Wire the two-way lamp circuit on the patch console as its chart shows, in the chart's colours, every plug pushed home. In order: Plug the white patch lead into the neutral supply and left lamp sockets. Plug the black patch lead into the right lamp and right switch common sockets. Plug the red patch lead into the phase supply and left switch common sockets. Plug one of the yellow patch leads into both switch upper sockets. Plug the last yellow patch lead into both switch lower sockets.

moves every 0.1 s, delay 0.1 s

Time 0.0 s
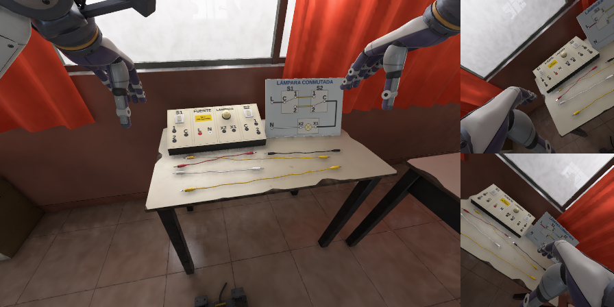C539 R574534346500600500481500598096t515488623i521606624m504606625r487607622l472604602e627511259 L451538335501600500518500402096t515512623i521394624m504394625r487393622l472396602e391539287

hold
R500497500 L500497500
R500491500e500491500 L500491500e500491500
R500482500e500482500 L500482500e500482500
R500475500e500476500 L500475500e500476500
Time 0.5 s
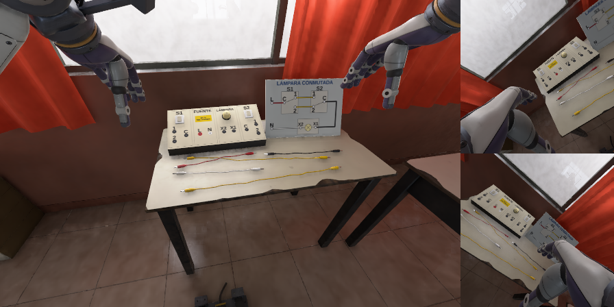C539 R574533346500600500481500598096t515488623i521606624m504606625r487607622l472604602e626510259 L451538335501600500518500402096t515512623i521394624m504394625r487393622l472396602e392538287

R500472499e499474500 L500472500e501474500
R500474500e499475500 L500473500e501475500
R500476500e500476500 L500476500e500477500
R500481500e501479500 L500481500e499480500
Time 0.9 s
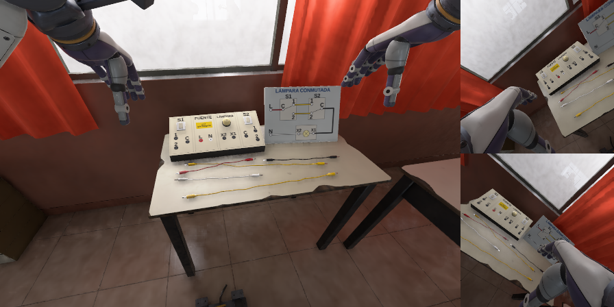C539 R574532346500600500481500598096t515488623i521606624m504606625r487607622l472604602e626511259 L451537335501600500518500402096t515512623i521394624m504394625r487393622l472396602e392539288

R500488500e502485500 L500489500e498485499
L500496500
hold
hold
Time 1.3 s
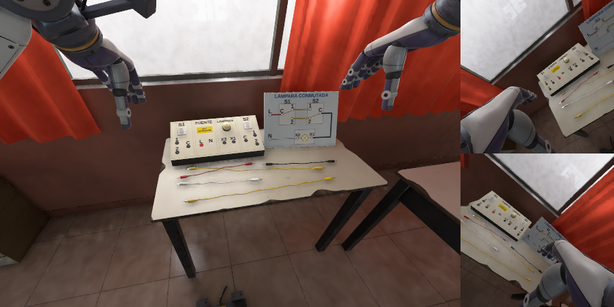C539 R574534346501600500481500598096t515488623i521606624m504606625r487607622l472604602e627511259 L451539335501600500518500402096t515512623i521394624m504394625r487393622l472396602e391539287

hold
hold
B501500499
B507500491
B517500477
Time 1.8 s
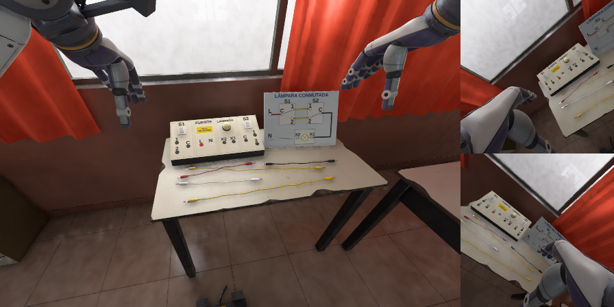C539 R574534346500600500481500598096t515488623i521606624m504606625r487607622l472604602e627510259 L451538335501600500518500402096t515512623i521394624m504394625r487393622l472396602e391539288

B530500461
B542501447
B549503437
B553506431
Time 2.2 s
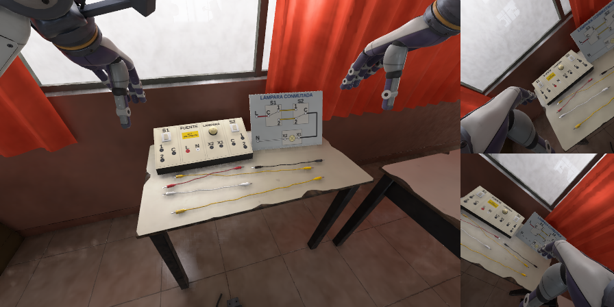C539 R574534346500600500481500598096t515488623i521606624m504606625r487607622l472604602e627511259 L451538335501600501518501402096t515512623i521394624m504394625r487393622l472396602e392539293

B552508430
B549510433
B543512439
B534511450
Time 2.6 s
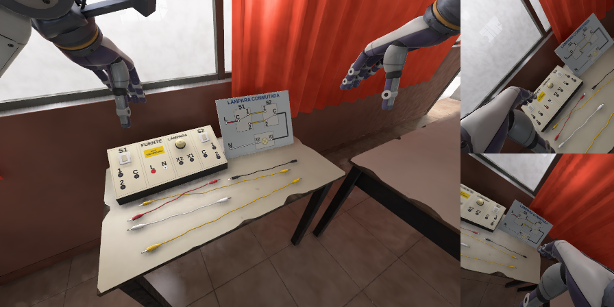C539 R574534345500600500481500598096t515488623i521606624m504606625r487607622l472604602e627511258 L451538335501600500518500402096t515512623i521394624m504394625r487393622l472396602e391539287

B523508464
B512505481
hold
hold
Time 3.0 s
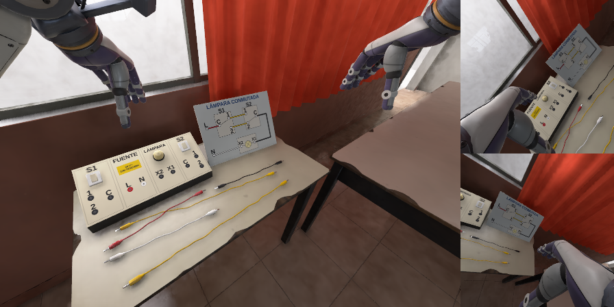C539 R574534345500600500481501598096t515488623i521606624m504606625r487607622l472604602e627510258 L451539335501600500518500402096t515512623i521394624m504394625r487393622l472396602e392538286

hold
hold
hold
hold
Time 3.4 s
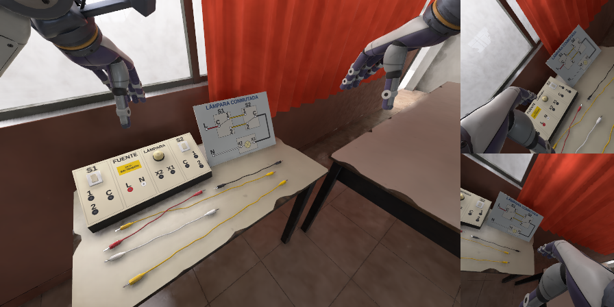C539 R574534346500600500481500598096t515488623i521606624m504606625r487607622l472604602e627510259 L451538335501600500518500402096t515512623i521394624m504394625r487393622l472396602e391539287

hold
hold
Lm500501500
Li498500500m500515500r500508501l500501501
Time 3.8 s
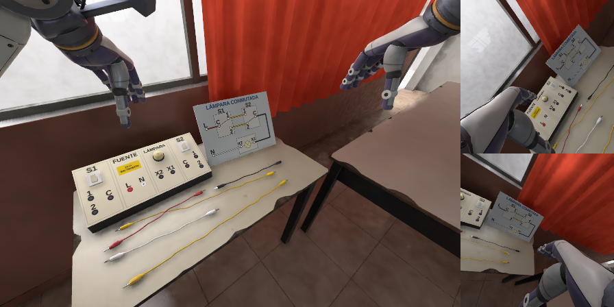C539 R574534346500600500481500598096t515488623i521606624m504606625r487607622l472604602e627510259 L451538335501600500518500402096t515512623i521394624m504394625r487393622l472396602e391539287

Li496500500m500547485r500538496l502520507
Li495500500m501554465r502562471l505552498
Lm502539454r503551451l507561471
Li498500500m502516466r503523453l505538452
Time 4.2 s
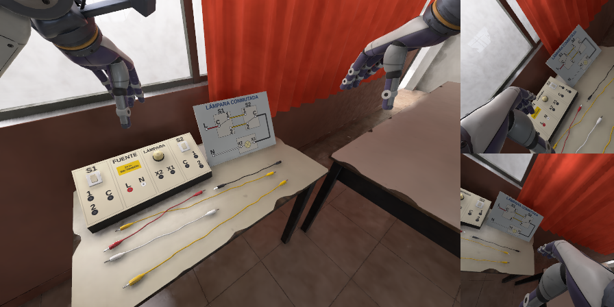C539 R574534346501600500481500598096t515488623i521606624m504606625r487607622l472604602e627510259 L451538335501600500518500402076t515512623i517395624m505448599r488449604l475437606e391539287

Ll502511465
Ll500499484
Lr500500498
Rm500499500 Lr500500499
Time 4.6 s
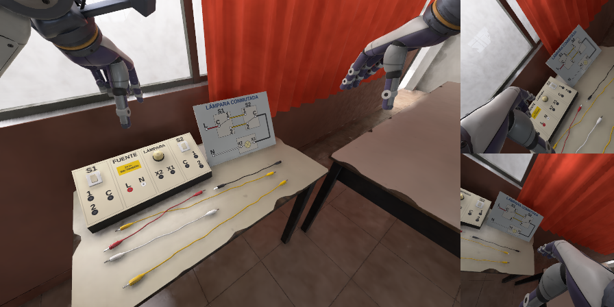C539 R574534346500600500481500598096t515488623i521606624m504606625r487607622l472604602e627510259 L451538335501600500518500402072t515512623i515395624m506457575r490459567l479461562e391539287

Ri498500500m500485500r500492501l500499501 Ll500500499
Ri496500500m500453485r500462496l502480507
Ri495500500m501446465r502438471l505448498
Rm502461454r502449450l507439471
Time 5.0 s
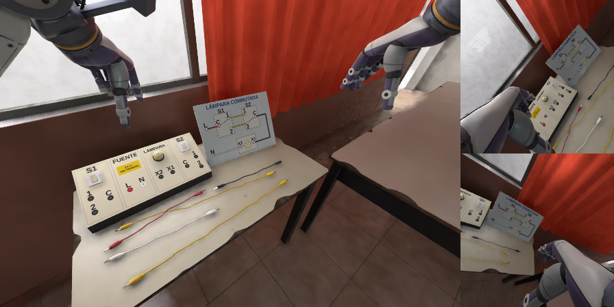C539 R574534346500600500481500598085t515488623i518605624m504570617r487578620l473590608e627510259 L451538335501600500518500402072t515512623i515394624m506457575r490460567l478461560e391539287

Ri498500500m502484466r503477453l505462452
Rl502489465
Rl500501484
Rr500500498
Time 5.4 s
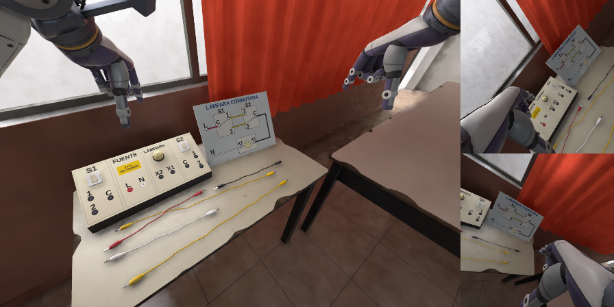C539 R574534346500600500481500598072t515488623i515605624m506543575r490540568l479539563e627510259 L451538335501600500518500402072t515512623i515394624m506457575r490460567l478461560e391539287

Rr500500499
R503503501500501501500l500500499
R508507501499503502500
R514512502498504503500
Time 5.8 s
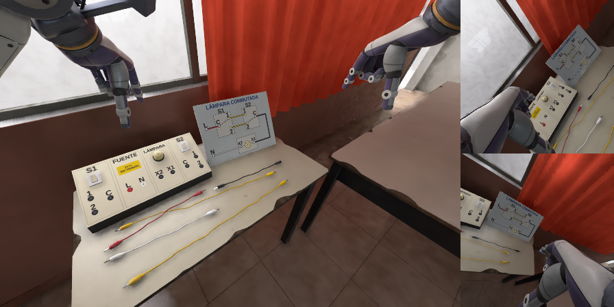C539 R575535346500600500482500598072t515488623i515606624m506543575r490540567l478539560e628512259 L451538335501600500518500402072t515512623i515394624m506457575r490460567l478461560e391539287

R519517503498506505500
R522523504497508506500e512521497
R524530505496509508500e513526497
R524537505495509509500e514531498
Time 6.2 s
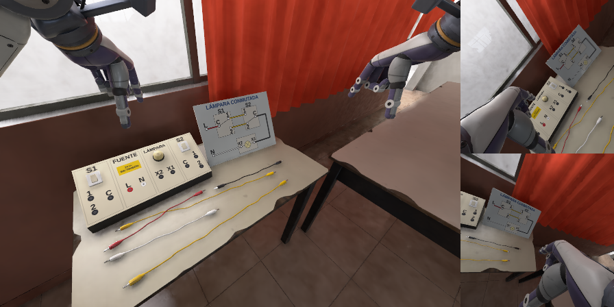C539 R582542347492600496491503600072t515488623i515606624m506543575r490540567l478539560e632520258 L451538335501600500518500402072t515512623i515394624m506457575r490460567l478461560e391539287

R522545505494510510500e515538500
R518553506493510510500e514542503
R510559506492509511500e512547507
R501565506491507511500e509550510
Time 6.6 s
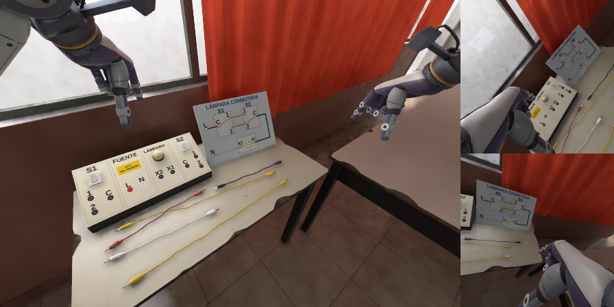C539 R589561349477597490503511599072t515488623i515606624m506543575r490540567l478539560e638537259 L451538335501600500518500402072t515512623i515394624m506457575r490460567l478461560e391539287

R491567506491505509500e505552515
R482567506491502506500e500556520
R472565507491499503500e495555527
R461563507492496501500e488555532
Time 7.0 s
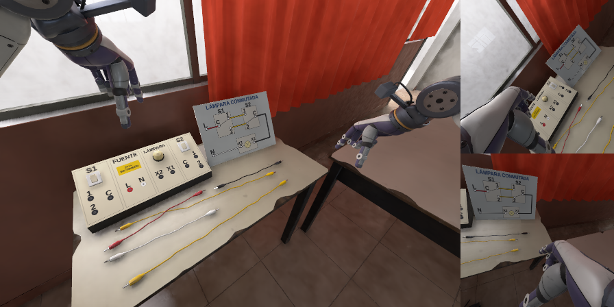C539 R585587351465591479507524597072t515488623i515606624m506543575r490540567l478539560e638559267 L451538335501600500518500402072t515512623i515394624m506457575r490460567l478461560e391539287

R448557508494493499500e481551539
R438552507495491496500e474546544
R430542506497489494500e468538548
R425534503500487493500e463531549
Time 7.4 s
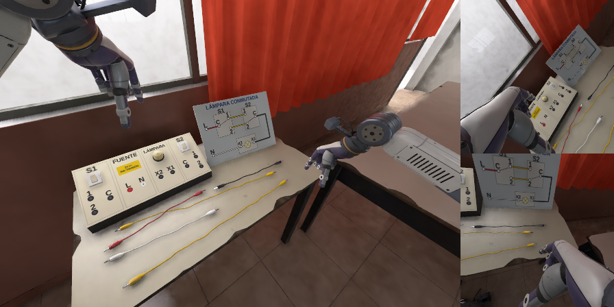C539 R564609353470590468498533595072t515488623i515606624m506543575r490540567l478539560e628577284 L451538335500600500518500402072t515512623i515394624m506457575r490460567l478461560e391539287

R422527501502486492500e459523549
R422519498505485490500e454515549
R424511496507485489500e452507547
R428506494510485489500e452501543
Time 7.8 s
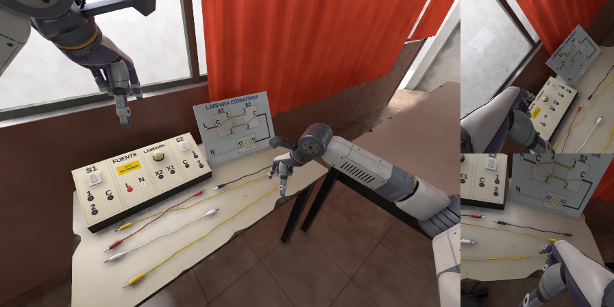C539 R537619353485593466485531594072t515488623i515606624m506543575r490540567l478539560e615584299 L451538335500600500518500402072t515512623i515394624m506457575r490460567l478461560e391538287

R433501493512485489500e451494540
R439498491513485489500e452490535
R445496490514486489500e454486531
R453495490514488490500e458485525
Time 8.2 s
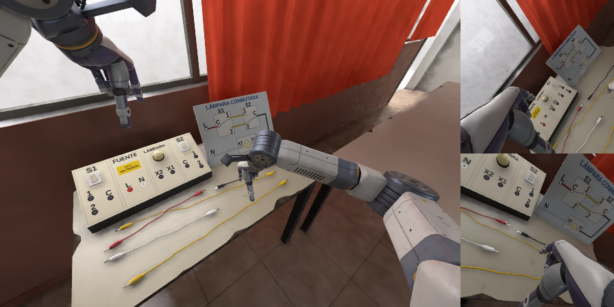C539 R508620350509598483467519593072t515488623i515606624m506543575r490540567l478539560e591581318 L451538335501600500518500402072t515512623i515394624m506457575r490460567l478461560e391539287

R459494491513489491500e461483521
R466493491512491493500e466484516
R472494492512492494500e471486512
R478495494510493495500e476487509
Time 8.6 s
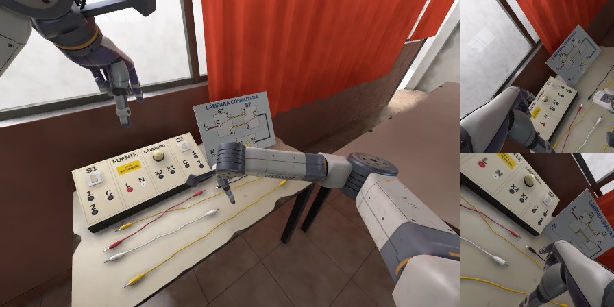C539 R493618347521598503456507589072t515488623i515606624m506543575r490540567l478539560e577574325 L451538335501600500518500402072t515512623i515394624m506457575r490460567l478461560e391539287

R484495496508495496500e481488507
R489497497505497497500
R494498498503498499500
hold
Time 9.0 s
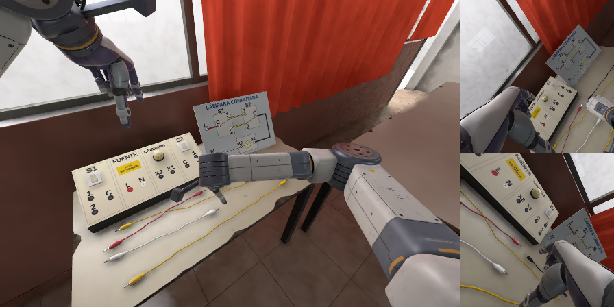C539 R488616346526596514451501587072t515488623i515606624m506543575r490540567l478539560e571571327 L451538335501600500518500402072t515512623i515394624m506457575r490460567l478461560e391539287

R500500500
hold
hold
R500505500t500508502i500493502 L495511494e488501490
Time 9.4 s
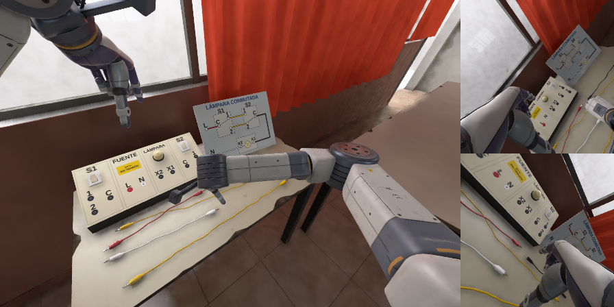C539 R487616346526596515450500587072t515488623i515606624m506543575r490540567l478539560e571571327 L451538335501600500518500402072t515512623i515394624m506457575r490460567l478461560e391538287

R500510500t500504501i500496501r500500499 L489524488499500499500e476500478
R500512499t500520504i500480504m500500497r500500497l501500498 L483538482495499497500e467503468
R499511499t500510500i500489500m500501500r499500500l501500500 L480545479490498494500e465503462
R500512500t500508497i500491495m500500501r500500501 L480549478486497491500e468505461
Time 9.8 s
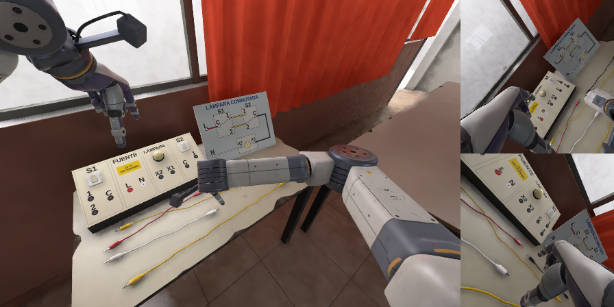C539 R487620346526596515450500587047t515504626i515588627m506543573r490540565l479539559e571573326 L445552329504600494519493402072t515512623i515394624m506457575r490460567l478461560e380540276

R500512501t500502495i500498492m500500501 L482548480485496490500e474511467
R501512500t500505491i501491482 L484548480484496490500
R501512500t501510485i501490486 L484548479484495491500
R500513500t501511486i501490491 L483548478484495491500
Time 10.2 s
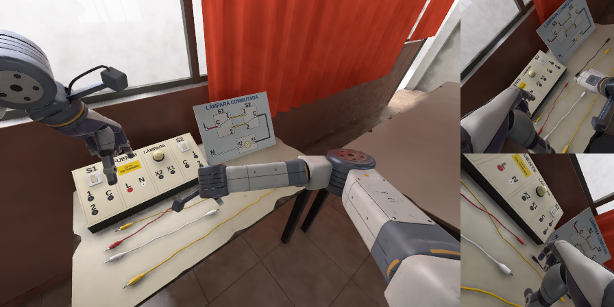C539 R487625346526596515450500587034t516511615i516578610m506543574r490540566l479539560e571576326 L439571320519595474522470407072t515512623i515394624m506457575r490460567l478461560e371547264

R500513500t501511491i501490498 L482548479484495492500
R500513500t500510497i500495500 L482549479484494493500
R500513500t500505499i500495500 L482550479485492495500
R500513500 L482551480491490501500
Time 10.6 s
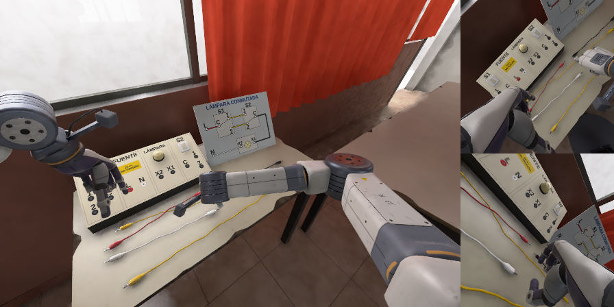C539 R487630346526596515450500587018t517524607i517569608m506543574r490540566l479539560e571579325 L432590311531585457526449418072t515512623i515394624m506457575r490460567l478461560e366556254

R499512499 L481551480497489507500
R500511499t500502500i500499500 L481550479505490511500e491508470
R500511499 L481549479510492512500
R501512499t500503500 L482547480513494512500
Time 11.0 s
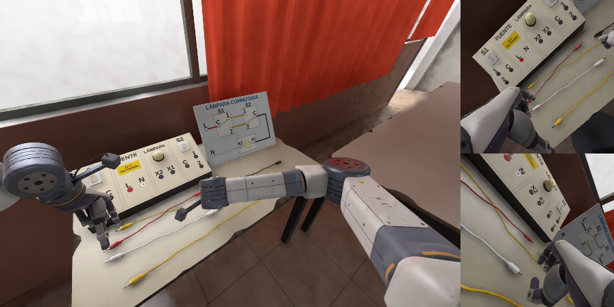C539 R487635346526596515450500587015t517525607i517567608m506543574r490540566l479539560e571581324 L425611303526589463542455421072t515512623i515394624m506457575r490460566l478461560e362560242

R500512499t500501499i500497499r500500499l500500499e499504499 L484545481513495512500
R500512500t501501500i500500499r499500500e499502500 L487541484514495512500
R500512501i500501500 L491536489514496511500
R500513500 L495528493513497509500
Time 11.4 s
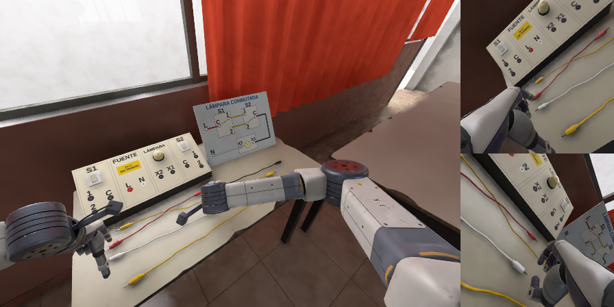C539 R487639346526596515450500587013t517527606i517566607m506543574r490540566l479539559e571582324 L419626297515597480552475419072t515512623i515394624m506457575r490460566l478461560e361563234

R499512499 L498519496510498507500
R499509500 L500512497506498504500
R500505501r501500500 L500507499503499502500
R500503500 L500503500
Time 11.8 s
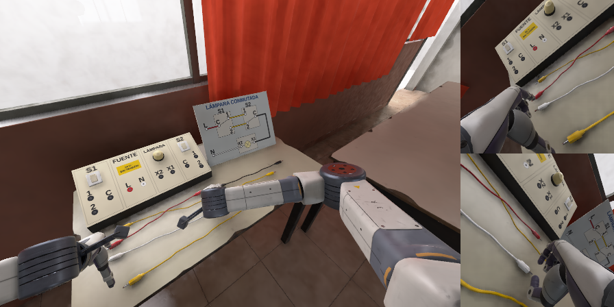C539 R487643346526596515450500587013t518527607i517567608m506543574r490540566l479539559e570584323 L418633296507599492556489418072t515512623i515394624m506457575r490460566l478461560e361566232

hold
hold
hold
L500516503
L500530505
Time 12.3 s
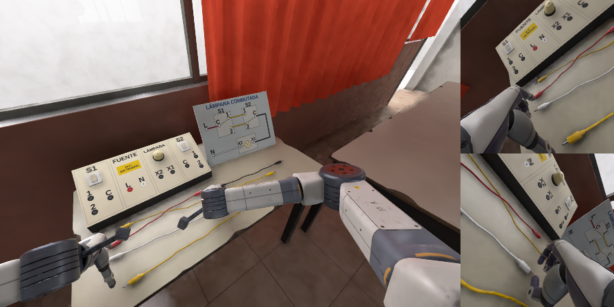C539 R487643346526596515450500587013t518527607i517567608m506543574r491540566l479539559e570585323 L418634296507599492556490418072t515512623i515394624m506457575r490460566l478461560e362568233

L500530504
L500519502e502505506
L500510500
R501500500 L500505499
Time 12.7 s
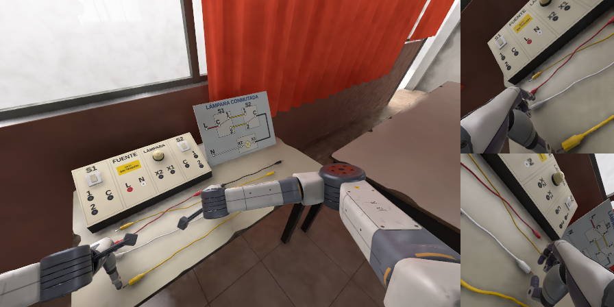C539 R487644346526596515450500587013t518527607i517567608m506543574r491540566l479539559e570585323 L418644297507599492556489418072t515512623i515394624m506457575r490460566l478461560e362571235

L502502496
L504501494
L506500491
L506500490
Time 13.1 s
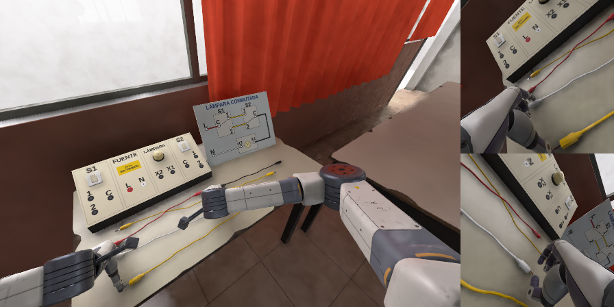C539 R487644346526596515450500587013t518527607i517567608m506543574r491540566l479539559e570585323 L419645296507599492556490418072t515512623i515394624m506457575r490460566l478461560e362571235

L507500489
L506500490
L504500494
L501499498
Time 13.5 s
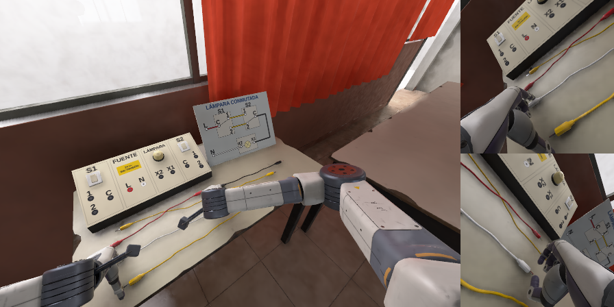C539 R487644346526596515450500587013t518527607i517567608m506543574r491540566l479539559e570585323 L422645292507599492556490418072t515512623i515394624m506457575r490460566l478461560e363572235

L499494501500500501500
L497489503499501502500t500495502i500505502
R500500500499501500500 L495487505499502505500t500488502i500511502
R500500500499502500500 L492488506498503508500t500488501i500511501
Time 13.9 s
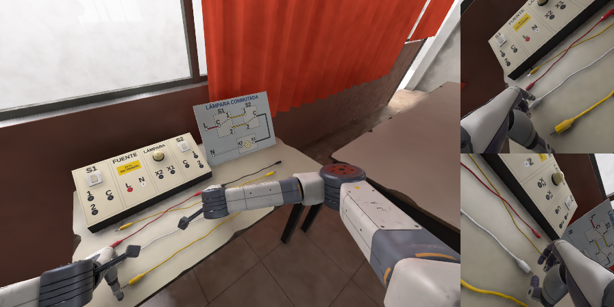C539 R487644346526596515450500587013t518527607i517567608m506543574r491540566l479539559e570585323 L421642292505600492556490418067t515509624i515398625m506457575r490460566l478461560e362571235

L490493506498504510500t500489498i500512496
R501500500500501500500 L488498507498505510500t500491494i500511491
R501500499500501501500 L487503507498505510500t500489487i501513483
R501500499500502501500 L487505507498505510500t501489484i501511486
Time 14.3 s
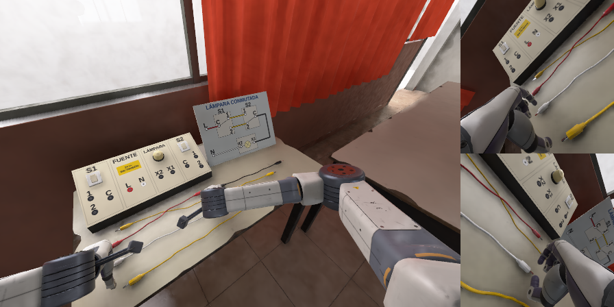C539 R487644346526596513452501588013t518527607i517567608m506543574r491540566l479539559e570585323 L417640294493599489553495415045t515495622i515414621m506457575r490460566l478461560e363571238

L488507506498504510500t501489488i501510492
R500501500500502500500 L488508506499504509500t501488494i501510498
R500501500 L492507504499503506500t500490498i500505500
R500500500500501500500 L496504502500501503500t500497499i500504500
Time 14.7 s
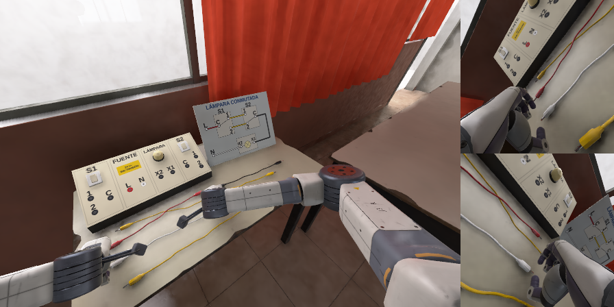C539 R487644345525596513454500589013t518527607i517567608m506543574r491540566l479539559e570585323 L411642297479597488548499412022t517480607i517429607m506457575r490460566l478461560e364573240

R501500500 L499502501t500501500
Lt500501500i500502500
Lt500498500
Lt500499499i500502499m500500499r500500499
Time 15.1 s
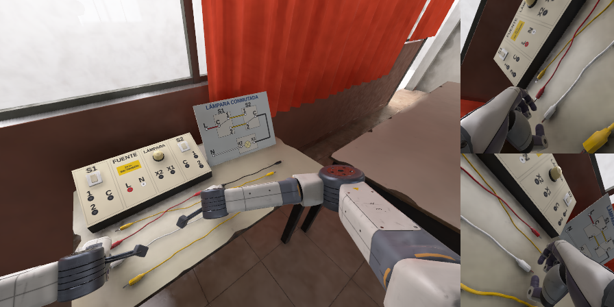C539 R488644345525596513454500589013t518527607i517567608m506543574r491540566l479539559e570586323 L410644298476596488547500412016t517476606i517433608m506457575r490460566l478461560e364573241

Lt500494498i501507497m500500497r500500497l501500498
R495504498t500502499i500498499 L504504502499501501500t500499500i500501500m500499500r499500500l501500499e502501509
R485511493500500499500t500506498i501494498m500500498r499500498l500500499 L513512507t501496499i501503499m500500499r500500499l500500499e508509522
R483517492t500502499i500498499m499500500r499500500l500500501 L515516509499502502500t501500501i500500501m500500501r500500501l500500501
R489517495501500499500t500506498i501494498m500500498r500500498l500500499 L510516506t501495499i501506499m500500499r500500499l500500499
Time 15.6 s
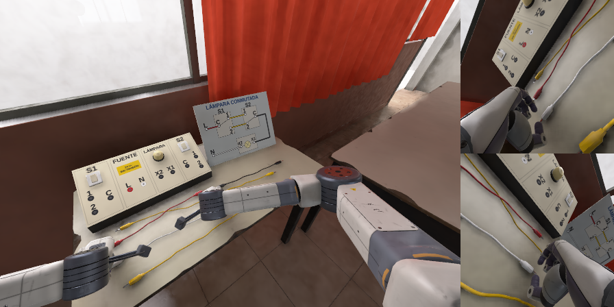C539 R485646344526596512455501589010t518529606i518565607m506543574r490540565l479539559e567587323 L412645299475596487546500411011t517472605i518436606m506456573r490460565l479461559e365575245

R497513499t500499500i500499500m500500501r500500501l500500501 L503513502t500499501i500501501m500500501r500500501l500500501
R500507499t501504499i501495499m500500498r500500498l500500498 L500508499t500500501i499497501
R500503500t500497502i499503502m500500502r500500501l500500501 L500504499
L500502500
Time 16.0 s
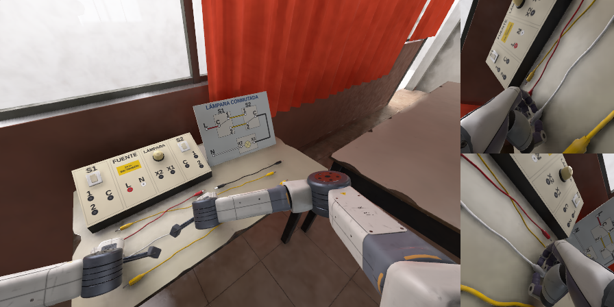C539 R483651343527595513455500589004t518533605i518560606m506543572r490540564l478539558e564590322 L415651300474596487545500411008t518470606i518438607m507457574r490460566l478461560e367578249

Ri499505502
Rt499497501i499504502r500500501 Li500498502
Rt500504501i500497502 Lt500496501i500503502
Ri500496501
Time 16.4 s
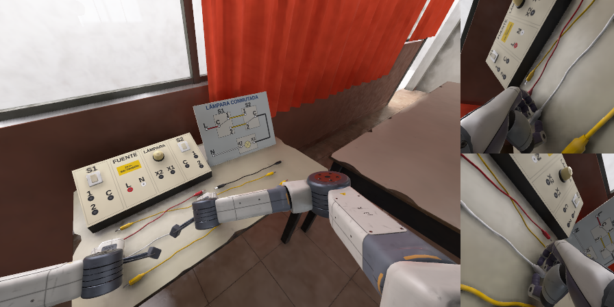C539 R482651343526596514454500589008t517530606i518563607m506543574r490540566l478539560e564590322 L415651300474596487545500411008t518470606i518437607m507457574r490460566l478461560e367578249

Rt500504500 Lt500496500i500504501
Rt500502500i501495501 L500502499i501505500
R501502500 L500501499t500498500
Rt500500499i500498499 Lt500500499i500501499
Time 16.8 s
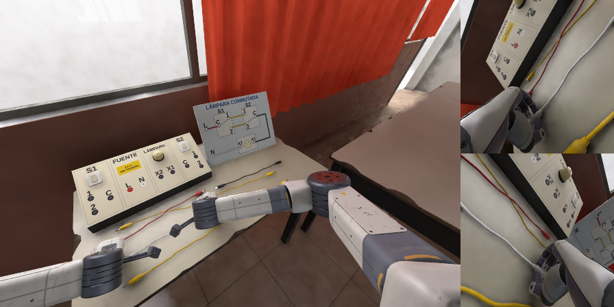C539 R482651344526596514455500589002t517534607i519559608m506543574r490540566l478539560e564590322 L415651300474596487545501411002t517466607i519441608m507457574r490460566l478461560e367578249

Rt501506496i501494496m500500497r500500498l501500498 L499501500t501495496i501505497m500500498r500500498l501500498
R501502499t502511493i502490494r500500497 Lt502489493i502510494m500500497r500500497
R501499499t502511493i502490494m500500497r500500497l501501497 L499498500t501493496i501507497m500500497r500500497l501500497
R501497499t501512494i502488494m500500497r500500497 L500495500t500498499i500503499m500500497r500500497
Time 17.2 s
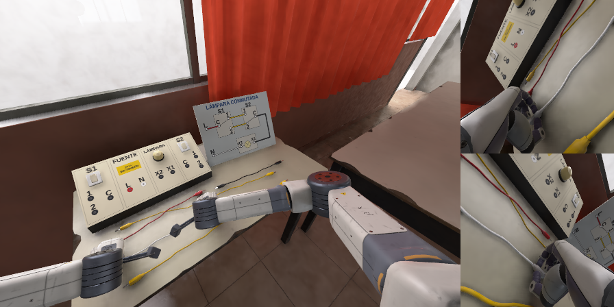C539 R483651343526596513455500589000t518536605i519558607m506543571r490540564l479539557e564590322 L415651300474596487545500411000t518465605i519442606m507457571r490460563l479461558e367578248

R499492499499500502500t501510496i502489495m500500497r500500497l501500498 L501491501501500498500i500503499m500500497r500500497l501500497
R498486499497500505500t500505498i501493497m500500497r500500497l500500498 L503487502503500494500m500500497r500500497
R497485498496500507500t500504499i501495498m500500497r500500497l500500498 L504486502504500493500t501495498i501506498m500500497r500500497l500500498
R497490498m500500497r500500497l500500498e506494502 L504490501503500495500m500500497r500499497l500500498
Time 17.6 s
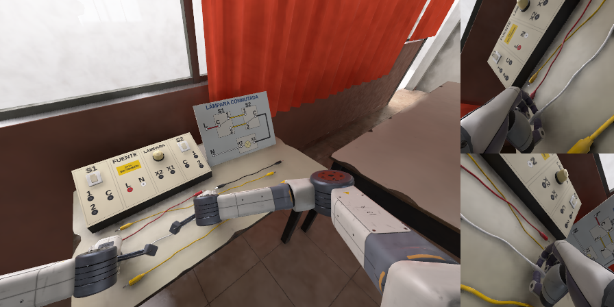C539 R482646343521597510455501589000t518535605i518558607m506543567r490540560l479540555e566589322 L416646301480597490545500411001t518465605i518442607m507457567r490460560l479461554e365576245

R498495499499500502500i501495497m500500497r500501497l500501498
Rt500505498m500500497l500501498 L501499501m500500497r500499498l500499498
hold
Rm500501499r500501499l500501499
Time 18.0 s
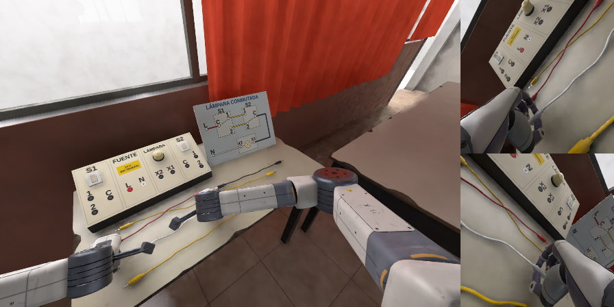C539 R481645342519598509455501589001t518535606i519558608m506543564r490541557l478541552e567588322 L416645301482598491545500411001t518465605i518442607m507456564r491459557l479460552e365575245

Lm500498499r499499499l500499499
R500499500500500501500 L500499500501500499500
R497492501499499506500m500501499r499501499l500500499 L499492503504500496500
R494484503498499512500 L499485507509500493500
R489479506498499516500 L500479513513500491500
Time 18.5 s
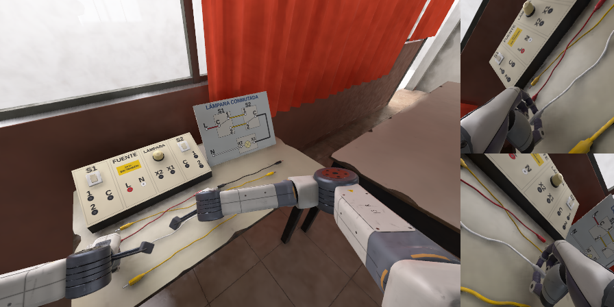C539 R481644342517598509454500589001t518535606i518558608m506545563r490542556l478542551e568588322 L416644301484598493545501411002t518465605i518442607m507455563r490458556l478459551e365574243

R484479508498498519500 L502478518514501489500
R481481510497498520500 L501479523515501488500
R480483512497498520500i501494497r500501500 L501482525515501488500
R479485512497498520500e507504496 L501484526516501489500
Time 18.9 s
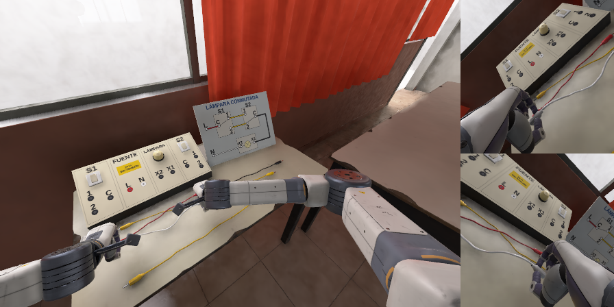C539 R473635346489599505453491588001t518535606i518558607m506545562r490542556l478542551e575589321 L417635310499599514545513412002t518465605i518442607m507455563r490458556l478459551e362569234

R479486511497498520500 L501485527516501489500
R479486512498499520500t501507497i502493496 L501486527515501488500t500494498i501506497r500499499l500499500
R479486513498499520500t501508496i502491495 L501487527515501488500
R478487513497498520500t501510495i502490494 L500488527515501488500
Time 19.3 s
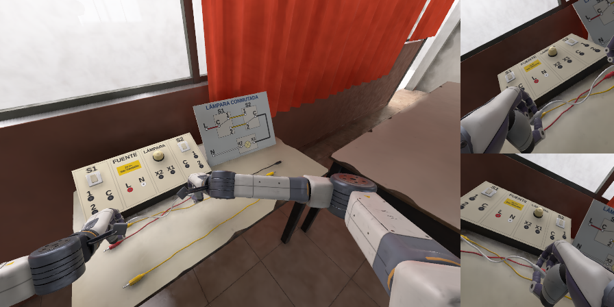C539 R464629350463593501455482587001t518535606i519558607m506545562r490543556l478541551e576592319 L418629322515593534547524415002t518465606i518442607m507455563r490458556l478458551e361569231

R477489513497498519500t501511495i501489493 L501489527515501489500t501495498
R475490513498498519500t502512494i502488492 L502489527515501489500t501493497i501507496e501504504
R474490513498499520500 L502490528515501488500t501494498i501506497e501505506
R475491514497499520500 L501491528515501488500t501495498e502508507
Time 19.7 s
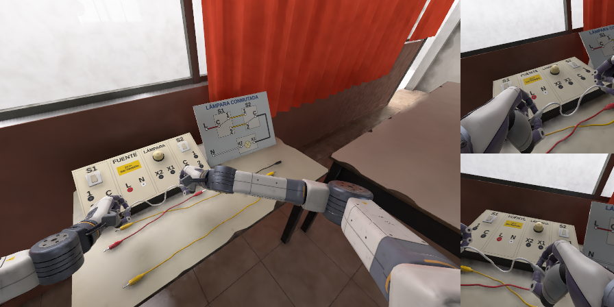C539 R455625355443582496458475587001t518536605i518558607m506545562r490543556l478541551e574595317 L419624332527582550550532420002t517465606i518442607m507455563r490457556l478458551e362570232

R476492515497499520500 L502492529515501489500e504513510
R475493515498498520500 L501494530515501489500t501493497i501507496e505516512
R474495515498498520500 L500494532516500488500t501494498i501506497e507520514
R474497516498499519500 L499497532516500488500e509523515
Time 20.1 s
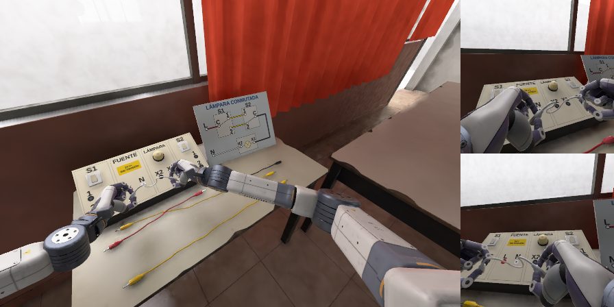C539 R444620360423563492464468587000t518536605i519558607m506545562r490543556l478541551e567601315 L420620344540565565554540426002t518465606i518442607m507455563r490457556l478458551e363574236

R475500515497499519500 L500499531515501489500t501493497i502508496e511528514
R479504514497499517500 L499503527513501490500t501491496i502509495e513532510
R482506513498499515500 L501504524512501491500t501490495i502510494e517541504
R484506511499499514500t501509497i502489494 L503505521511501492500t502488494i502511493e525555495
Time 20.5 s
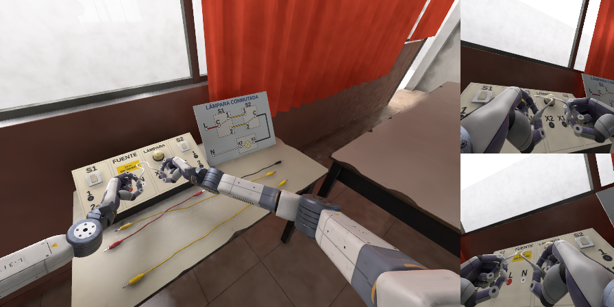C539 R433620367409539487471462588000t518536605i519558607m506545562r490543556l478541551e554604314 L420619358550542576561546435002t518465606i519443607m507455563r490457556l478458551e369589241

R488509508499499511500t500504499i501493496 L507504518510502493500t501490495i501510494e537568487
R491509506499500509500t500503499i501494497 L499508511508500494500t501489495i500511493e547573478
R495508504499500507500 L490511503505498496500t502488494i500513492e546560476
R498506502i501495497 L488511499i502512492e535540482
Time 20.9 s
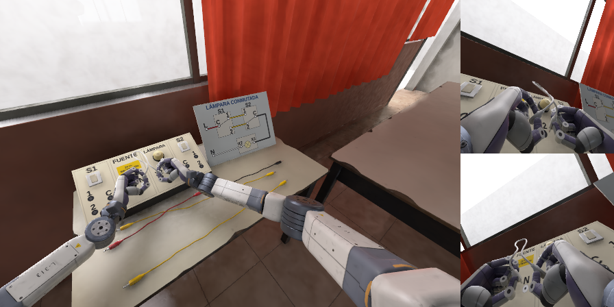C539 R428622370404525486476460588002t518535606i518557607m506545562r490543556l478541551e545605313 L421621364555528579564548439001t517464605i519443607m507455563r490457556l478458551e385615234

R499503501500500502500 Lt502490496i502511494e521521491
L499501501501499499500t501494498i500507496l500500499
Lt502496499i499506497
Li501506497
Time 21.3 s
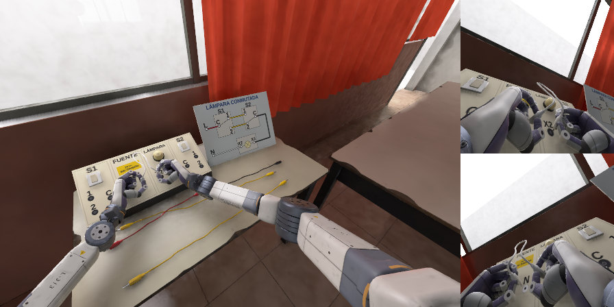C539 R427624370404522485477459589002t518534606i518557607m506545562r490543556l478541551e544605312 L419624364554526580565548441002t517465606i519443607m507455563r490457555l478458551e391621232

Ll501500500
hold
hold
R500499500501501499500
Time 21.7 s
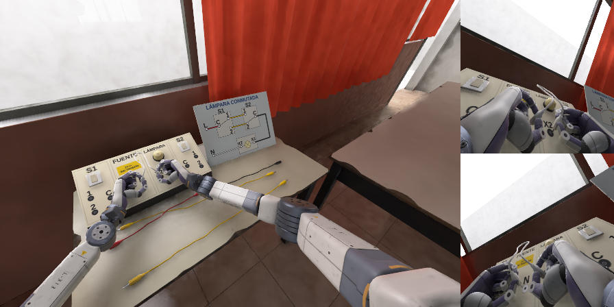C539 R427624370404522485477459589002t518534606i518557607m506545562r490543556l478541551e544605312 L419623364553526581566548441002t518466607i519443607m507455563r490457555l478458550e391621232

R498499500503501497500
R497499500505502495500
R497500501505502495500
R498502501504502496500 L500501502499499503500
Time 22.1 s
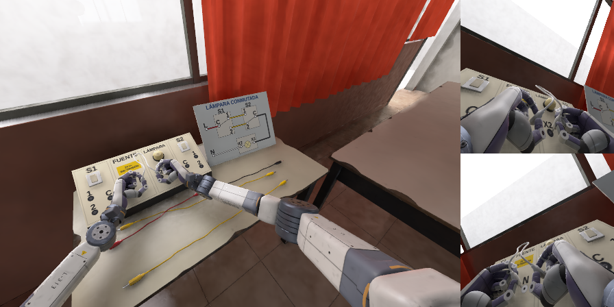C539 R427623370404526488477457587002t518534606i518557607m506545562r490543556l478541551e544606312 L419623364553526581566548441002t518466607i519443607m507455563r490457555l478458550e391621232

R498503501 L501503505497498507500
R498504501 L501504505497498507500e494494507
R498504501 L500505503e503502502
R499505502 L500506502499499501500e509508499
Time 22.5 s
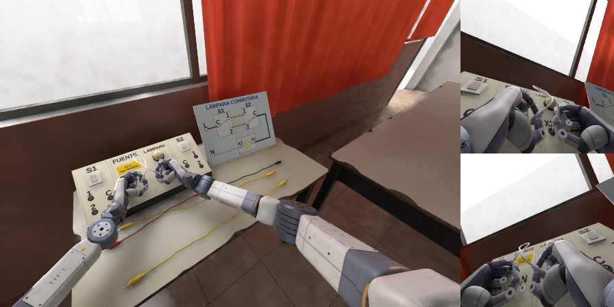C539 R426625371405530490477455586002t518534606i518557607m506545562r490543556l478541551e543606311 L419624365550531581563550441002t518466607i519443607m507455563r490457555l478458550e389618234

R499505502 L499505502e511509499
R502505503500501498500 L498505501498499502500
R505503503501503494500 L495504498495497504500
R507504503502504490500 L494503496493496506500
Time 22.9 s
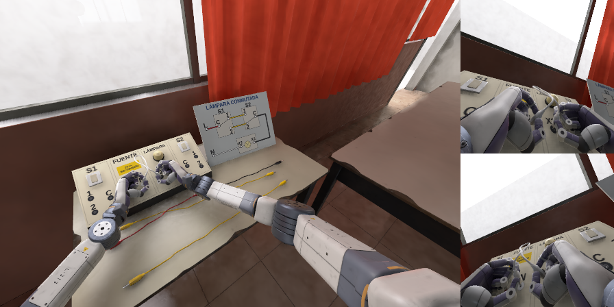C539 R426626372405531491477455586002t518534606i519557607m506545562r490543556l478541551e543607311 L418627366548534581563551441002t519466607i519443607m507455563r490457555l478458550e389618234

R506506504503505489500t500506498i501493496 L494505497492495507500
R504505504502504491500t500508497i501492495 L496506499493496506500t500494497
Rt501509496i502491494 L497504500i500505497
Rt501510496i502489494 Lt500492496i501507496
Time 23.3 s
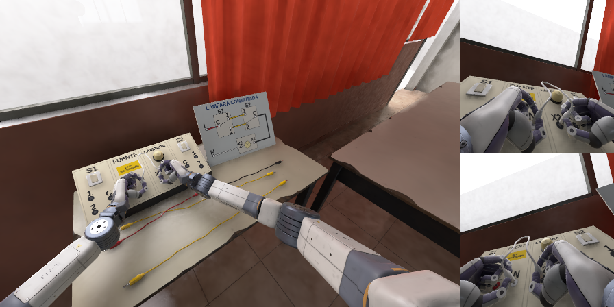C539 R428628373410543498476455586002t518535606i518558607m506545562r490543556l478541551e545609311 L416628365540545580563550440003t519466607i519443607m507455563r490457555l478458550e382611236

Rt501512495i503488493 Lt500491496i501508496
Rt501512494 Lt500492496i501507496
Ri503488492 Lt499491495i501508495
R500504501500501499500t501515492i503485490 L500502502499500501500t500487494i502511494
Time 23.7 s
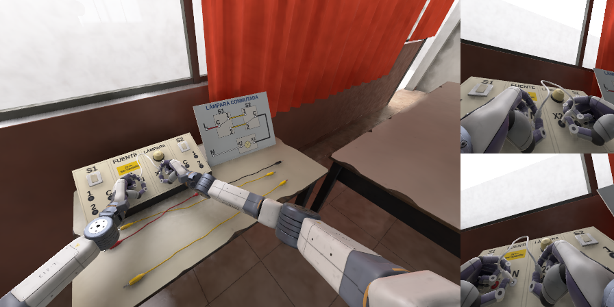C539 R428628373410543498476455586001t518535606i518558607m506545562r490543556l478541551e545609310 L416628365540546580563550440003t519466606i519443607m507455563r490457555l478458550e382611236

R499508502501502496500t501516491i503484489 L500505503497498503500t500483491i503515491r500500501l500500501
R498510503501503493500i504483489 L499508504495497504500t501481489i504517489
R498508504t501516491 L499507504
Rt501512494i502488492 Lt500487493i502513493
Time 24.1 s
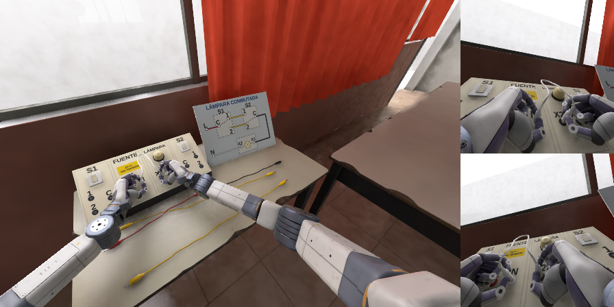C539 R427629374412548501476455586001t518536605i519558607m506545562r490543556l478541551e543610309 L415630366536550579562550440002t520465607i518442607m507455563r490457556l478458551e381609239

R501504502t500504498i501496498 L500503502t500496498i501504498
R502502501t500499500i501501500 L501499501499500500500t499501500i498499500
R504496499499501497500t500496500i501503500 L503492499498498500500t499504501i496496500
R504490496499502496500t500499500i501500500 L504485496496497499500t499501500i499499500
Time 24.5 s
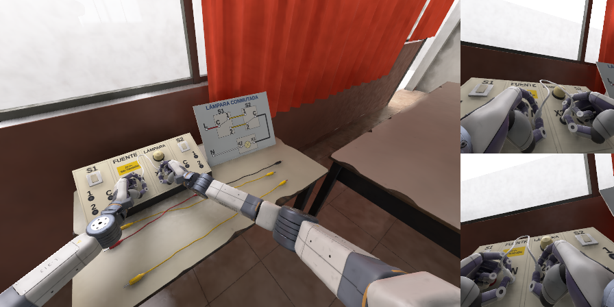C539 R428629373413549501476456586003t519534606i519559607m506545562r490543556l478541551e544611309 L416630365535552578562549439004t520466606i519441608m507455563r490457556l478458551e380608239

R504485494499503496500t500499500i500501500 L505482494495496499500t500502500i500499500
R504485494499503496500t499504501i499497501m500498512r500497510l501498509 L504485493494496499500t498496499i500501500m500502512r500503510l501503508
R503491496499503496500t500507497i500494497m500498510r500497509l501498508 L502492496495497499500t499494497i501505498m500502510r500502509l501503507
R501496499499502497500t501514493i502487493m500500505r500499504l501499503 L501498499496498499500t500488494i502511494m500501505r500501504l501501503
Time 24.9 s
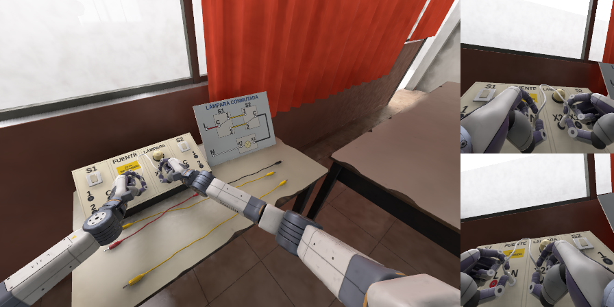C539 R429624372416554504477458588001t518535606i519558608m506543569r490540562l479540556e546613306 L417624363532557576566544440003t518466606i519441608m507457569r490460562l479460556e377604240

R499501500t500501501i500500501m500501503r500500503l500500502 L500501501t500498501i500501501m499500503r500500502l500500502e498495504
R499501501t500501500i500497500m500500501r500500501l500500501 L500502501t500498500i500503500m500500501r500500501l500500501
R499505501t500507497i500492496m500500498r500501498l500500499 L498505502t501492496i501508496m500500498r500499498l500500499
R498510503t500509495i501489494r500500497 L498510504t501489494i502511494r500500497
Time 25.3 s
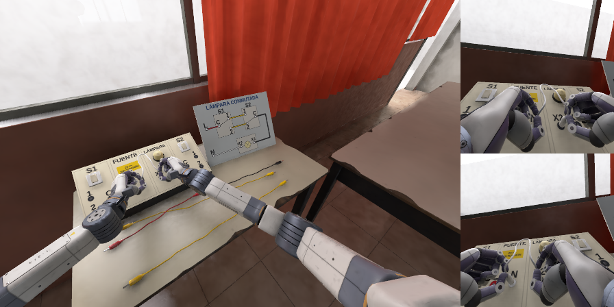C539 R429624372417556504477459588000t518539605i520554606m506543573r490540565l478539559e545614306 L417624363531558575567542439000t518461605i519446606m506457573r490460565l478461559e377603241

R497513504t500506497i501493496m500500497r500500497l501501497 L497512505t500493497i501508496m500500497r500500497l501499497
R496517506t500503499i500495498m500500497r500500497 L496516506t500496499i501505498m500500497r500500497
R496519507t499502500i499497499m500500497l501501498 L495518507t500498500i501504499m500500497l501499498
R496519507t499500501i499498501m500500497r500501497l500500498 L495517507t499499501i500502500m500500497r500500497l500500498
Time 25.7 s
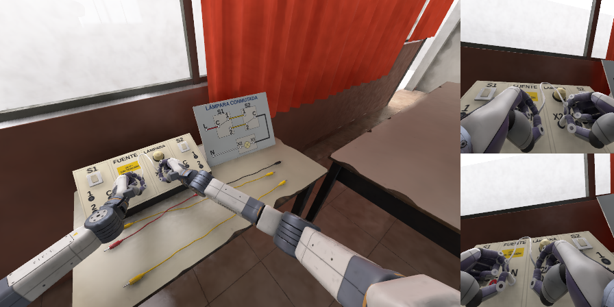C539 R428627373417555504477459588000t519540604i520553606m506544568r490540561l479540555e542613307 L416627365531558575567543439000t519460604i519446606m507457569r490459561l479460555e377605243

R498516505i500499501m500500497l500500498 L496515505t499500502i500501501m500500497l500500498
Rt499499502i500499501m500501499 Lm500499498r500499498l500499498
Rr500501500 Ll500499500
Rm500500501l500500501 Lm500499501r500499500
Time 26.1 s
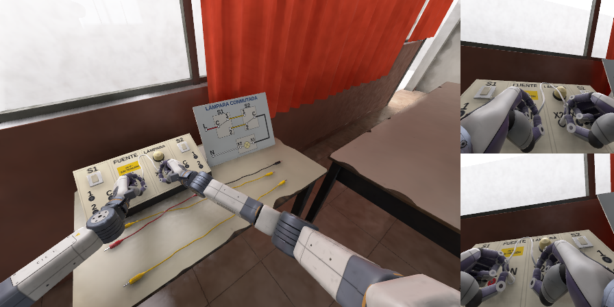C539 R428628374416555505477458588000t520540603i520554606m507544565r490541559l479540553e542613308 L416627366531557576567543440000t519460603i519446606m507456565r490459558l479459553e377605243

Rm500500501r500500501 Lm500500501
hold
Rm500500501
R499509503t497498502i499501501m500500501r500500501 L497508504t498502502i499500501m500500501r500500501l501501501
R501502500t497493503i498506502m500499504r500500502l501499502 L499500501t498507503i499494502m500501504r500500502l501502503
R504497500t497489504i498511502m500500502l501499504 L500494498t498511503i498489502m500500502r500503504l500501502
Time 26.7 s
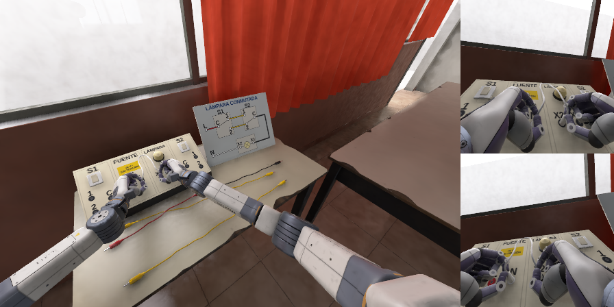C539 R428627373417555504477459588000t519539604i519555606m507544567r490541560l478540554e543614307 L416627365531558575567543440000t519461604i519446606m507456567r490458559l479459554e377605242

R508493499500500499500t499491501i498512502m500498504r500500502l500500503 L501488495499500500500t499509500i498488501m500502504r500501506l500500502
R517490500500500497500t500492501i499510501m500499504r500500502l500500503 L501480490t499508501i499492500m500501504l500500502e490486497
R527488501500500493500t500496500i500504500m500500504r500500502 L501473485t500504501i500497500m500500505
R538489507501500490500r500500502e539484516 L502467481t500502501l500500502
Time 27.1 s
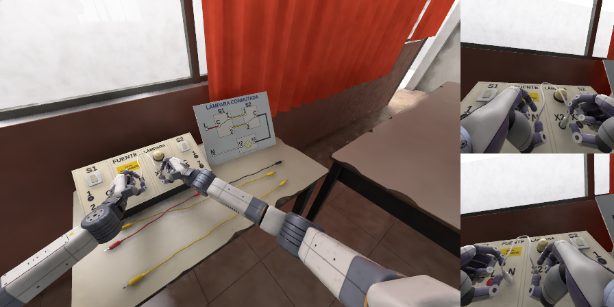C539 R432625372418557504476460588011t517528606i517567608m507542572r490541563l479540558e548614306 L417623362531559575567542439011t517471605i517434607m507458571r490460565l479460557e376602240

R548491511501500488500i500499500r500500502e547477518 L505464479499500500500l500500502
R553494513501500488500e549473518 L512463479499500501500
R554496514501500487500r500499501e546471514 L519465480
R553499515501499487500r500499501 L527473482497501502500l500501501
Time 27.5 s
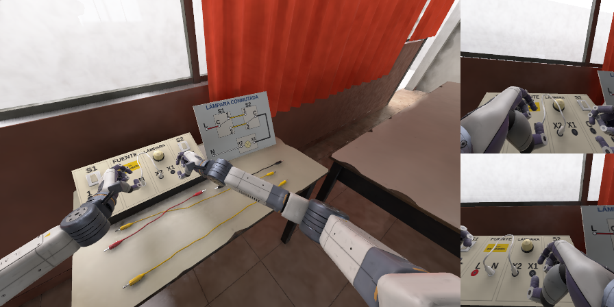C539 R453621376429570506470463588014t517526606i517567608m507543574r490541565l479539559e569603314 L420607353530560574567542439014t517473606i518433608m507457574r490459566l479460559e370593238

R552500516500499487500 L533478486494501503500
R553502518500500487500 L539487490491501506500
R554503519501500487500 L544494494488501508500e520511544
R555504520501500487500 L546502497487501509500e527512550
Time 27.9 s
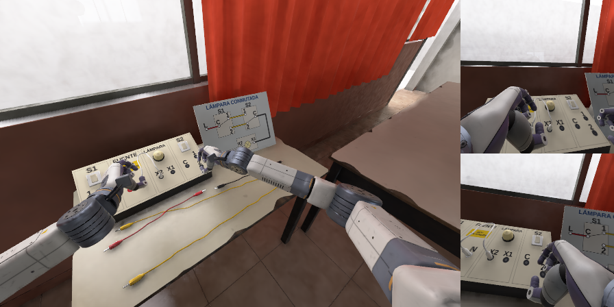C539 R474622383443582507464468588014t517526606i517567608m507543574r490540566l479539559e583592316 L433600347527568568564540435014t517473606i518433608m507457574r490459566l478461560e375596249

R554505519501500487500 L545507501486501509500e532512551
R554506519501500487500 L542512504486501509500e536511549
R554506518501500487500 L541515508486501509500e538508547
R553506518500500487500 L539518510487501509500e539505543
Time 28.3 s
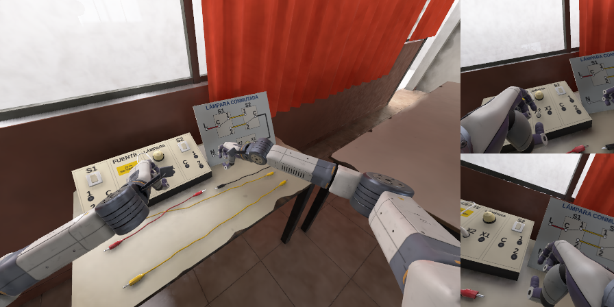C539 R494624390456590508459472587014t517526606i517567608m507543574r490540566l479539559e591585316 L449603347520581556560535428014t517473606i518433608m507457574r490459566l478461560e384599264

R553506518500500487500 L538519512487501509500
R553508518501500487500 L536522514486501509500
R552510519501500487500 L536525517486501509500
R551512521501500487500e507490498 L534527518487501509500
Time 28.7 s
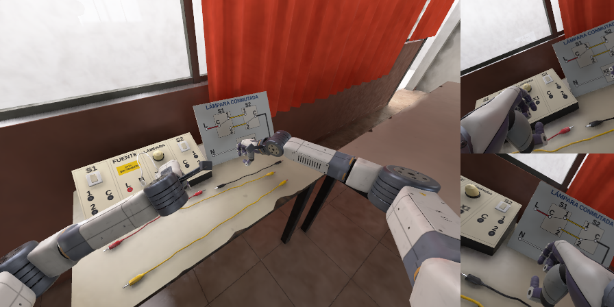C539 R518628398475596509455480587014t517526606i517567608m507543574r490540566l479539559e599578314 L465612352509592537554527420014t517473606i518433608m507457574r490459566l478461560e404601283

R550511521501500487500 L531528518487502509500
R551510522501501487500 L528530519487501509500
R550512521501501487500 L526531521487501509500
R550514520501500487500 L524532522487501509500e539493518
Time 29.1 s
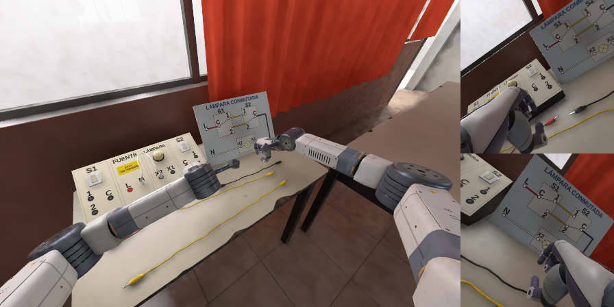C539 R539632407492599511452487587014t517526606i517567608m507543574r490540566l479539559e600576314 L477624359497598519550518415014t517473606i518433608m507457574r490459566l478461560e421600292

R548516518501500487500 L520532523487501509500
R543516516501500487500 L516531523487501509500
R536517513501500487500 L513530523487501509500e540488512
R527516510501500487500 L508524520488501508500e535483512
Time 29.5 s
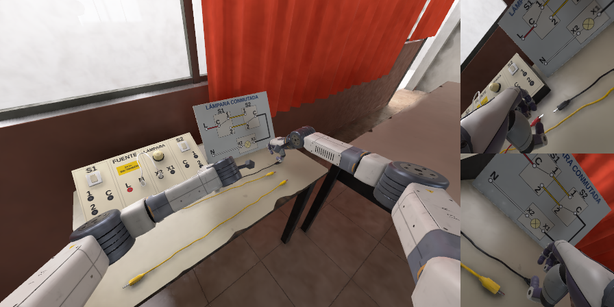C539 R556638414508599512450494587014t517526606i517567608m507543574r490540566l479539559e599576315 L484635367486599503547509412014t517473606i518433608m507457574r490459566l478461560e433598297

R518514507502500488500 L504518516490501506500e528483510
R509510504501500491500 L501511511494501504500e518487507
R504505502501501495500 L500506506497501502500e509491504
R500502501 L500502502499500501500e503495502
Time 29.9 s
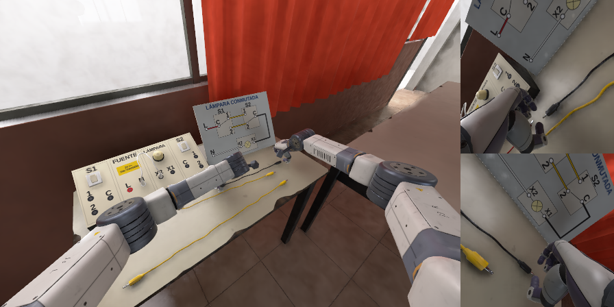C539 R565644417524596513450500587014t517526606i517567608m507543574r490540566l479539559e595577317 L486643373477596488546500411014t517473606i518433608m507457574r490459566l478461560e446591301

hold
hold
hold
R499501499t500501500i500499500 L501502501t500499500i500501500
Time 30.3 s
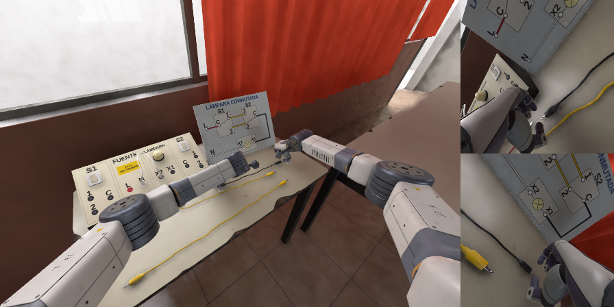C539 R565644417525596514450500587014t517526606i517567608m507543574r490540566l479539559e595577317 L486644373476596488546500411014t517473606i518433608m507457574r490459566l478461560e446590302

R492508495500499499500t500502499i500498499 L510508505500499501500t500498499i500502499l501500499e517493502
R485516491501498498500t500507498i501494498m500500498r500500498l500500499 L518515509499499502500t501493498i501506498m500500498r500500498l501499498e534490502
R487518493t500502499i500498499m499500500r499500500l500499500 L515516508t500497499i500503499m499500500r499500500l500500499e531494499
R496515497t501506498i501494498m500500498r500500498l500500499 L507514504t501493498i501506498m500500498r500500498l500500498e517501497
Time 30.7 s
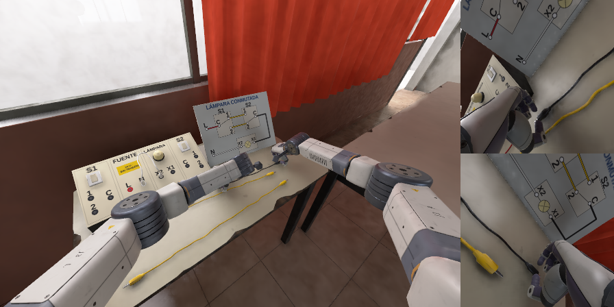C539 R561649415526595515449500586007t517531605i518563606m506543573r490540565l479539559e595579316 L490648376474596486547500412007t518469605i518437606m506457573r490459565l479461559e456588302

R500509500t500499500i500499500m500500501r500500501l500500501 L501510501t500501501i500501501m500500501r500500501l500500501e506503498
R499506500t500498502i500502502 L500506500t500503502i500497502
L500503500i499496502
Ri499503502
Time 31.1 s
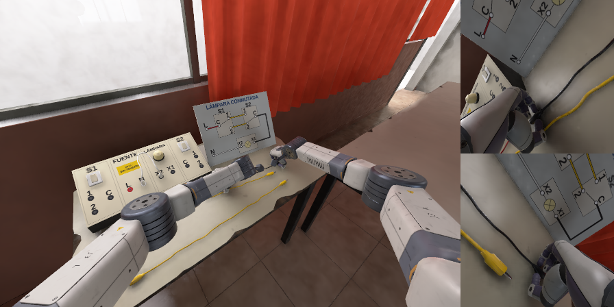C539 R561651415526595515449500586007t518530606i518562607m506543574r490540566l478539559e594580317 L491651376475596487547500412008t518469606i518437607m506457574r490459566l479461559e458588302

Ri499503501 Li499498501
Rt500504500i500496501 Lt500496500i500503501
Li500504501
Rt500504500 Lt500496500
Rt500503500i501495500 Li501504501
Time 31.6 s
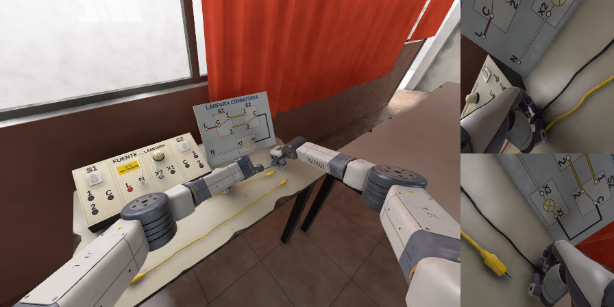C539 R561651415526595515449500586004t518533606i518561608m506543574r490540566l478539560e594580317 L491651377475596487547500412004t518467606i518439607m506457574r490459566l479461559e457588302

R501502499t500499500 L501502499t500498500i501504501
Rt500500499i500498499 Lt500501499i500502499
R501502500t501506496i501494497m500500498r500500498l501500498 L501502499t501495496i501506496m500500498r500500498l500500498
Rt502512493i502491494m500500497r500500497 L500502500t501489494i502510494m500500497r500500497
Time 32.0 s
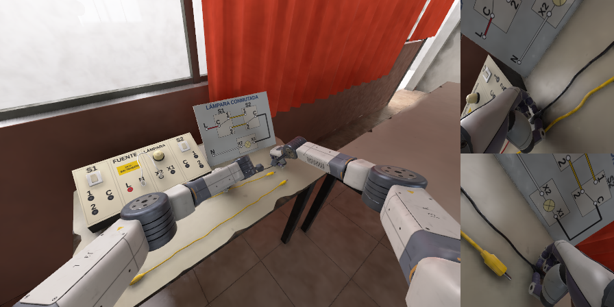C539 R561651415526595515449500586002t517533606i519558607m506543574r490540566l478539559e594580317 L491651376475596487547500412002t518466606i518441607m506457574r490459566l479461559e457588302

R500500500t502512493i502490494m500500497r500500497l501500497 L500500500t501488494i502510495m500500497r500500497l501500497
R500498500t501513494i502488494m500500497r500500497 L500497500t501491496m500500497r500500497
R499494500499500501500t500509497i501491496m500500497r500500497l501500498 L500494500500500499500t501490495m500500497r500500497l501499498
R498488500498500504500t500504499i500495498m500500497r500500497l500500498e503491501 L501488501502499496500t501494497i501507496m500500497r500500497l501499498
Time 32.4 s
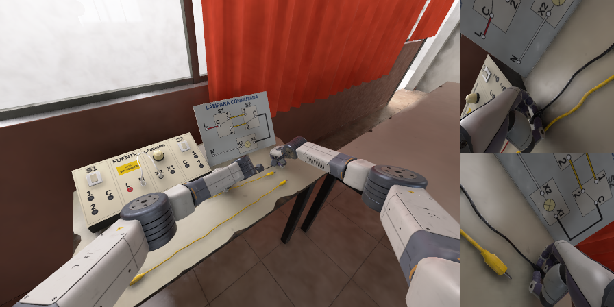C539 R561650415526595515449501586000t518536605i520557607m506543570r490540562l479539556e594580316 L491650376475596487547500412000t518464605i519442607m506457570r490459562l479461556e456588302

R496484499496500506500m500500497r500500497l500500498 L503485502504500493500t500498499i500504498m500500497r500500497l500500498e484495505
R497486498497500506500m500500497l500500498 L502487502503500494500m500500497l500500498e486492505
R498492499m500500497r500501497l500501498 L502493502502500497500m500500497r500499497l500500498e492492503
Lt500494498i501506498m500500497l500499498
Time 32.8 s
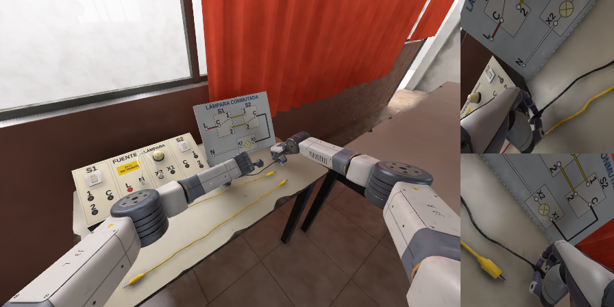C539 R560645414519598511449500586001t517535605i518558608m506543566r490540559l479539553e596577317 L492645377482598490547500412001t518465605i518442607m507457566r490460559l479460553e452586303

Rm500501498l500501498
Lm500499498r499499499l500499499
Rm500501499r499501499l500501499
hold
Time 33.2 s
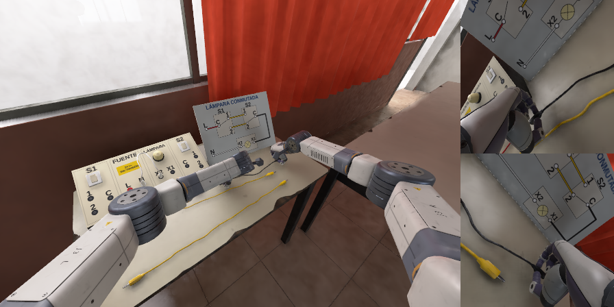C539 R560645414519598511449500586001t517535605i518558608m506544563r490541557l478541551e596577317 L492645377482598491547501412001t517465606i518442608m507456563r490458556l478459552e451586303

R498497499499499503500 L499495499501502497500
R493491497498499509500r500502499 L498488499503505493500
R485484494497499514500 L493480499505507490500
R474480491497500517500 L490476498506508488500
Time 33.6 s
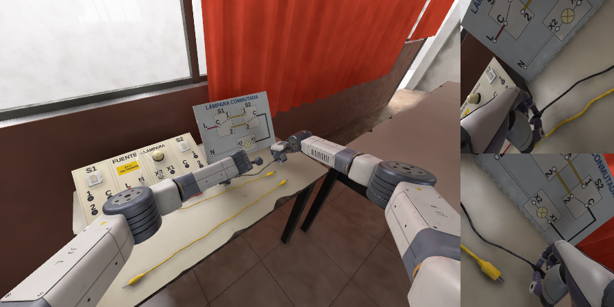C539 R558644413514599510448499586001t517535605i518558608m506545563r490542556l478541551e596577316 L492643377486599493544500410001t517465606i518442608m507456563r490458556l478459551e446586303

R465479488496499519500 L487474498507509487500i501507496m500499500r500499499
R457479485496499520500 L484475498507509487500t501494498
R452479484496499519500t501506498i501494496 L482477498507509487500t501493497i502508495e451498489
R449480484497499519500t501505499i501494497 L479478498506509487500t501491496i502509494
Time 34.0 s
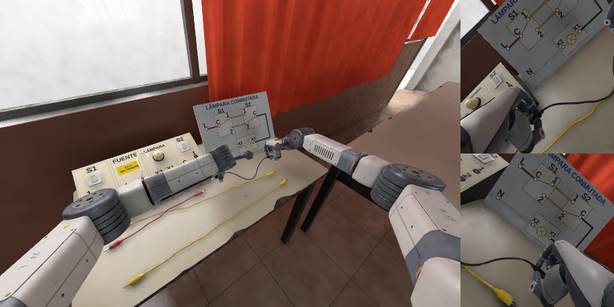C539 R545636409489599505449490585001t517535605i518558608m506545563r490543556l478541551e599578314 L488633377502600503534503406002t517465606i518442608m506455563r490457556l478459551e428586301

R448482484497499519500 L477479498506509487500t501493497i502508495
R448484485496499519500t501506498e494507501 L477481498506509487500t501491496i501509495
R448485486496499519500t501505498e491508503 L476483498507510486500t501495498i501506497l500499499
R448487487496499519500e489511502 L475483498507510486500
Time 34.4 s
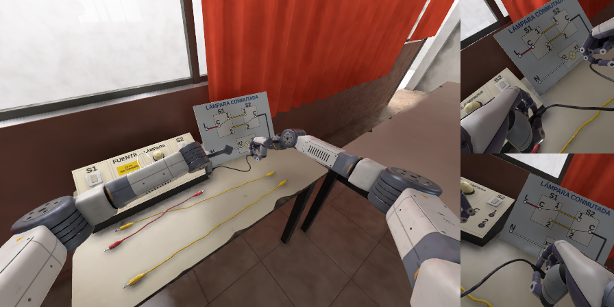C539 R520627402461592499452480586001t517535606i518558608m506545563r490543556l478541551e597581315 L479623376523597512521507402001t517465606i518442608m506455563r490457556l478459551e406586293

R448488486497499520500e487515501 L473485498507509487500t501494498i501507496
R448487486497499520500e485517501 L474486498507509487500t501495498i501506496
R448489485497499519500 L473488498506509487500
R447491486496500519500 L472489499506509487500t501494498i502507496
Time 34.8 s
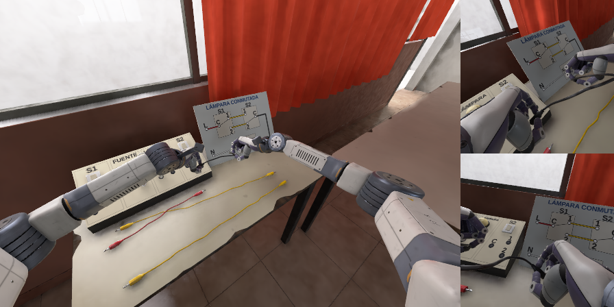C539 R499621396438578494457472586001t518535606i518558608m506545563r490543556l478541551e591587315 L469617375542589517510514401002t518465606i518442607m506455563r490457555l478458550e392587282

R446493487496500519500 L471490499507509487500t500495498i501506497
R445494487496499520500 L470494499507509487500t500494498i501507497
R446496488497499519500 L471497500507509487500t501492497i501508495
R446499489497499519500 L470501502507509486500t501495498i501506496
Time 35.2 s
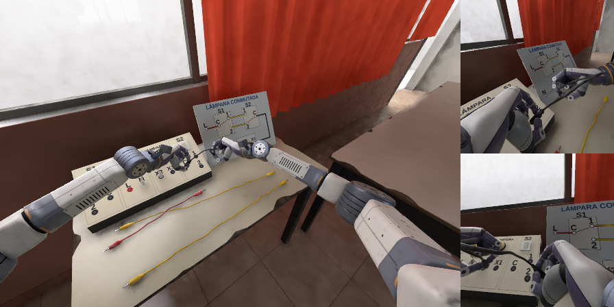C539 R477617390420559490464467587001t518535606i518558608m506545563r490543556l478541551e578599314 L458613374558579518500522403002t517465606i519442608m506455563r490457555l478458550e383586273

R451502491497499519500t501506497i501493495 L471506504507509487500e497515485
R457506493497499519500t501506498i501493496 L472512506507509487500e509532488
R467509497497500517500t501505498i501494496 L480517505506509488500e518538493
R479512500497500514500i501494497 L487517505505507490500t500494498i501507497e520533498
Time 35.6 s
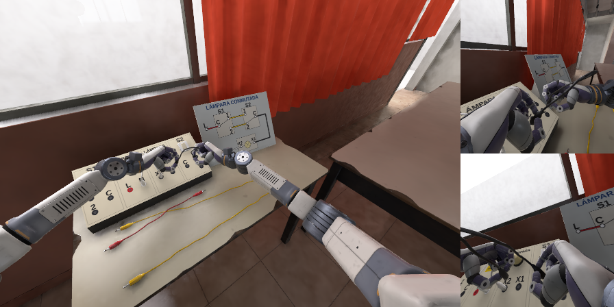C539 R459617387409539486471463588001t518535606i518557607m506545563r490543556l478541551e562610310 L448615376572567517494531405002t518465606i518442607m506455563r490457555l478458550e383592268

R488511500498500510500 L494512504504505493500t501492497i502508496e517522501
R495508499499500506500 L498508502503503496500t501490495i502509495e511513501
R498503499 L500504500t501494497i501506497
R500501500 L501502500501500499500
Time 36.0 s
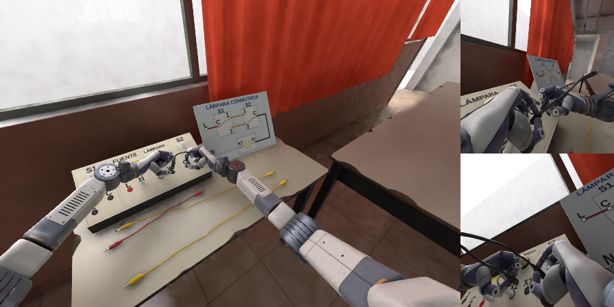C539 R453621386404524485477462589001t518535606i518557608m506545563r490543556l478541551e548615305 L445620377580558515491537408001t518465606i519442608m506455563r490457555l478458550e389602268

hold
hold
hold
L501504502499499502500
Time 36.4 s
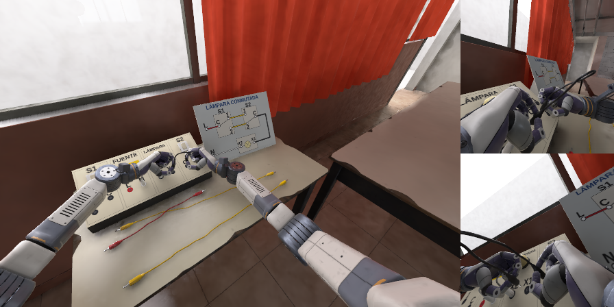C539 R453621386404524485477462589001t518535606i518557608m506545563r490543556l478541551e548615305 L445621377580557516491538408002t518465606i518442608m506455563r490457555l478458550e390603268

R499500500 L501508504499498504500
R497501500503501498500 L501510505499498505500
R495503501505502497500 L500510504499498505500
R494504501506502497500 L499508503499498504500
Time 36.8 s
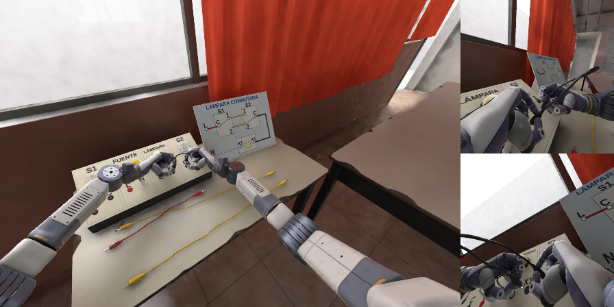C539 R452621386404526487477460589001t518535606i518557608m506545563r490543556l478541551e548615305 L445624379577562516491536407002t518465606i518442608m506455563r490457555l478458550e390601269

R494505501506502497500 L499506503
R495505501 L499505502
R497505501 L500504502
R499504501 L499505502
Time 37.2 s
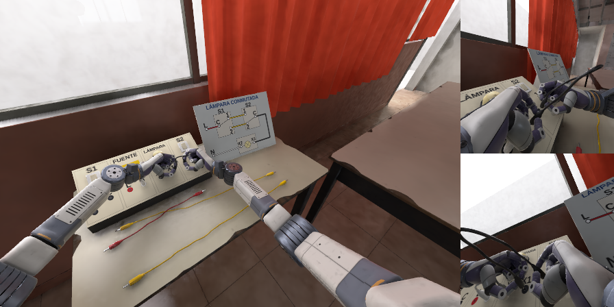C539 R450624387405529491477455586001t518535606i518557608m506545563r490543556l478541551e545615304 L445626380575564517491535407002t518465606i518442608m506455563r490457555l478458550e390601270

R499503501 L499505502
R499504502 L499505502
R499505502501500499500 L499505502t500492496i501508496
R502505503501502496500 L496504502501499503500t500491496i502509496
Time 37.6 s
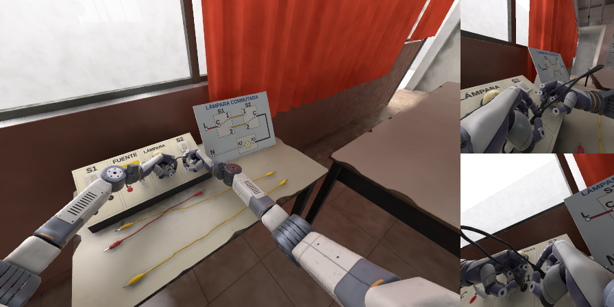C539 R450625388405529491477455586001t518535606i518557608m506545563r490543556l478541551e543615304 L444627381575564517491535407002t518465606i518442608m506455563r490457555l478458550e391602271

R506505504502504492500 L493504501501497508500t500489495i502510495
R507506505502505490500i501493496 L492504501501496511500t500488494i502511494
R504506504502504490500t500504499i501494496 L492504501501496510500t500487493i502513493
R502504503502503493500 L494505501501497506500t500486492i503513492
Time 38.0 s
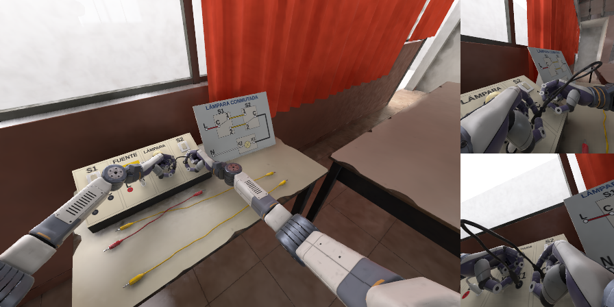C539 R451627389408539496477454586002t518535606i518558608m506545563r490543556l478541551e549615306 L442628381567572521491535407001t518465606i518442608m506455563r490457555l478458550e387598270

Rt501505498i502493495 Li503514492
Rt501507497i502492495
Rt501509496i502490494
Rt501507497i501492495 L498502500499500501500
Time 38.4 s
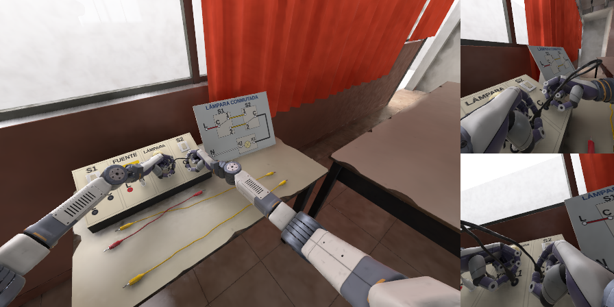C539 R452627389410543499477454586002t518534606i519558607m506545563r490543556l478541551e550614306 L442628381564574523491536407001t519465606i518442608m506455563r490457555l478458550e387597270

Rt500508497i501491494
Rt501510496i502489493
Rt501511495i502488493
Rt501512495i502487492
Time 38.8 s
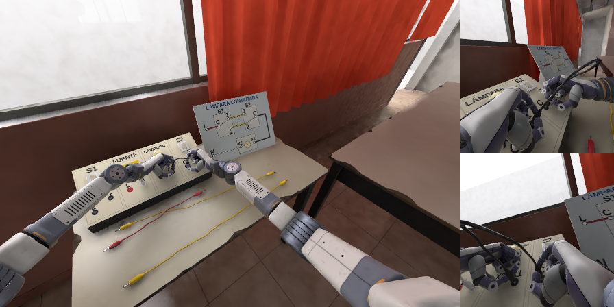C539 R452627389410543499477454586001t518535606i519557607m506545563r490543556l478541551e550614306 L442628381563574522491535407001t518465606i518442608m506455563r490457555l478458550e386597270

R498503501500501498500t501513494i501486491 L497504501500499502500t502482490i504517489
R497506503501502494500i501487491e506492508 L497507503500498505500t502481489i504518488e496491503
R497508504501503493500t502514493i502485490 L496509503500497506500
Rt503516492i504484489 L496508503500498504500
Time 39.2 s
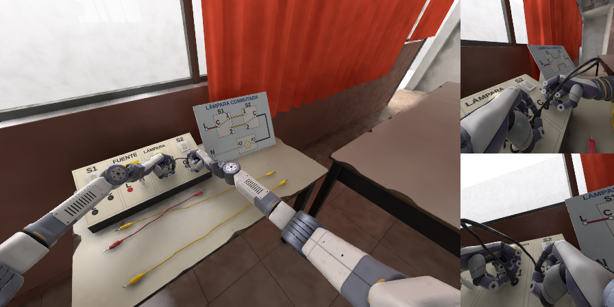C539 R451628390412547500476454586001t518535606i518557607m506545563r490543556l478541551e552612308 L442629382560577523491536407001t519465606i518442608m506455563r490457555l478458550e385594271

R500505501t501508496i502491495 L497505501t501483490i504517489m500500501r500500501l501501501
R501503500t499500500i500499500 L499502500t499491495i501508494m500501505r500502503l500500503
R501499500499500498500t499497500i499502500 L499499499499500501500t498501499i500499498m500499507r500502506l501502506
R503494499499501497500t500496502i499504500 L500493497499499503500t498505501i499495500m500501509r500502509
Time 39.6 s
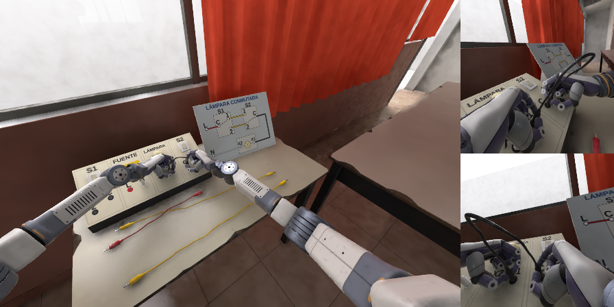C539 R451629390413549502476455586001t518535606i519558608m506545563r490543556l478541551e553612309 L441629382558578524491536407001t519464606i518442608m507455564r490458557l478458552e385594271

R499486495499502496500t500499500i500501500 L502488495500498504500t499504501l500501503
R496483492499502497500t500499500i500501500 L504486494500498504500t499503501r500500504l500500502
R502489494499502497500t499505499i500496500m500499511r500497511l501498509 L504489494500498503500t500495500i501505500m500500502l500501503
R507498498498502497500t500505498i501496498r500497510l501498508 L502493497500499503500
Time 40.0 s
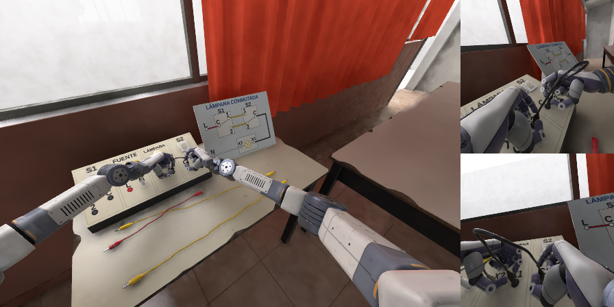C539 R451624388415553503476457587005t518532606i518560608m506545563r490543556l478541551e562600317 L442626380553581525491535407007t517469607i518437608m507456573r490460565l478460557e382589270

R508501501498502497500t500503500i501497500l500499506 L501497500500499502500
R502502500498501498500t501502499i501496499l500500501 L501500501t500502499i500501499e499495502
R500502500t501509495i502491495m500500498r500501498l500500498 L500502501500500501500t501496496i501507496m500500499r500500499l501500499e500497502
R498505501t500499500i500499500m500500501r500500501l500500501 L498504502t502488493i503513492m500500497r500500497l501500497
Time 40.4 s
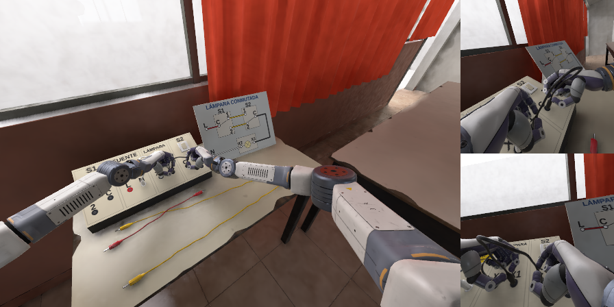C539 R453624388417555504477459589000t518537605i519555607m506544574r490540565l478539559e565585324 L442624379551582526492534406002t517466606i519442608m507456574r490460566l478461559e381586270

R497507502t500503499i500496499m500500498r500500498l500500499 L497507503t502482490i503517489
R496510503m500500497r500500497l501501497 L496511503t502484491i504516491m500500497r500500497l501500497
R496514505l501501497 L495515504t501485492i503515492m500500497r500500497
R495517506500500499500t500502500i500498500m500500497r500500497l501501498 L495518505t501486493i503514492m500500497l501499498
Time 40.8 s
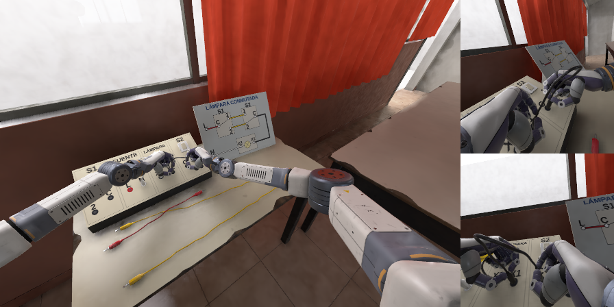C539 R452625389417555504477459588000t518538604i520553606m507544571r490540563l478540557e563589323 L442625381550582526491535407000t518464605i519444607m507456571r490460563l479461556e381587272

R496518506t500501501i500499501m500500497r500500497l500500498 L493518506t500490496i502512494m500500497r500500497l500500498
R498517505t499499502i499501502m500500497l500500498 Lt500491497i502510496m500500497l500500498
Rt499498502i499502502m500500499r500501500l500499500 L493516505i501509496m500500497r500499497l500500498
Rm500500502r500500502l500499502 Lt499492497i499508496m500500497l500499498
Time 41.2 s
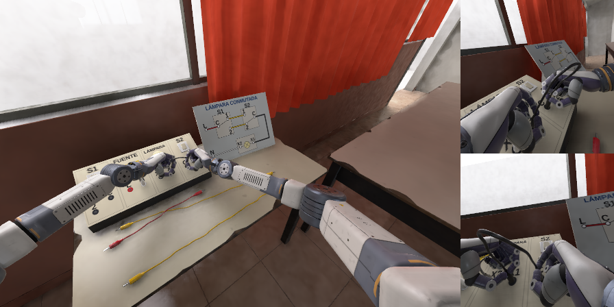C539 R451627391417555505478458588000t519538604i519553606m507544567r490540560l479540554e559599320 L441628382550582527491536407000t519463604i521445606m507456567r490460560l479461554e382589274

Rt499499502i500501502m500500503r500500503 Lt499493498i500507497m500500497r500499498
Rt499501501i500499501m500500502r500500501 Lt499494498i501506499m500499498r500499498l500499499
Rm500500499r500501499l501501499 Li501505499l500499499
Rm500500497r500501498 Lt499495498m500499499r499499499
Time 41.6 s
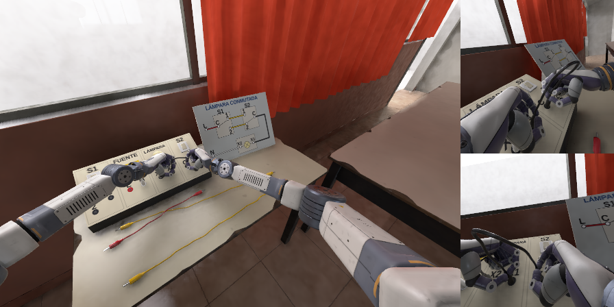C539 R451627391417555505478458588000t520538604i520553605m507543570r490541562l478539556e559599319 L442628382550582527491536407000t519463605i519446605m507455563r490459557l478459551e382589274

Rr500501498l500501498 Li500504500r499498499
R497509501t498500502i499500502m500500499l500500499 L494508502t499496498i500503500m500500501r500499500
R498503499t498496503i499506502m500500502r500499502l500500501 L495501500t499501500i499497502m500501504r500501502l501501502
R501497497t498491503i498512503m500498504r500499505l500499504 L497495497t498507502i498490502m500502508r500502506l501502506
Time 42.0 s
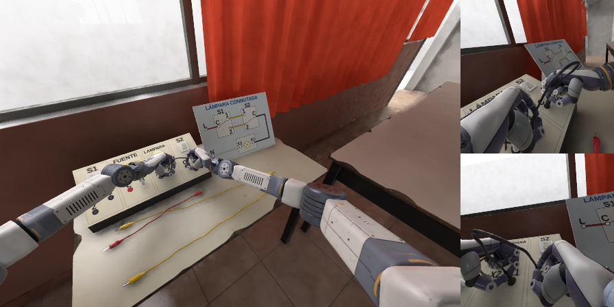C539 R451627391417555505478458588000t519538604i519553605m507544567r490542560l479540554e560597320 L442628382550582527491535407000t519464605i519446605m507455563r490457556l478459551e382588273

R505493496t498490503i498514502m500498504l500499504 L497490493t498509501i498488502m500500506l500501505
R511490495498499499500t498490503i498510501m500499503r500499503l501499503 L500486488499499500500t499508501i499490501m500500503l500501503
R523486492496497498500t499495500i499504500m499502504r500500502l500500502 L504484481498498503500t500504500i500495501m499500505r500500502l500500502
R532485489494495496500t500499499l500500501 L508484477496496507500i500499500r500500502e490490491
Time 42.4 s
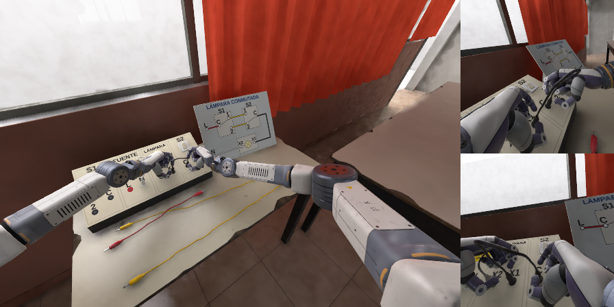C539 R455624388418557503476461589013t517527607i517567608m507542572r490540565l479539559e566585324 L442624377549583525492533406014t517473607i517433608m507456570r490459562l478461557e381586269

R540486486491493492500 L509486475495494509500r500500502l500500502e492493492
R543488482490492489500i500499500 L510488474494493511500r500500502l501500502e495495495
R546491480491493486500 L510490472494492511500r500500502e498497499
R547494479492495484500t499492502i499507500 L512492470493491512500
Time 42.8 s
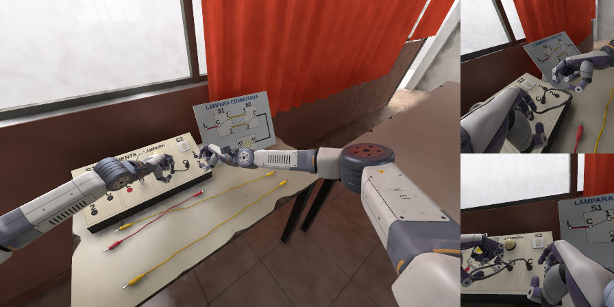C539 R471620381425565489465474590014t517527606i517568608m506544574r490541566l478539559e580571324 L445620367537590523496526403014t517474607i517432608m506456574r490459565l479461560e377584266

R549497481494497482500t499492501 L514499471493492512500
R549499481495498481500 L515503473493492512500i500501499
R548500481497500481500t499490506i499510507 L515507474493492512500
R545500482498502482500t499494502i499506502 L514508476493493511500i500501500l500500499
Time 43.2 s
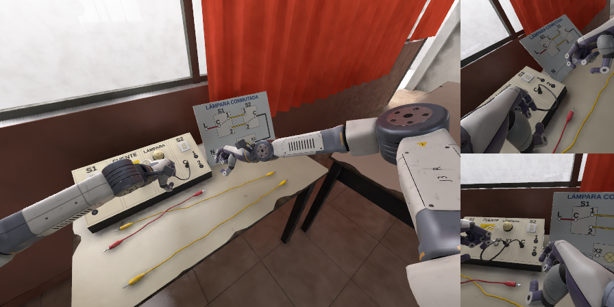C539 R491619374442580482458490590025t516519608i516575608m506544575r490541566l478539559e588546322 L450619356520596518505517402014t517474607i517433608m506456574r490459566l479461560e378584268

R533500487499502486500t499492509i499511513 L510507483494496508500
R520501493499501491500t500489513i500512513e498478494 L505505491496497504500
R510502496499500495500t500490512e506496496 L503504496498498503500
R509503496500501496500t500492506e511502496 L503503496
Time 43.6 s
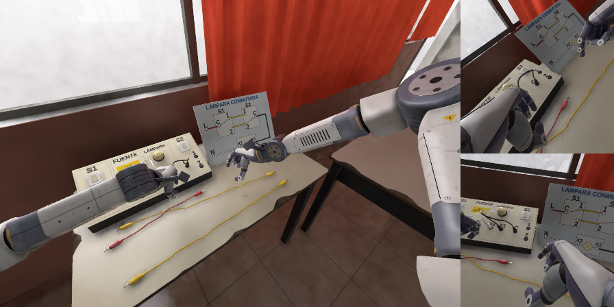C539 R504620369456588481459499591049t516504623i515593625m506544575r490541566l478539559e587528319 L453621350509599512510512401014t517474607i517433608m506456574r490459566l479461559e382585272

R510501497500501496500t501497501i500501500e511503496 L504502495499499502500
R509501496500501496500t501498500e512504496 L503502495498499502500
R508501495500501496500t499499500e511504496 L503502496498499502500
R509502496500501497500 L502503496498498503500
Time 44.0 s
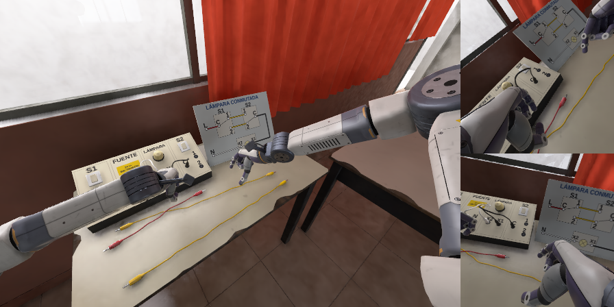C539 R507620368459590482460500592053t516501625i515593625m506544575r490541566l478539559e591529318 L454622348506599511511510401014t517474607i517433608m506456574r490459566l479461559e383585274

R509502496500501497500t499500500 L502503496
R509501496500501496500t500498500i500502501e511505496 L503503495499498502500
R519503491501503492500t500491500i500509500e523512491 L506507491497497505500
R534507485501505487500t500494500i500505500e536519484 L510514486495494509500
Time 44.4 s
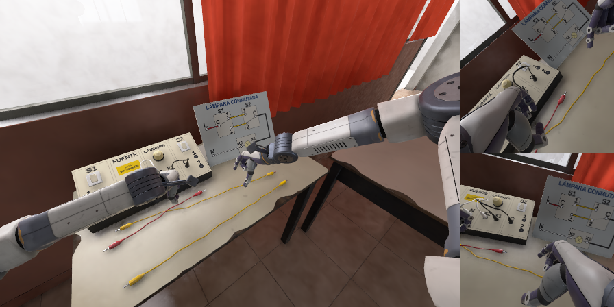C539 R513621366466593484463503593059t515497625i515598626m506544575r490541566l478539559e598531315 L455624345502600508514508401014t517474607i517433608m506456574r490459566l479461559e386586276

R544511481501506485500t500491498i500507498e540524480 L511520486494493511500
R546513480500507484500e537526479 L510524489493492511500
R541516482501508483500i500507498e527526484 L503526496494493510500
R533517485501509483500t500498500e517524490 L497526504495494509500
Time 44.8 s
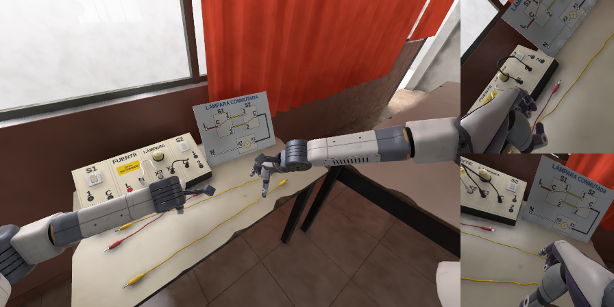C539 R530626358485598487474508596070t515488623i515602625m506544575r490541566l478539559e611541307 L458633341487599499523502403014t517474607i517433608m506457574r490459566l479461559e393590282

R523517489501508485500e506520498 L493522509496496507500
R514515494500506488500e498514504 L493516511
R507511497500504492500 L494509509499499501500
R503508499 L496505505
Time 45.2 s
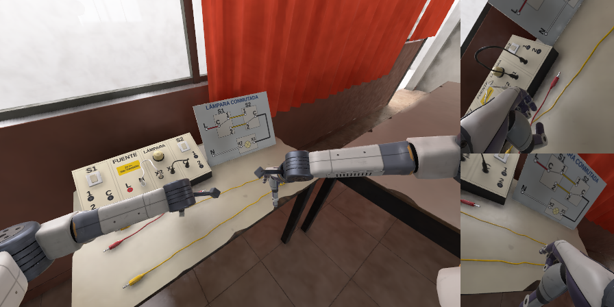C539 R538632355500599489484511598072t515487623i515606624m506544575r490541566l478539559e613548307 L455640344481598495527500404014t517474607i517433608m506457574r490459566l479461559e397591284

R501504499500501498500
L500500501500500501500
hold
hold
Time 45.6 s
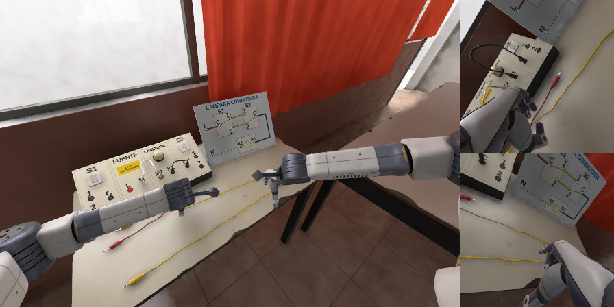C539 R538633355502599489485511598072t515488623i515606624m506544575r490541566l478539559e612548308 L455640345480598495527500404014t517474607i517433608m506456574r490459566l479461559e397591284

hold
B500500502
B500500511
B500500525
B500500540
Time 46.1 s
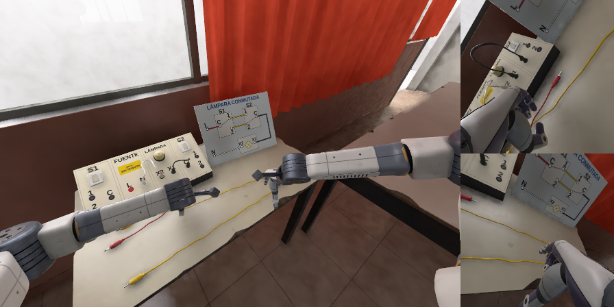C539 R538633355502599489485511598072t515488623i515606624m506544575r490541566l478539559e610548309 L455640345480598495527500404014t517474607i517433608m506456574r490459566l479461559e396591283

B500500553
B500500564
B500500570
B500500573
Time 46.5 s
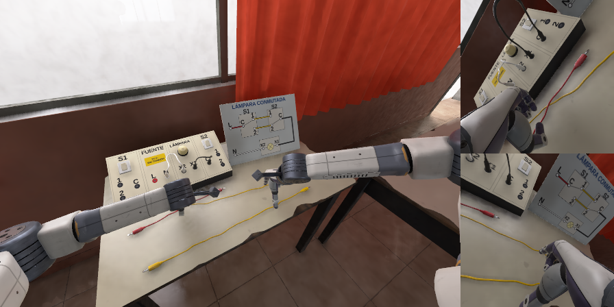C539 R538633355502599489485511598072t515488623i515606624m506544575r490541566l478539559e609548311 L455640345480598495527500404014t517474607i517433608m506456574r490459566l479461559e395591281

B500500570
B500500565
B500500557
B500500546
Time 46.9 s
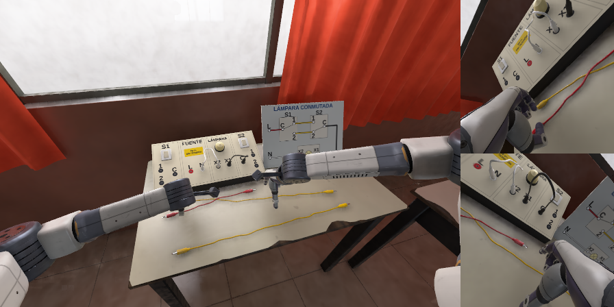C539 R538633355502599489485511598072t515488623i515606624m506544575r490541566l478539559e612548308 L455640345480598495527500404014t517474607i517433608m506456574r490459566l479461559e397591284

B500500531
B500500515
hold
hold
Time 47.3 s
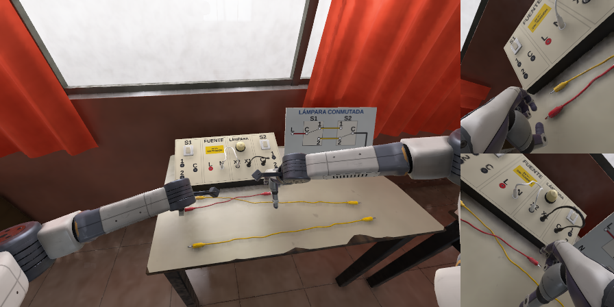C539 R538633355502599489485511598072t515488623i515606624m506544575r490541566l478539559e612548308 L455640345481598495527500404014t517474607i517433608m506456574r490459566l479461559e397591284

hold
hold
R502516504
R504530507501501500500
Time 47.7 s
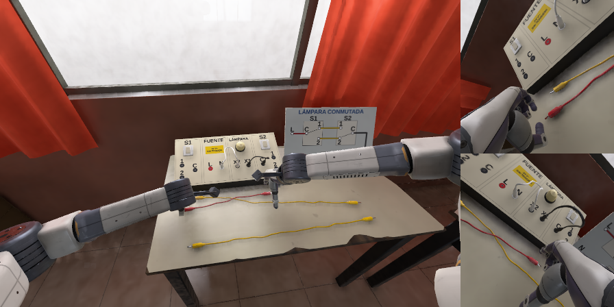C539 R538633355502599489485511598072t515488623i515606624m506544575r490541566l478539559e612549308 L455640345480598495527500404014t517474607i517433608m506456574r490459566l479461559e397591284

R504532505
R501520502
R499510500
R499505499500500500500
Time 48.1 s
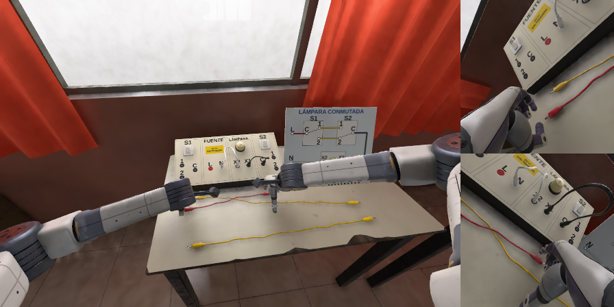C539 R539644357502599490486511598072t515488623i515606624m506544575r490541566l478539559e610554310 L455640345480598495527500404014t517474607i517433608m506457574r490459566l479461559e397591284

R500503496
R501502492
R502500489e503498497
R502499488
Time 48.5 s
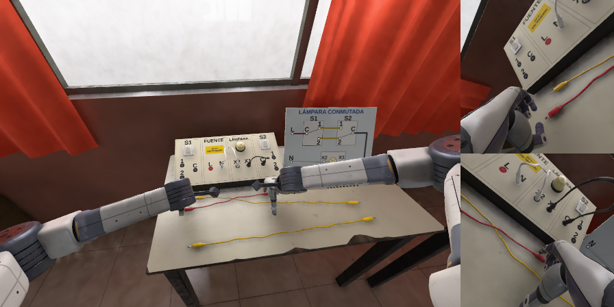C539 R539645356502599490486511598072t515488623i515606624m506544575r490541566l478539559e611555310 L455640345480598495527500404014t517474607i517433608m506456574r490459566l479461559e397591284

R501500488
R501501489e507507495
R501500492
hold
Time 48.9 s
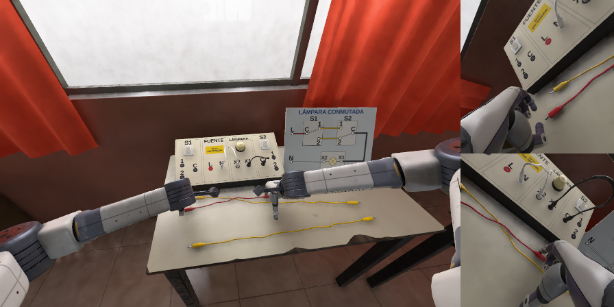C539 R540645351502599490486510598072t515488623i515606624m506544575r490541566l478539559e613555308 L455640345480598495527500404014t517474607i517433608m506456574r490459566l479461559e397591284

R500494501500500499500 L501501500
R500489504501500498500t500509502i500495502e502499499 L501502501500501500500
R501487508502500496500i500488502 L501503501500502500500
R503489510503500494500t500513501i500489501
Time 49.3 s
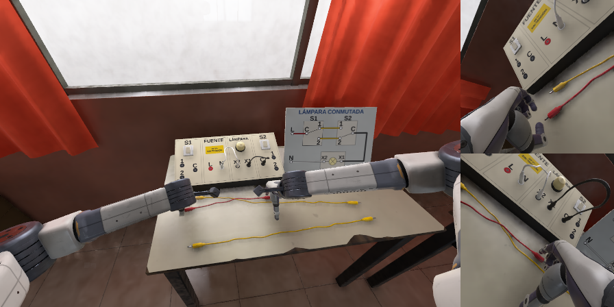C539 R540643351503599490486510599069t515490624i515604624m506544575r490541566l478539559e613555307 L455641345480598495526500404014t517474607i517433608m506457574r490459566l479461559e397592284

R503492512504500493500t500511498i500488496 L500503500500501501500
R504497513505500493500t500509494i500489490 L500503501500502501500
R505502514505501493500t500510488i501487483 L500503501
R505506514504501493500t501510485i501490487 L500502501
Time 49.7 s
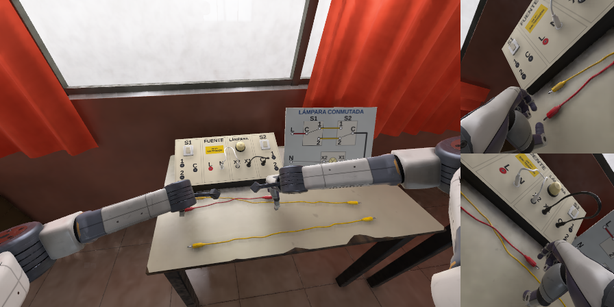C539 R542640355512599495487506599044t515506622i515586621m506544575r490541566l478539559e611554309 L455642346479598495524500403014t517474607i517433608m506456574r490459566l479461559e397592284

R504508513504500493500t501512488i501490493 L500502501500501500500
R504508511504500494500t501512493i501490498 L500503501500502500500
R503506508503500496500i501494500 L500503501
R503504505t500503499i500496500 L501503501500501500500
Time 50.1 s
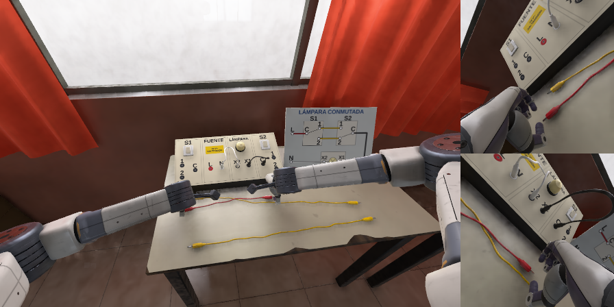C539 R544643361521598501488502599022t516520607i517571608m506544575r490541566l478539559e608556312 L455643346479598496522500403014t517474607i517433608m506456574r490459566l479461559e397592284

R501502502501500499500i500498500 L501502501500501500500
hold
Rt501503500
Rt500501500i500497499
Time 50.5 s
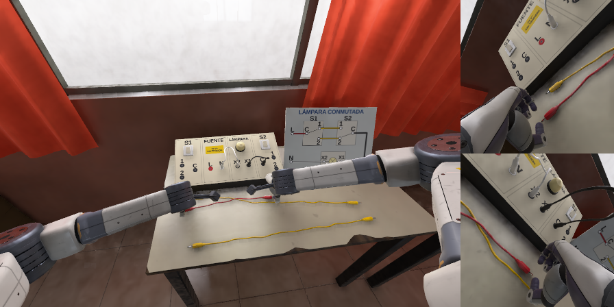C539 R544644362523597503488500599017t516523606i517568608m506544574r490541566l478539559e607556313 L455644346479598496521500402014t517474607i517433608m506456574r490459566l479461559e397592284

Rt500506498i501492497m501500497r500500498l501500498
R494504500500502498500t500503500i500499500m501500500r499500500l501500500 L506504500500504502500t500498499i500502499
R483512500500506494500t501503499i501498499m500500499r500500499e470506520 L515512501499510506500t500493498i501506498m500500498r500500499l500500499
R479517500500507493500t501501501i500502501m500500502r500500501l500500501e464508523 L518517502499511507500t500497499i500502499m500500499r500501500l500501500
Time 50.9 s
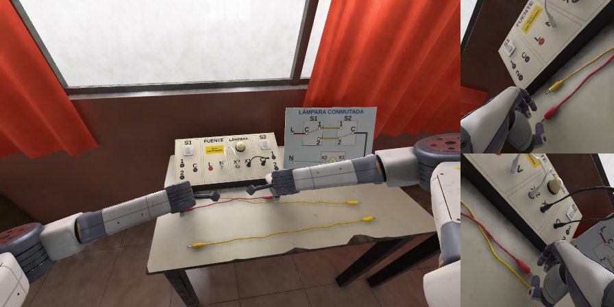C539 R543645362524597502490500599010t517528606i518564607m507544573r490540565l479539559e602557316 L457645346477597496518501402012t517473606i517434607m506457574r490459566l479461559e399593285

R486517500500505495500t500502499i500496499m499500500 L511517502499507504500t501494498i501506498m500500498r500500498l500500498
R497513499t500500501i499501501m500500501 L503512501t500501500i500501500m500500501r500500501l501500500
R501507499 L501507499t500496499i501505499m500500499r500499499l501499499
R501504499 L501504499t499503502i499497502m500500502r500500502l500500501
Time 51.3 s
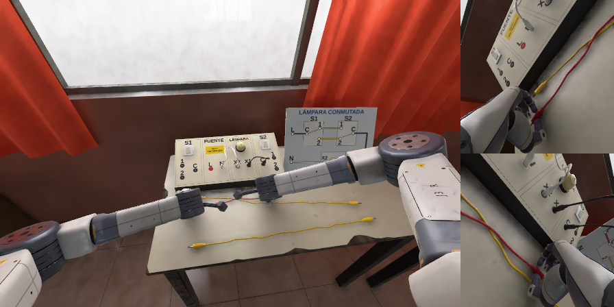C539 R539651362530595501496501600009t517530606i518563607m506543574r490540566l479539559e595561320 L460651347472596497509500400006t518468605i518438606m506457573r490460565l479461558e402594286

hold
Lt500504501
Rt500504501i500495500 Lt500496500i500504501
hold
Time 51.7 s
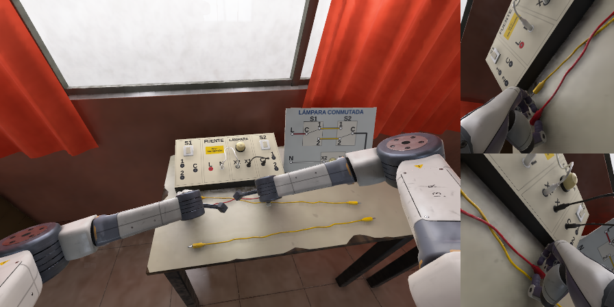C539 R539651362530595501496501600009t517530606i518565608m506543574r490540566l479539559e595561320 L461651347472596498509500400008t517470606i518437607m506457574r490460566l478461559e402595286

Ri501495500
Rt501498500i501495500 Lt500497500i500505500
Ri501495500 Lt501499499i501503499r500500499
Ri500497500 Lt501494496i501507496m500500497r500500497l501500498
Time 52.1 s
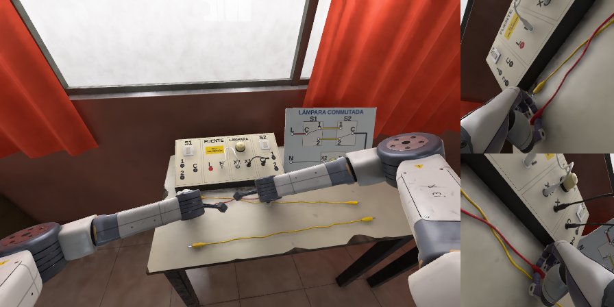C539 R539651362530595501496501600004t517532606i519558608m506543574r490540566l479539559e595561320 L461651347472596498509500400002t517466607i518441608m506457574r490460566l478461559e402595286

Rt501505499i501496498m500500499r500500499l500500499 Lt501489493i502511493
Rt501511496i501492495m500500497r500500497l500500497 Lt501488494i502511494m500500497r500500497l501499497
Rt502515494i502488493 Lt501492496i502509496m500500497r500500497
R501500500t502514493i503487492m500500497r500500497l501501497 L500500500t500496498i501505498m500500497r500500497l500500498
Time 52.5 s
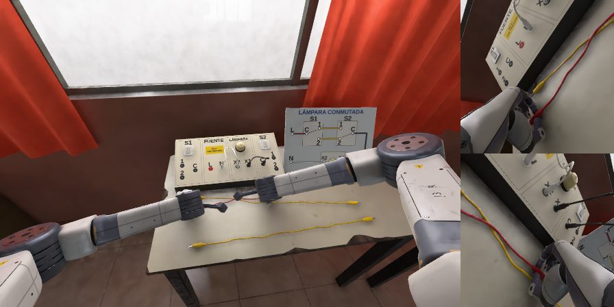C539 R539651362530595501496501600002t517533606i518557608m506544572r490540564l479539557e595561320 L461651347472596498509500400000t518465605i518442607m506457571r490460563l479460556e402595286

Rt502514493m500500497r500500497 Lt500495498i501506498m500500497r500500497l500500498
Rm500500497l501501498 L500500500t501493497i501507497m500500497r500500497l500500498
Rt501513493i503487492m500500497r500500497l500500498 Lt501495498i501505498m500500497l500499498
R501500501t501514492i503486491m500500497l500500498 Lm500500497r500499497l500499498
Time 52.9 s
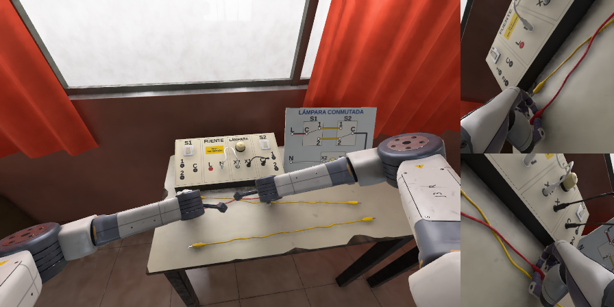C539 R539651362530595501496501600002t518534606i518557608m507544569r490540561l479540555e595561320 L461651347472596497509500400001t518465606i519442607m506457567r490460559l479460554e402595286

Rm500500497r500501497l500500498 L500499500m500500497l500499498
R501497501t501513494i503487493m500500497l500501498 L500497500m500499498
R500493500500500501500t501508496i502491495m500500497r500501498 L500493500r499499499l500499499
R498488500500500505500t501507497i502492496m500501498r499501498l500501499 L502488500501500496500
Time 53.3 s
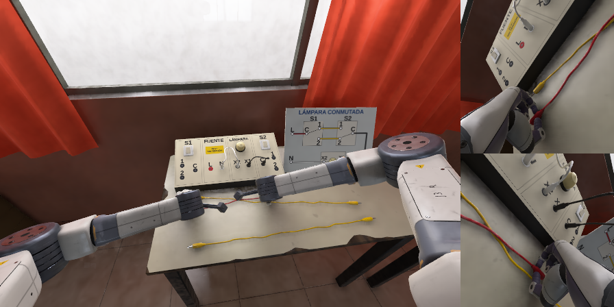C539 R539650362530595501496501600002t518534606i518557609m507544565r490541557l479541552e596560319 L460650347472596497509500400001t518465606i519442607m506456563r490459557l478459551e402594286

R496485500500500508500l500501499 L503485500501500493500
R496488500500500507500m500501499r499501499 L503488500501500493500m500499499r500498499
R497493500 L502493501500500496500
L501498500
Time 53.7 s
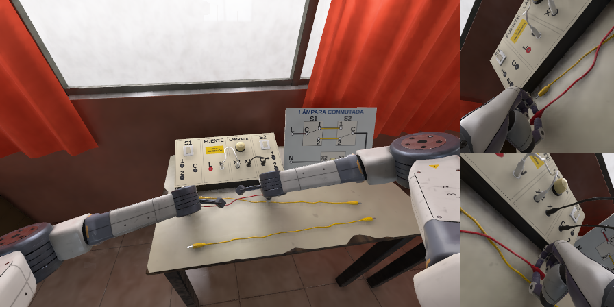C539 R538646362522597501496500600002t518534606i519557609m507545563r490542556l478542551e600559318 L462646347479598499509501400002t518465606i519442607m506456563r490458556l478458551e400593285

hold
R500500500
hold
hold
R499493495500497505500 L500492502503500495500
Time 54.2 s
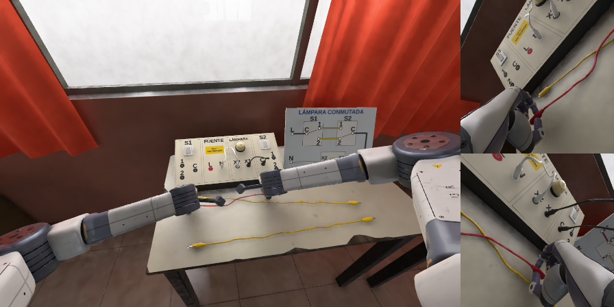C539 R537645362522598501496500600002t518534606i519557609m507545562r490542556l478542551e600558317 L462645347480598498509500400002t518465606i519442607m506455562r490457556l478458551e399593285

R496485490499493510500e521490487 L500485504506500490500
R492474484498490513500 L500480506509500485500e480496487
R486468480498489514500 L500482506510500484500
R479465481498488515500 L499482509510501483500
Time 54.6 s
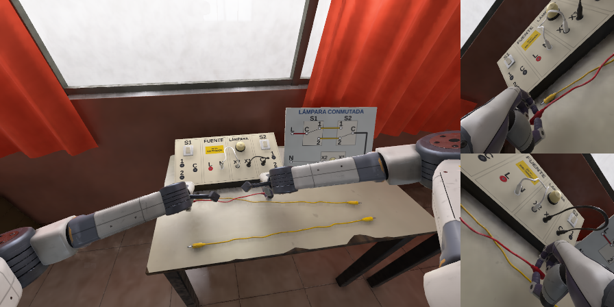C539 R534636357506600500484501599002t518534606i519557609m507545562r490542556l478542551e609554311 L463638349497600509510509401002t518465606i519442607m506455562r490457556l478458551e393592280

R473465484497488515500t500507497r500501500 L499484510510501483500
R469465487497488515500t501508496i501491495 L499484512510501483500
R466466490497489515500t501510495i501490494e504489496 L500485513510500483500
R463468493498489516500t501507497i501492496e499490500 L501486513510500483500i501506497
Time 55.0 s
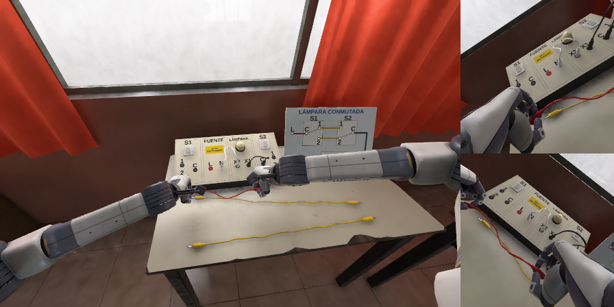C539 R521622351486599496468499595002t518534606i519557609m507545562r490543556l478542551e613550307 L463631354520596522512520403002t518465606i519442607m506455562r490457556l478458551e387593273

R459470497498488516500t500508496i501491495 L500487513510500483500
R457474502497488515500 L500488514510501483500
R455475507497488515500t500507497i501492496 L499487515510501483500
R455480511498489515500t501507496i502491495 L500487516510500483500e498509488
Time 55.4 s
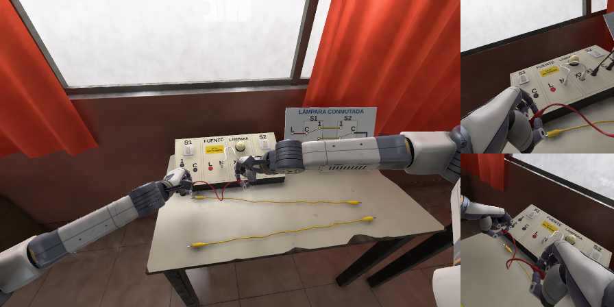C539 R506612350469595490455495589002t517534607i518557609m507545562r490543556l478542551e611548309 L464626359538586533517529406002t518465606i519442607m506455562r490457556l478458551e385595269

R455484514498489515500 L500488517510500483500e501511489
R456491520498489515500t501509496i502490494 L501490517511500483500e505516490
R459498525498489515500t501510495i502489493e470514520 L501491517511501483500t501494497i501507496
R467506530498490514500t501512494i502488492e477539515 L500493517509501484500t501492497i501508496e505512494
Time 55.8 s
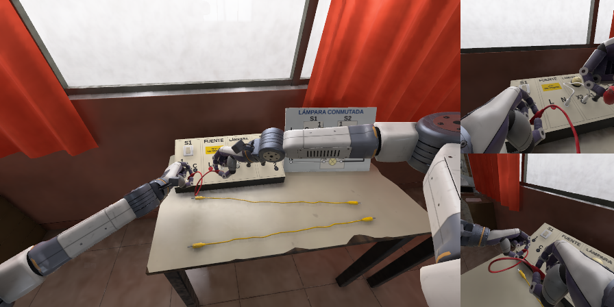C539 R486606357452585480442487580002t517534607i518557609m507545562r490543556l478542551e598549318 L465621367559567545525538411002t518465606i519442607m506455562r490457556l478458551e386602264

R475511532498491513500t502513493i503486491e480562510 L500494516508500485500t501491496i501509495e515523493
R483520534498490513500t502514492i501486490 L501497517509500485500t501492497i501508496e522531492
R489526537498490514500 L501500519510500485500t501494497i501506496
R494530536498489516500 L500502520510500484500t501495498i501505497
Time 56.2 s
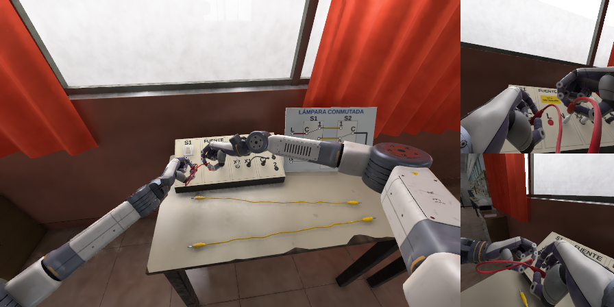C539 R477612370441575469435478572001t517534606i518556609m507545562r490543556l478542551e588575321 L465618375571548552532543416002t518465606i518442607m506455562r490457556l478458551e393612261

R499529531498489516500t503514493i503486491 L499506519510500483500t501494497i501507496
R502525524499490514500 L499510516509500484500t501492497i501508496
R502518517500492511500 L499512513507500488500t502491496i502509495
R501513510500495508500 L499510509505499492500t501490495i502510494
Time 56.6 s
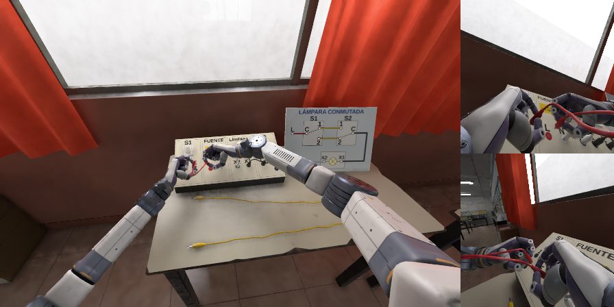C539 R477620379433563459431468565001t517535606i519556608m507545562r490543556l478542551e575591319 L465620381579528555540545420002t518465606i518442607m506455562r490457556l478458551e405621260

R501508505500497505500 L500507505503499495500t501488494i502512493
R501504502t502509496i502489493 L501504502
Rt502505498i501493496 Lt501492496i502509495
Rt501506498i501492496 Lt501496498i501505497
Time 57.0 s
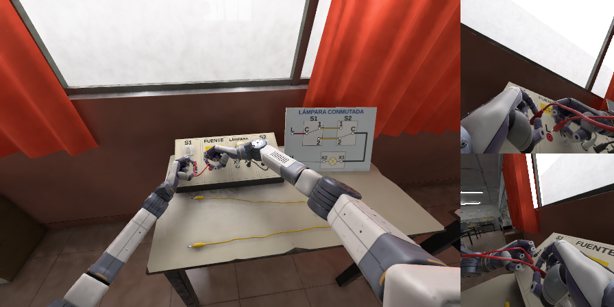C539 R477623381431558457430464562001t517535606i519556609m507545562r490543556l478542551e567594320 L465623383580521557543545422002t518465606i519443607m506455562r490457556l478458551e413625260

hold
Lt501495498
hold
hold
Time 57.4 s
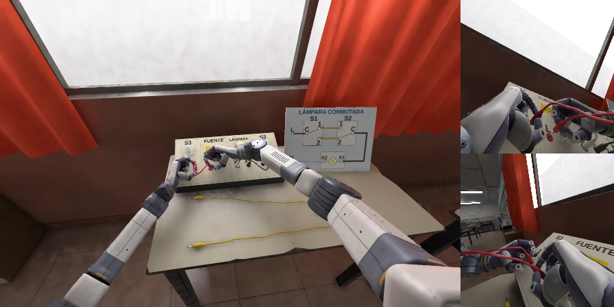C539 R477623381431559457430464562001t517534606i518556609m507545562r490543556l478542551e567594320 L465623383580521557543545422002t518466606i518443607m506455562r490457556l478458551e413626260

R498502500500501498500
R496504499501502496500
R496504498502503495500 L501500501499499502500
R498504499502503495500 L502501502499498504500
R499505500 L503501503499498505500
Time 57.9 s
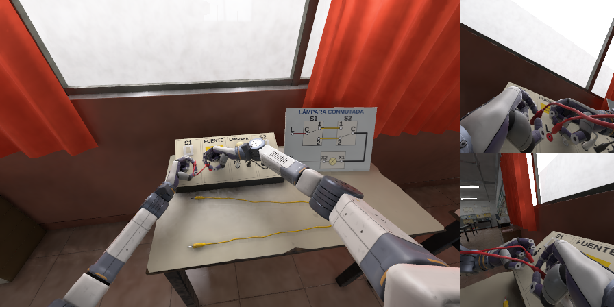C539 R476625381434563460430467563001t517534606i518556609m507545562r490543556l478542551e569593320 L466623383579523557543545422002t518466606i518443607m506455562r490457556l478458551e413625260

R499505501501501499500 L503502503498498505500
R499506501 L502503503
R500505502 L501504502
R500505502t502508497i502491495 L501505502
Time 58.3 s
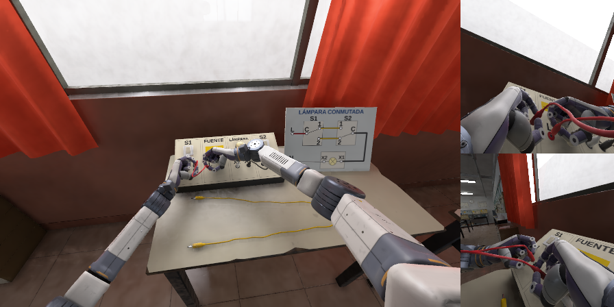C539 R476626382434565462430467564001t517534606i518556609m507545562r490543556l478542551e569593320 L466624384576528558543546422002t518466606i518443607m506455562r490457556l478458551e413625261

R500506502t501509496i502490494 L500505502
R499506502t501511495i502488493 L499506503
R500506502500501500500t502512494i503487492 L498506503500500501500
R502504504502502498500t502514493i501486491 L497504501498498504500
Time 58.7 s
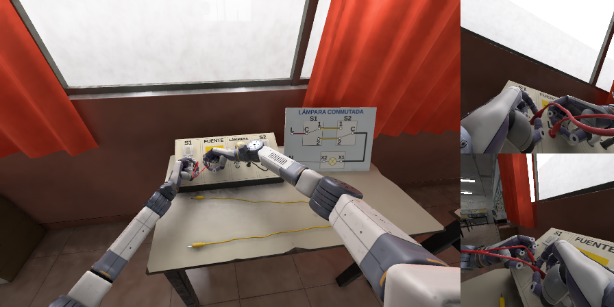C539 R476627382435565462430468564001t517534606i520556609m507545562r490543556l478542551e568594320 L466626385576528558543546422002t518466606i518443607m506455562r490457556l478458551e414625261

R504503506505503495500t501515492i500486490 L495504499496496507500i501506497
R506504508508504493500 L493506499495495509500t500493497i501507496
R507505508508504493500e513491502 L494506500495496509500t500494498i501506497
L497505501496497506500t500493497i502507497
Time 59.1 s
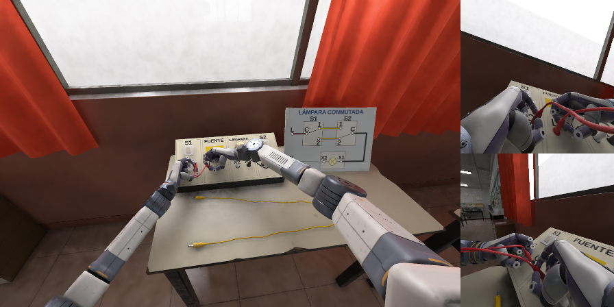C539 R476628384438571468430468564001t518534606i519556609m507545562r490543556l478542551e570592321 L465627385571536560542547422002t519466606i518443607m506455562r490457556l478458551e412625261

R505505506502502498500 Lt500495498i501505498
L500502502499500501500
Lt499494497i500506497
Lt500492496i501507496
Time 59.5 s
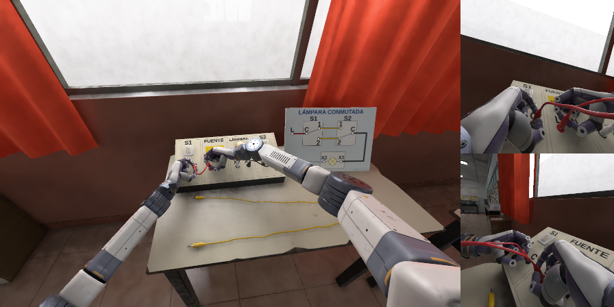C539 R477628385440575473431467564001t519534606i519556609m507545562r490543556l478542551e573590321 L464628385568542561541547422003t519466606i519443607m506455562r490457556l478458551e409623262

Lt500491495i502508495
R502505503501501498500t501519490i503482487 L500504503499499501500t501486492i503513492m500500501
R502508505504502496500t502520489i504481486 L500507505497497504500t501483490i503515490
R502509505504502496500 L500509505497497506500t501482490i503516490
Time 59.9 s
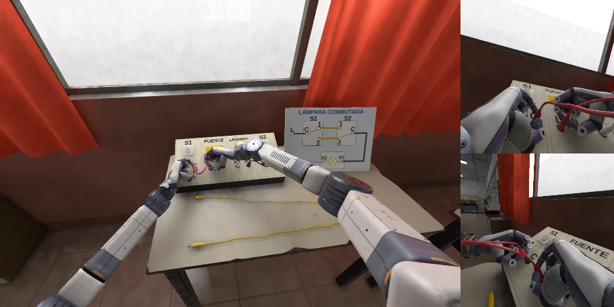C539 R477629385441576475431467564001t519534606i519556609m507545562r490543556l478542551e573590321 L464628385567543561541546422002t519466606i518443607m506455563r490457556l478458551e410623262

R502509505503502497500 L500507504t501481489i504517489
R502508504t501518490i504483488m500500501r500500501l500500501 L500504503t500490495i502509495
R502506503t500510496i502492494m500499505r500499502l501498502 L500502502t500501500i500501500
R503502501500500499500t499500500i500503498m500499506r500499505l501497507 L500498499498499500500t500503500i500498500
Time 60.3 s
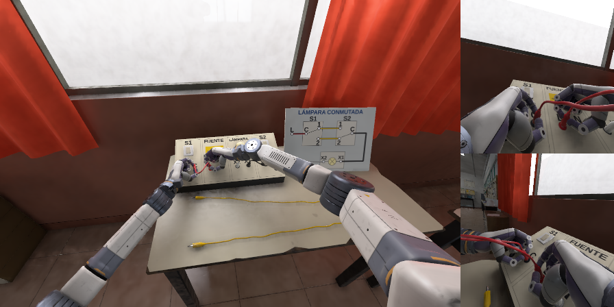C539 R477629386442579479431467564001t519534606i519556609m507545563r490543556l478542551e573589322 L464629386563547561541547422002t519466606i519443607m506455563r490457556l478458551e410623264

R504496498502500498500t499496501i499507499m500498508r500498505l501498507 L501492496496498501500t500505501i499496500
R503490495503501497500t499497501m500500507 L502487493495497501500t500501500i499499500e486490503
R503484494504501497500t499498501r500500502l500500502 L502484492495497502500i499498500m500500501r500501501l500500501
R501486494504501498500t500502500i500498500r500499504l500500501 L502487493496498502500t498494500i500503501m500502511r500503511l501503509
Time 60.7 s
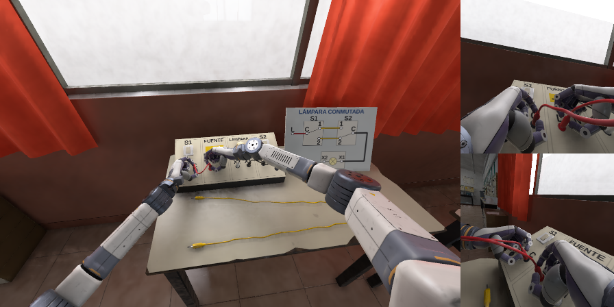C539 R478628384444581481430467564006t518532606i518562607m507543572r490541562l479539558e577587320 L464627384561551561542544421007t519470607i518440607m506455563r490457556l478458551e407621262

R500493497503501498500t500509497i501492497m500500499r500500502l500500499 L501494497497498502500r500503510
R500500499502500499500t500505500i501495501m500500501r500500503l501500501 L500499500498499501500t499497500i500501500
R500502501i500498501 L500501501t500497497i501504497m500499501r500500501l500500501
R500503501r500500501 L499503502499500500500t500499500i500501500m500499501r500500501
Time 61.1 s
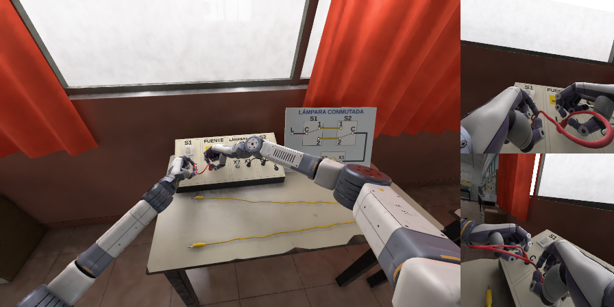C539 R479625383446583485430466563000t518537606i519557607m507544574r490541565l479539559e581584321 L464624382558555560544541420000t518464606i518442608m506457574r490460566l479461560e404618264

R500505502t500500498i500496498m499500500 L499506503t501498498i501505498m500500499r500500499l500500499
R500509504t501507494i502489494m500500497r500500497l500500498 L499509504t501491495i502511495m500500497r500500497l501500497
R500512505t500501499i500498499m500500499r500499500l500500499 L499512505t500499500i500502500m500500501r500499500l501500500
R499513505t499498503i499504503m500500501r500500501l500500501 L498514506t500499501i500501501m500500498r500499498l500499498
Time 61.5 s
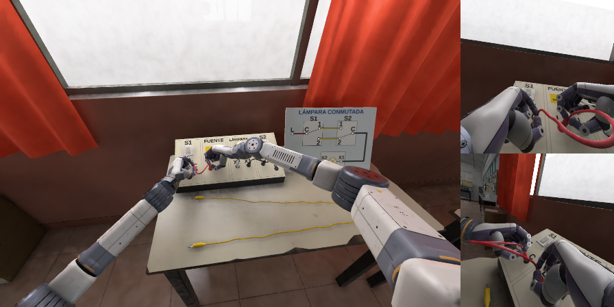C539 R479626384446583485430466563000t518538604i519553605m506544573r490541565l479539559e579585321 L464626383559555560544540420000t519461604i520447605m506457572r490460564l479461558e404618265

R499515507i499506504l500500501 L498516507t499500501i499499501m500500497r500500497l500500498
R500516508t498497504i499506504 L498517507t499501501i499499501r500500497
Li499499502m500500497r500499498l500499498
Rt497497504i499505504 Lt499502502m500500499l500499499
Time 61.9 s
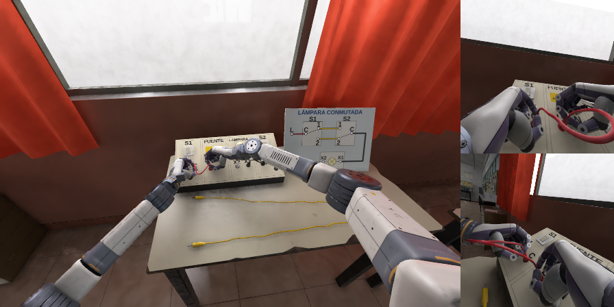C539 R478628386446583486430465562000t520539605i519555606m506544574r490540566l479539560e576588322 L464627386559554560544542420000t519460604i519447605m506457569r490460562l479461556e406619267

Rt496496504i498505504 Li500498502m500500501r500500501l500500501
Rt496495504i498506504 Lm500500502
Rt495495504i498506504 Lm500500502r500500502
Rt495494504 Lm500500502l501500501
R500512505t494487504i497513504 L498512505t498503503i499498503r500500501
R500506502t494482504i497519503 L499505501t499505503i499495503m500500502r500501501l500500501
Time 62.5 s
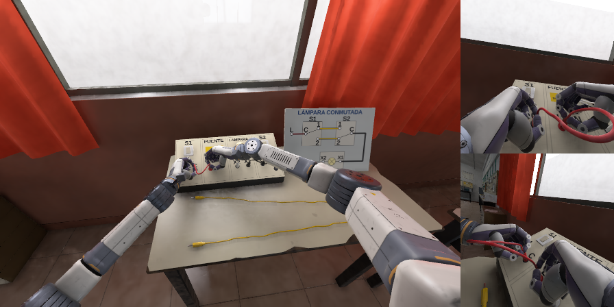C539 R478628387446583486430465563000t519539605i519556607m506544574r490540566l478539560e576588323 L464627386559554560544542420000t519460604i520447605m506457571r490459563l479460557e406619267

R501498498t493480504 L499498497t498509503i498490503m500500502r500500502l500500502
R502492497499500499500t493483503i500501498 L497495495t499511502i498487502m500500502r500500502
R503483496t501499499i501495498e511485502 L495492493499500501500t499509502i498489501m500500502r500500502
R505475493500501499500t504507498 L494490492498501503500t500505500l500501501
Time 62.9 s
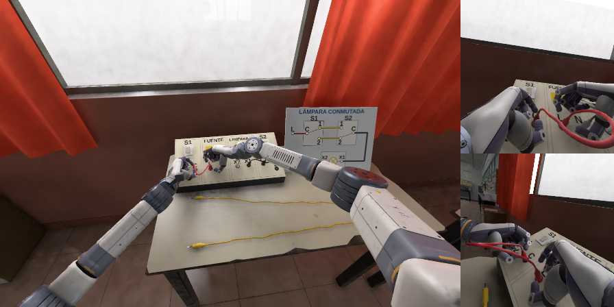C539 R479625384447583485430466563023t513519609i517570608m506544574r490540566l478539560e580584321 L463626382558556559544540420011t518471607i518434608m506457574r490459565l479460559e403618263

R509467491t504508498i500497499 L493490492496501504500i500499500
R515459490 L493492493494502505500
R522454487500501499500i500499500 L494493493494502506500e479477506
R529454485500503497500 L495493491494502506500
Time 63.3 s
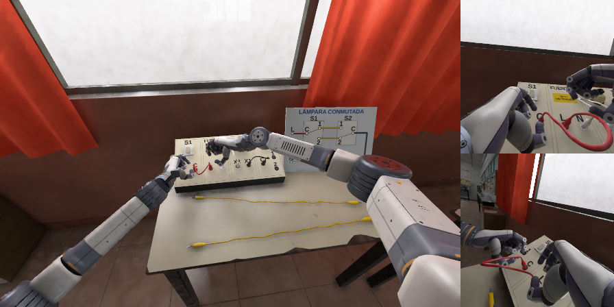C539 R485610380447584486431467564014t517527607i517567608m506544574r490540566l478539560e590573320 L460622379555563554540537416013t518473606i518433608m506457574r490460566l479461560e396611265

R535457483500505494500 L495493489494501506500
R543463483500507491500e540457481 L495494489494501506500
R547469482501508490500e539461477 L496495489494502506500
R550475481501508490500e537469472 L498496489494502506500
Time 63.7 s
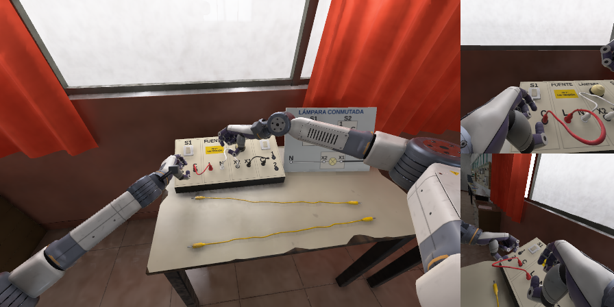C539 R499596374454588491433472569014t517527607i517567608m506544574r490540566l478539560e602561316 L459621375551571549536534413013t518473606i518433608m506457574r490460566l479461560e391606266

R551481480500509490500e536478469 L498496489494502506500
R554486481500509489500e535484466 L499497489494502505500
R555489482500509489500 L499497489494502505500t499506501i499494500
R557494483500509489500 L500498489494501506500
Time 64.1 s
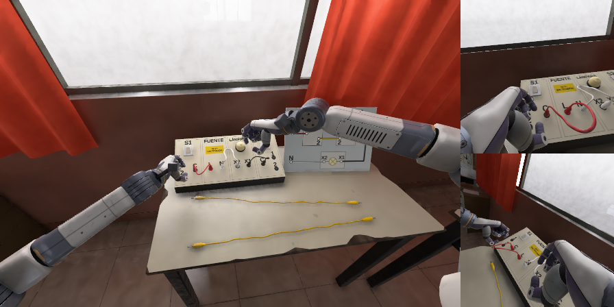C539 R523588366468595498440481578014t517527607i517567608m506544574r490540566l478539560e620550300 L458619370546579541531529409016t518475607i517432608m506457574r490460566l479461560e387600267

R557498484500509490500 L501498489494501506500t499505500
R559501485500509489500 L501499489494502506500t498507500i499493500
R557504485500508489500 L503500488494502506500t499504500i499495500
R556507486501509489500 L503501488494502506500t499509507i499491507
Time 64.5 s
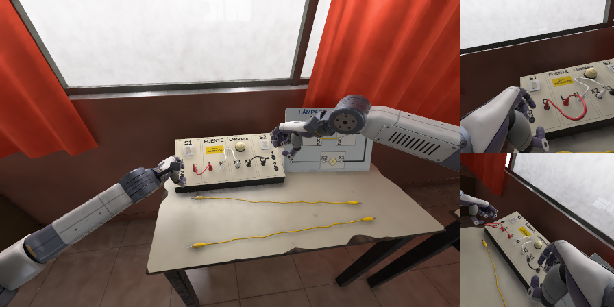C539 R546588360481598502449488585014t517527607i517567608m506544574r490540566l479539560e630551285 L458619365540585533527524407028t516483607i516423608m506457574r490460566l479461560e385597268

R555510486501509489500 L504502488494501506500t499505504i499496504
R553513486500509489500 L504503489494501506500t500507510i500490514
R554516486500509489500 L505504490494502506500t500505508i500495507
R555519488500509489500 L505505490494502506500t500510510i500489508e501493508
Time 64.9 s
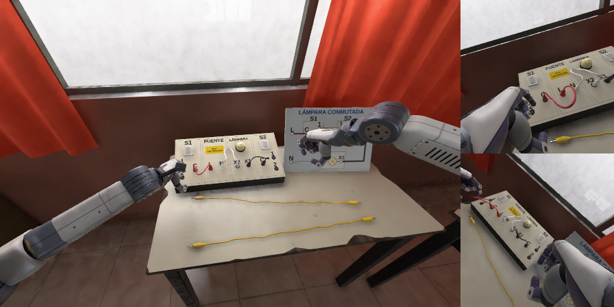C539 R566592355494600504457494590014t517527607i517567608m506544574r490540566l479539560e636553274 L459620361534590526524519405041t515490616i515413621m506457574r490460566l479461560e386595270

R555521489501509489500 L506505491494502505500t500507506i500497503
R555522491501509489500 L507506491494501505500t501511504i500490503
R553523492500509490500 L507506492494501506500t500502501i500499501
R552525493500509490500e504507475 L507506492494502506500t502511499i501490498e505499507
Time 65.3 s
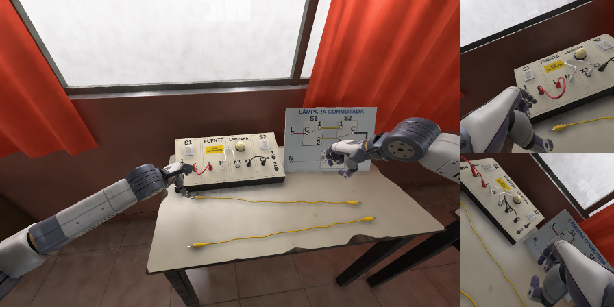C539 R591602351511599505470498595014t517527607i517567608m506544574r490540566l479539560e640556258 L462622356527595517520512403058t516502625i515403626m506457574r490460566l479461560e387593274

R551528493501509489500 L507507493494502506500t499510498e507497510
R549530495501510489500 L507507494494501506500
R546534497501510489500 L508507495494501506500
R543538501501509490500 L508508496494502506500
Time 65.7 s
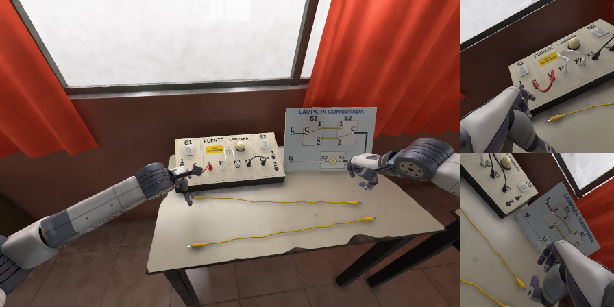C539 R609612349524597504481501598014t517527607i517567608m506544574r490540566l479539560e641558251 L464625353520597510518506402071t515511623i516395624m506457574r490460566l479461560e389592277

R541541503501509490500 L508508496494502506500
R535543506501509489500 L508509496494501506500
R528543508501509489500 L508509497494501505500
R518540510501508490500 L509509498494502505500
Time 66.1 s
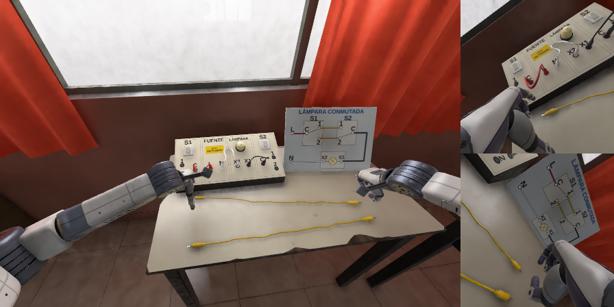C539 R626630351539592501495501600014t517527607i517567608m506544574r490540566l479539560e640557255 L467629351512599500516499401071t515512623i516395623m506457574r490460566l479461560e395592282

R510535511501507492500 L509509498494502506500
R504527509501504495500 L508509499494501506500
R502519507500502497500 L507509500495501505500
R501511504 L506507499496501504500
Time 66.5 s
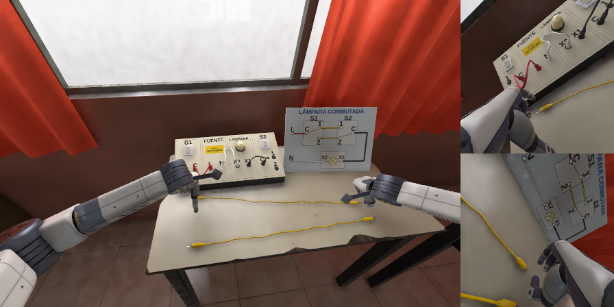C539 R629642355547588498502501600014t517527607i517567608m506544574r490540566l479539560e638558265 L470632351504600492514492401071t515512623i516395623m506457574r490460566l479461560e400591286

R499506503500501499500 L504504499
hold
hold
R500500500
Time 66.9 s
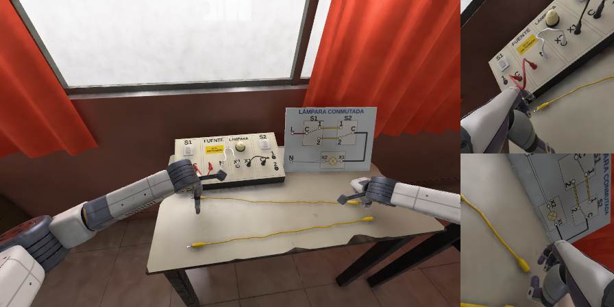C539 R629643355547588498503501600014t517527607i517567608m506544574r490540566l479539560e638558267 L471633350502600490514490401071t515512623i516395623m506457574r490460566l479461560e402592288

hold
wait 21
L500516502
L500529503
L500531502
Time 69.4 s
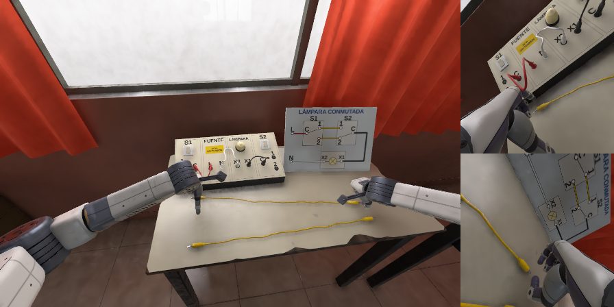C539 R629643356547588498503501600014t517527607i517567608m506544574r490540566l479539560e638558267 L471639351502599490514490401071t515512623i516395623m506457574r490460566l479461560e403594287

L499519502
L500511500
L500506499
L501503495e498498499
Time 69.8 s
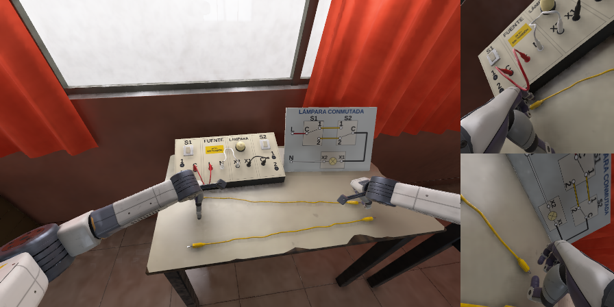C539 R629643356547588498503501600014t517527607i517567608m506544574r490540566l479539560e638558267 L471645351502600490514490401071t515512623i516395623m506457574r490460566l479461560e403596285

L501501490
L501499486
L502500484
L502500483
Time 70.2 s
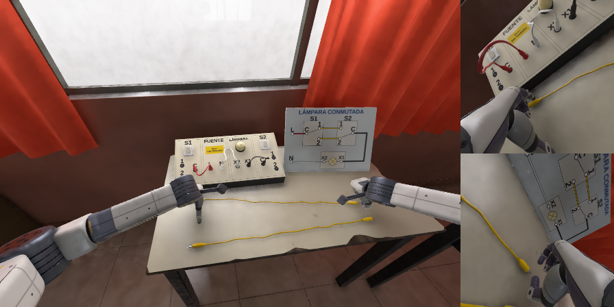C539 R629644356547588498503501600014t517527607i517567608m506544574r490540566l478539560e638558268 L472645347502600491514490401071t515512623i516395623m506457574r490460566l479461560e402596284

L503500484
L502499490
hold
L499495501499500501500
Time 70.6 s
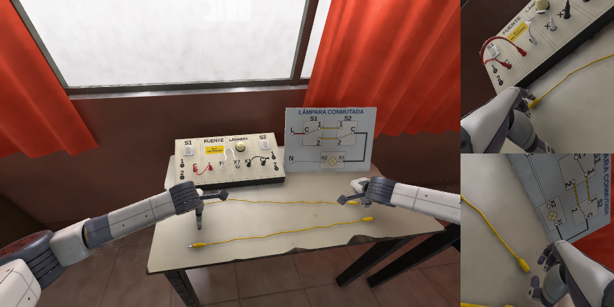C539 R629644356547588498503501600014t517527607i517567608m506544574r490540566l479539560e638558268 L472645342502600491513490401071t515512623i516395623m506457574r490460566l479461560e401598283

L498490503500501503500t500495502i499505502
R501500500 L498487505501502506500
L497489507501502510500t500490501i499511501
L496492509501503513500t500488500i500513499
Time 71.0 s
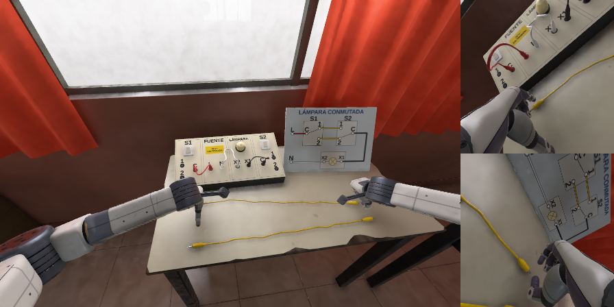C539 R629643356547588498503501600014t517527607i517567608m506544574r490540566l478539560e638558267 L471641344494599491512492401062t515506625i515402626m506457574r490460566l479461560e402595286

R501500500500499500500 L495495510502503515500t500490498i500511495
R501500501 L494499510502504515500t500492494i501512485
L493502511502503515500t500489487i501511484
L493504511502503515500t501490485i501510489e512491512
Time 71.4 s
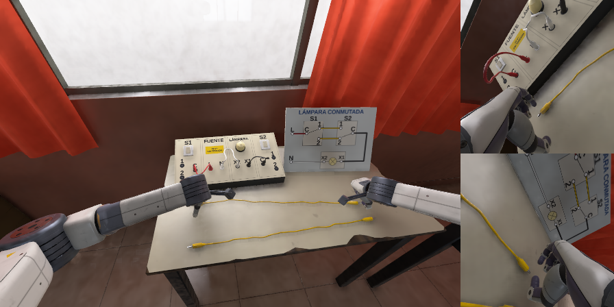C539 R630643356547588498502501600014t517527607i517567608m506544574r490540566l479539560e638558267 L468640347477597494509496401040t515493621i515419615m506457574r490460566l479461560e406592289

L493505510502503515500t501489488i501510496
R501500500 L493506510501503513500t501489494i501507499
L494507509501503511500t501491498i501505500
L496506506501502507500t500497499i500504500
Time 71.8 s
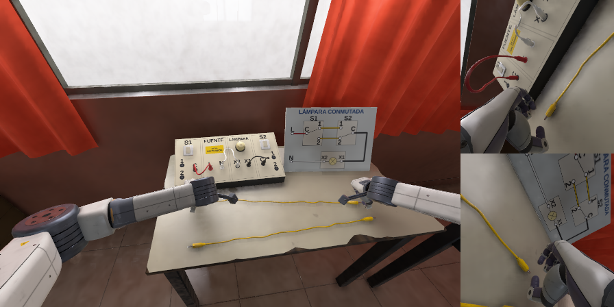C539 R630643356547588498502501600014t517527607i517567608m506544574r490540566l479539560e638558267 L465642352458591497506499400020t516478607i517430608m506457574r490460566l479461560e410589294

L498504503
R500500501 Lt500501500i500501500
Lt501497500
Lt500499500i500501500
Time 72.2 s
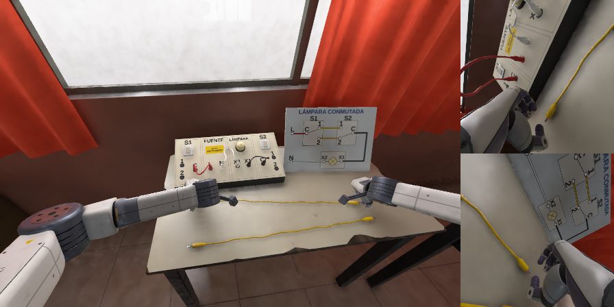C539 R630643356547588499502501600014t517527607i517567608m506544574r490540566l479539560e638558267 L464643353454589498505500400016t517476606i517433608m506457574r490460566l479461560e412589294

Lt500497499i501504498m500500499r500500499l500499499
Lt500498500i500500499m500499500r499500500l500499500
R493504499t500500499i500498499 L502502500500497501500t500496499i500503499m500500499
R482512499500499499500t500505498i501493497m500500498r500500498l500500498 L506506500500493501500t500499500i500501500m499500500
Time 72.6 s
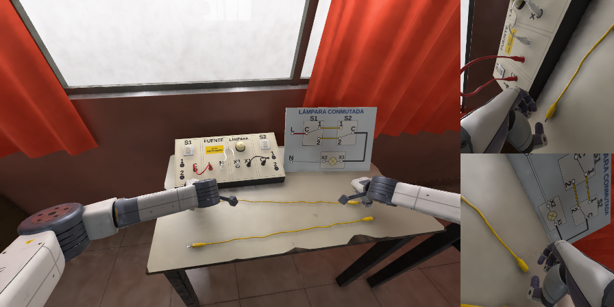C539 R630643356547588499502500600014t517527607i517567608m506544574r490540566l478539560e638558267 L464643353454589498505500400013t517473606i518434607m506456574r490460566l478460559e412589294

R480514499500499498500t500501499i500498499m500501500r500500499l501500500 L510510501500489501500t501494498i501507498m500500498r500500498l501500498
R488509500t501507498i501494498m500500498r500500498l501500499 L512511501500487501500t500499500i500501500m500500501r501500500l501501500
R497505501t500500501i500499501m500500501r500500501l500500501 L510511500500490501500t501493498i501506498m500500498r501500498l500500498
R500508500t501505499i501494499m500500499r500500499l500500499 L506511500500495501500t500502502i499497502m500500501r500500501l500500501
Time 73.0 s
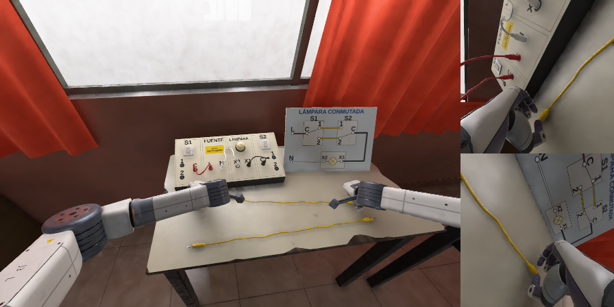C539 R624647355549587499501500600006t517532605i518561606m506544572r490540565l479539559e637559271 L468647353454588491520500402007t517469605i518438606m506457573r490460565l479461559e419592296

R500510500t500497502i499503502m500500502r500500501l500500501 L501510500l500500501
R499508501r500500501 L499508500m500500502
hold
R500502500t500499500i500502500 L500502500
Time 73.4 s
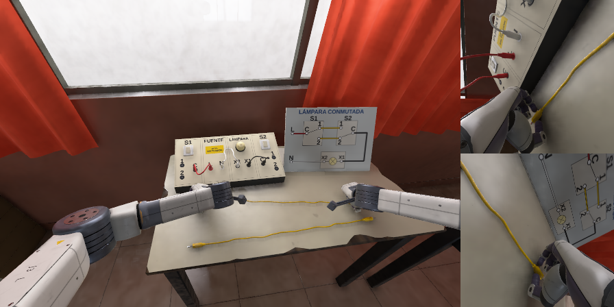C539 R624651356549587499501500600008t517530606i518563608m506544574r490540566l479539559e636560273 L468650353453588489522500402009t517471607i518436608m506457574r490460566l479461559e423594296

hold
Rt500505500i500495500 Lt500495500i500505500
Ri500496500
Ri500495500
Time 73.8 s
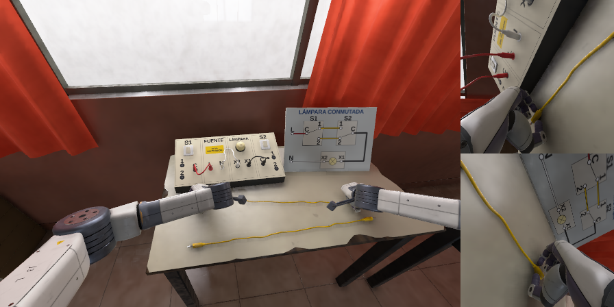C539 R624651356549587499501500600004t517533606i518561607m506544574r490540566l479539560e636560274 L469650353453588490522500402005t517467607i518439608m506457574r490460566l479461559e423595296

R501500500t500502500i500495500 L500500500i500505500
L501500500t500498500
Rt500500499i500498499 Lt500501499i500502499
Rt501506496i501494496m500500497r500500498l500500498 L501500500t501494496i501506496m500500498r500500498l500500498
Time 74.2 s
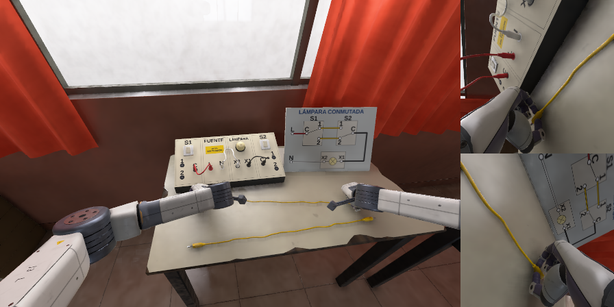C539 R624650356549587499501500600002t517533607i518558608m506544574r490540566l479539560e636560274 L469650353453588490522500402003t517467607i518442608m506457574r490460566l479461559e423595296

R500500500t502512493i502490493r500500497l501500497 Lt502488493i502511493m500500497r500500497l501500497
R500498500t501507496i501494496m500500497r500500497 L500497500t501493496i501506496m500500497r500500497
R500495500t501504498i501496498m500500497r500500497l501501497 L500494500t501496498i501505498m500500497r500500497l501499497
R499491500500500502500m500500497r500500497 L501491500501500498500m500500497r500500497
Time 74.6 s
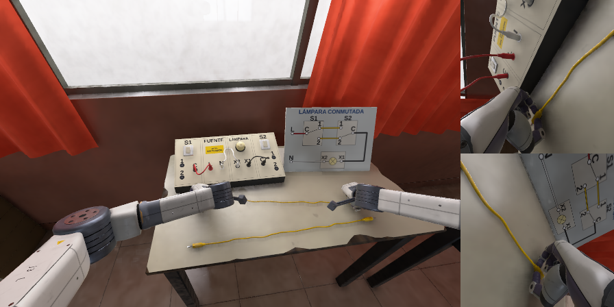C539 R624650356549587499501500600002t518534606i518558607m506544571r490540563l479539557e636560273 L469650353453588490522500402002t518466606i518442607m506457571r490460563l479461557e423595296

R497486500500500506500m500500497r500500497l500500498 L503487500501500494500m500500497r500500497l500500498e492493501
R496486501500500508500t500507498i501494498m500500497r500500497l500500498 L504486501501500493500t500493497i501507497m500500497r500499497l500500498
R497490501501500506500 L502490501501500495500
R499495500t500507497i501493497m500500497r500501497l500501498 L501496500501500497500m500500497r500499497l500499498
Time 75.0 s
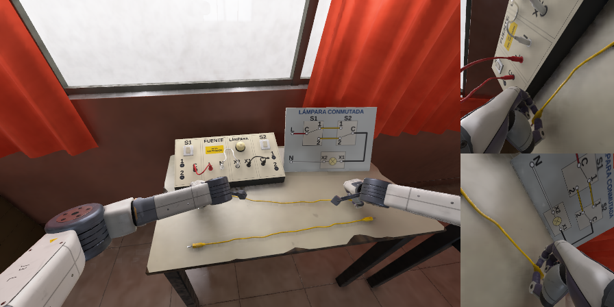C539 R623646356542591499501500600001t518534606i519558608m506544567r490540559l479540554e637559270 L470645353459591491522500402002t518466606i518442608m506457567r490459559l479460554e421592297

R500498501500500501500
hold
R500500500m500501498r499501499l500501499 L500500500m500499498r500499499l500499499
hold
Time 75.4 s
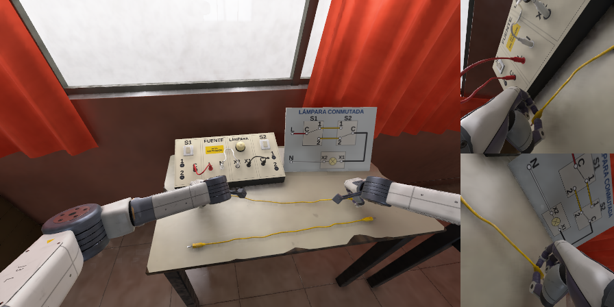C539 R623645356541591499501500600002t517535606i519558608m506545563r490542556l478542551e637559269 L470645353461592492522500402002t517466606i518442608m506456563r490458556l478458551e420592296

hold
Rr500502499
R498496501501500503500 L498496501501500498500
R495489503503499508500 L495488501504501493500
R488482506505498513500 L490482503508501488500
R480477511506498516500 L488481505511502485500
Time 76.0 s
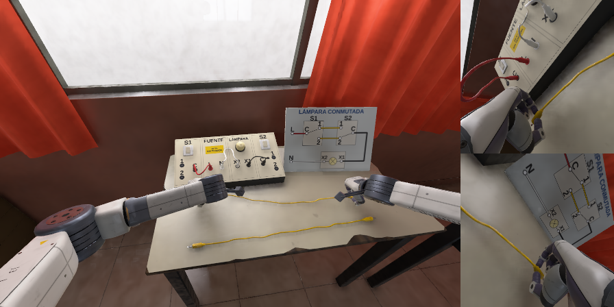C539 R620641357532595503500497600002t517535606i519558608m506545563r490543556l478542551e638558265 L469641354469595497521504402002t517466606i518442608m506456563r490458556l478458551e414592294

R473476515507498518500 L487483507511502484500
R470479517507498519500 L487484508511503483500
R468481517507498519500 L486484509512503483500
R466481518507497519500 L486483510512502483500e467498477
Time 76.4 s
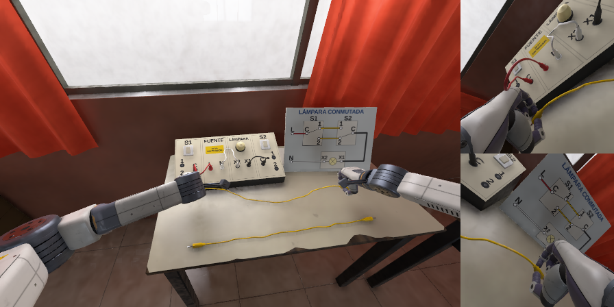C539 R608633364507599512500488599002t517535606i519558608m506545563r490543556l478542551e639557264 L464634358491599513520515403002t517466606i518442608m506456563r490458556l478458551e400592286

R464482518507497519500 L486484510511502483500t501492496i502509495m500499500r499499499
R465484519507498519500 L485484512511502483500t501494497i502507496
R466487519507498519500 L485486512512502483500
R466487519507498518500 L486486512512502482500i501507496
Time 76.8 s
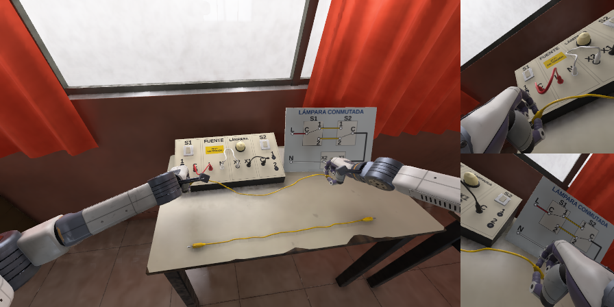C539 R594627371484597520500479598002t517535606i519558608m506545563r490543556l478542551e638558267 L460628362511596527522524405002t518466606i519443608m506455563r490457556l478458551e392592279

R466487518507497518500 L486486513512503482500t501492497i501509495
R466487519507498519500e495501518 L486487514512503483500t501493497i501508495
R466489520507498519500e493502518 L486488514512502483500
R466490521507498518500 L487489515511502483500t501491496i501509495
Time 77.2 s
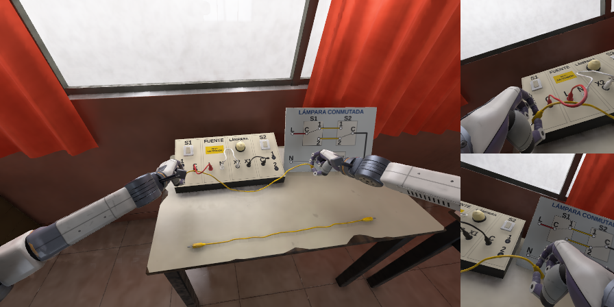C539 R580621379460587528504471596002t517535606i519558608m506545563r490543556l478542551e636558273 L455622368534585541525534409002t518466606i519443608m506455563r490457556l478458551e385594270

R469493519507497517500 L487490515511502484500t501489495i501511493
R471495517506498516500t501507497i501492496 L489492515510502486500t501490496i501510494
R474495516505498515500t502509496i502490495 L490494514509502487500t501492496i502509495
R472495519506498516500t501507497i501492496 L492495516510502486500t501493497i501507496m500500499
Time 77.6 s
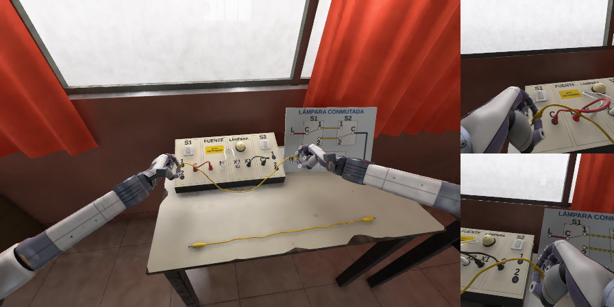C539 R565617387438571534508464593002t517534606i518558608m506545563r490543556l478542551e632568281 L451617375553567551531541414002t517466606i518443608m506455563r490457556l478458551e383598263

R468496521507498517500i501493496 L492497519511502484500
R468501523507499518500 L495502522511502483500t501492497i502508496
R472505525507499519500t501509496i502491495 L497507522512502483500t501491496i502510494
R480510521506499517500t501510495i502490494 L501511518510501485500t501489495i502511493
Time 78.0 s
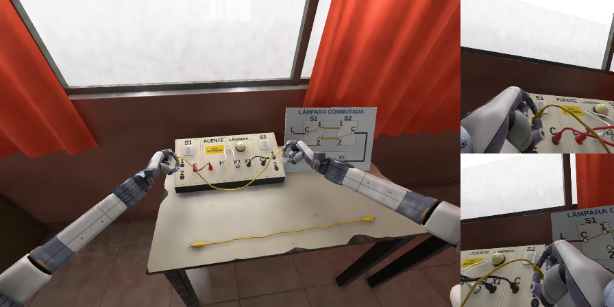C539 R552617396423551537515458590002t518534607i518558608m506545563r490543556l478542551e623589285 L449617383568545558538546420002t518466606i519443608m506455562r490457556l478458551e391609262

R488512514505499513500t502512494i503488493 L504513513508501489500t501487494i502512492
R494508508504499508500t502514493i503487492 L505509507505501493500t502486493i503514491
R497505504t502515492i500486491 L504506503503500496500t502485492i502515490
R499502502501500502500t503514492
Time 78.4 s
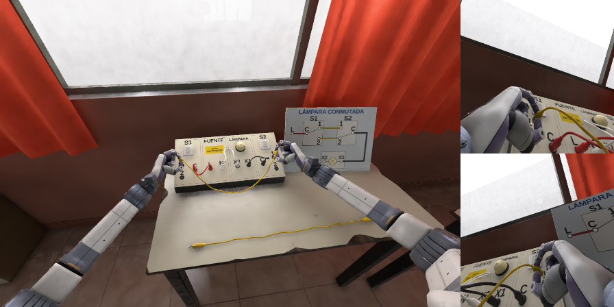C539 R548620400416539538519456588001t517535607i519558608m506545563r490543556l478542551e615600287 L450620387573533560542548423002t517465606i520443608m506455562r490457556l478458551e401617262

Rt503510494i502490493l500500499 Lt502491495i501510493
Rt502507496i501493495 Lt502494497i500507495
hold
Ri501493496
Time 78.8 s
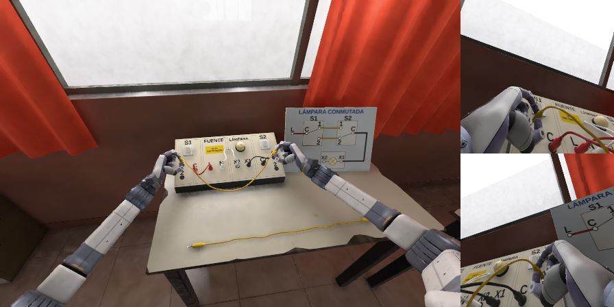C539 R548620400416538538520456588002t518534607i519557608m506545563r490543556l478542550e614601287 L450620387573532561543548423002t518466606i520443608m506455562r490457556l478458551e402618262

Li500507496
hold
hold
hold
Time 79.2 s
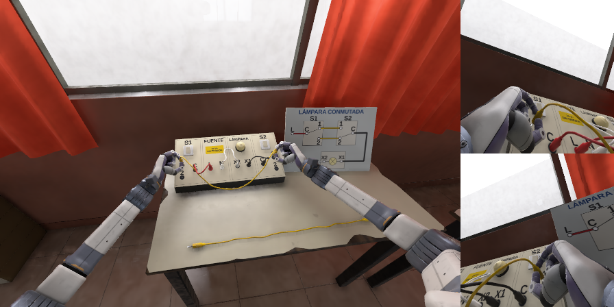C539 R548620400416538538520456588002t518534607i519557608m506545563r490543556l478542550e614601287 L450620387573532561543548423003t518466606i519443607m506455562r490457556l478458551e402618262

L500501501497499500500
L500501501495498501500
L499501501493498502500
L499501501493498502500
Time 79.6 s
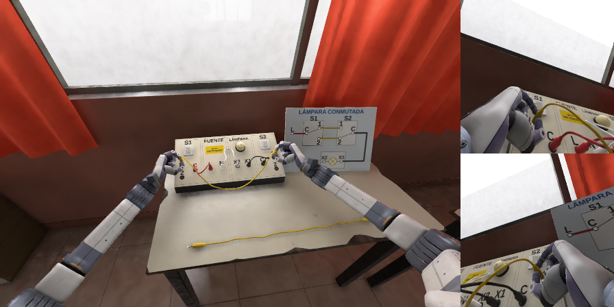C539 R548620400416538538520456588002t518534607i519557608m506545563r490543556l478542550e614601287 L451621387572535560543545422002t518466606i519443607m506455562r490457556l478458551e401617262

R500502502501501498500 L499503501
R499505503502501497500 L500504502
R499506503502501498500 L499505502
R499504503e493508499 L500504502
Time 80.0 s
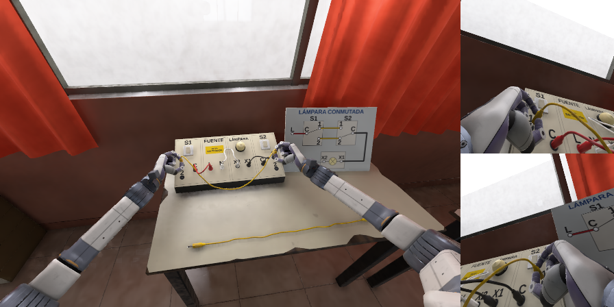C539 R548621401417540540519454587002t518534607i519557608m506545563r490543556l478542550e613602287 L450622388570539559544541420003t518466606i519443607m506455562r490457556l478458551e398614263

R499504502e494507500 L500504502
R499505502 L499505502
R502505502 L497505501
R503504501 L497504500
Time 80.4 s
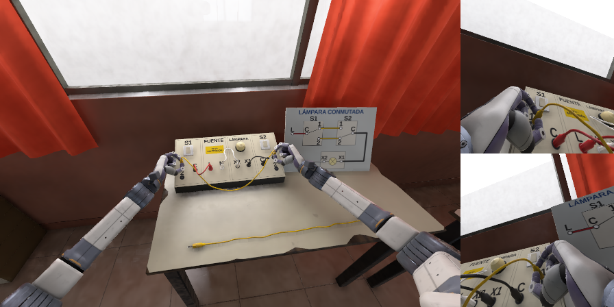C539 R548623402417539540520453586002t519534607i519557608m506545563r490543556l478542550e611604287 L450624389570539559544542420003t518466606i519443607m506455562r490457556l478458551e399615264

R503505501500501497500 L497505500498499503500
R503505502499502495500t500509496i501492496 L497505501497498504500
R502504502499502496500t500510495i502490495 L498504501498498504500t501492497i502509495m500500501
Rt500512494i502489494 Lt500493497i501508496
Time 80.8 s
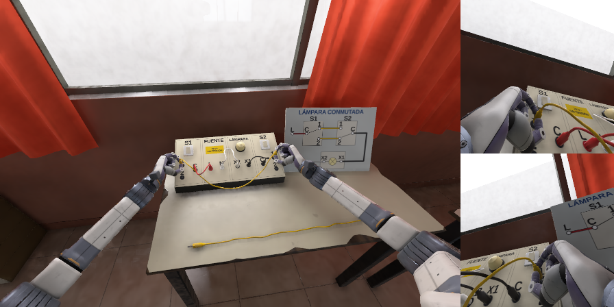C539 R549624402420543541519453586002t519534607i519557608m506545563r490543556l478542550e612604288 L448625389567543560544542420002t519466606i519443608m506455562r490457556l478458551e399614264

Rt500513493i502488493 Lt500491496i501509494
Rt500515492i502487491 Lt501489495i502511493
Rt500516491i503486491 Lt501488494i503512493
Lt501486493i503513492
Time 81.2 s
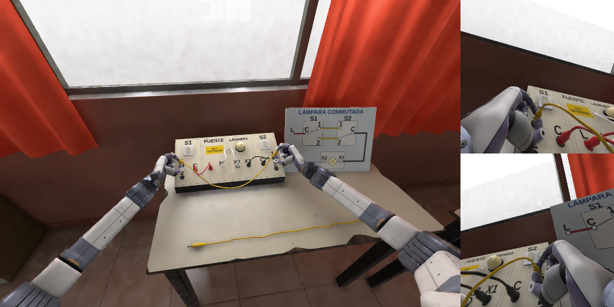C539 R549624402420543542519453586002t519534607i518557607m506545563r490543556l478542550e612604287 L448625389567544560544542420002t519466606i520443607m506455563r490457556l478458551e399614264

Lt500485492i500514490
hold
hold
Lt501485492
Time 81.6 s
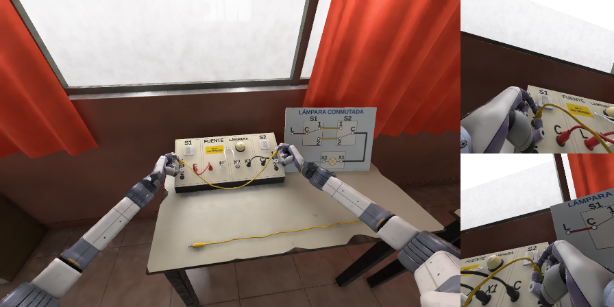C539 R549624402420543542519453586002t519534607i518557607m506545563r490543556l478542550e612604287 L448626389567544560544542420002t518466606i520443608m506455563r490457556l478458551e399614264

hold
hold
R499506503499502496500t500517490i503484490 L501504503498499502500t501483491i502516489
R499509504498503494500t501519489i504483489 L501507505497497505500t502482490i502517488
R499508504498502495500i504483488 L501508505i503518488e500496505
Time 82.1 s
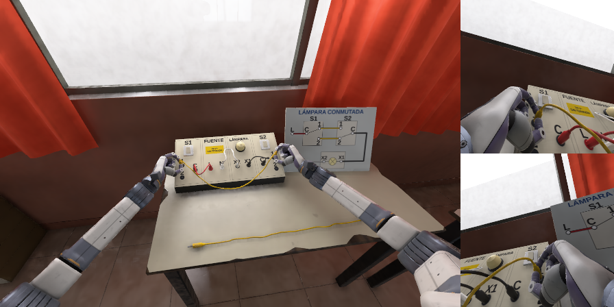C539 R549625403422546542519453586002t519534607i519557608m506545563r490543556l478542550e612603288 L448626389566546560544541420002t518466606i519443608m506455563r490457556l478458551e399614265

Rt500515492i502487492 Lt501486492i502514491e498497503
R499505502t500505498i501495498 L500503501499500501500t500495498i501505498
R499502501t500499500i500501500 L501500500t499501500i499499500
R499497499498501498500t499496500i499503500 L502494498498499501500t499504501i498497500
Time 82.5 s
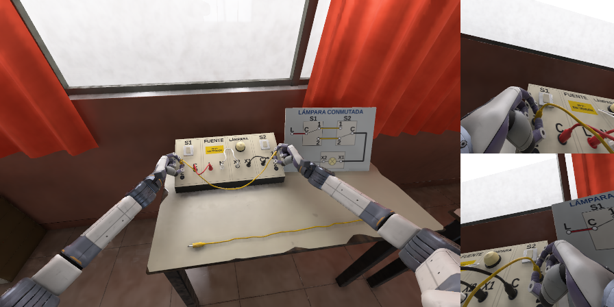C539 R549626403424548543519453586002t520534606i519557607m506545563r490543556l478542550e613602288 L448627390563549560544542420002t519466606i520443608m506455563r490457556l478458551e397612266

R499492496496502497500t500499500i500501500 L502488495498499502500t500501500i500499500
R499486493495502497500t500498500i500502500 L502484493498498503500t500502500i500498500e491492499
R501486492495502498500t498505500i499498500m500499511r500497510l501497509 L501485493498498504500t500495499i500503500m500502511r501503510l501503509e492492500
R501491495496502498500t499504499i500497499 L501490496498499503500t500495498i500504498m500502510l501503508e495494501
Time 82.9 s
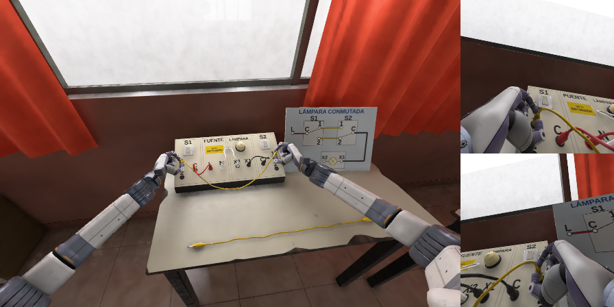C539 R549622401426553542519457588005t519532606i519560607m507545563r490543556l478541551e618595288 L449623387560552560544541420006t518468607i519440608m506455564r490458556l478459551e394610265

R501497498497501498500t500511495i502490495m500500506r500498505l501499505 L500496499498499502500t501489494i502510494m500500505r500501505l501501504e496495501
R500500501t499500499i500499499m500500503r500500502l500500502 Lt500498501i500500501m500499503r500500503l500500502
R500502501t500505497i500494498m500500499r500500499l500501499 L499502501t500498500i500503500m500500501r500499500l500499500
R500505502t501510495i502490495m500500497r500500497l501501498 L499504502t500493497i501508497m500500498r500499498l500499498
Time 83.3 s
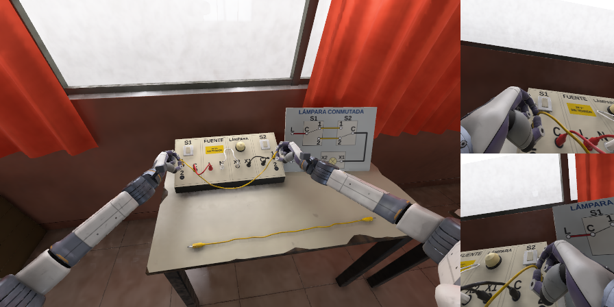C539 R549621400428556541520460589000t518538604i519555605m507543573r490540565l478539559e619592289 L449621386558555560544540420000t518462605i519445606m506456573r490460565l479461559e393608265

R499508503t501511495i502490495m500500497 L499508504t501490494i502511494r500500497
R499512505t501509496i502492496m500500497r500500497l501501498 L500512506t500493496i501508496m500500497r500500497l501500498
R499516506t500506498i501495499m500500497r500500497l500500498 L500515506t499496498i500505498m500500497r500500497l501499498
R499518508499501500500t500504499i500496499m500500497l500500498 L500518507t499497499i500503499m500500497l500500498
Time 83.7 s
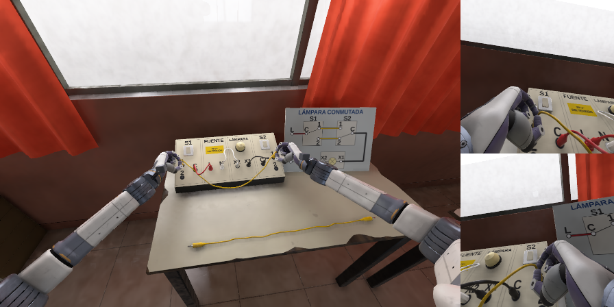C539 R549622401428556541520459589000t519539604i520553605m507543570r490540561l479540556e618593290 L449622388558554560544541420000t519461604i519447606m507456570r490460562l479460556e394609267

R499518508t499502500i499498500m500500497r500501497l500500498 L499519508t499499500i500502500m500500497r500500497l500500498
R498515507t499500501i499499501m500500497l500501498 Lt499500501i500501501m500500497l500500498
Ri499500502m500501498 Li500500502r499499499
Rr500501500 L499514506m500500501
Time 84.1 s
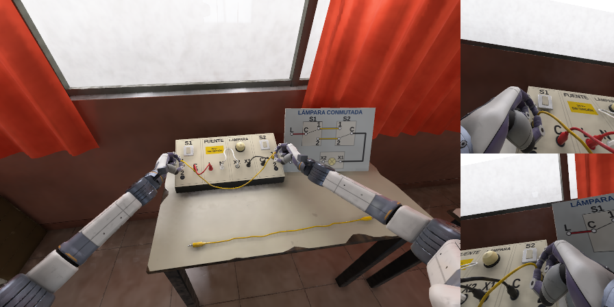C539 R549624404428555542520459589000t520539604i519553605m507544565r490541558l478541553e616596292 L449624390559554561544542420000t519462604i519447605m507456566r490460559l479460553e396611269

Ri500499501 Lt499500502m500500502r500499502l500500501
R499513505m500500501 Lm500500503r500500502l500500502
Rr500500501l500500501 Lt498501502r500500502
Rt498499502 Lm500500502r500500502l501501502
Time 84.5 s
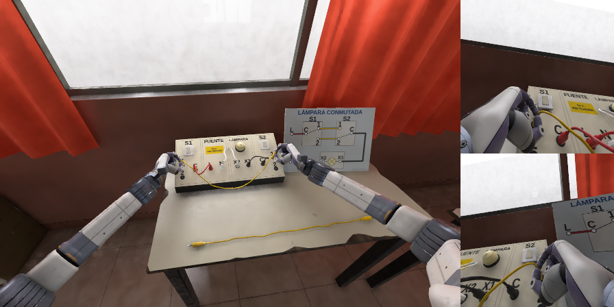C539 R549624404428555542520459589000t520540603i519553605m507544565r490542558l478541553e616596292 L449624390559554561544542420000t519462604i520447606m507456567r490459560l478460554e396611268

R499509503t498498502i500501501m500500502r500500501 L500509503t498502502i499498502m500500502
R500501499t498494503i499506502m500499503r500499503l501499502 L500501500t498505502i498493502m500500502r500500502l500500502
R502495496t497489504i498511502m500498505r500499505l500499503 L500495496t498509503i498488502m500501503r500500502l500501502
R504491494499500499500t498491501i498512502m500498505l500500503 L498491493499500501500t498510502i498487502m500501503r500500502l500501503
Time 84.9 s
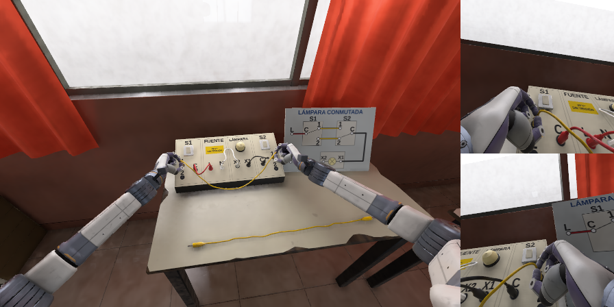C539 R549624402428556542520459589000t519537605i519555606m507544567r490541560l478541554e617595290 L449624388558555560544541420000t519463605i519445606m507456570r490459562l479460556e395610267

R511488489499500497500t499492501m499501505r500501503l500500503 L497488485499501503500t499508501m500500502r500500502l500500502
R520487482499499494500t500496500r500500502 L497486475497500505500m499499502
R529489477497499490500m500501502 L499488467494500509500t500501500r500501501e474480488
R536493473496499485500r500499501l500499501 L503492462491500513500m500500501r500501501e474476491
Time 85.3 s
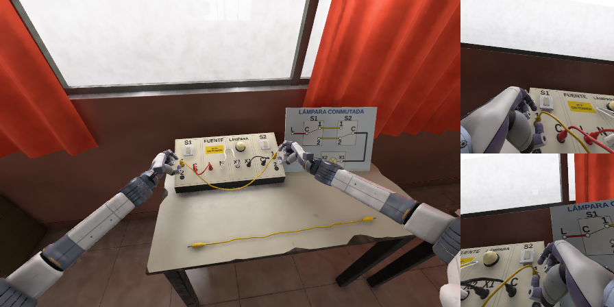C539 R554620397431559541519460590013t517527607i517567608m506543573r490541565l478540558e623588286 L448620382556558559543540419014t517473607i517433608m506457573r490459565l478461559e390607263

R541495470495499482500 L506496460490500516500e478476495
R543499469494499480500 L509500460489500517500
R544501468494499480500l501500501 L511502461489501518500
R543504468494499480500 L512505462488501518500
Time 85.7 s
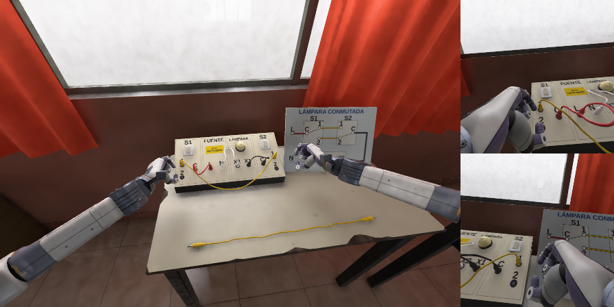C539 R569618386446576536509462592014t517526607i517567608m506543574r490540566l478539559e633567279 L449618367543575551536538415014t517473607i517432608m506457574r490460566l478461559e381599260

R542508467494499481500 L513506463488500517500
R541510467494499481500 L514508463488500517500
R541512466494499480500 L514509464489501518500e508496515
R540512467494499480500 L514511465489500518500e511498518
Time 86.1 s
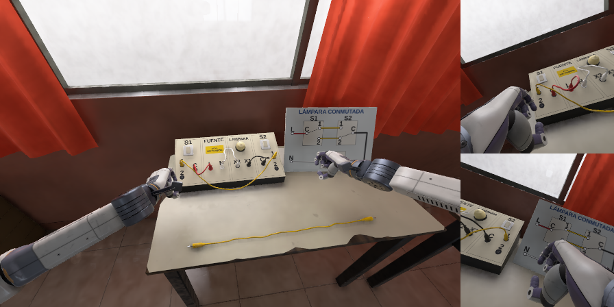C539 R590622371471591529498469595014t518526607i517567608m506543574r490540566l479539560e639557263 L454622349521591536527530408014t517473607i517432608m506457574r490460566l478461559e382596264

R540514467494499480500 L515512465489500518500
R540514467494499480500 L515514464488500518500
R540514468494499480500 L515514465488500518500
R540515469495499480500 L516515466488500517500
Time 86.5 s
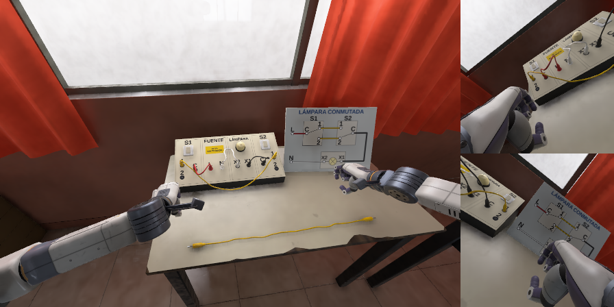C539 R607627358497598521489478597014t518526607i517567608m506543574r490540566l479539560e641555252 L459627334498598522520522405014t517473607i517432608m506457574r490460566l478461559e389598271

R540518469495499480500 L517517467488500517500e530509524
R540521470494499481500 L517519468489500518500e533509523
R536522473494500481500 L517520471489500517500e532496529
R528520478495499482500 L517521474489500516500e530466545
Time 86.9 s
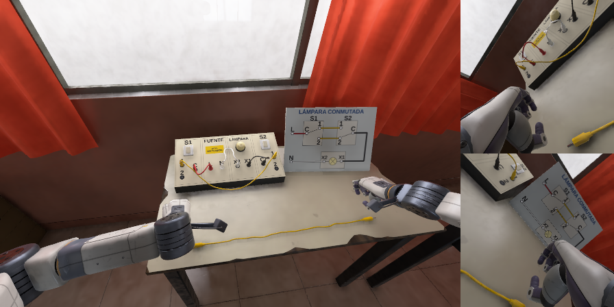C539 R624635345523596514484489598014t518526607i517567608m506543574r490540566l479539560e641553245 L465634321475597507516511402014t517473607i517432608m506457574r490460566l478461559e400600280

R521518483496499484500 L512520479490500514500e530446552
R514515489496500487500e500500506 L506517485492500513500e529455540
R508512494497500490500 L503514491494499510500e524474524
R503508498498500493500 L502510496496499506500e517486513
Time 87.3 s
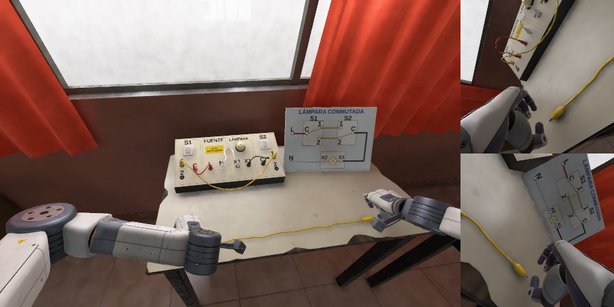C539 R632642339542590509482498598014t518526607i517567608m506543574r490540566l479539560e641553246 L468641312457590496515502401014t517473607i517432608m506457574r490460566l478461559e411584296

R501505500 L501506499e509491507
hold
R500501500 L500501500499500500500
hold
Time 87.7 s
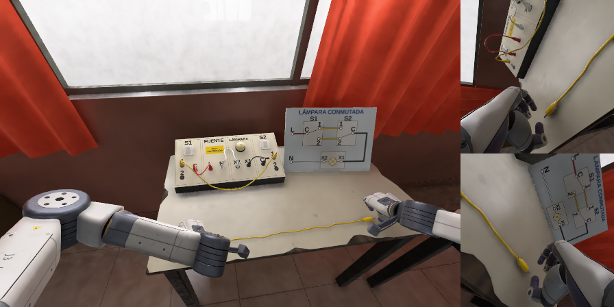C539 R633644339546588508482500598014t518526607i517567608m506543574r490540566l479539560e641554248 L468644312454589493516501401014t517473607i517432608m506457574r490460566l478461559e413582298

hold
R498501500500500499500t500501500i500499500 L502501501t500499499i500502499
R490507498t500502499i500498499 L510508504500500501500t500497499i500503499e516495508
R482514497500500498500t500507497i501493497m500500498r500500498l500500498 L518515507500499502500t501493497i501507497m500500498r500500498l501500498e527497511
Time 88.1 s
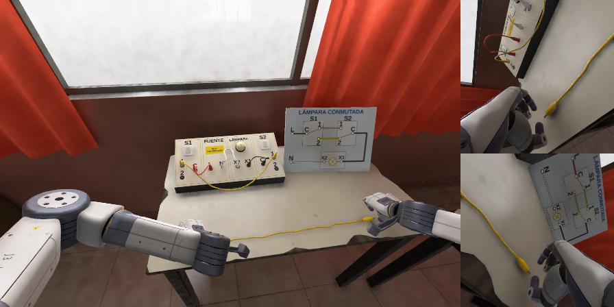C539 R633644339547588508482500598013t518527607i517567608m506543574r490540566l479539560e641554248 L469644312454589493516500401013t517473606i517433608m506457574r490460566l478461559e415582299

R485517498t500503499i501497499m499500500r499500500l500500499 L516517506t501497499i501503499m500500499r499500500l501500500e523501508
R494514500t500507498i501494498m500500498r500500498l500500498 L507515502t501493498i501507498m500500498r500499498l500500498
R499510500t500499501i500499501m500500501r500500501l500500501 L501510499t500502501i500500501m500500501r500500501l500500501
R499506499t500497502i499503502 L500505499i499497502m500500502
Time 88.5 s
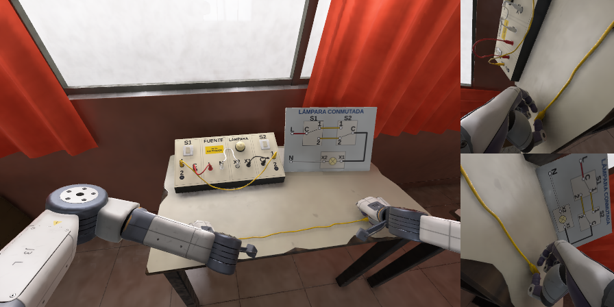C539 R628649338548587508482501598004t518533604i518561606m506543573r490540564l479539558e640555253 L473650314452588492517500401003t518466604i518440606m506457572r490460564l479460558e421582301

Rt500496502i499504502 Lt500505502i499495502
Rr500500501 L500501500
L500501500
R500500501t500505500i501495500 Lt500496501i501504501
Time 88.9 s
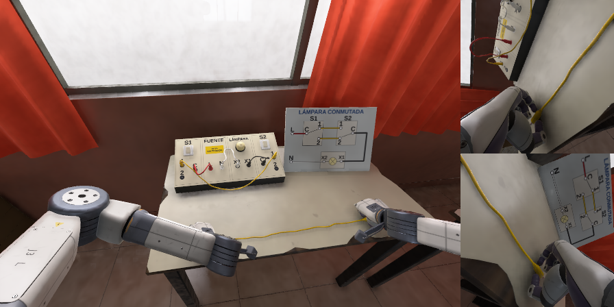C539 R628651338548587508482501598009t518530606i518564608m506543574r490540566l479539559e640556253 L474651314453588492517500401009t518470606i518436607m506457574r490460566l479461559e421583301

hold
Ri500495500 Lt500496500i500505500
Rt500502500i500495500 Lt500497500i500505500
Rt500497500i500499500 Li500505500
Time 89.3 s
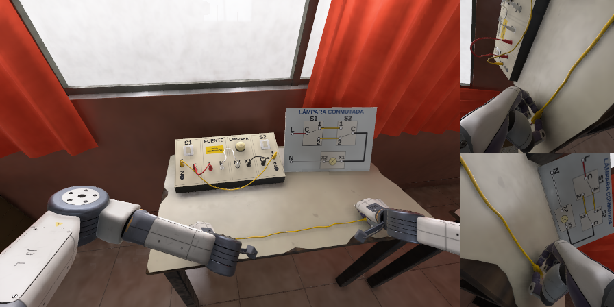C539 R628651338548587508482501598002t517534607i518559608m506543574r490540566l479539559e641556253 L474650314453588492517500401003t517466607i518440608m506457574r490460566l479461559e421583301

Rt501503497i501495497m500500499r500500499l500500499 Lt500500499i500502499
Rt501510494i502490494m500500497r500500497l500500497 Lt501494496i501507496m500500497r500499498l500500498
Rt502514492i503488492m500500497l501500497 Lt502488493i503512493r500500497
Rt501509495i502492495m500500497r500500497 Lt502487493i503513493m500500497r500500497l501500497
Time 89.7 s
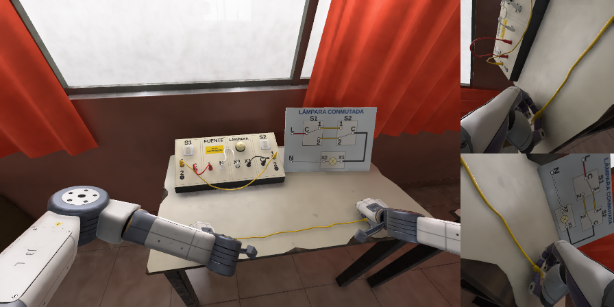C539 R628651338548587508482501598002t518534605i519558607m506543572r490540564l478539558e641556253 L474651314453588492517500401002t517466606i519442607m507457573r490459564l478461558e421583301

Rt500504498i500496497m500500497r500500497l501501498 Lt502486493i502514493m500500497r500500497
Rm500500497r500500497l501500498 L500501500i501514492m500500497r500500497l501499498
R500500500m500500497r500500497l500500498 Lt502487493i503513493m500500497r500500497l500499498
Rt500505498i501493497m500500497r500500497l500500498 Lt502485492i503514492m500500497r500500497l500500498
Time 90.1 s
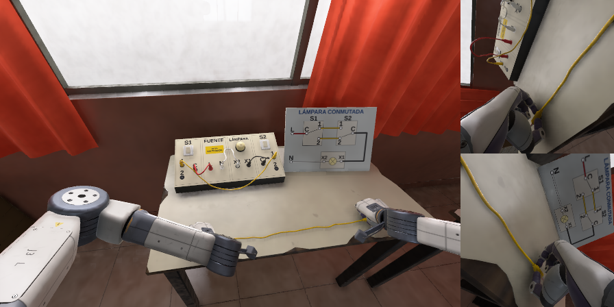C539 R628651338548587508482501598001t518535605i519558607m506543568r490540561l479540555e640556253 L473650314453588492517500401001t518466606i518442608m507457569r490460561l479460555e421583301

Rm500500497l500500498 Lt502487493i503513493m500500497l500500498
R501498500 L500499501t501488493i502512493m500500497r500499497l500499498
R501495500m500501498r500501498l500501498 L500496501t501493496i502508496m500500497l500499498
R499491500500500502500 L501491500500500498500t500494497i501507497m500499498l500499498
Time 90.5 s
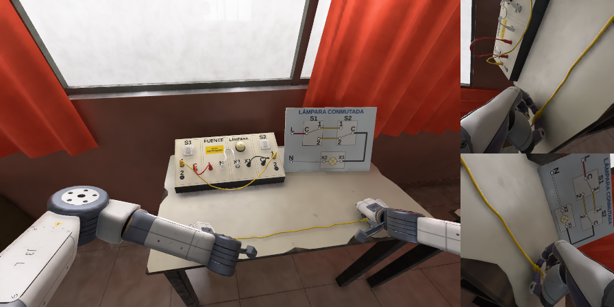C539 R628650338548587508482501598001t518534606i519558607m506543565r491540558l479540553e641555253 L474650314453588492516500401001t518466606i518442608m507457565r490459557l478459552e421582301

R497487499499500506500 L503486500501500494500m500499498r499499499
R496486499499501508500m500501499r499502499l500501499 L504486500501500492500m500499499
R497490499 L503490500501500494500m500499499r500498499
R498495500500500503500 L501495500
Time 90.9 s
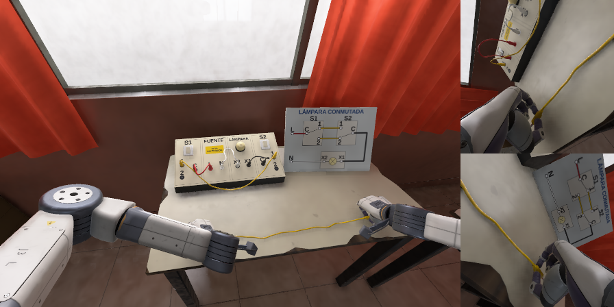C539 R627646338542590507482500598002t518534606i519558607m506545563r490541556l478541551e641554249 L475646314459591493516500401002t518466606i518443608m507456563r490458556l478458551e418581301

hold
hold
hold
hold
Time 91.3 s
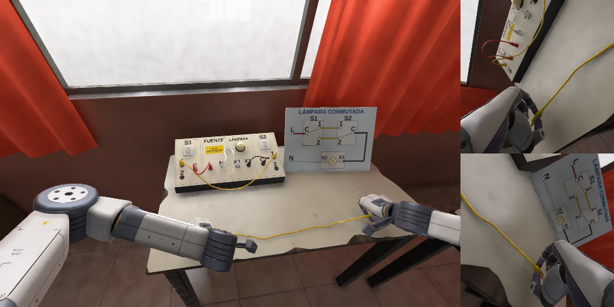C539 R627645338540591507482500598002t518534606i519558607m506545563r490542556l478542551e641554248 L475645314461592493516500401002t518466606i518443608m507455562r490457556l478458551e417580300

hold
hold
R496493502501499505500 L496493503503501495500e490487500
R491486505502499511500 L491486506506502490500e478473499
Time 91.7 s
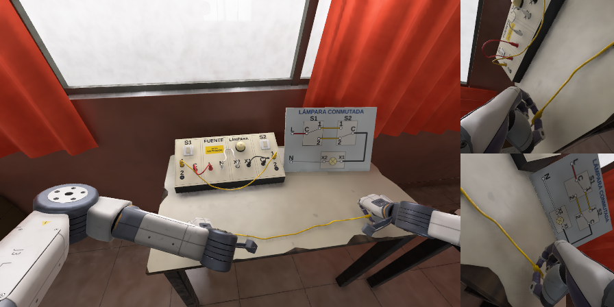C539 R627645338540592507482500598002t518534606i519558607m506545563r490542556l478542551e641553248 L475645314461592494516500401002t518466606i518443608m507455562r490457556l478458551e416579300

R482480511503499516500 L485481511509503486500t501493496i502507495e464471492
R473478516504498518500 L482480516509503483500t501494497e455479482
R467479519505498519500 L482481521509503482500e450488474
R465482520505498519500 L483482524510503482500i501506496e451495469
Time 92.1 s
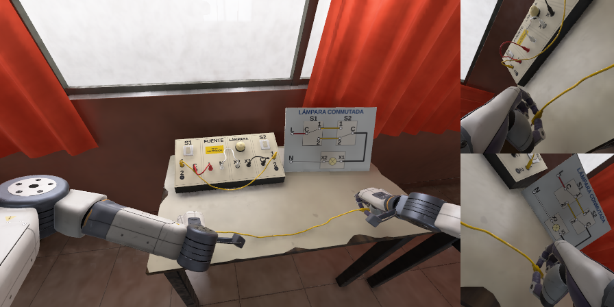C539 R620638342522597511481493598002t518534606i519558607m506545563r490542556l478542551e641552246 L471639318476597504514508401002t518466606i519443608m507455562r490457556l478458551e405571297

R465484520504498519500 L484484524510503483500t501492497i501508496e456496468
R465485521504498519500 L483485524510503483500t501490496i501509495e459495466
R466486522504498518500 L483486526511503483500t501489495i501511494e463494466
R465487523504498518500 L483487527511503482500t501488493i502512492
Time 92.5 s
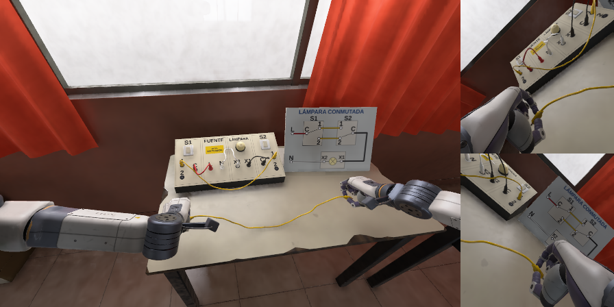C539 R605631350496598517482482597002t518534606i519558607m506545563r490542556l478542551e641553250 L465632328500598518513518402002t518466606i519443608m507455562r490457556l478458551e387568285

R465488524504499519500 L483489527510503482500t502486492i503514491
R464489524504499519500 L484490526510503482500t501485492
R464492524505498519500 L485490527511503482500
R465494522504498518500 L486492526510503483500
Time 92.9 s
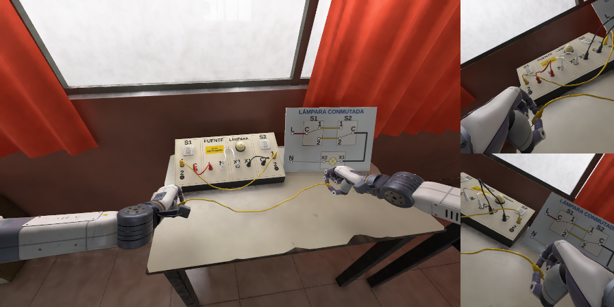C539 R587626360468592522486472595002t518534606i519558607m506545563r490542556l478542551e639556261 L459626341527590533514530406002t518466606i519443608m507455562r490457556l478458551e374569268

R474495518503499514500 L489494521508503487500
R483497512502499509500 L493497514505502491500
R489498508502499506500 L496498509503501494500t502487493i502513492
R490498507502499505500 L496498508503500495500t501492496i501509495
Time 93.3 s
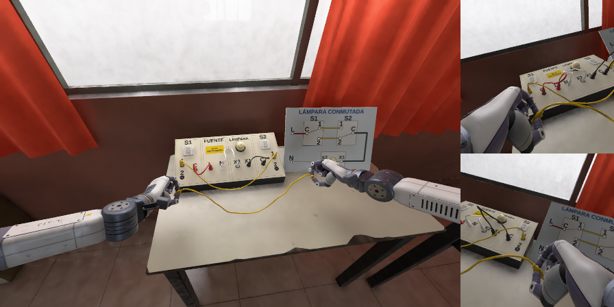C539 R577624367452584525490466594002t518534606i519558607m506545563r490542556l478542551e638559267 L455623348542581540516536408002t517466606i519443608m507455562r490457556l478458551e372572263

R490498508501499505500e497506508 L496498509503500495500t501494497i500507496e500502497
R489499508501499505500 L496498509503501495500
R489499508501499506500 L496498510503501495500
R485498511502498509500 L495498514505501492500
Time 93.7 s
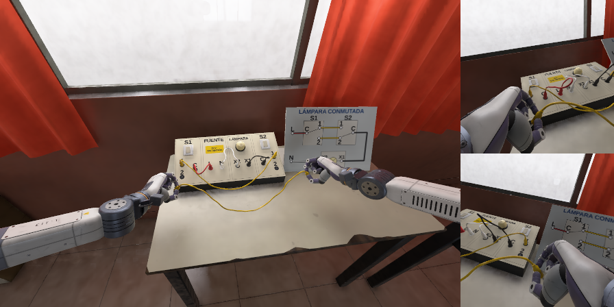C539 R572622370447580527492464593002t518534606i519558607m506545563r490542556l478542551e637560271 L454622352548577542518539410002t518466606i518443608m507455562r490457556l478458551e371573262

R480497514502498511500 L494498518506502490500
R475498517503497514500e490510522 L493498522507502488500t501493497
R471500521503498516500e488523522 L493499527509503485500t501494497
R469504523503499517500e486551512 L494501530510503484500
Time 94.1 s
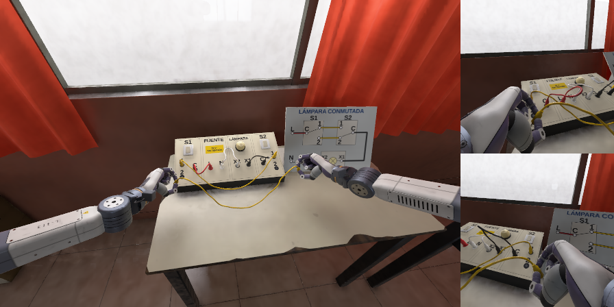C539 R563621376434570528496459591002t518534606i519558607m506545563r490542556l478542551e633565279 L452620360559565547521543413002t518466606i518443608m507455562r490457556l478458551e373582259

R474505522504499516500t501505498r500501500e484562504 L496505527509503485500t501492496i502508495
R480508521504500516500i501493496e480566501 L500506524508502486500t501490495i502509494
R484511519503500516500t501506498e477560501 L501510519507502488500t501488494i502511493
R489512515503500513500t501508497i502491495e477550500 L502512515506501490500t502487493i503512492
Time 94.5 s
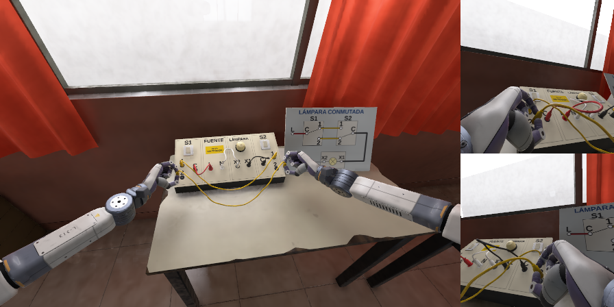C539 R554622383422556529501456590002t518534606i518558607m506545563r490543556l478542551e628581281 L451621369572548550526548416002t518466606i519443608m507455562r490457556l478458551e381600256

R493509510503500509500t501508496e481538498 L501512510505500492500t502485492i503514491
R496508506502500506500t500506497i501493496e484530497 L501507506503500494500
R498504503e489521496 L501504503502499497500
R499501501500500501500e453570475
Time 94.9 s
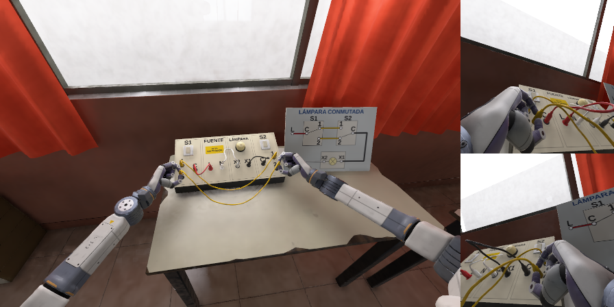C539 R550626388415543530508454588002t518534606i518557607m506545563r490543556l478542551e619599280 L452626374578536552530550419002t518466606i519443608m507455562r490457556l478458551e399621252

Re466554479 Lt501490495i502510494
Lt501494497i501506496
R511509501
Li500507496
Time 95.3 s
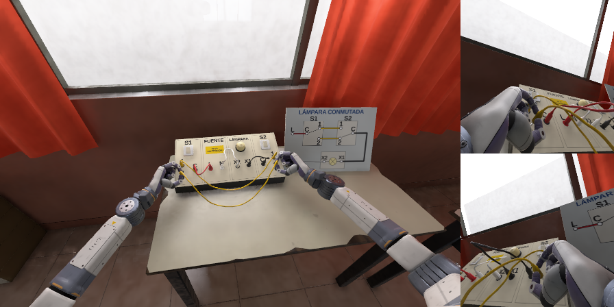C539 R549626387414542530508454588002t518534606i518557607m506545563r490543556l478542551e611613275 L452626374577536553531551420002t518466606i520443608m507455562r490457556l478458551e400622252

hold
hold
hold
hold
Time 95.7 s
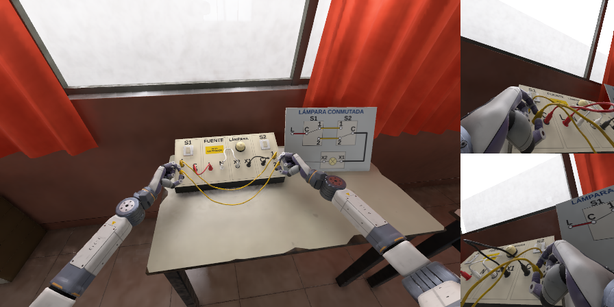C539 R550627388415542530508454588002t518534606i518557607m506545563r490543556l478542551e611613275 L452626374577536553531551420003t518466606i519443608m507455562r490457556l478458551e400622252

R500500500
hold
hold
hold
R501503502498500499500 L500504502497499502500
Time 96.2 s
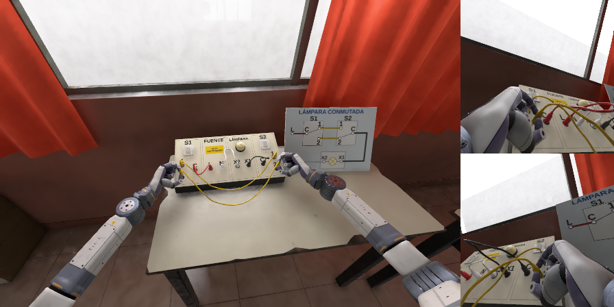C539 R550627388415543530508454588002t518534606i518557607m506545563r490543556l478542551e611613275 L452626374577536553531551420003t518466606i519443608m507455562r490457556l478458551e400622252

R501505503496501499500 L499509503494498503500
R501506504 L497509504494497503500
R500504503498500499500 L498507502
R500504502 L499505502
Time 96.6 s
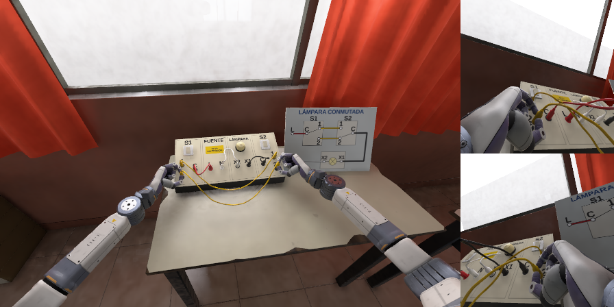C539 R550628389415544529508457590002t518534606i518557607m506545563r490543556l478542551e612611276 L452629375575541552532547418003t518466606i519443608m507455562r490457556l478458551e394616254

R500504501 L500505502
R501505501 L498505502
R503505501500501500500 L496504501
R503505501500502497500 L497504501499499503500
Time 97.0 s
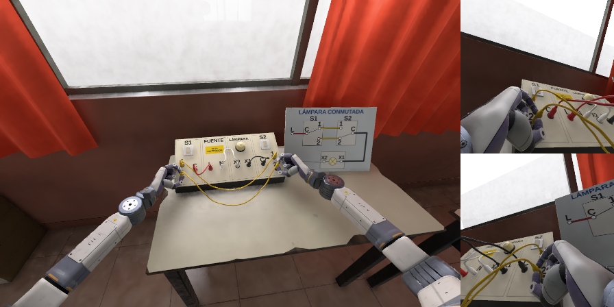C539 R550630389415545528507457590002t518534606i518557607m506545563r490543556l478542551e611612277 L451630376574541552532547418003t519466606i519443607m507455562r490457556l478458551e396617255

R502506502499502495500t500507497i501492496 L498505502498498505500t500492497i502508495
R501504502499502496500t500509496i502490495 Lt500491496i502510494
R501504501t500511495i502489494 Lt500489495i502511493
Rt501512494i503488493 Lt500487494i501512493
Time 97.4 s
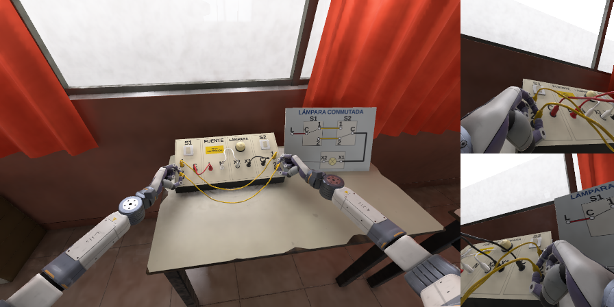C539 R551631390418549530508457590002t518534606i518557607m506545563r490543556l478542551e613610278 L450631377572545553532547417002t519466606i520443607m507455562r490457556l478458551e392614257

Rt501514493i503486492 Lt500486493i500513492
Rt501514492i503486491 Lt501485492i498513491
hold
hold
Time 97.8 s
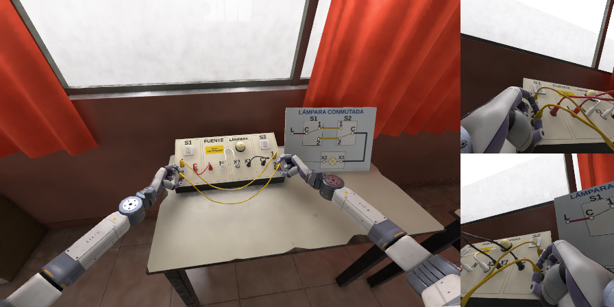C539 R551631390418549531508457590002t518534606i519557608m506545563r490543556l478542551e613610277 L450632376572546553532547417002t518466607i519443607m507455562r490457556l478458551e392613257

hold
hold
hold
R499505503500501497500t502516491i503484489 L501505502499498504500t501483490i503515490
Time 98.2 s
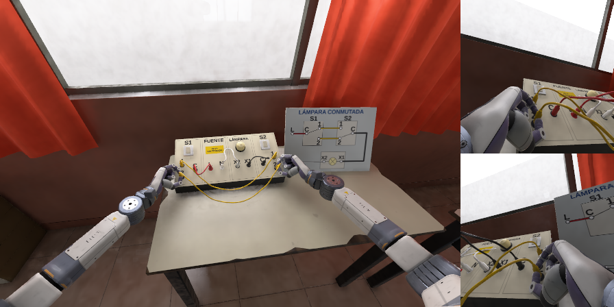C539 R551631390418549531508457590002t518534606i519557608m506545563r490543556l478542551e613610277 L450632377572545553532547417003t518466607i519443607m507455562r490457556l478458551e392613257

R499508505500502494500t502517490i503483488 L500508503497497507500t502481489i504516489
R500507504499502495500t502519490i504482488 L499508503
Rt500515493i502486492 Lt501485492i503513492
R500504501t500505498i501495498 L501505501t500495498i501505498
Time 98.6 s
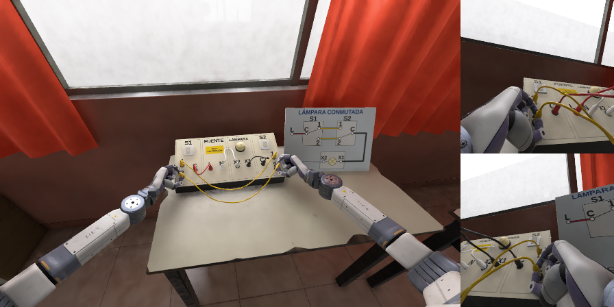C539 R551632391422553532508457590002t519534606i519557607m506545563r490543556l478542551e614608279 L450633378567551554531547417002t519466607i519443607m507455562r490457556l478458551e388608261

R499502500t499499500i500501500 L501501500499499501500t499501500i500499500
R499496498499501498500t499496501i499503500 L503494497498499501500t499504501i500497500
R498489494499501497500t499499500i499501500 L504486493497498502500t499501500i500499500
R499483493500502496500t500498500i500502500 L504482492496498502500t500502500i500498500
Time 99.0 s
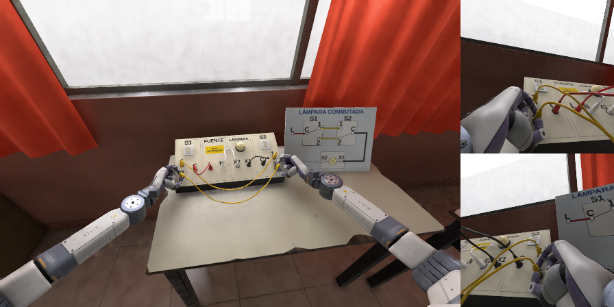C539 R551632390422554532508458590004t518533607i519559607m506545563r490543556l478542551e616606278 L450633376566552554531546417005t519468607i518441607m507455562r490457556l478458551e386605261

R500485492499502496500t499505499i500498500m500498511r500497510l501497509 L501485492496498503500t499494499i500502500m500502512r500503510l501503509
R501490495499502497500t500505498i501496498r500497509l501498508 L500492495496498503500t499494498i500504499m500502511l501502508
R501496498499501498500t501511495i502490495m500500505r500499504l500499504 L500497498497498502500t499496500i500502501m499500509l500501507
R500501499t500500499i500499500m500501503r500500502l500500502 L500500500498499501500t500497498i501504498m500499502l500500501
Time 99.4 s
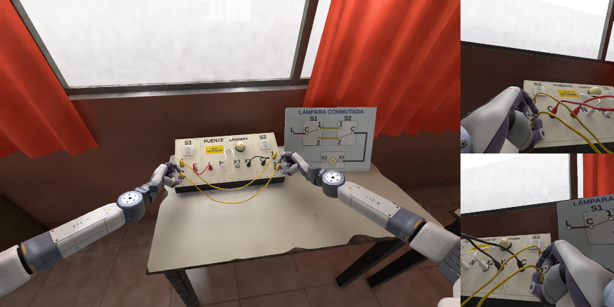C539 R551627388427559534508458590000t518536605i519556606m506543573r490540564l479539558e623594280 L451627374562557553533543416000t518464606i519443607m507457573r490460565l479461558e380592265

R500502500t500505498i500495499m500500499r500501500l501500500 L500501501t501490494i502510494m500500498r500499498l500500498
R500505502t501510495i501491495m500500497r500500497l501501498 L500504502t500501499i500502499m500500501r500500501l501500500
R499508504m500500497r500500497l501500497 L500508504t501497499i501504499m500500498r500500498l500500499
R499512505t501508497i502492497m500500497r500500497l500500498 L500512506i501505499m500500497r500500497l501500497
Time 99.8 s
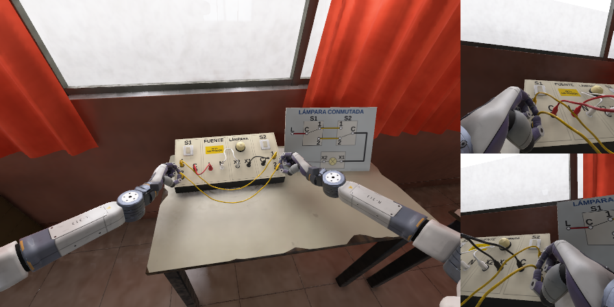C539 R551627388427559534508458590000t518539604i519553606m506544571r490541564l479539557e623594280 L451627374562558553533542415000t518461604i519446606m506457573r490460564l479461558e380592265

R499516506t500505498i501495498m500500497r500500497l500500498 L500515507t500497499i500504499l501500497
R499519508t499503499i499496499m500500497l500500498 L499517508t500498500i500502500m500500497r500500497l501499498
R498519508t498501500i497498500m500500497r500501497l500501498 L498518508t500499501i500501501m500500497r500500497l500500498
R499516506t499500501i499499501m500500497l500501498 Lt500500501i500500501m500500497l500500498
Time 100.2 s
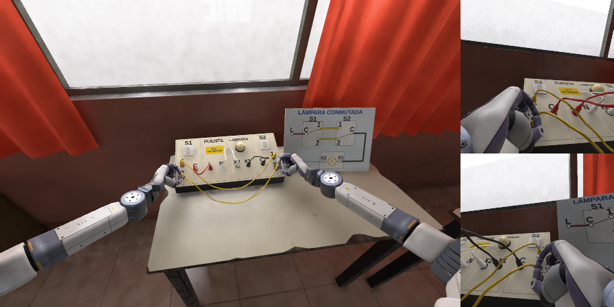C539 R551630390427559534508457590000t519539604i520553605m506544567r490540560l479540554e620599282 L451630377562558553533543416000t518461604i519447605m507457569r490460561l479461555e382595267

Rm500501498 L499514505i500500502r499499498l500499499
R499515506t499501501i500498501r500501499l500501499 Lt499501502m500499499
Rt499500501i500500501 Lt499500502r500499500l500499500
Rt499501501i500499501 Lr500499500
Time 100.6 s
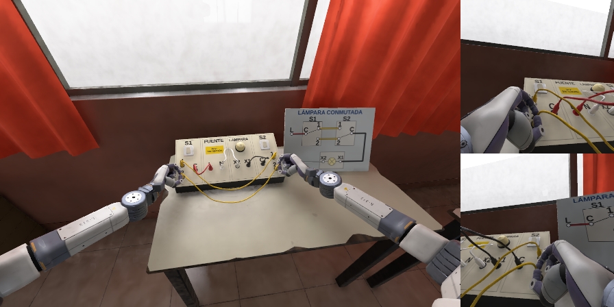C539 R551631391427559534508457590000t519539604i520553605m506545564r490542558l478541552e619600282 L451630377562558554533543416000t519462603i520447605m507456566r490459559l479459553e383596267

hold
Rt499502501i500498501
Rm500500499r499501499
Rl500500499
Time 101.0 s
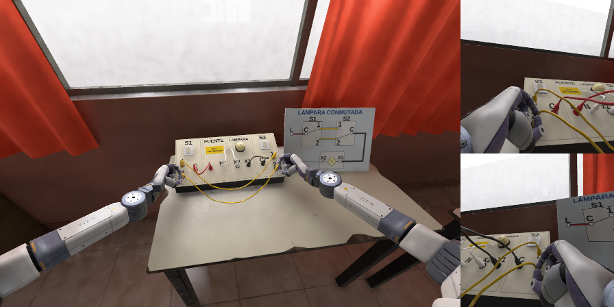C539 R551631391427559534508457590000t519539604i520553605m506545564r490542557l478541552e619600282 L451630377562558554533543416000t519462604i520447605m507456566r490458559l479459553e383596268

hold
hold
hold
hold
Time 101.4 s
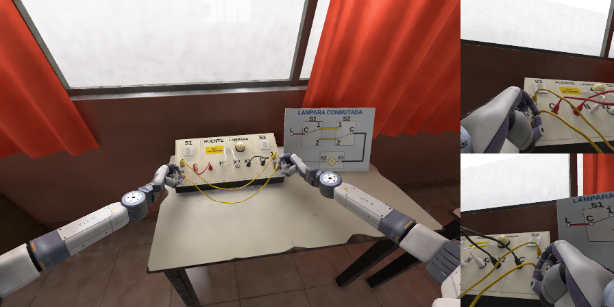C539 R551631391427559534508457590000t519539604i520553605m507545564r490543557l478541551e619600282 L451630377562558554533543416000t519462604i520447605m507456566r490458559l479459553e383596268

R499505501 L500505502
R500497497t498500501i499501501m500500501r500500501l500500501 L500498499t498502502i499499502m500500501r500500501l501500501
R502492495t498494502i498507502m500499505r501498503l501499503 L499493496t498506503i498493502m500501504r500500502l500500502
R506488493t499489502i498512502m500499508r500498507l501498506 L496490492t498510503i498488502m500501507r500503504l501503503
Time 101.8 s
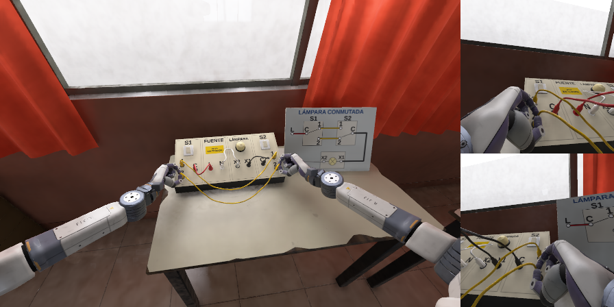C539 R552629388427560534508459591000t518538605i519555606m507544565r490542558l478541552e623595279 L451629374562559553533542415000t518464606i519445607m507456568r490458560l479459554e381593264

R511481488t499489503i498512502m500499505r500499504l501499504 L492482484t499509501i498488501r500503504l501502504
R516477483r500500502 L489477478i499493500r500501503e481479485
R517477479t500498500i500503500m500500504r500500502l500500502 L488475475m500500502l500500502
R516478477 L490477474r500499501
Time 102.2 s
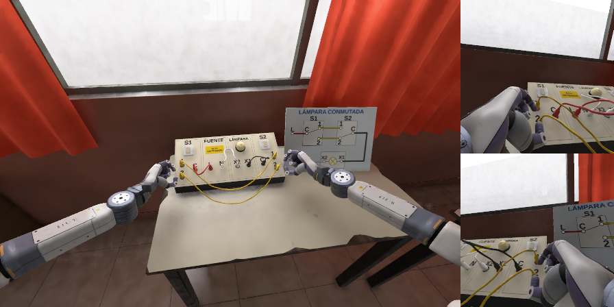C539 R557622383427559534508458590013t517527608i517567608m507543571r490541562l479540556e627590276 L447622369561558553533542416013t517472607i517433608m507457573r490461564l479461558e376589261

R514480475t500500499r500500502 L493479472r500499501l500500501
R512482473r500500502l500500501 L495481471r500499501
R510485471 L497484471
R508487471r500499501l501500501 L499487471r500500501
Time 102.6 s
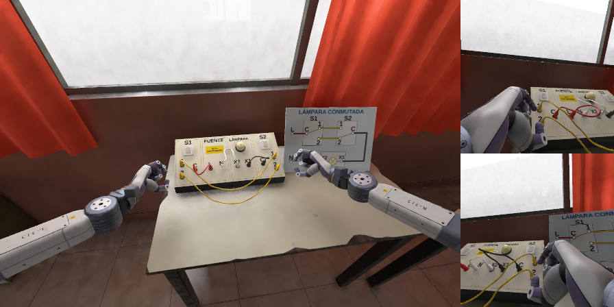C539 R562614373427559534508458591013t517527607i518567608m507543574r490541565l478539559e634582267 L445614357561558553533542416013t517473607i517433608m507457574r490460565l479461559e370581253

R505491476 L501491476e492491484
R502494482 L502495482e494492489
R501497490 L501498491
L501500496
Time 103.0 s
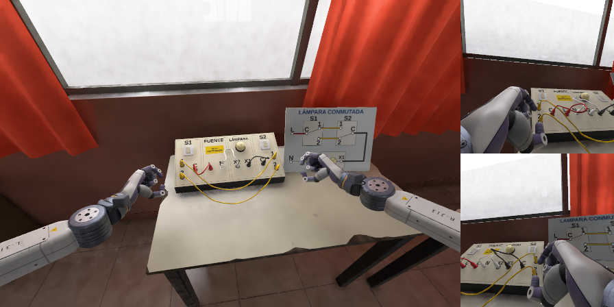C539 R564611364427559534508458590013t517527607i518567608m507543574r490540566l479539559e637577258 L445610348561558553533542415013t517473607i517433608m507457574r490460566l479461559e366578246

hold
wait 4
R500501500
R500501499
hold
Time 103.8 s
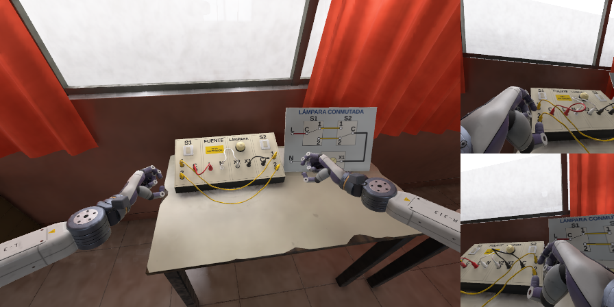C539 R564611364427559534508458591013t517527607i518567608m507543574r490540566l479539559e637577256 L445610348562558553533542415013t517473607i517433608m507457574r490460566l479461559e366577245

hold
hold
hold
hold
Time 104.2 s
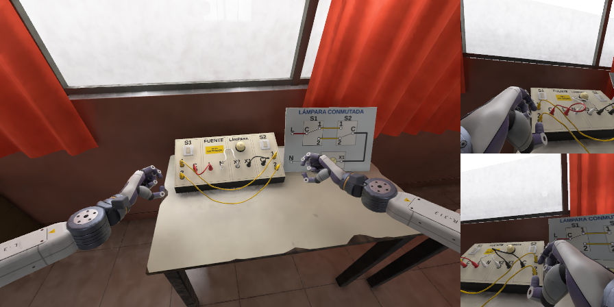C539 R564611363427559534508458591013t517527607i518567608m507543574r490540566l479539559e637577256 L445610348562558553533542415013t517473607i517433608m507457574r490460566l479461559e366577245

hold
hold
hold
hold
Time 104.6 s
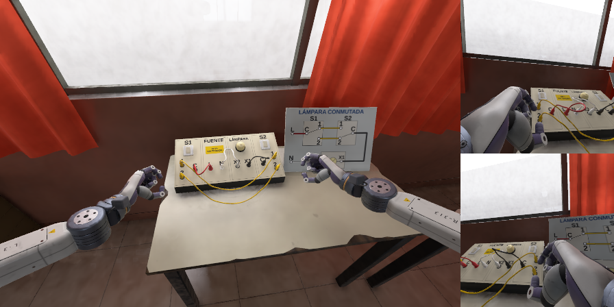C539 R564611363427559534508458591013t517527607i518567608m507543574r490540566l479539559e637577256 L445610348562558553533542415013t517473607i517433608m507457574r490460566l479461559e366577245

hold
hold
hold
hold
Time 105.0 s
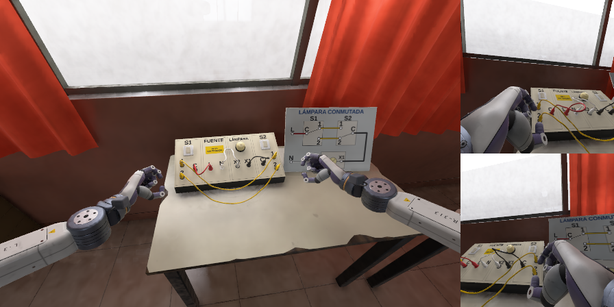C539 R564611363427559534508458591013t517527607i518567608m507543574r490540566l479539559e637577256 L445610348562558553533542415013t517473607i517433608m507457574r490460566l479461559e366577245

done
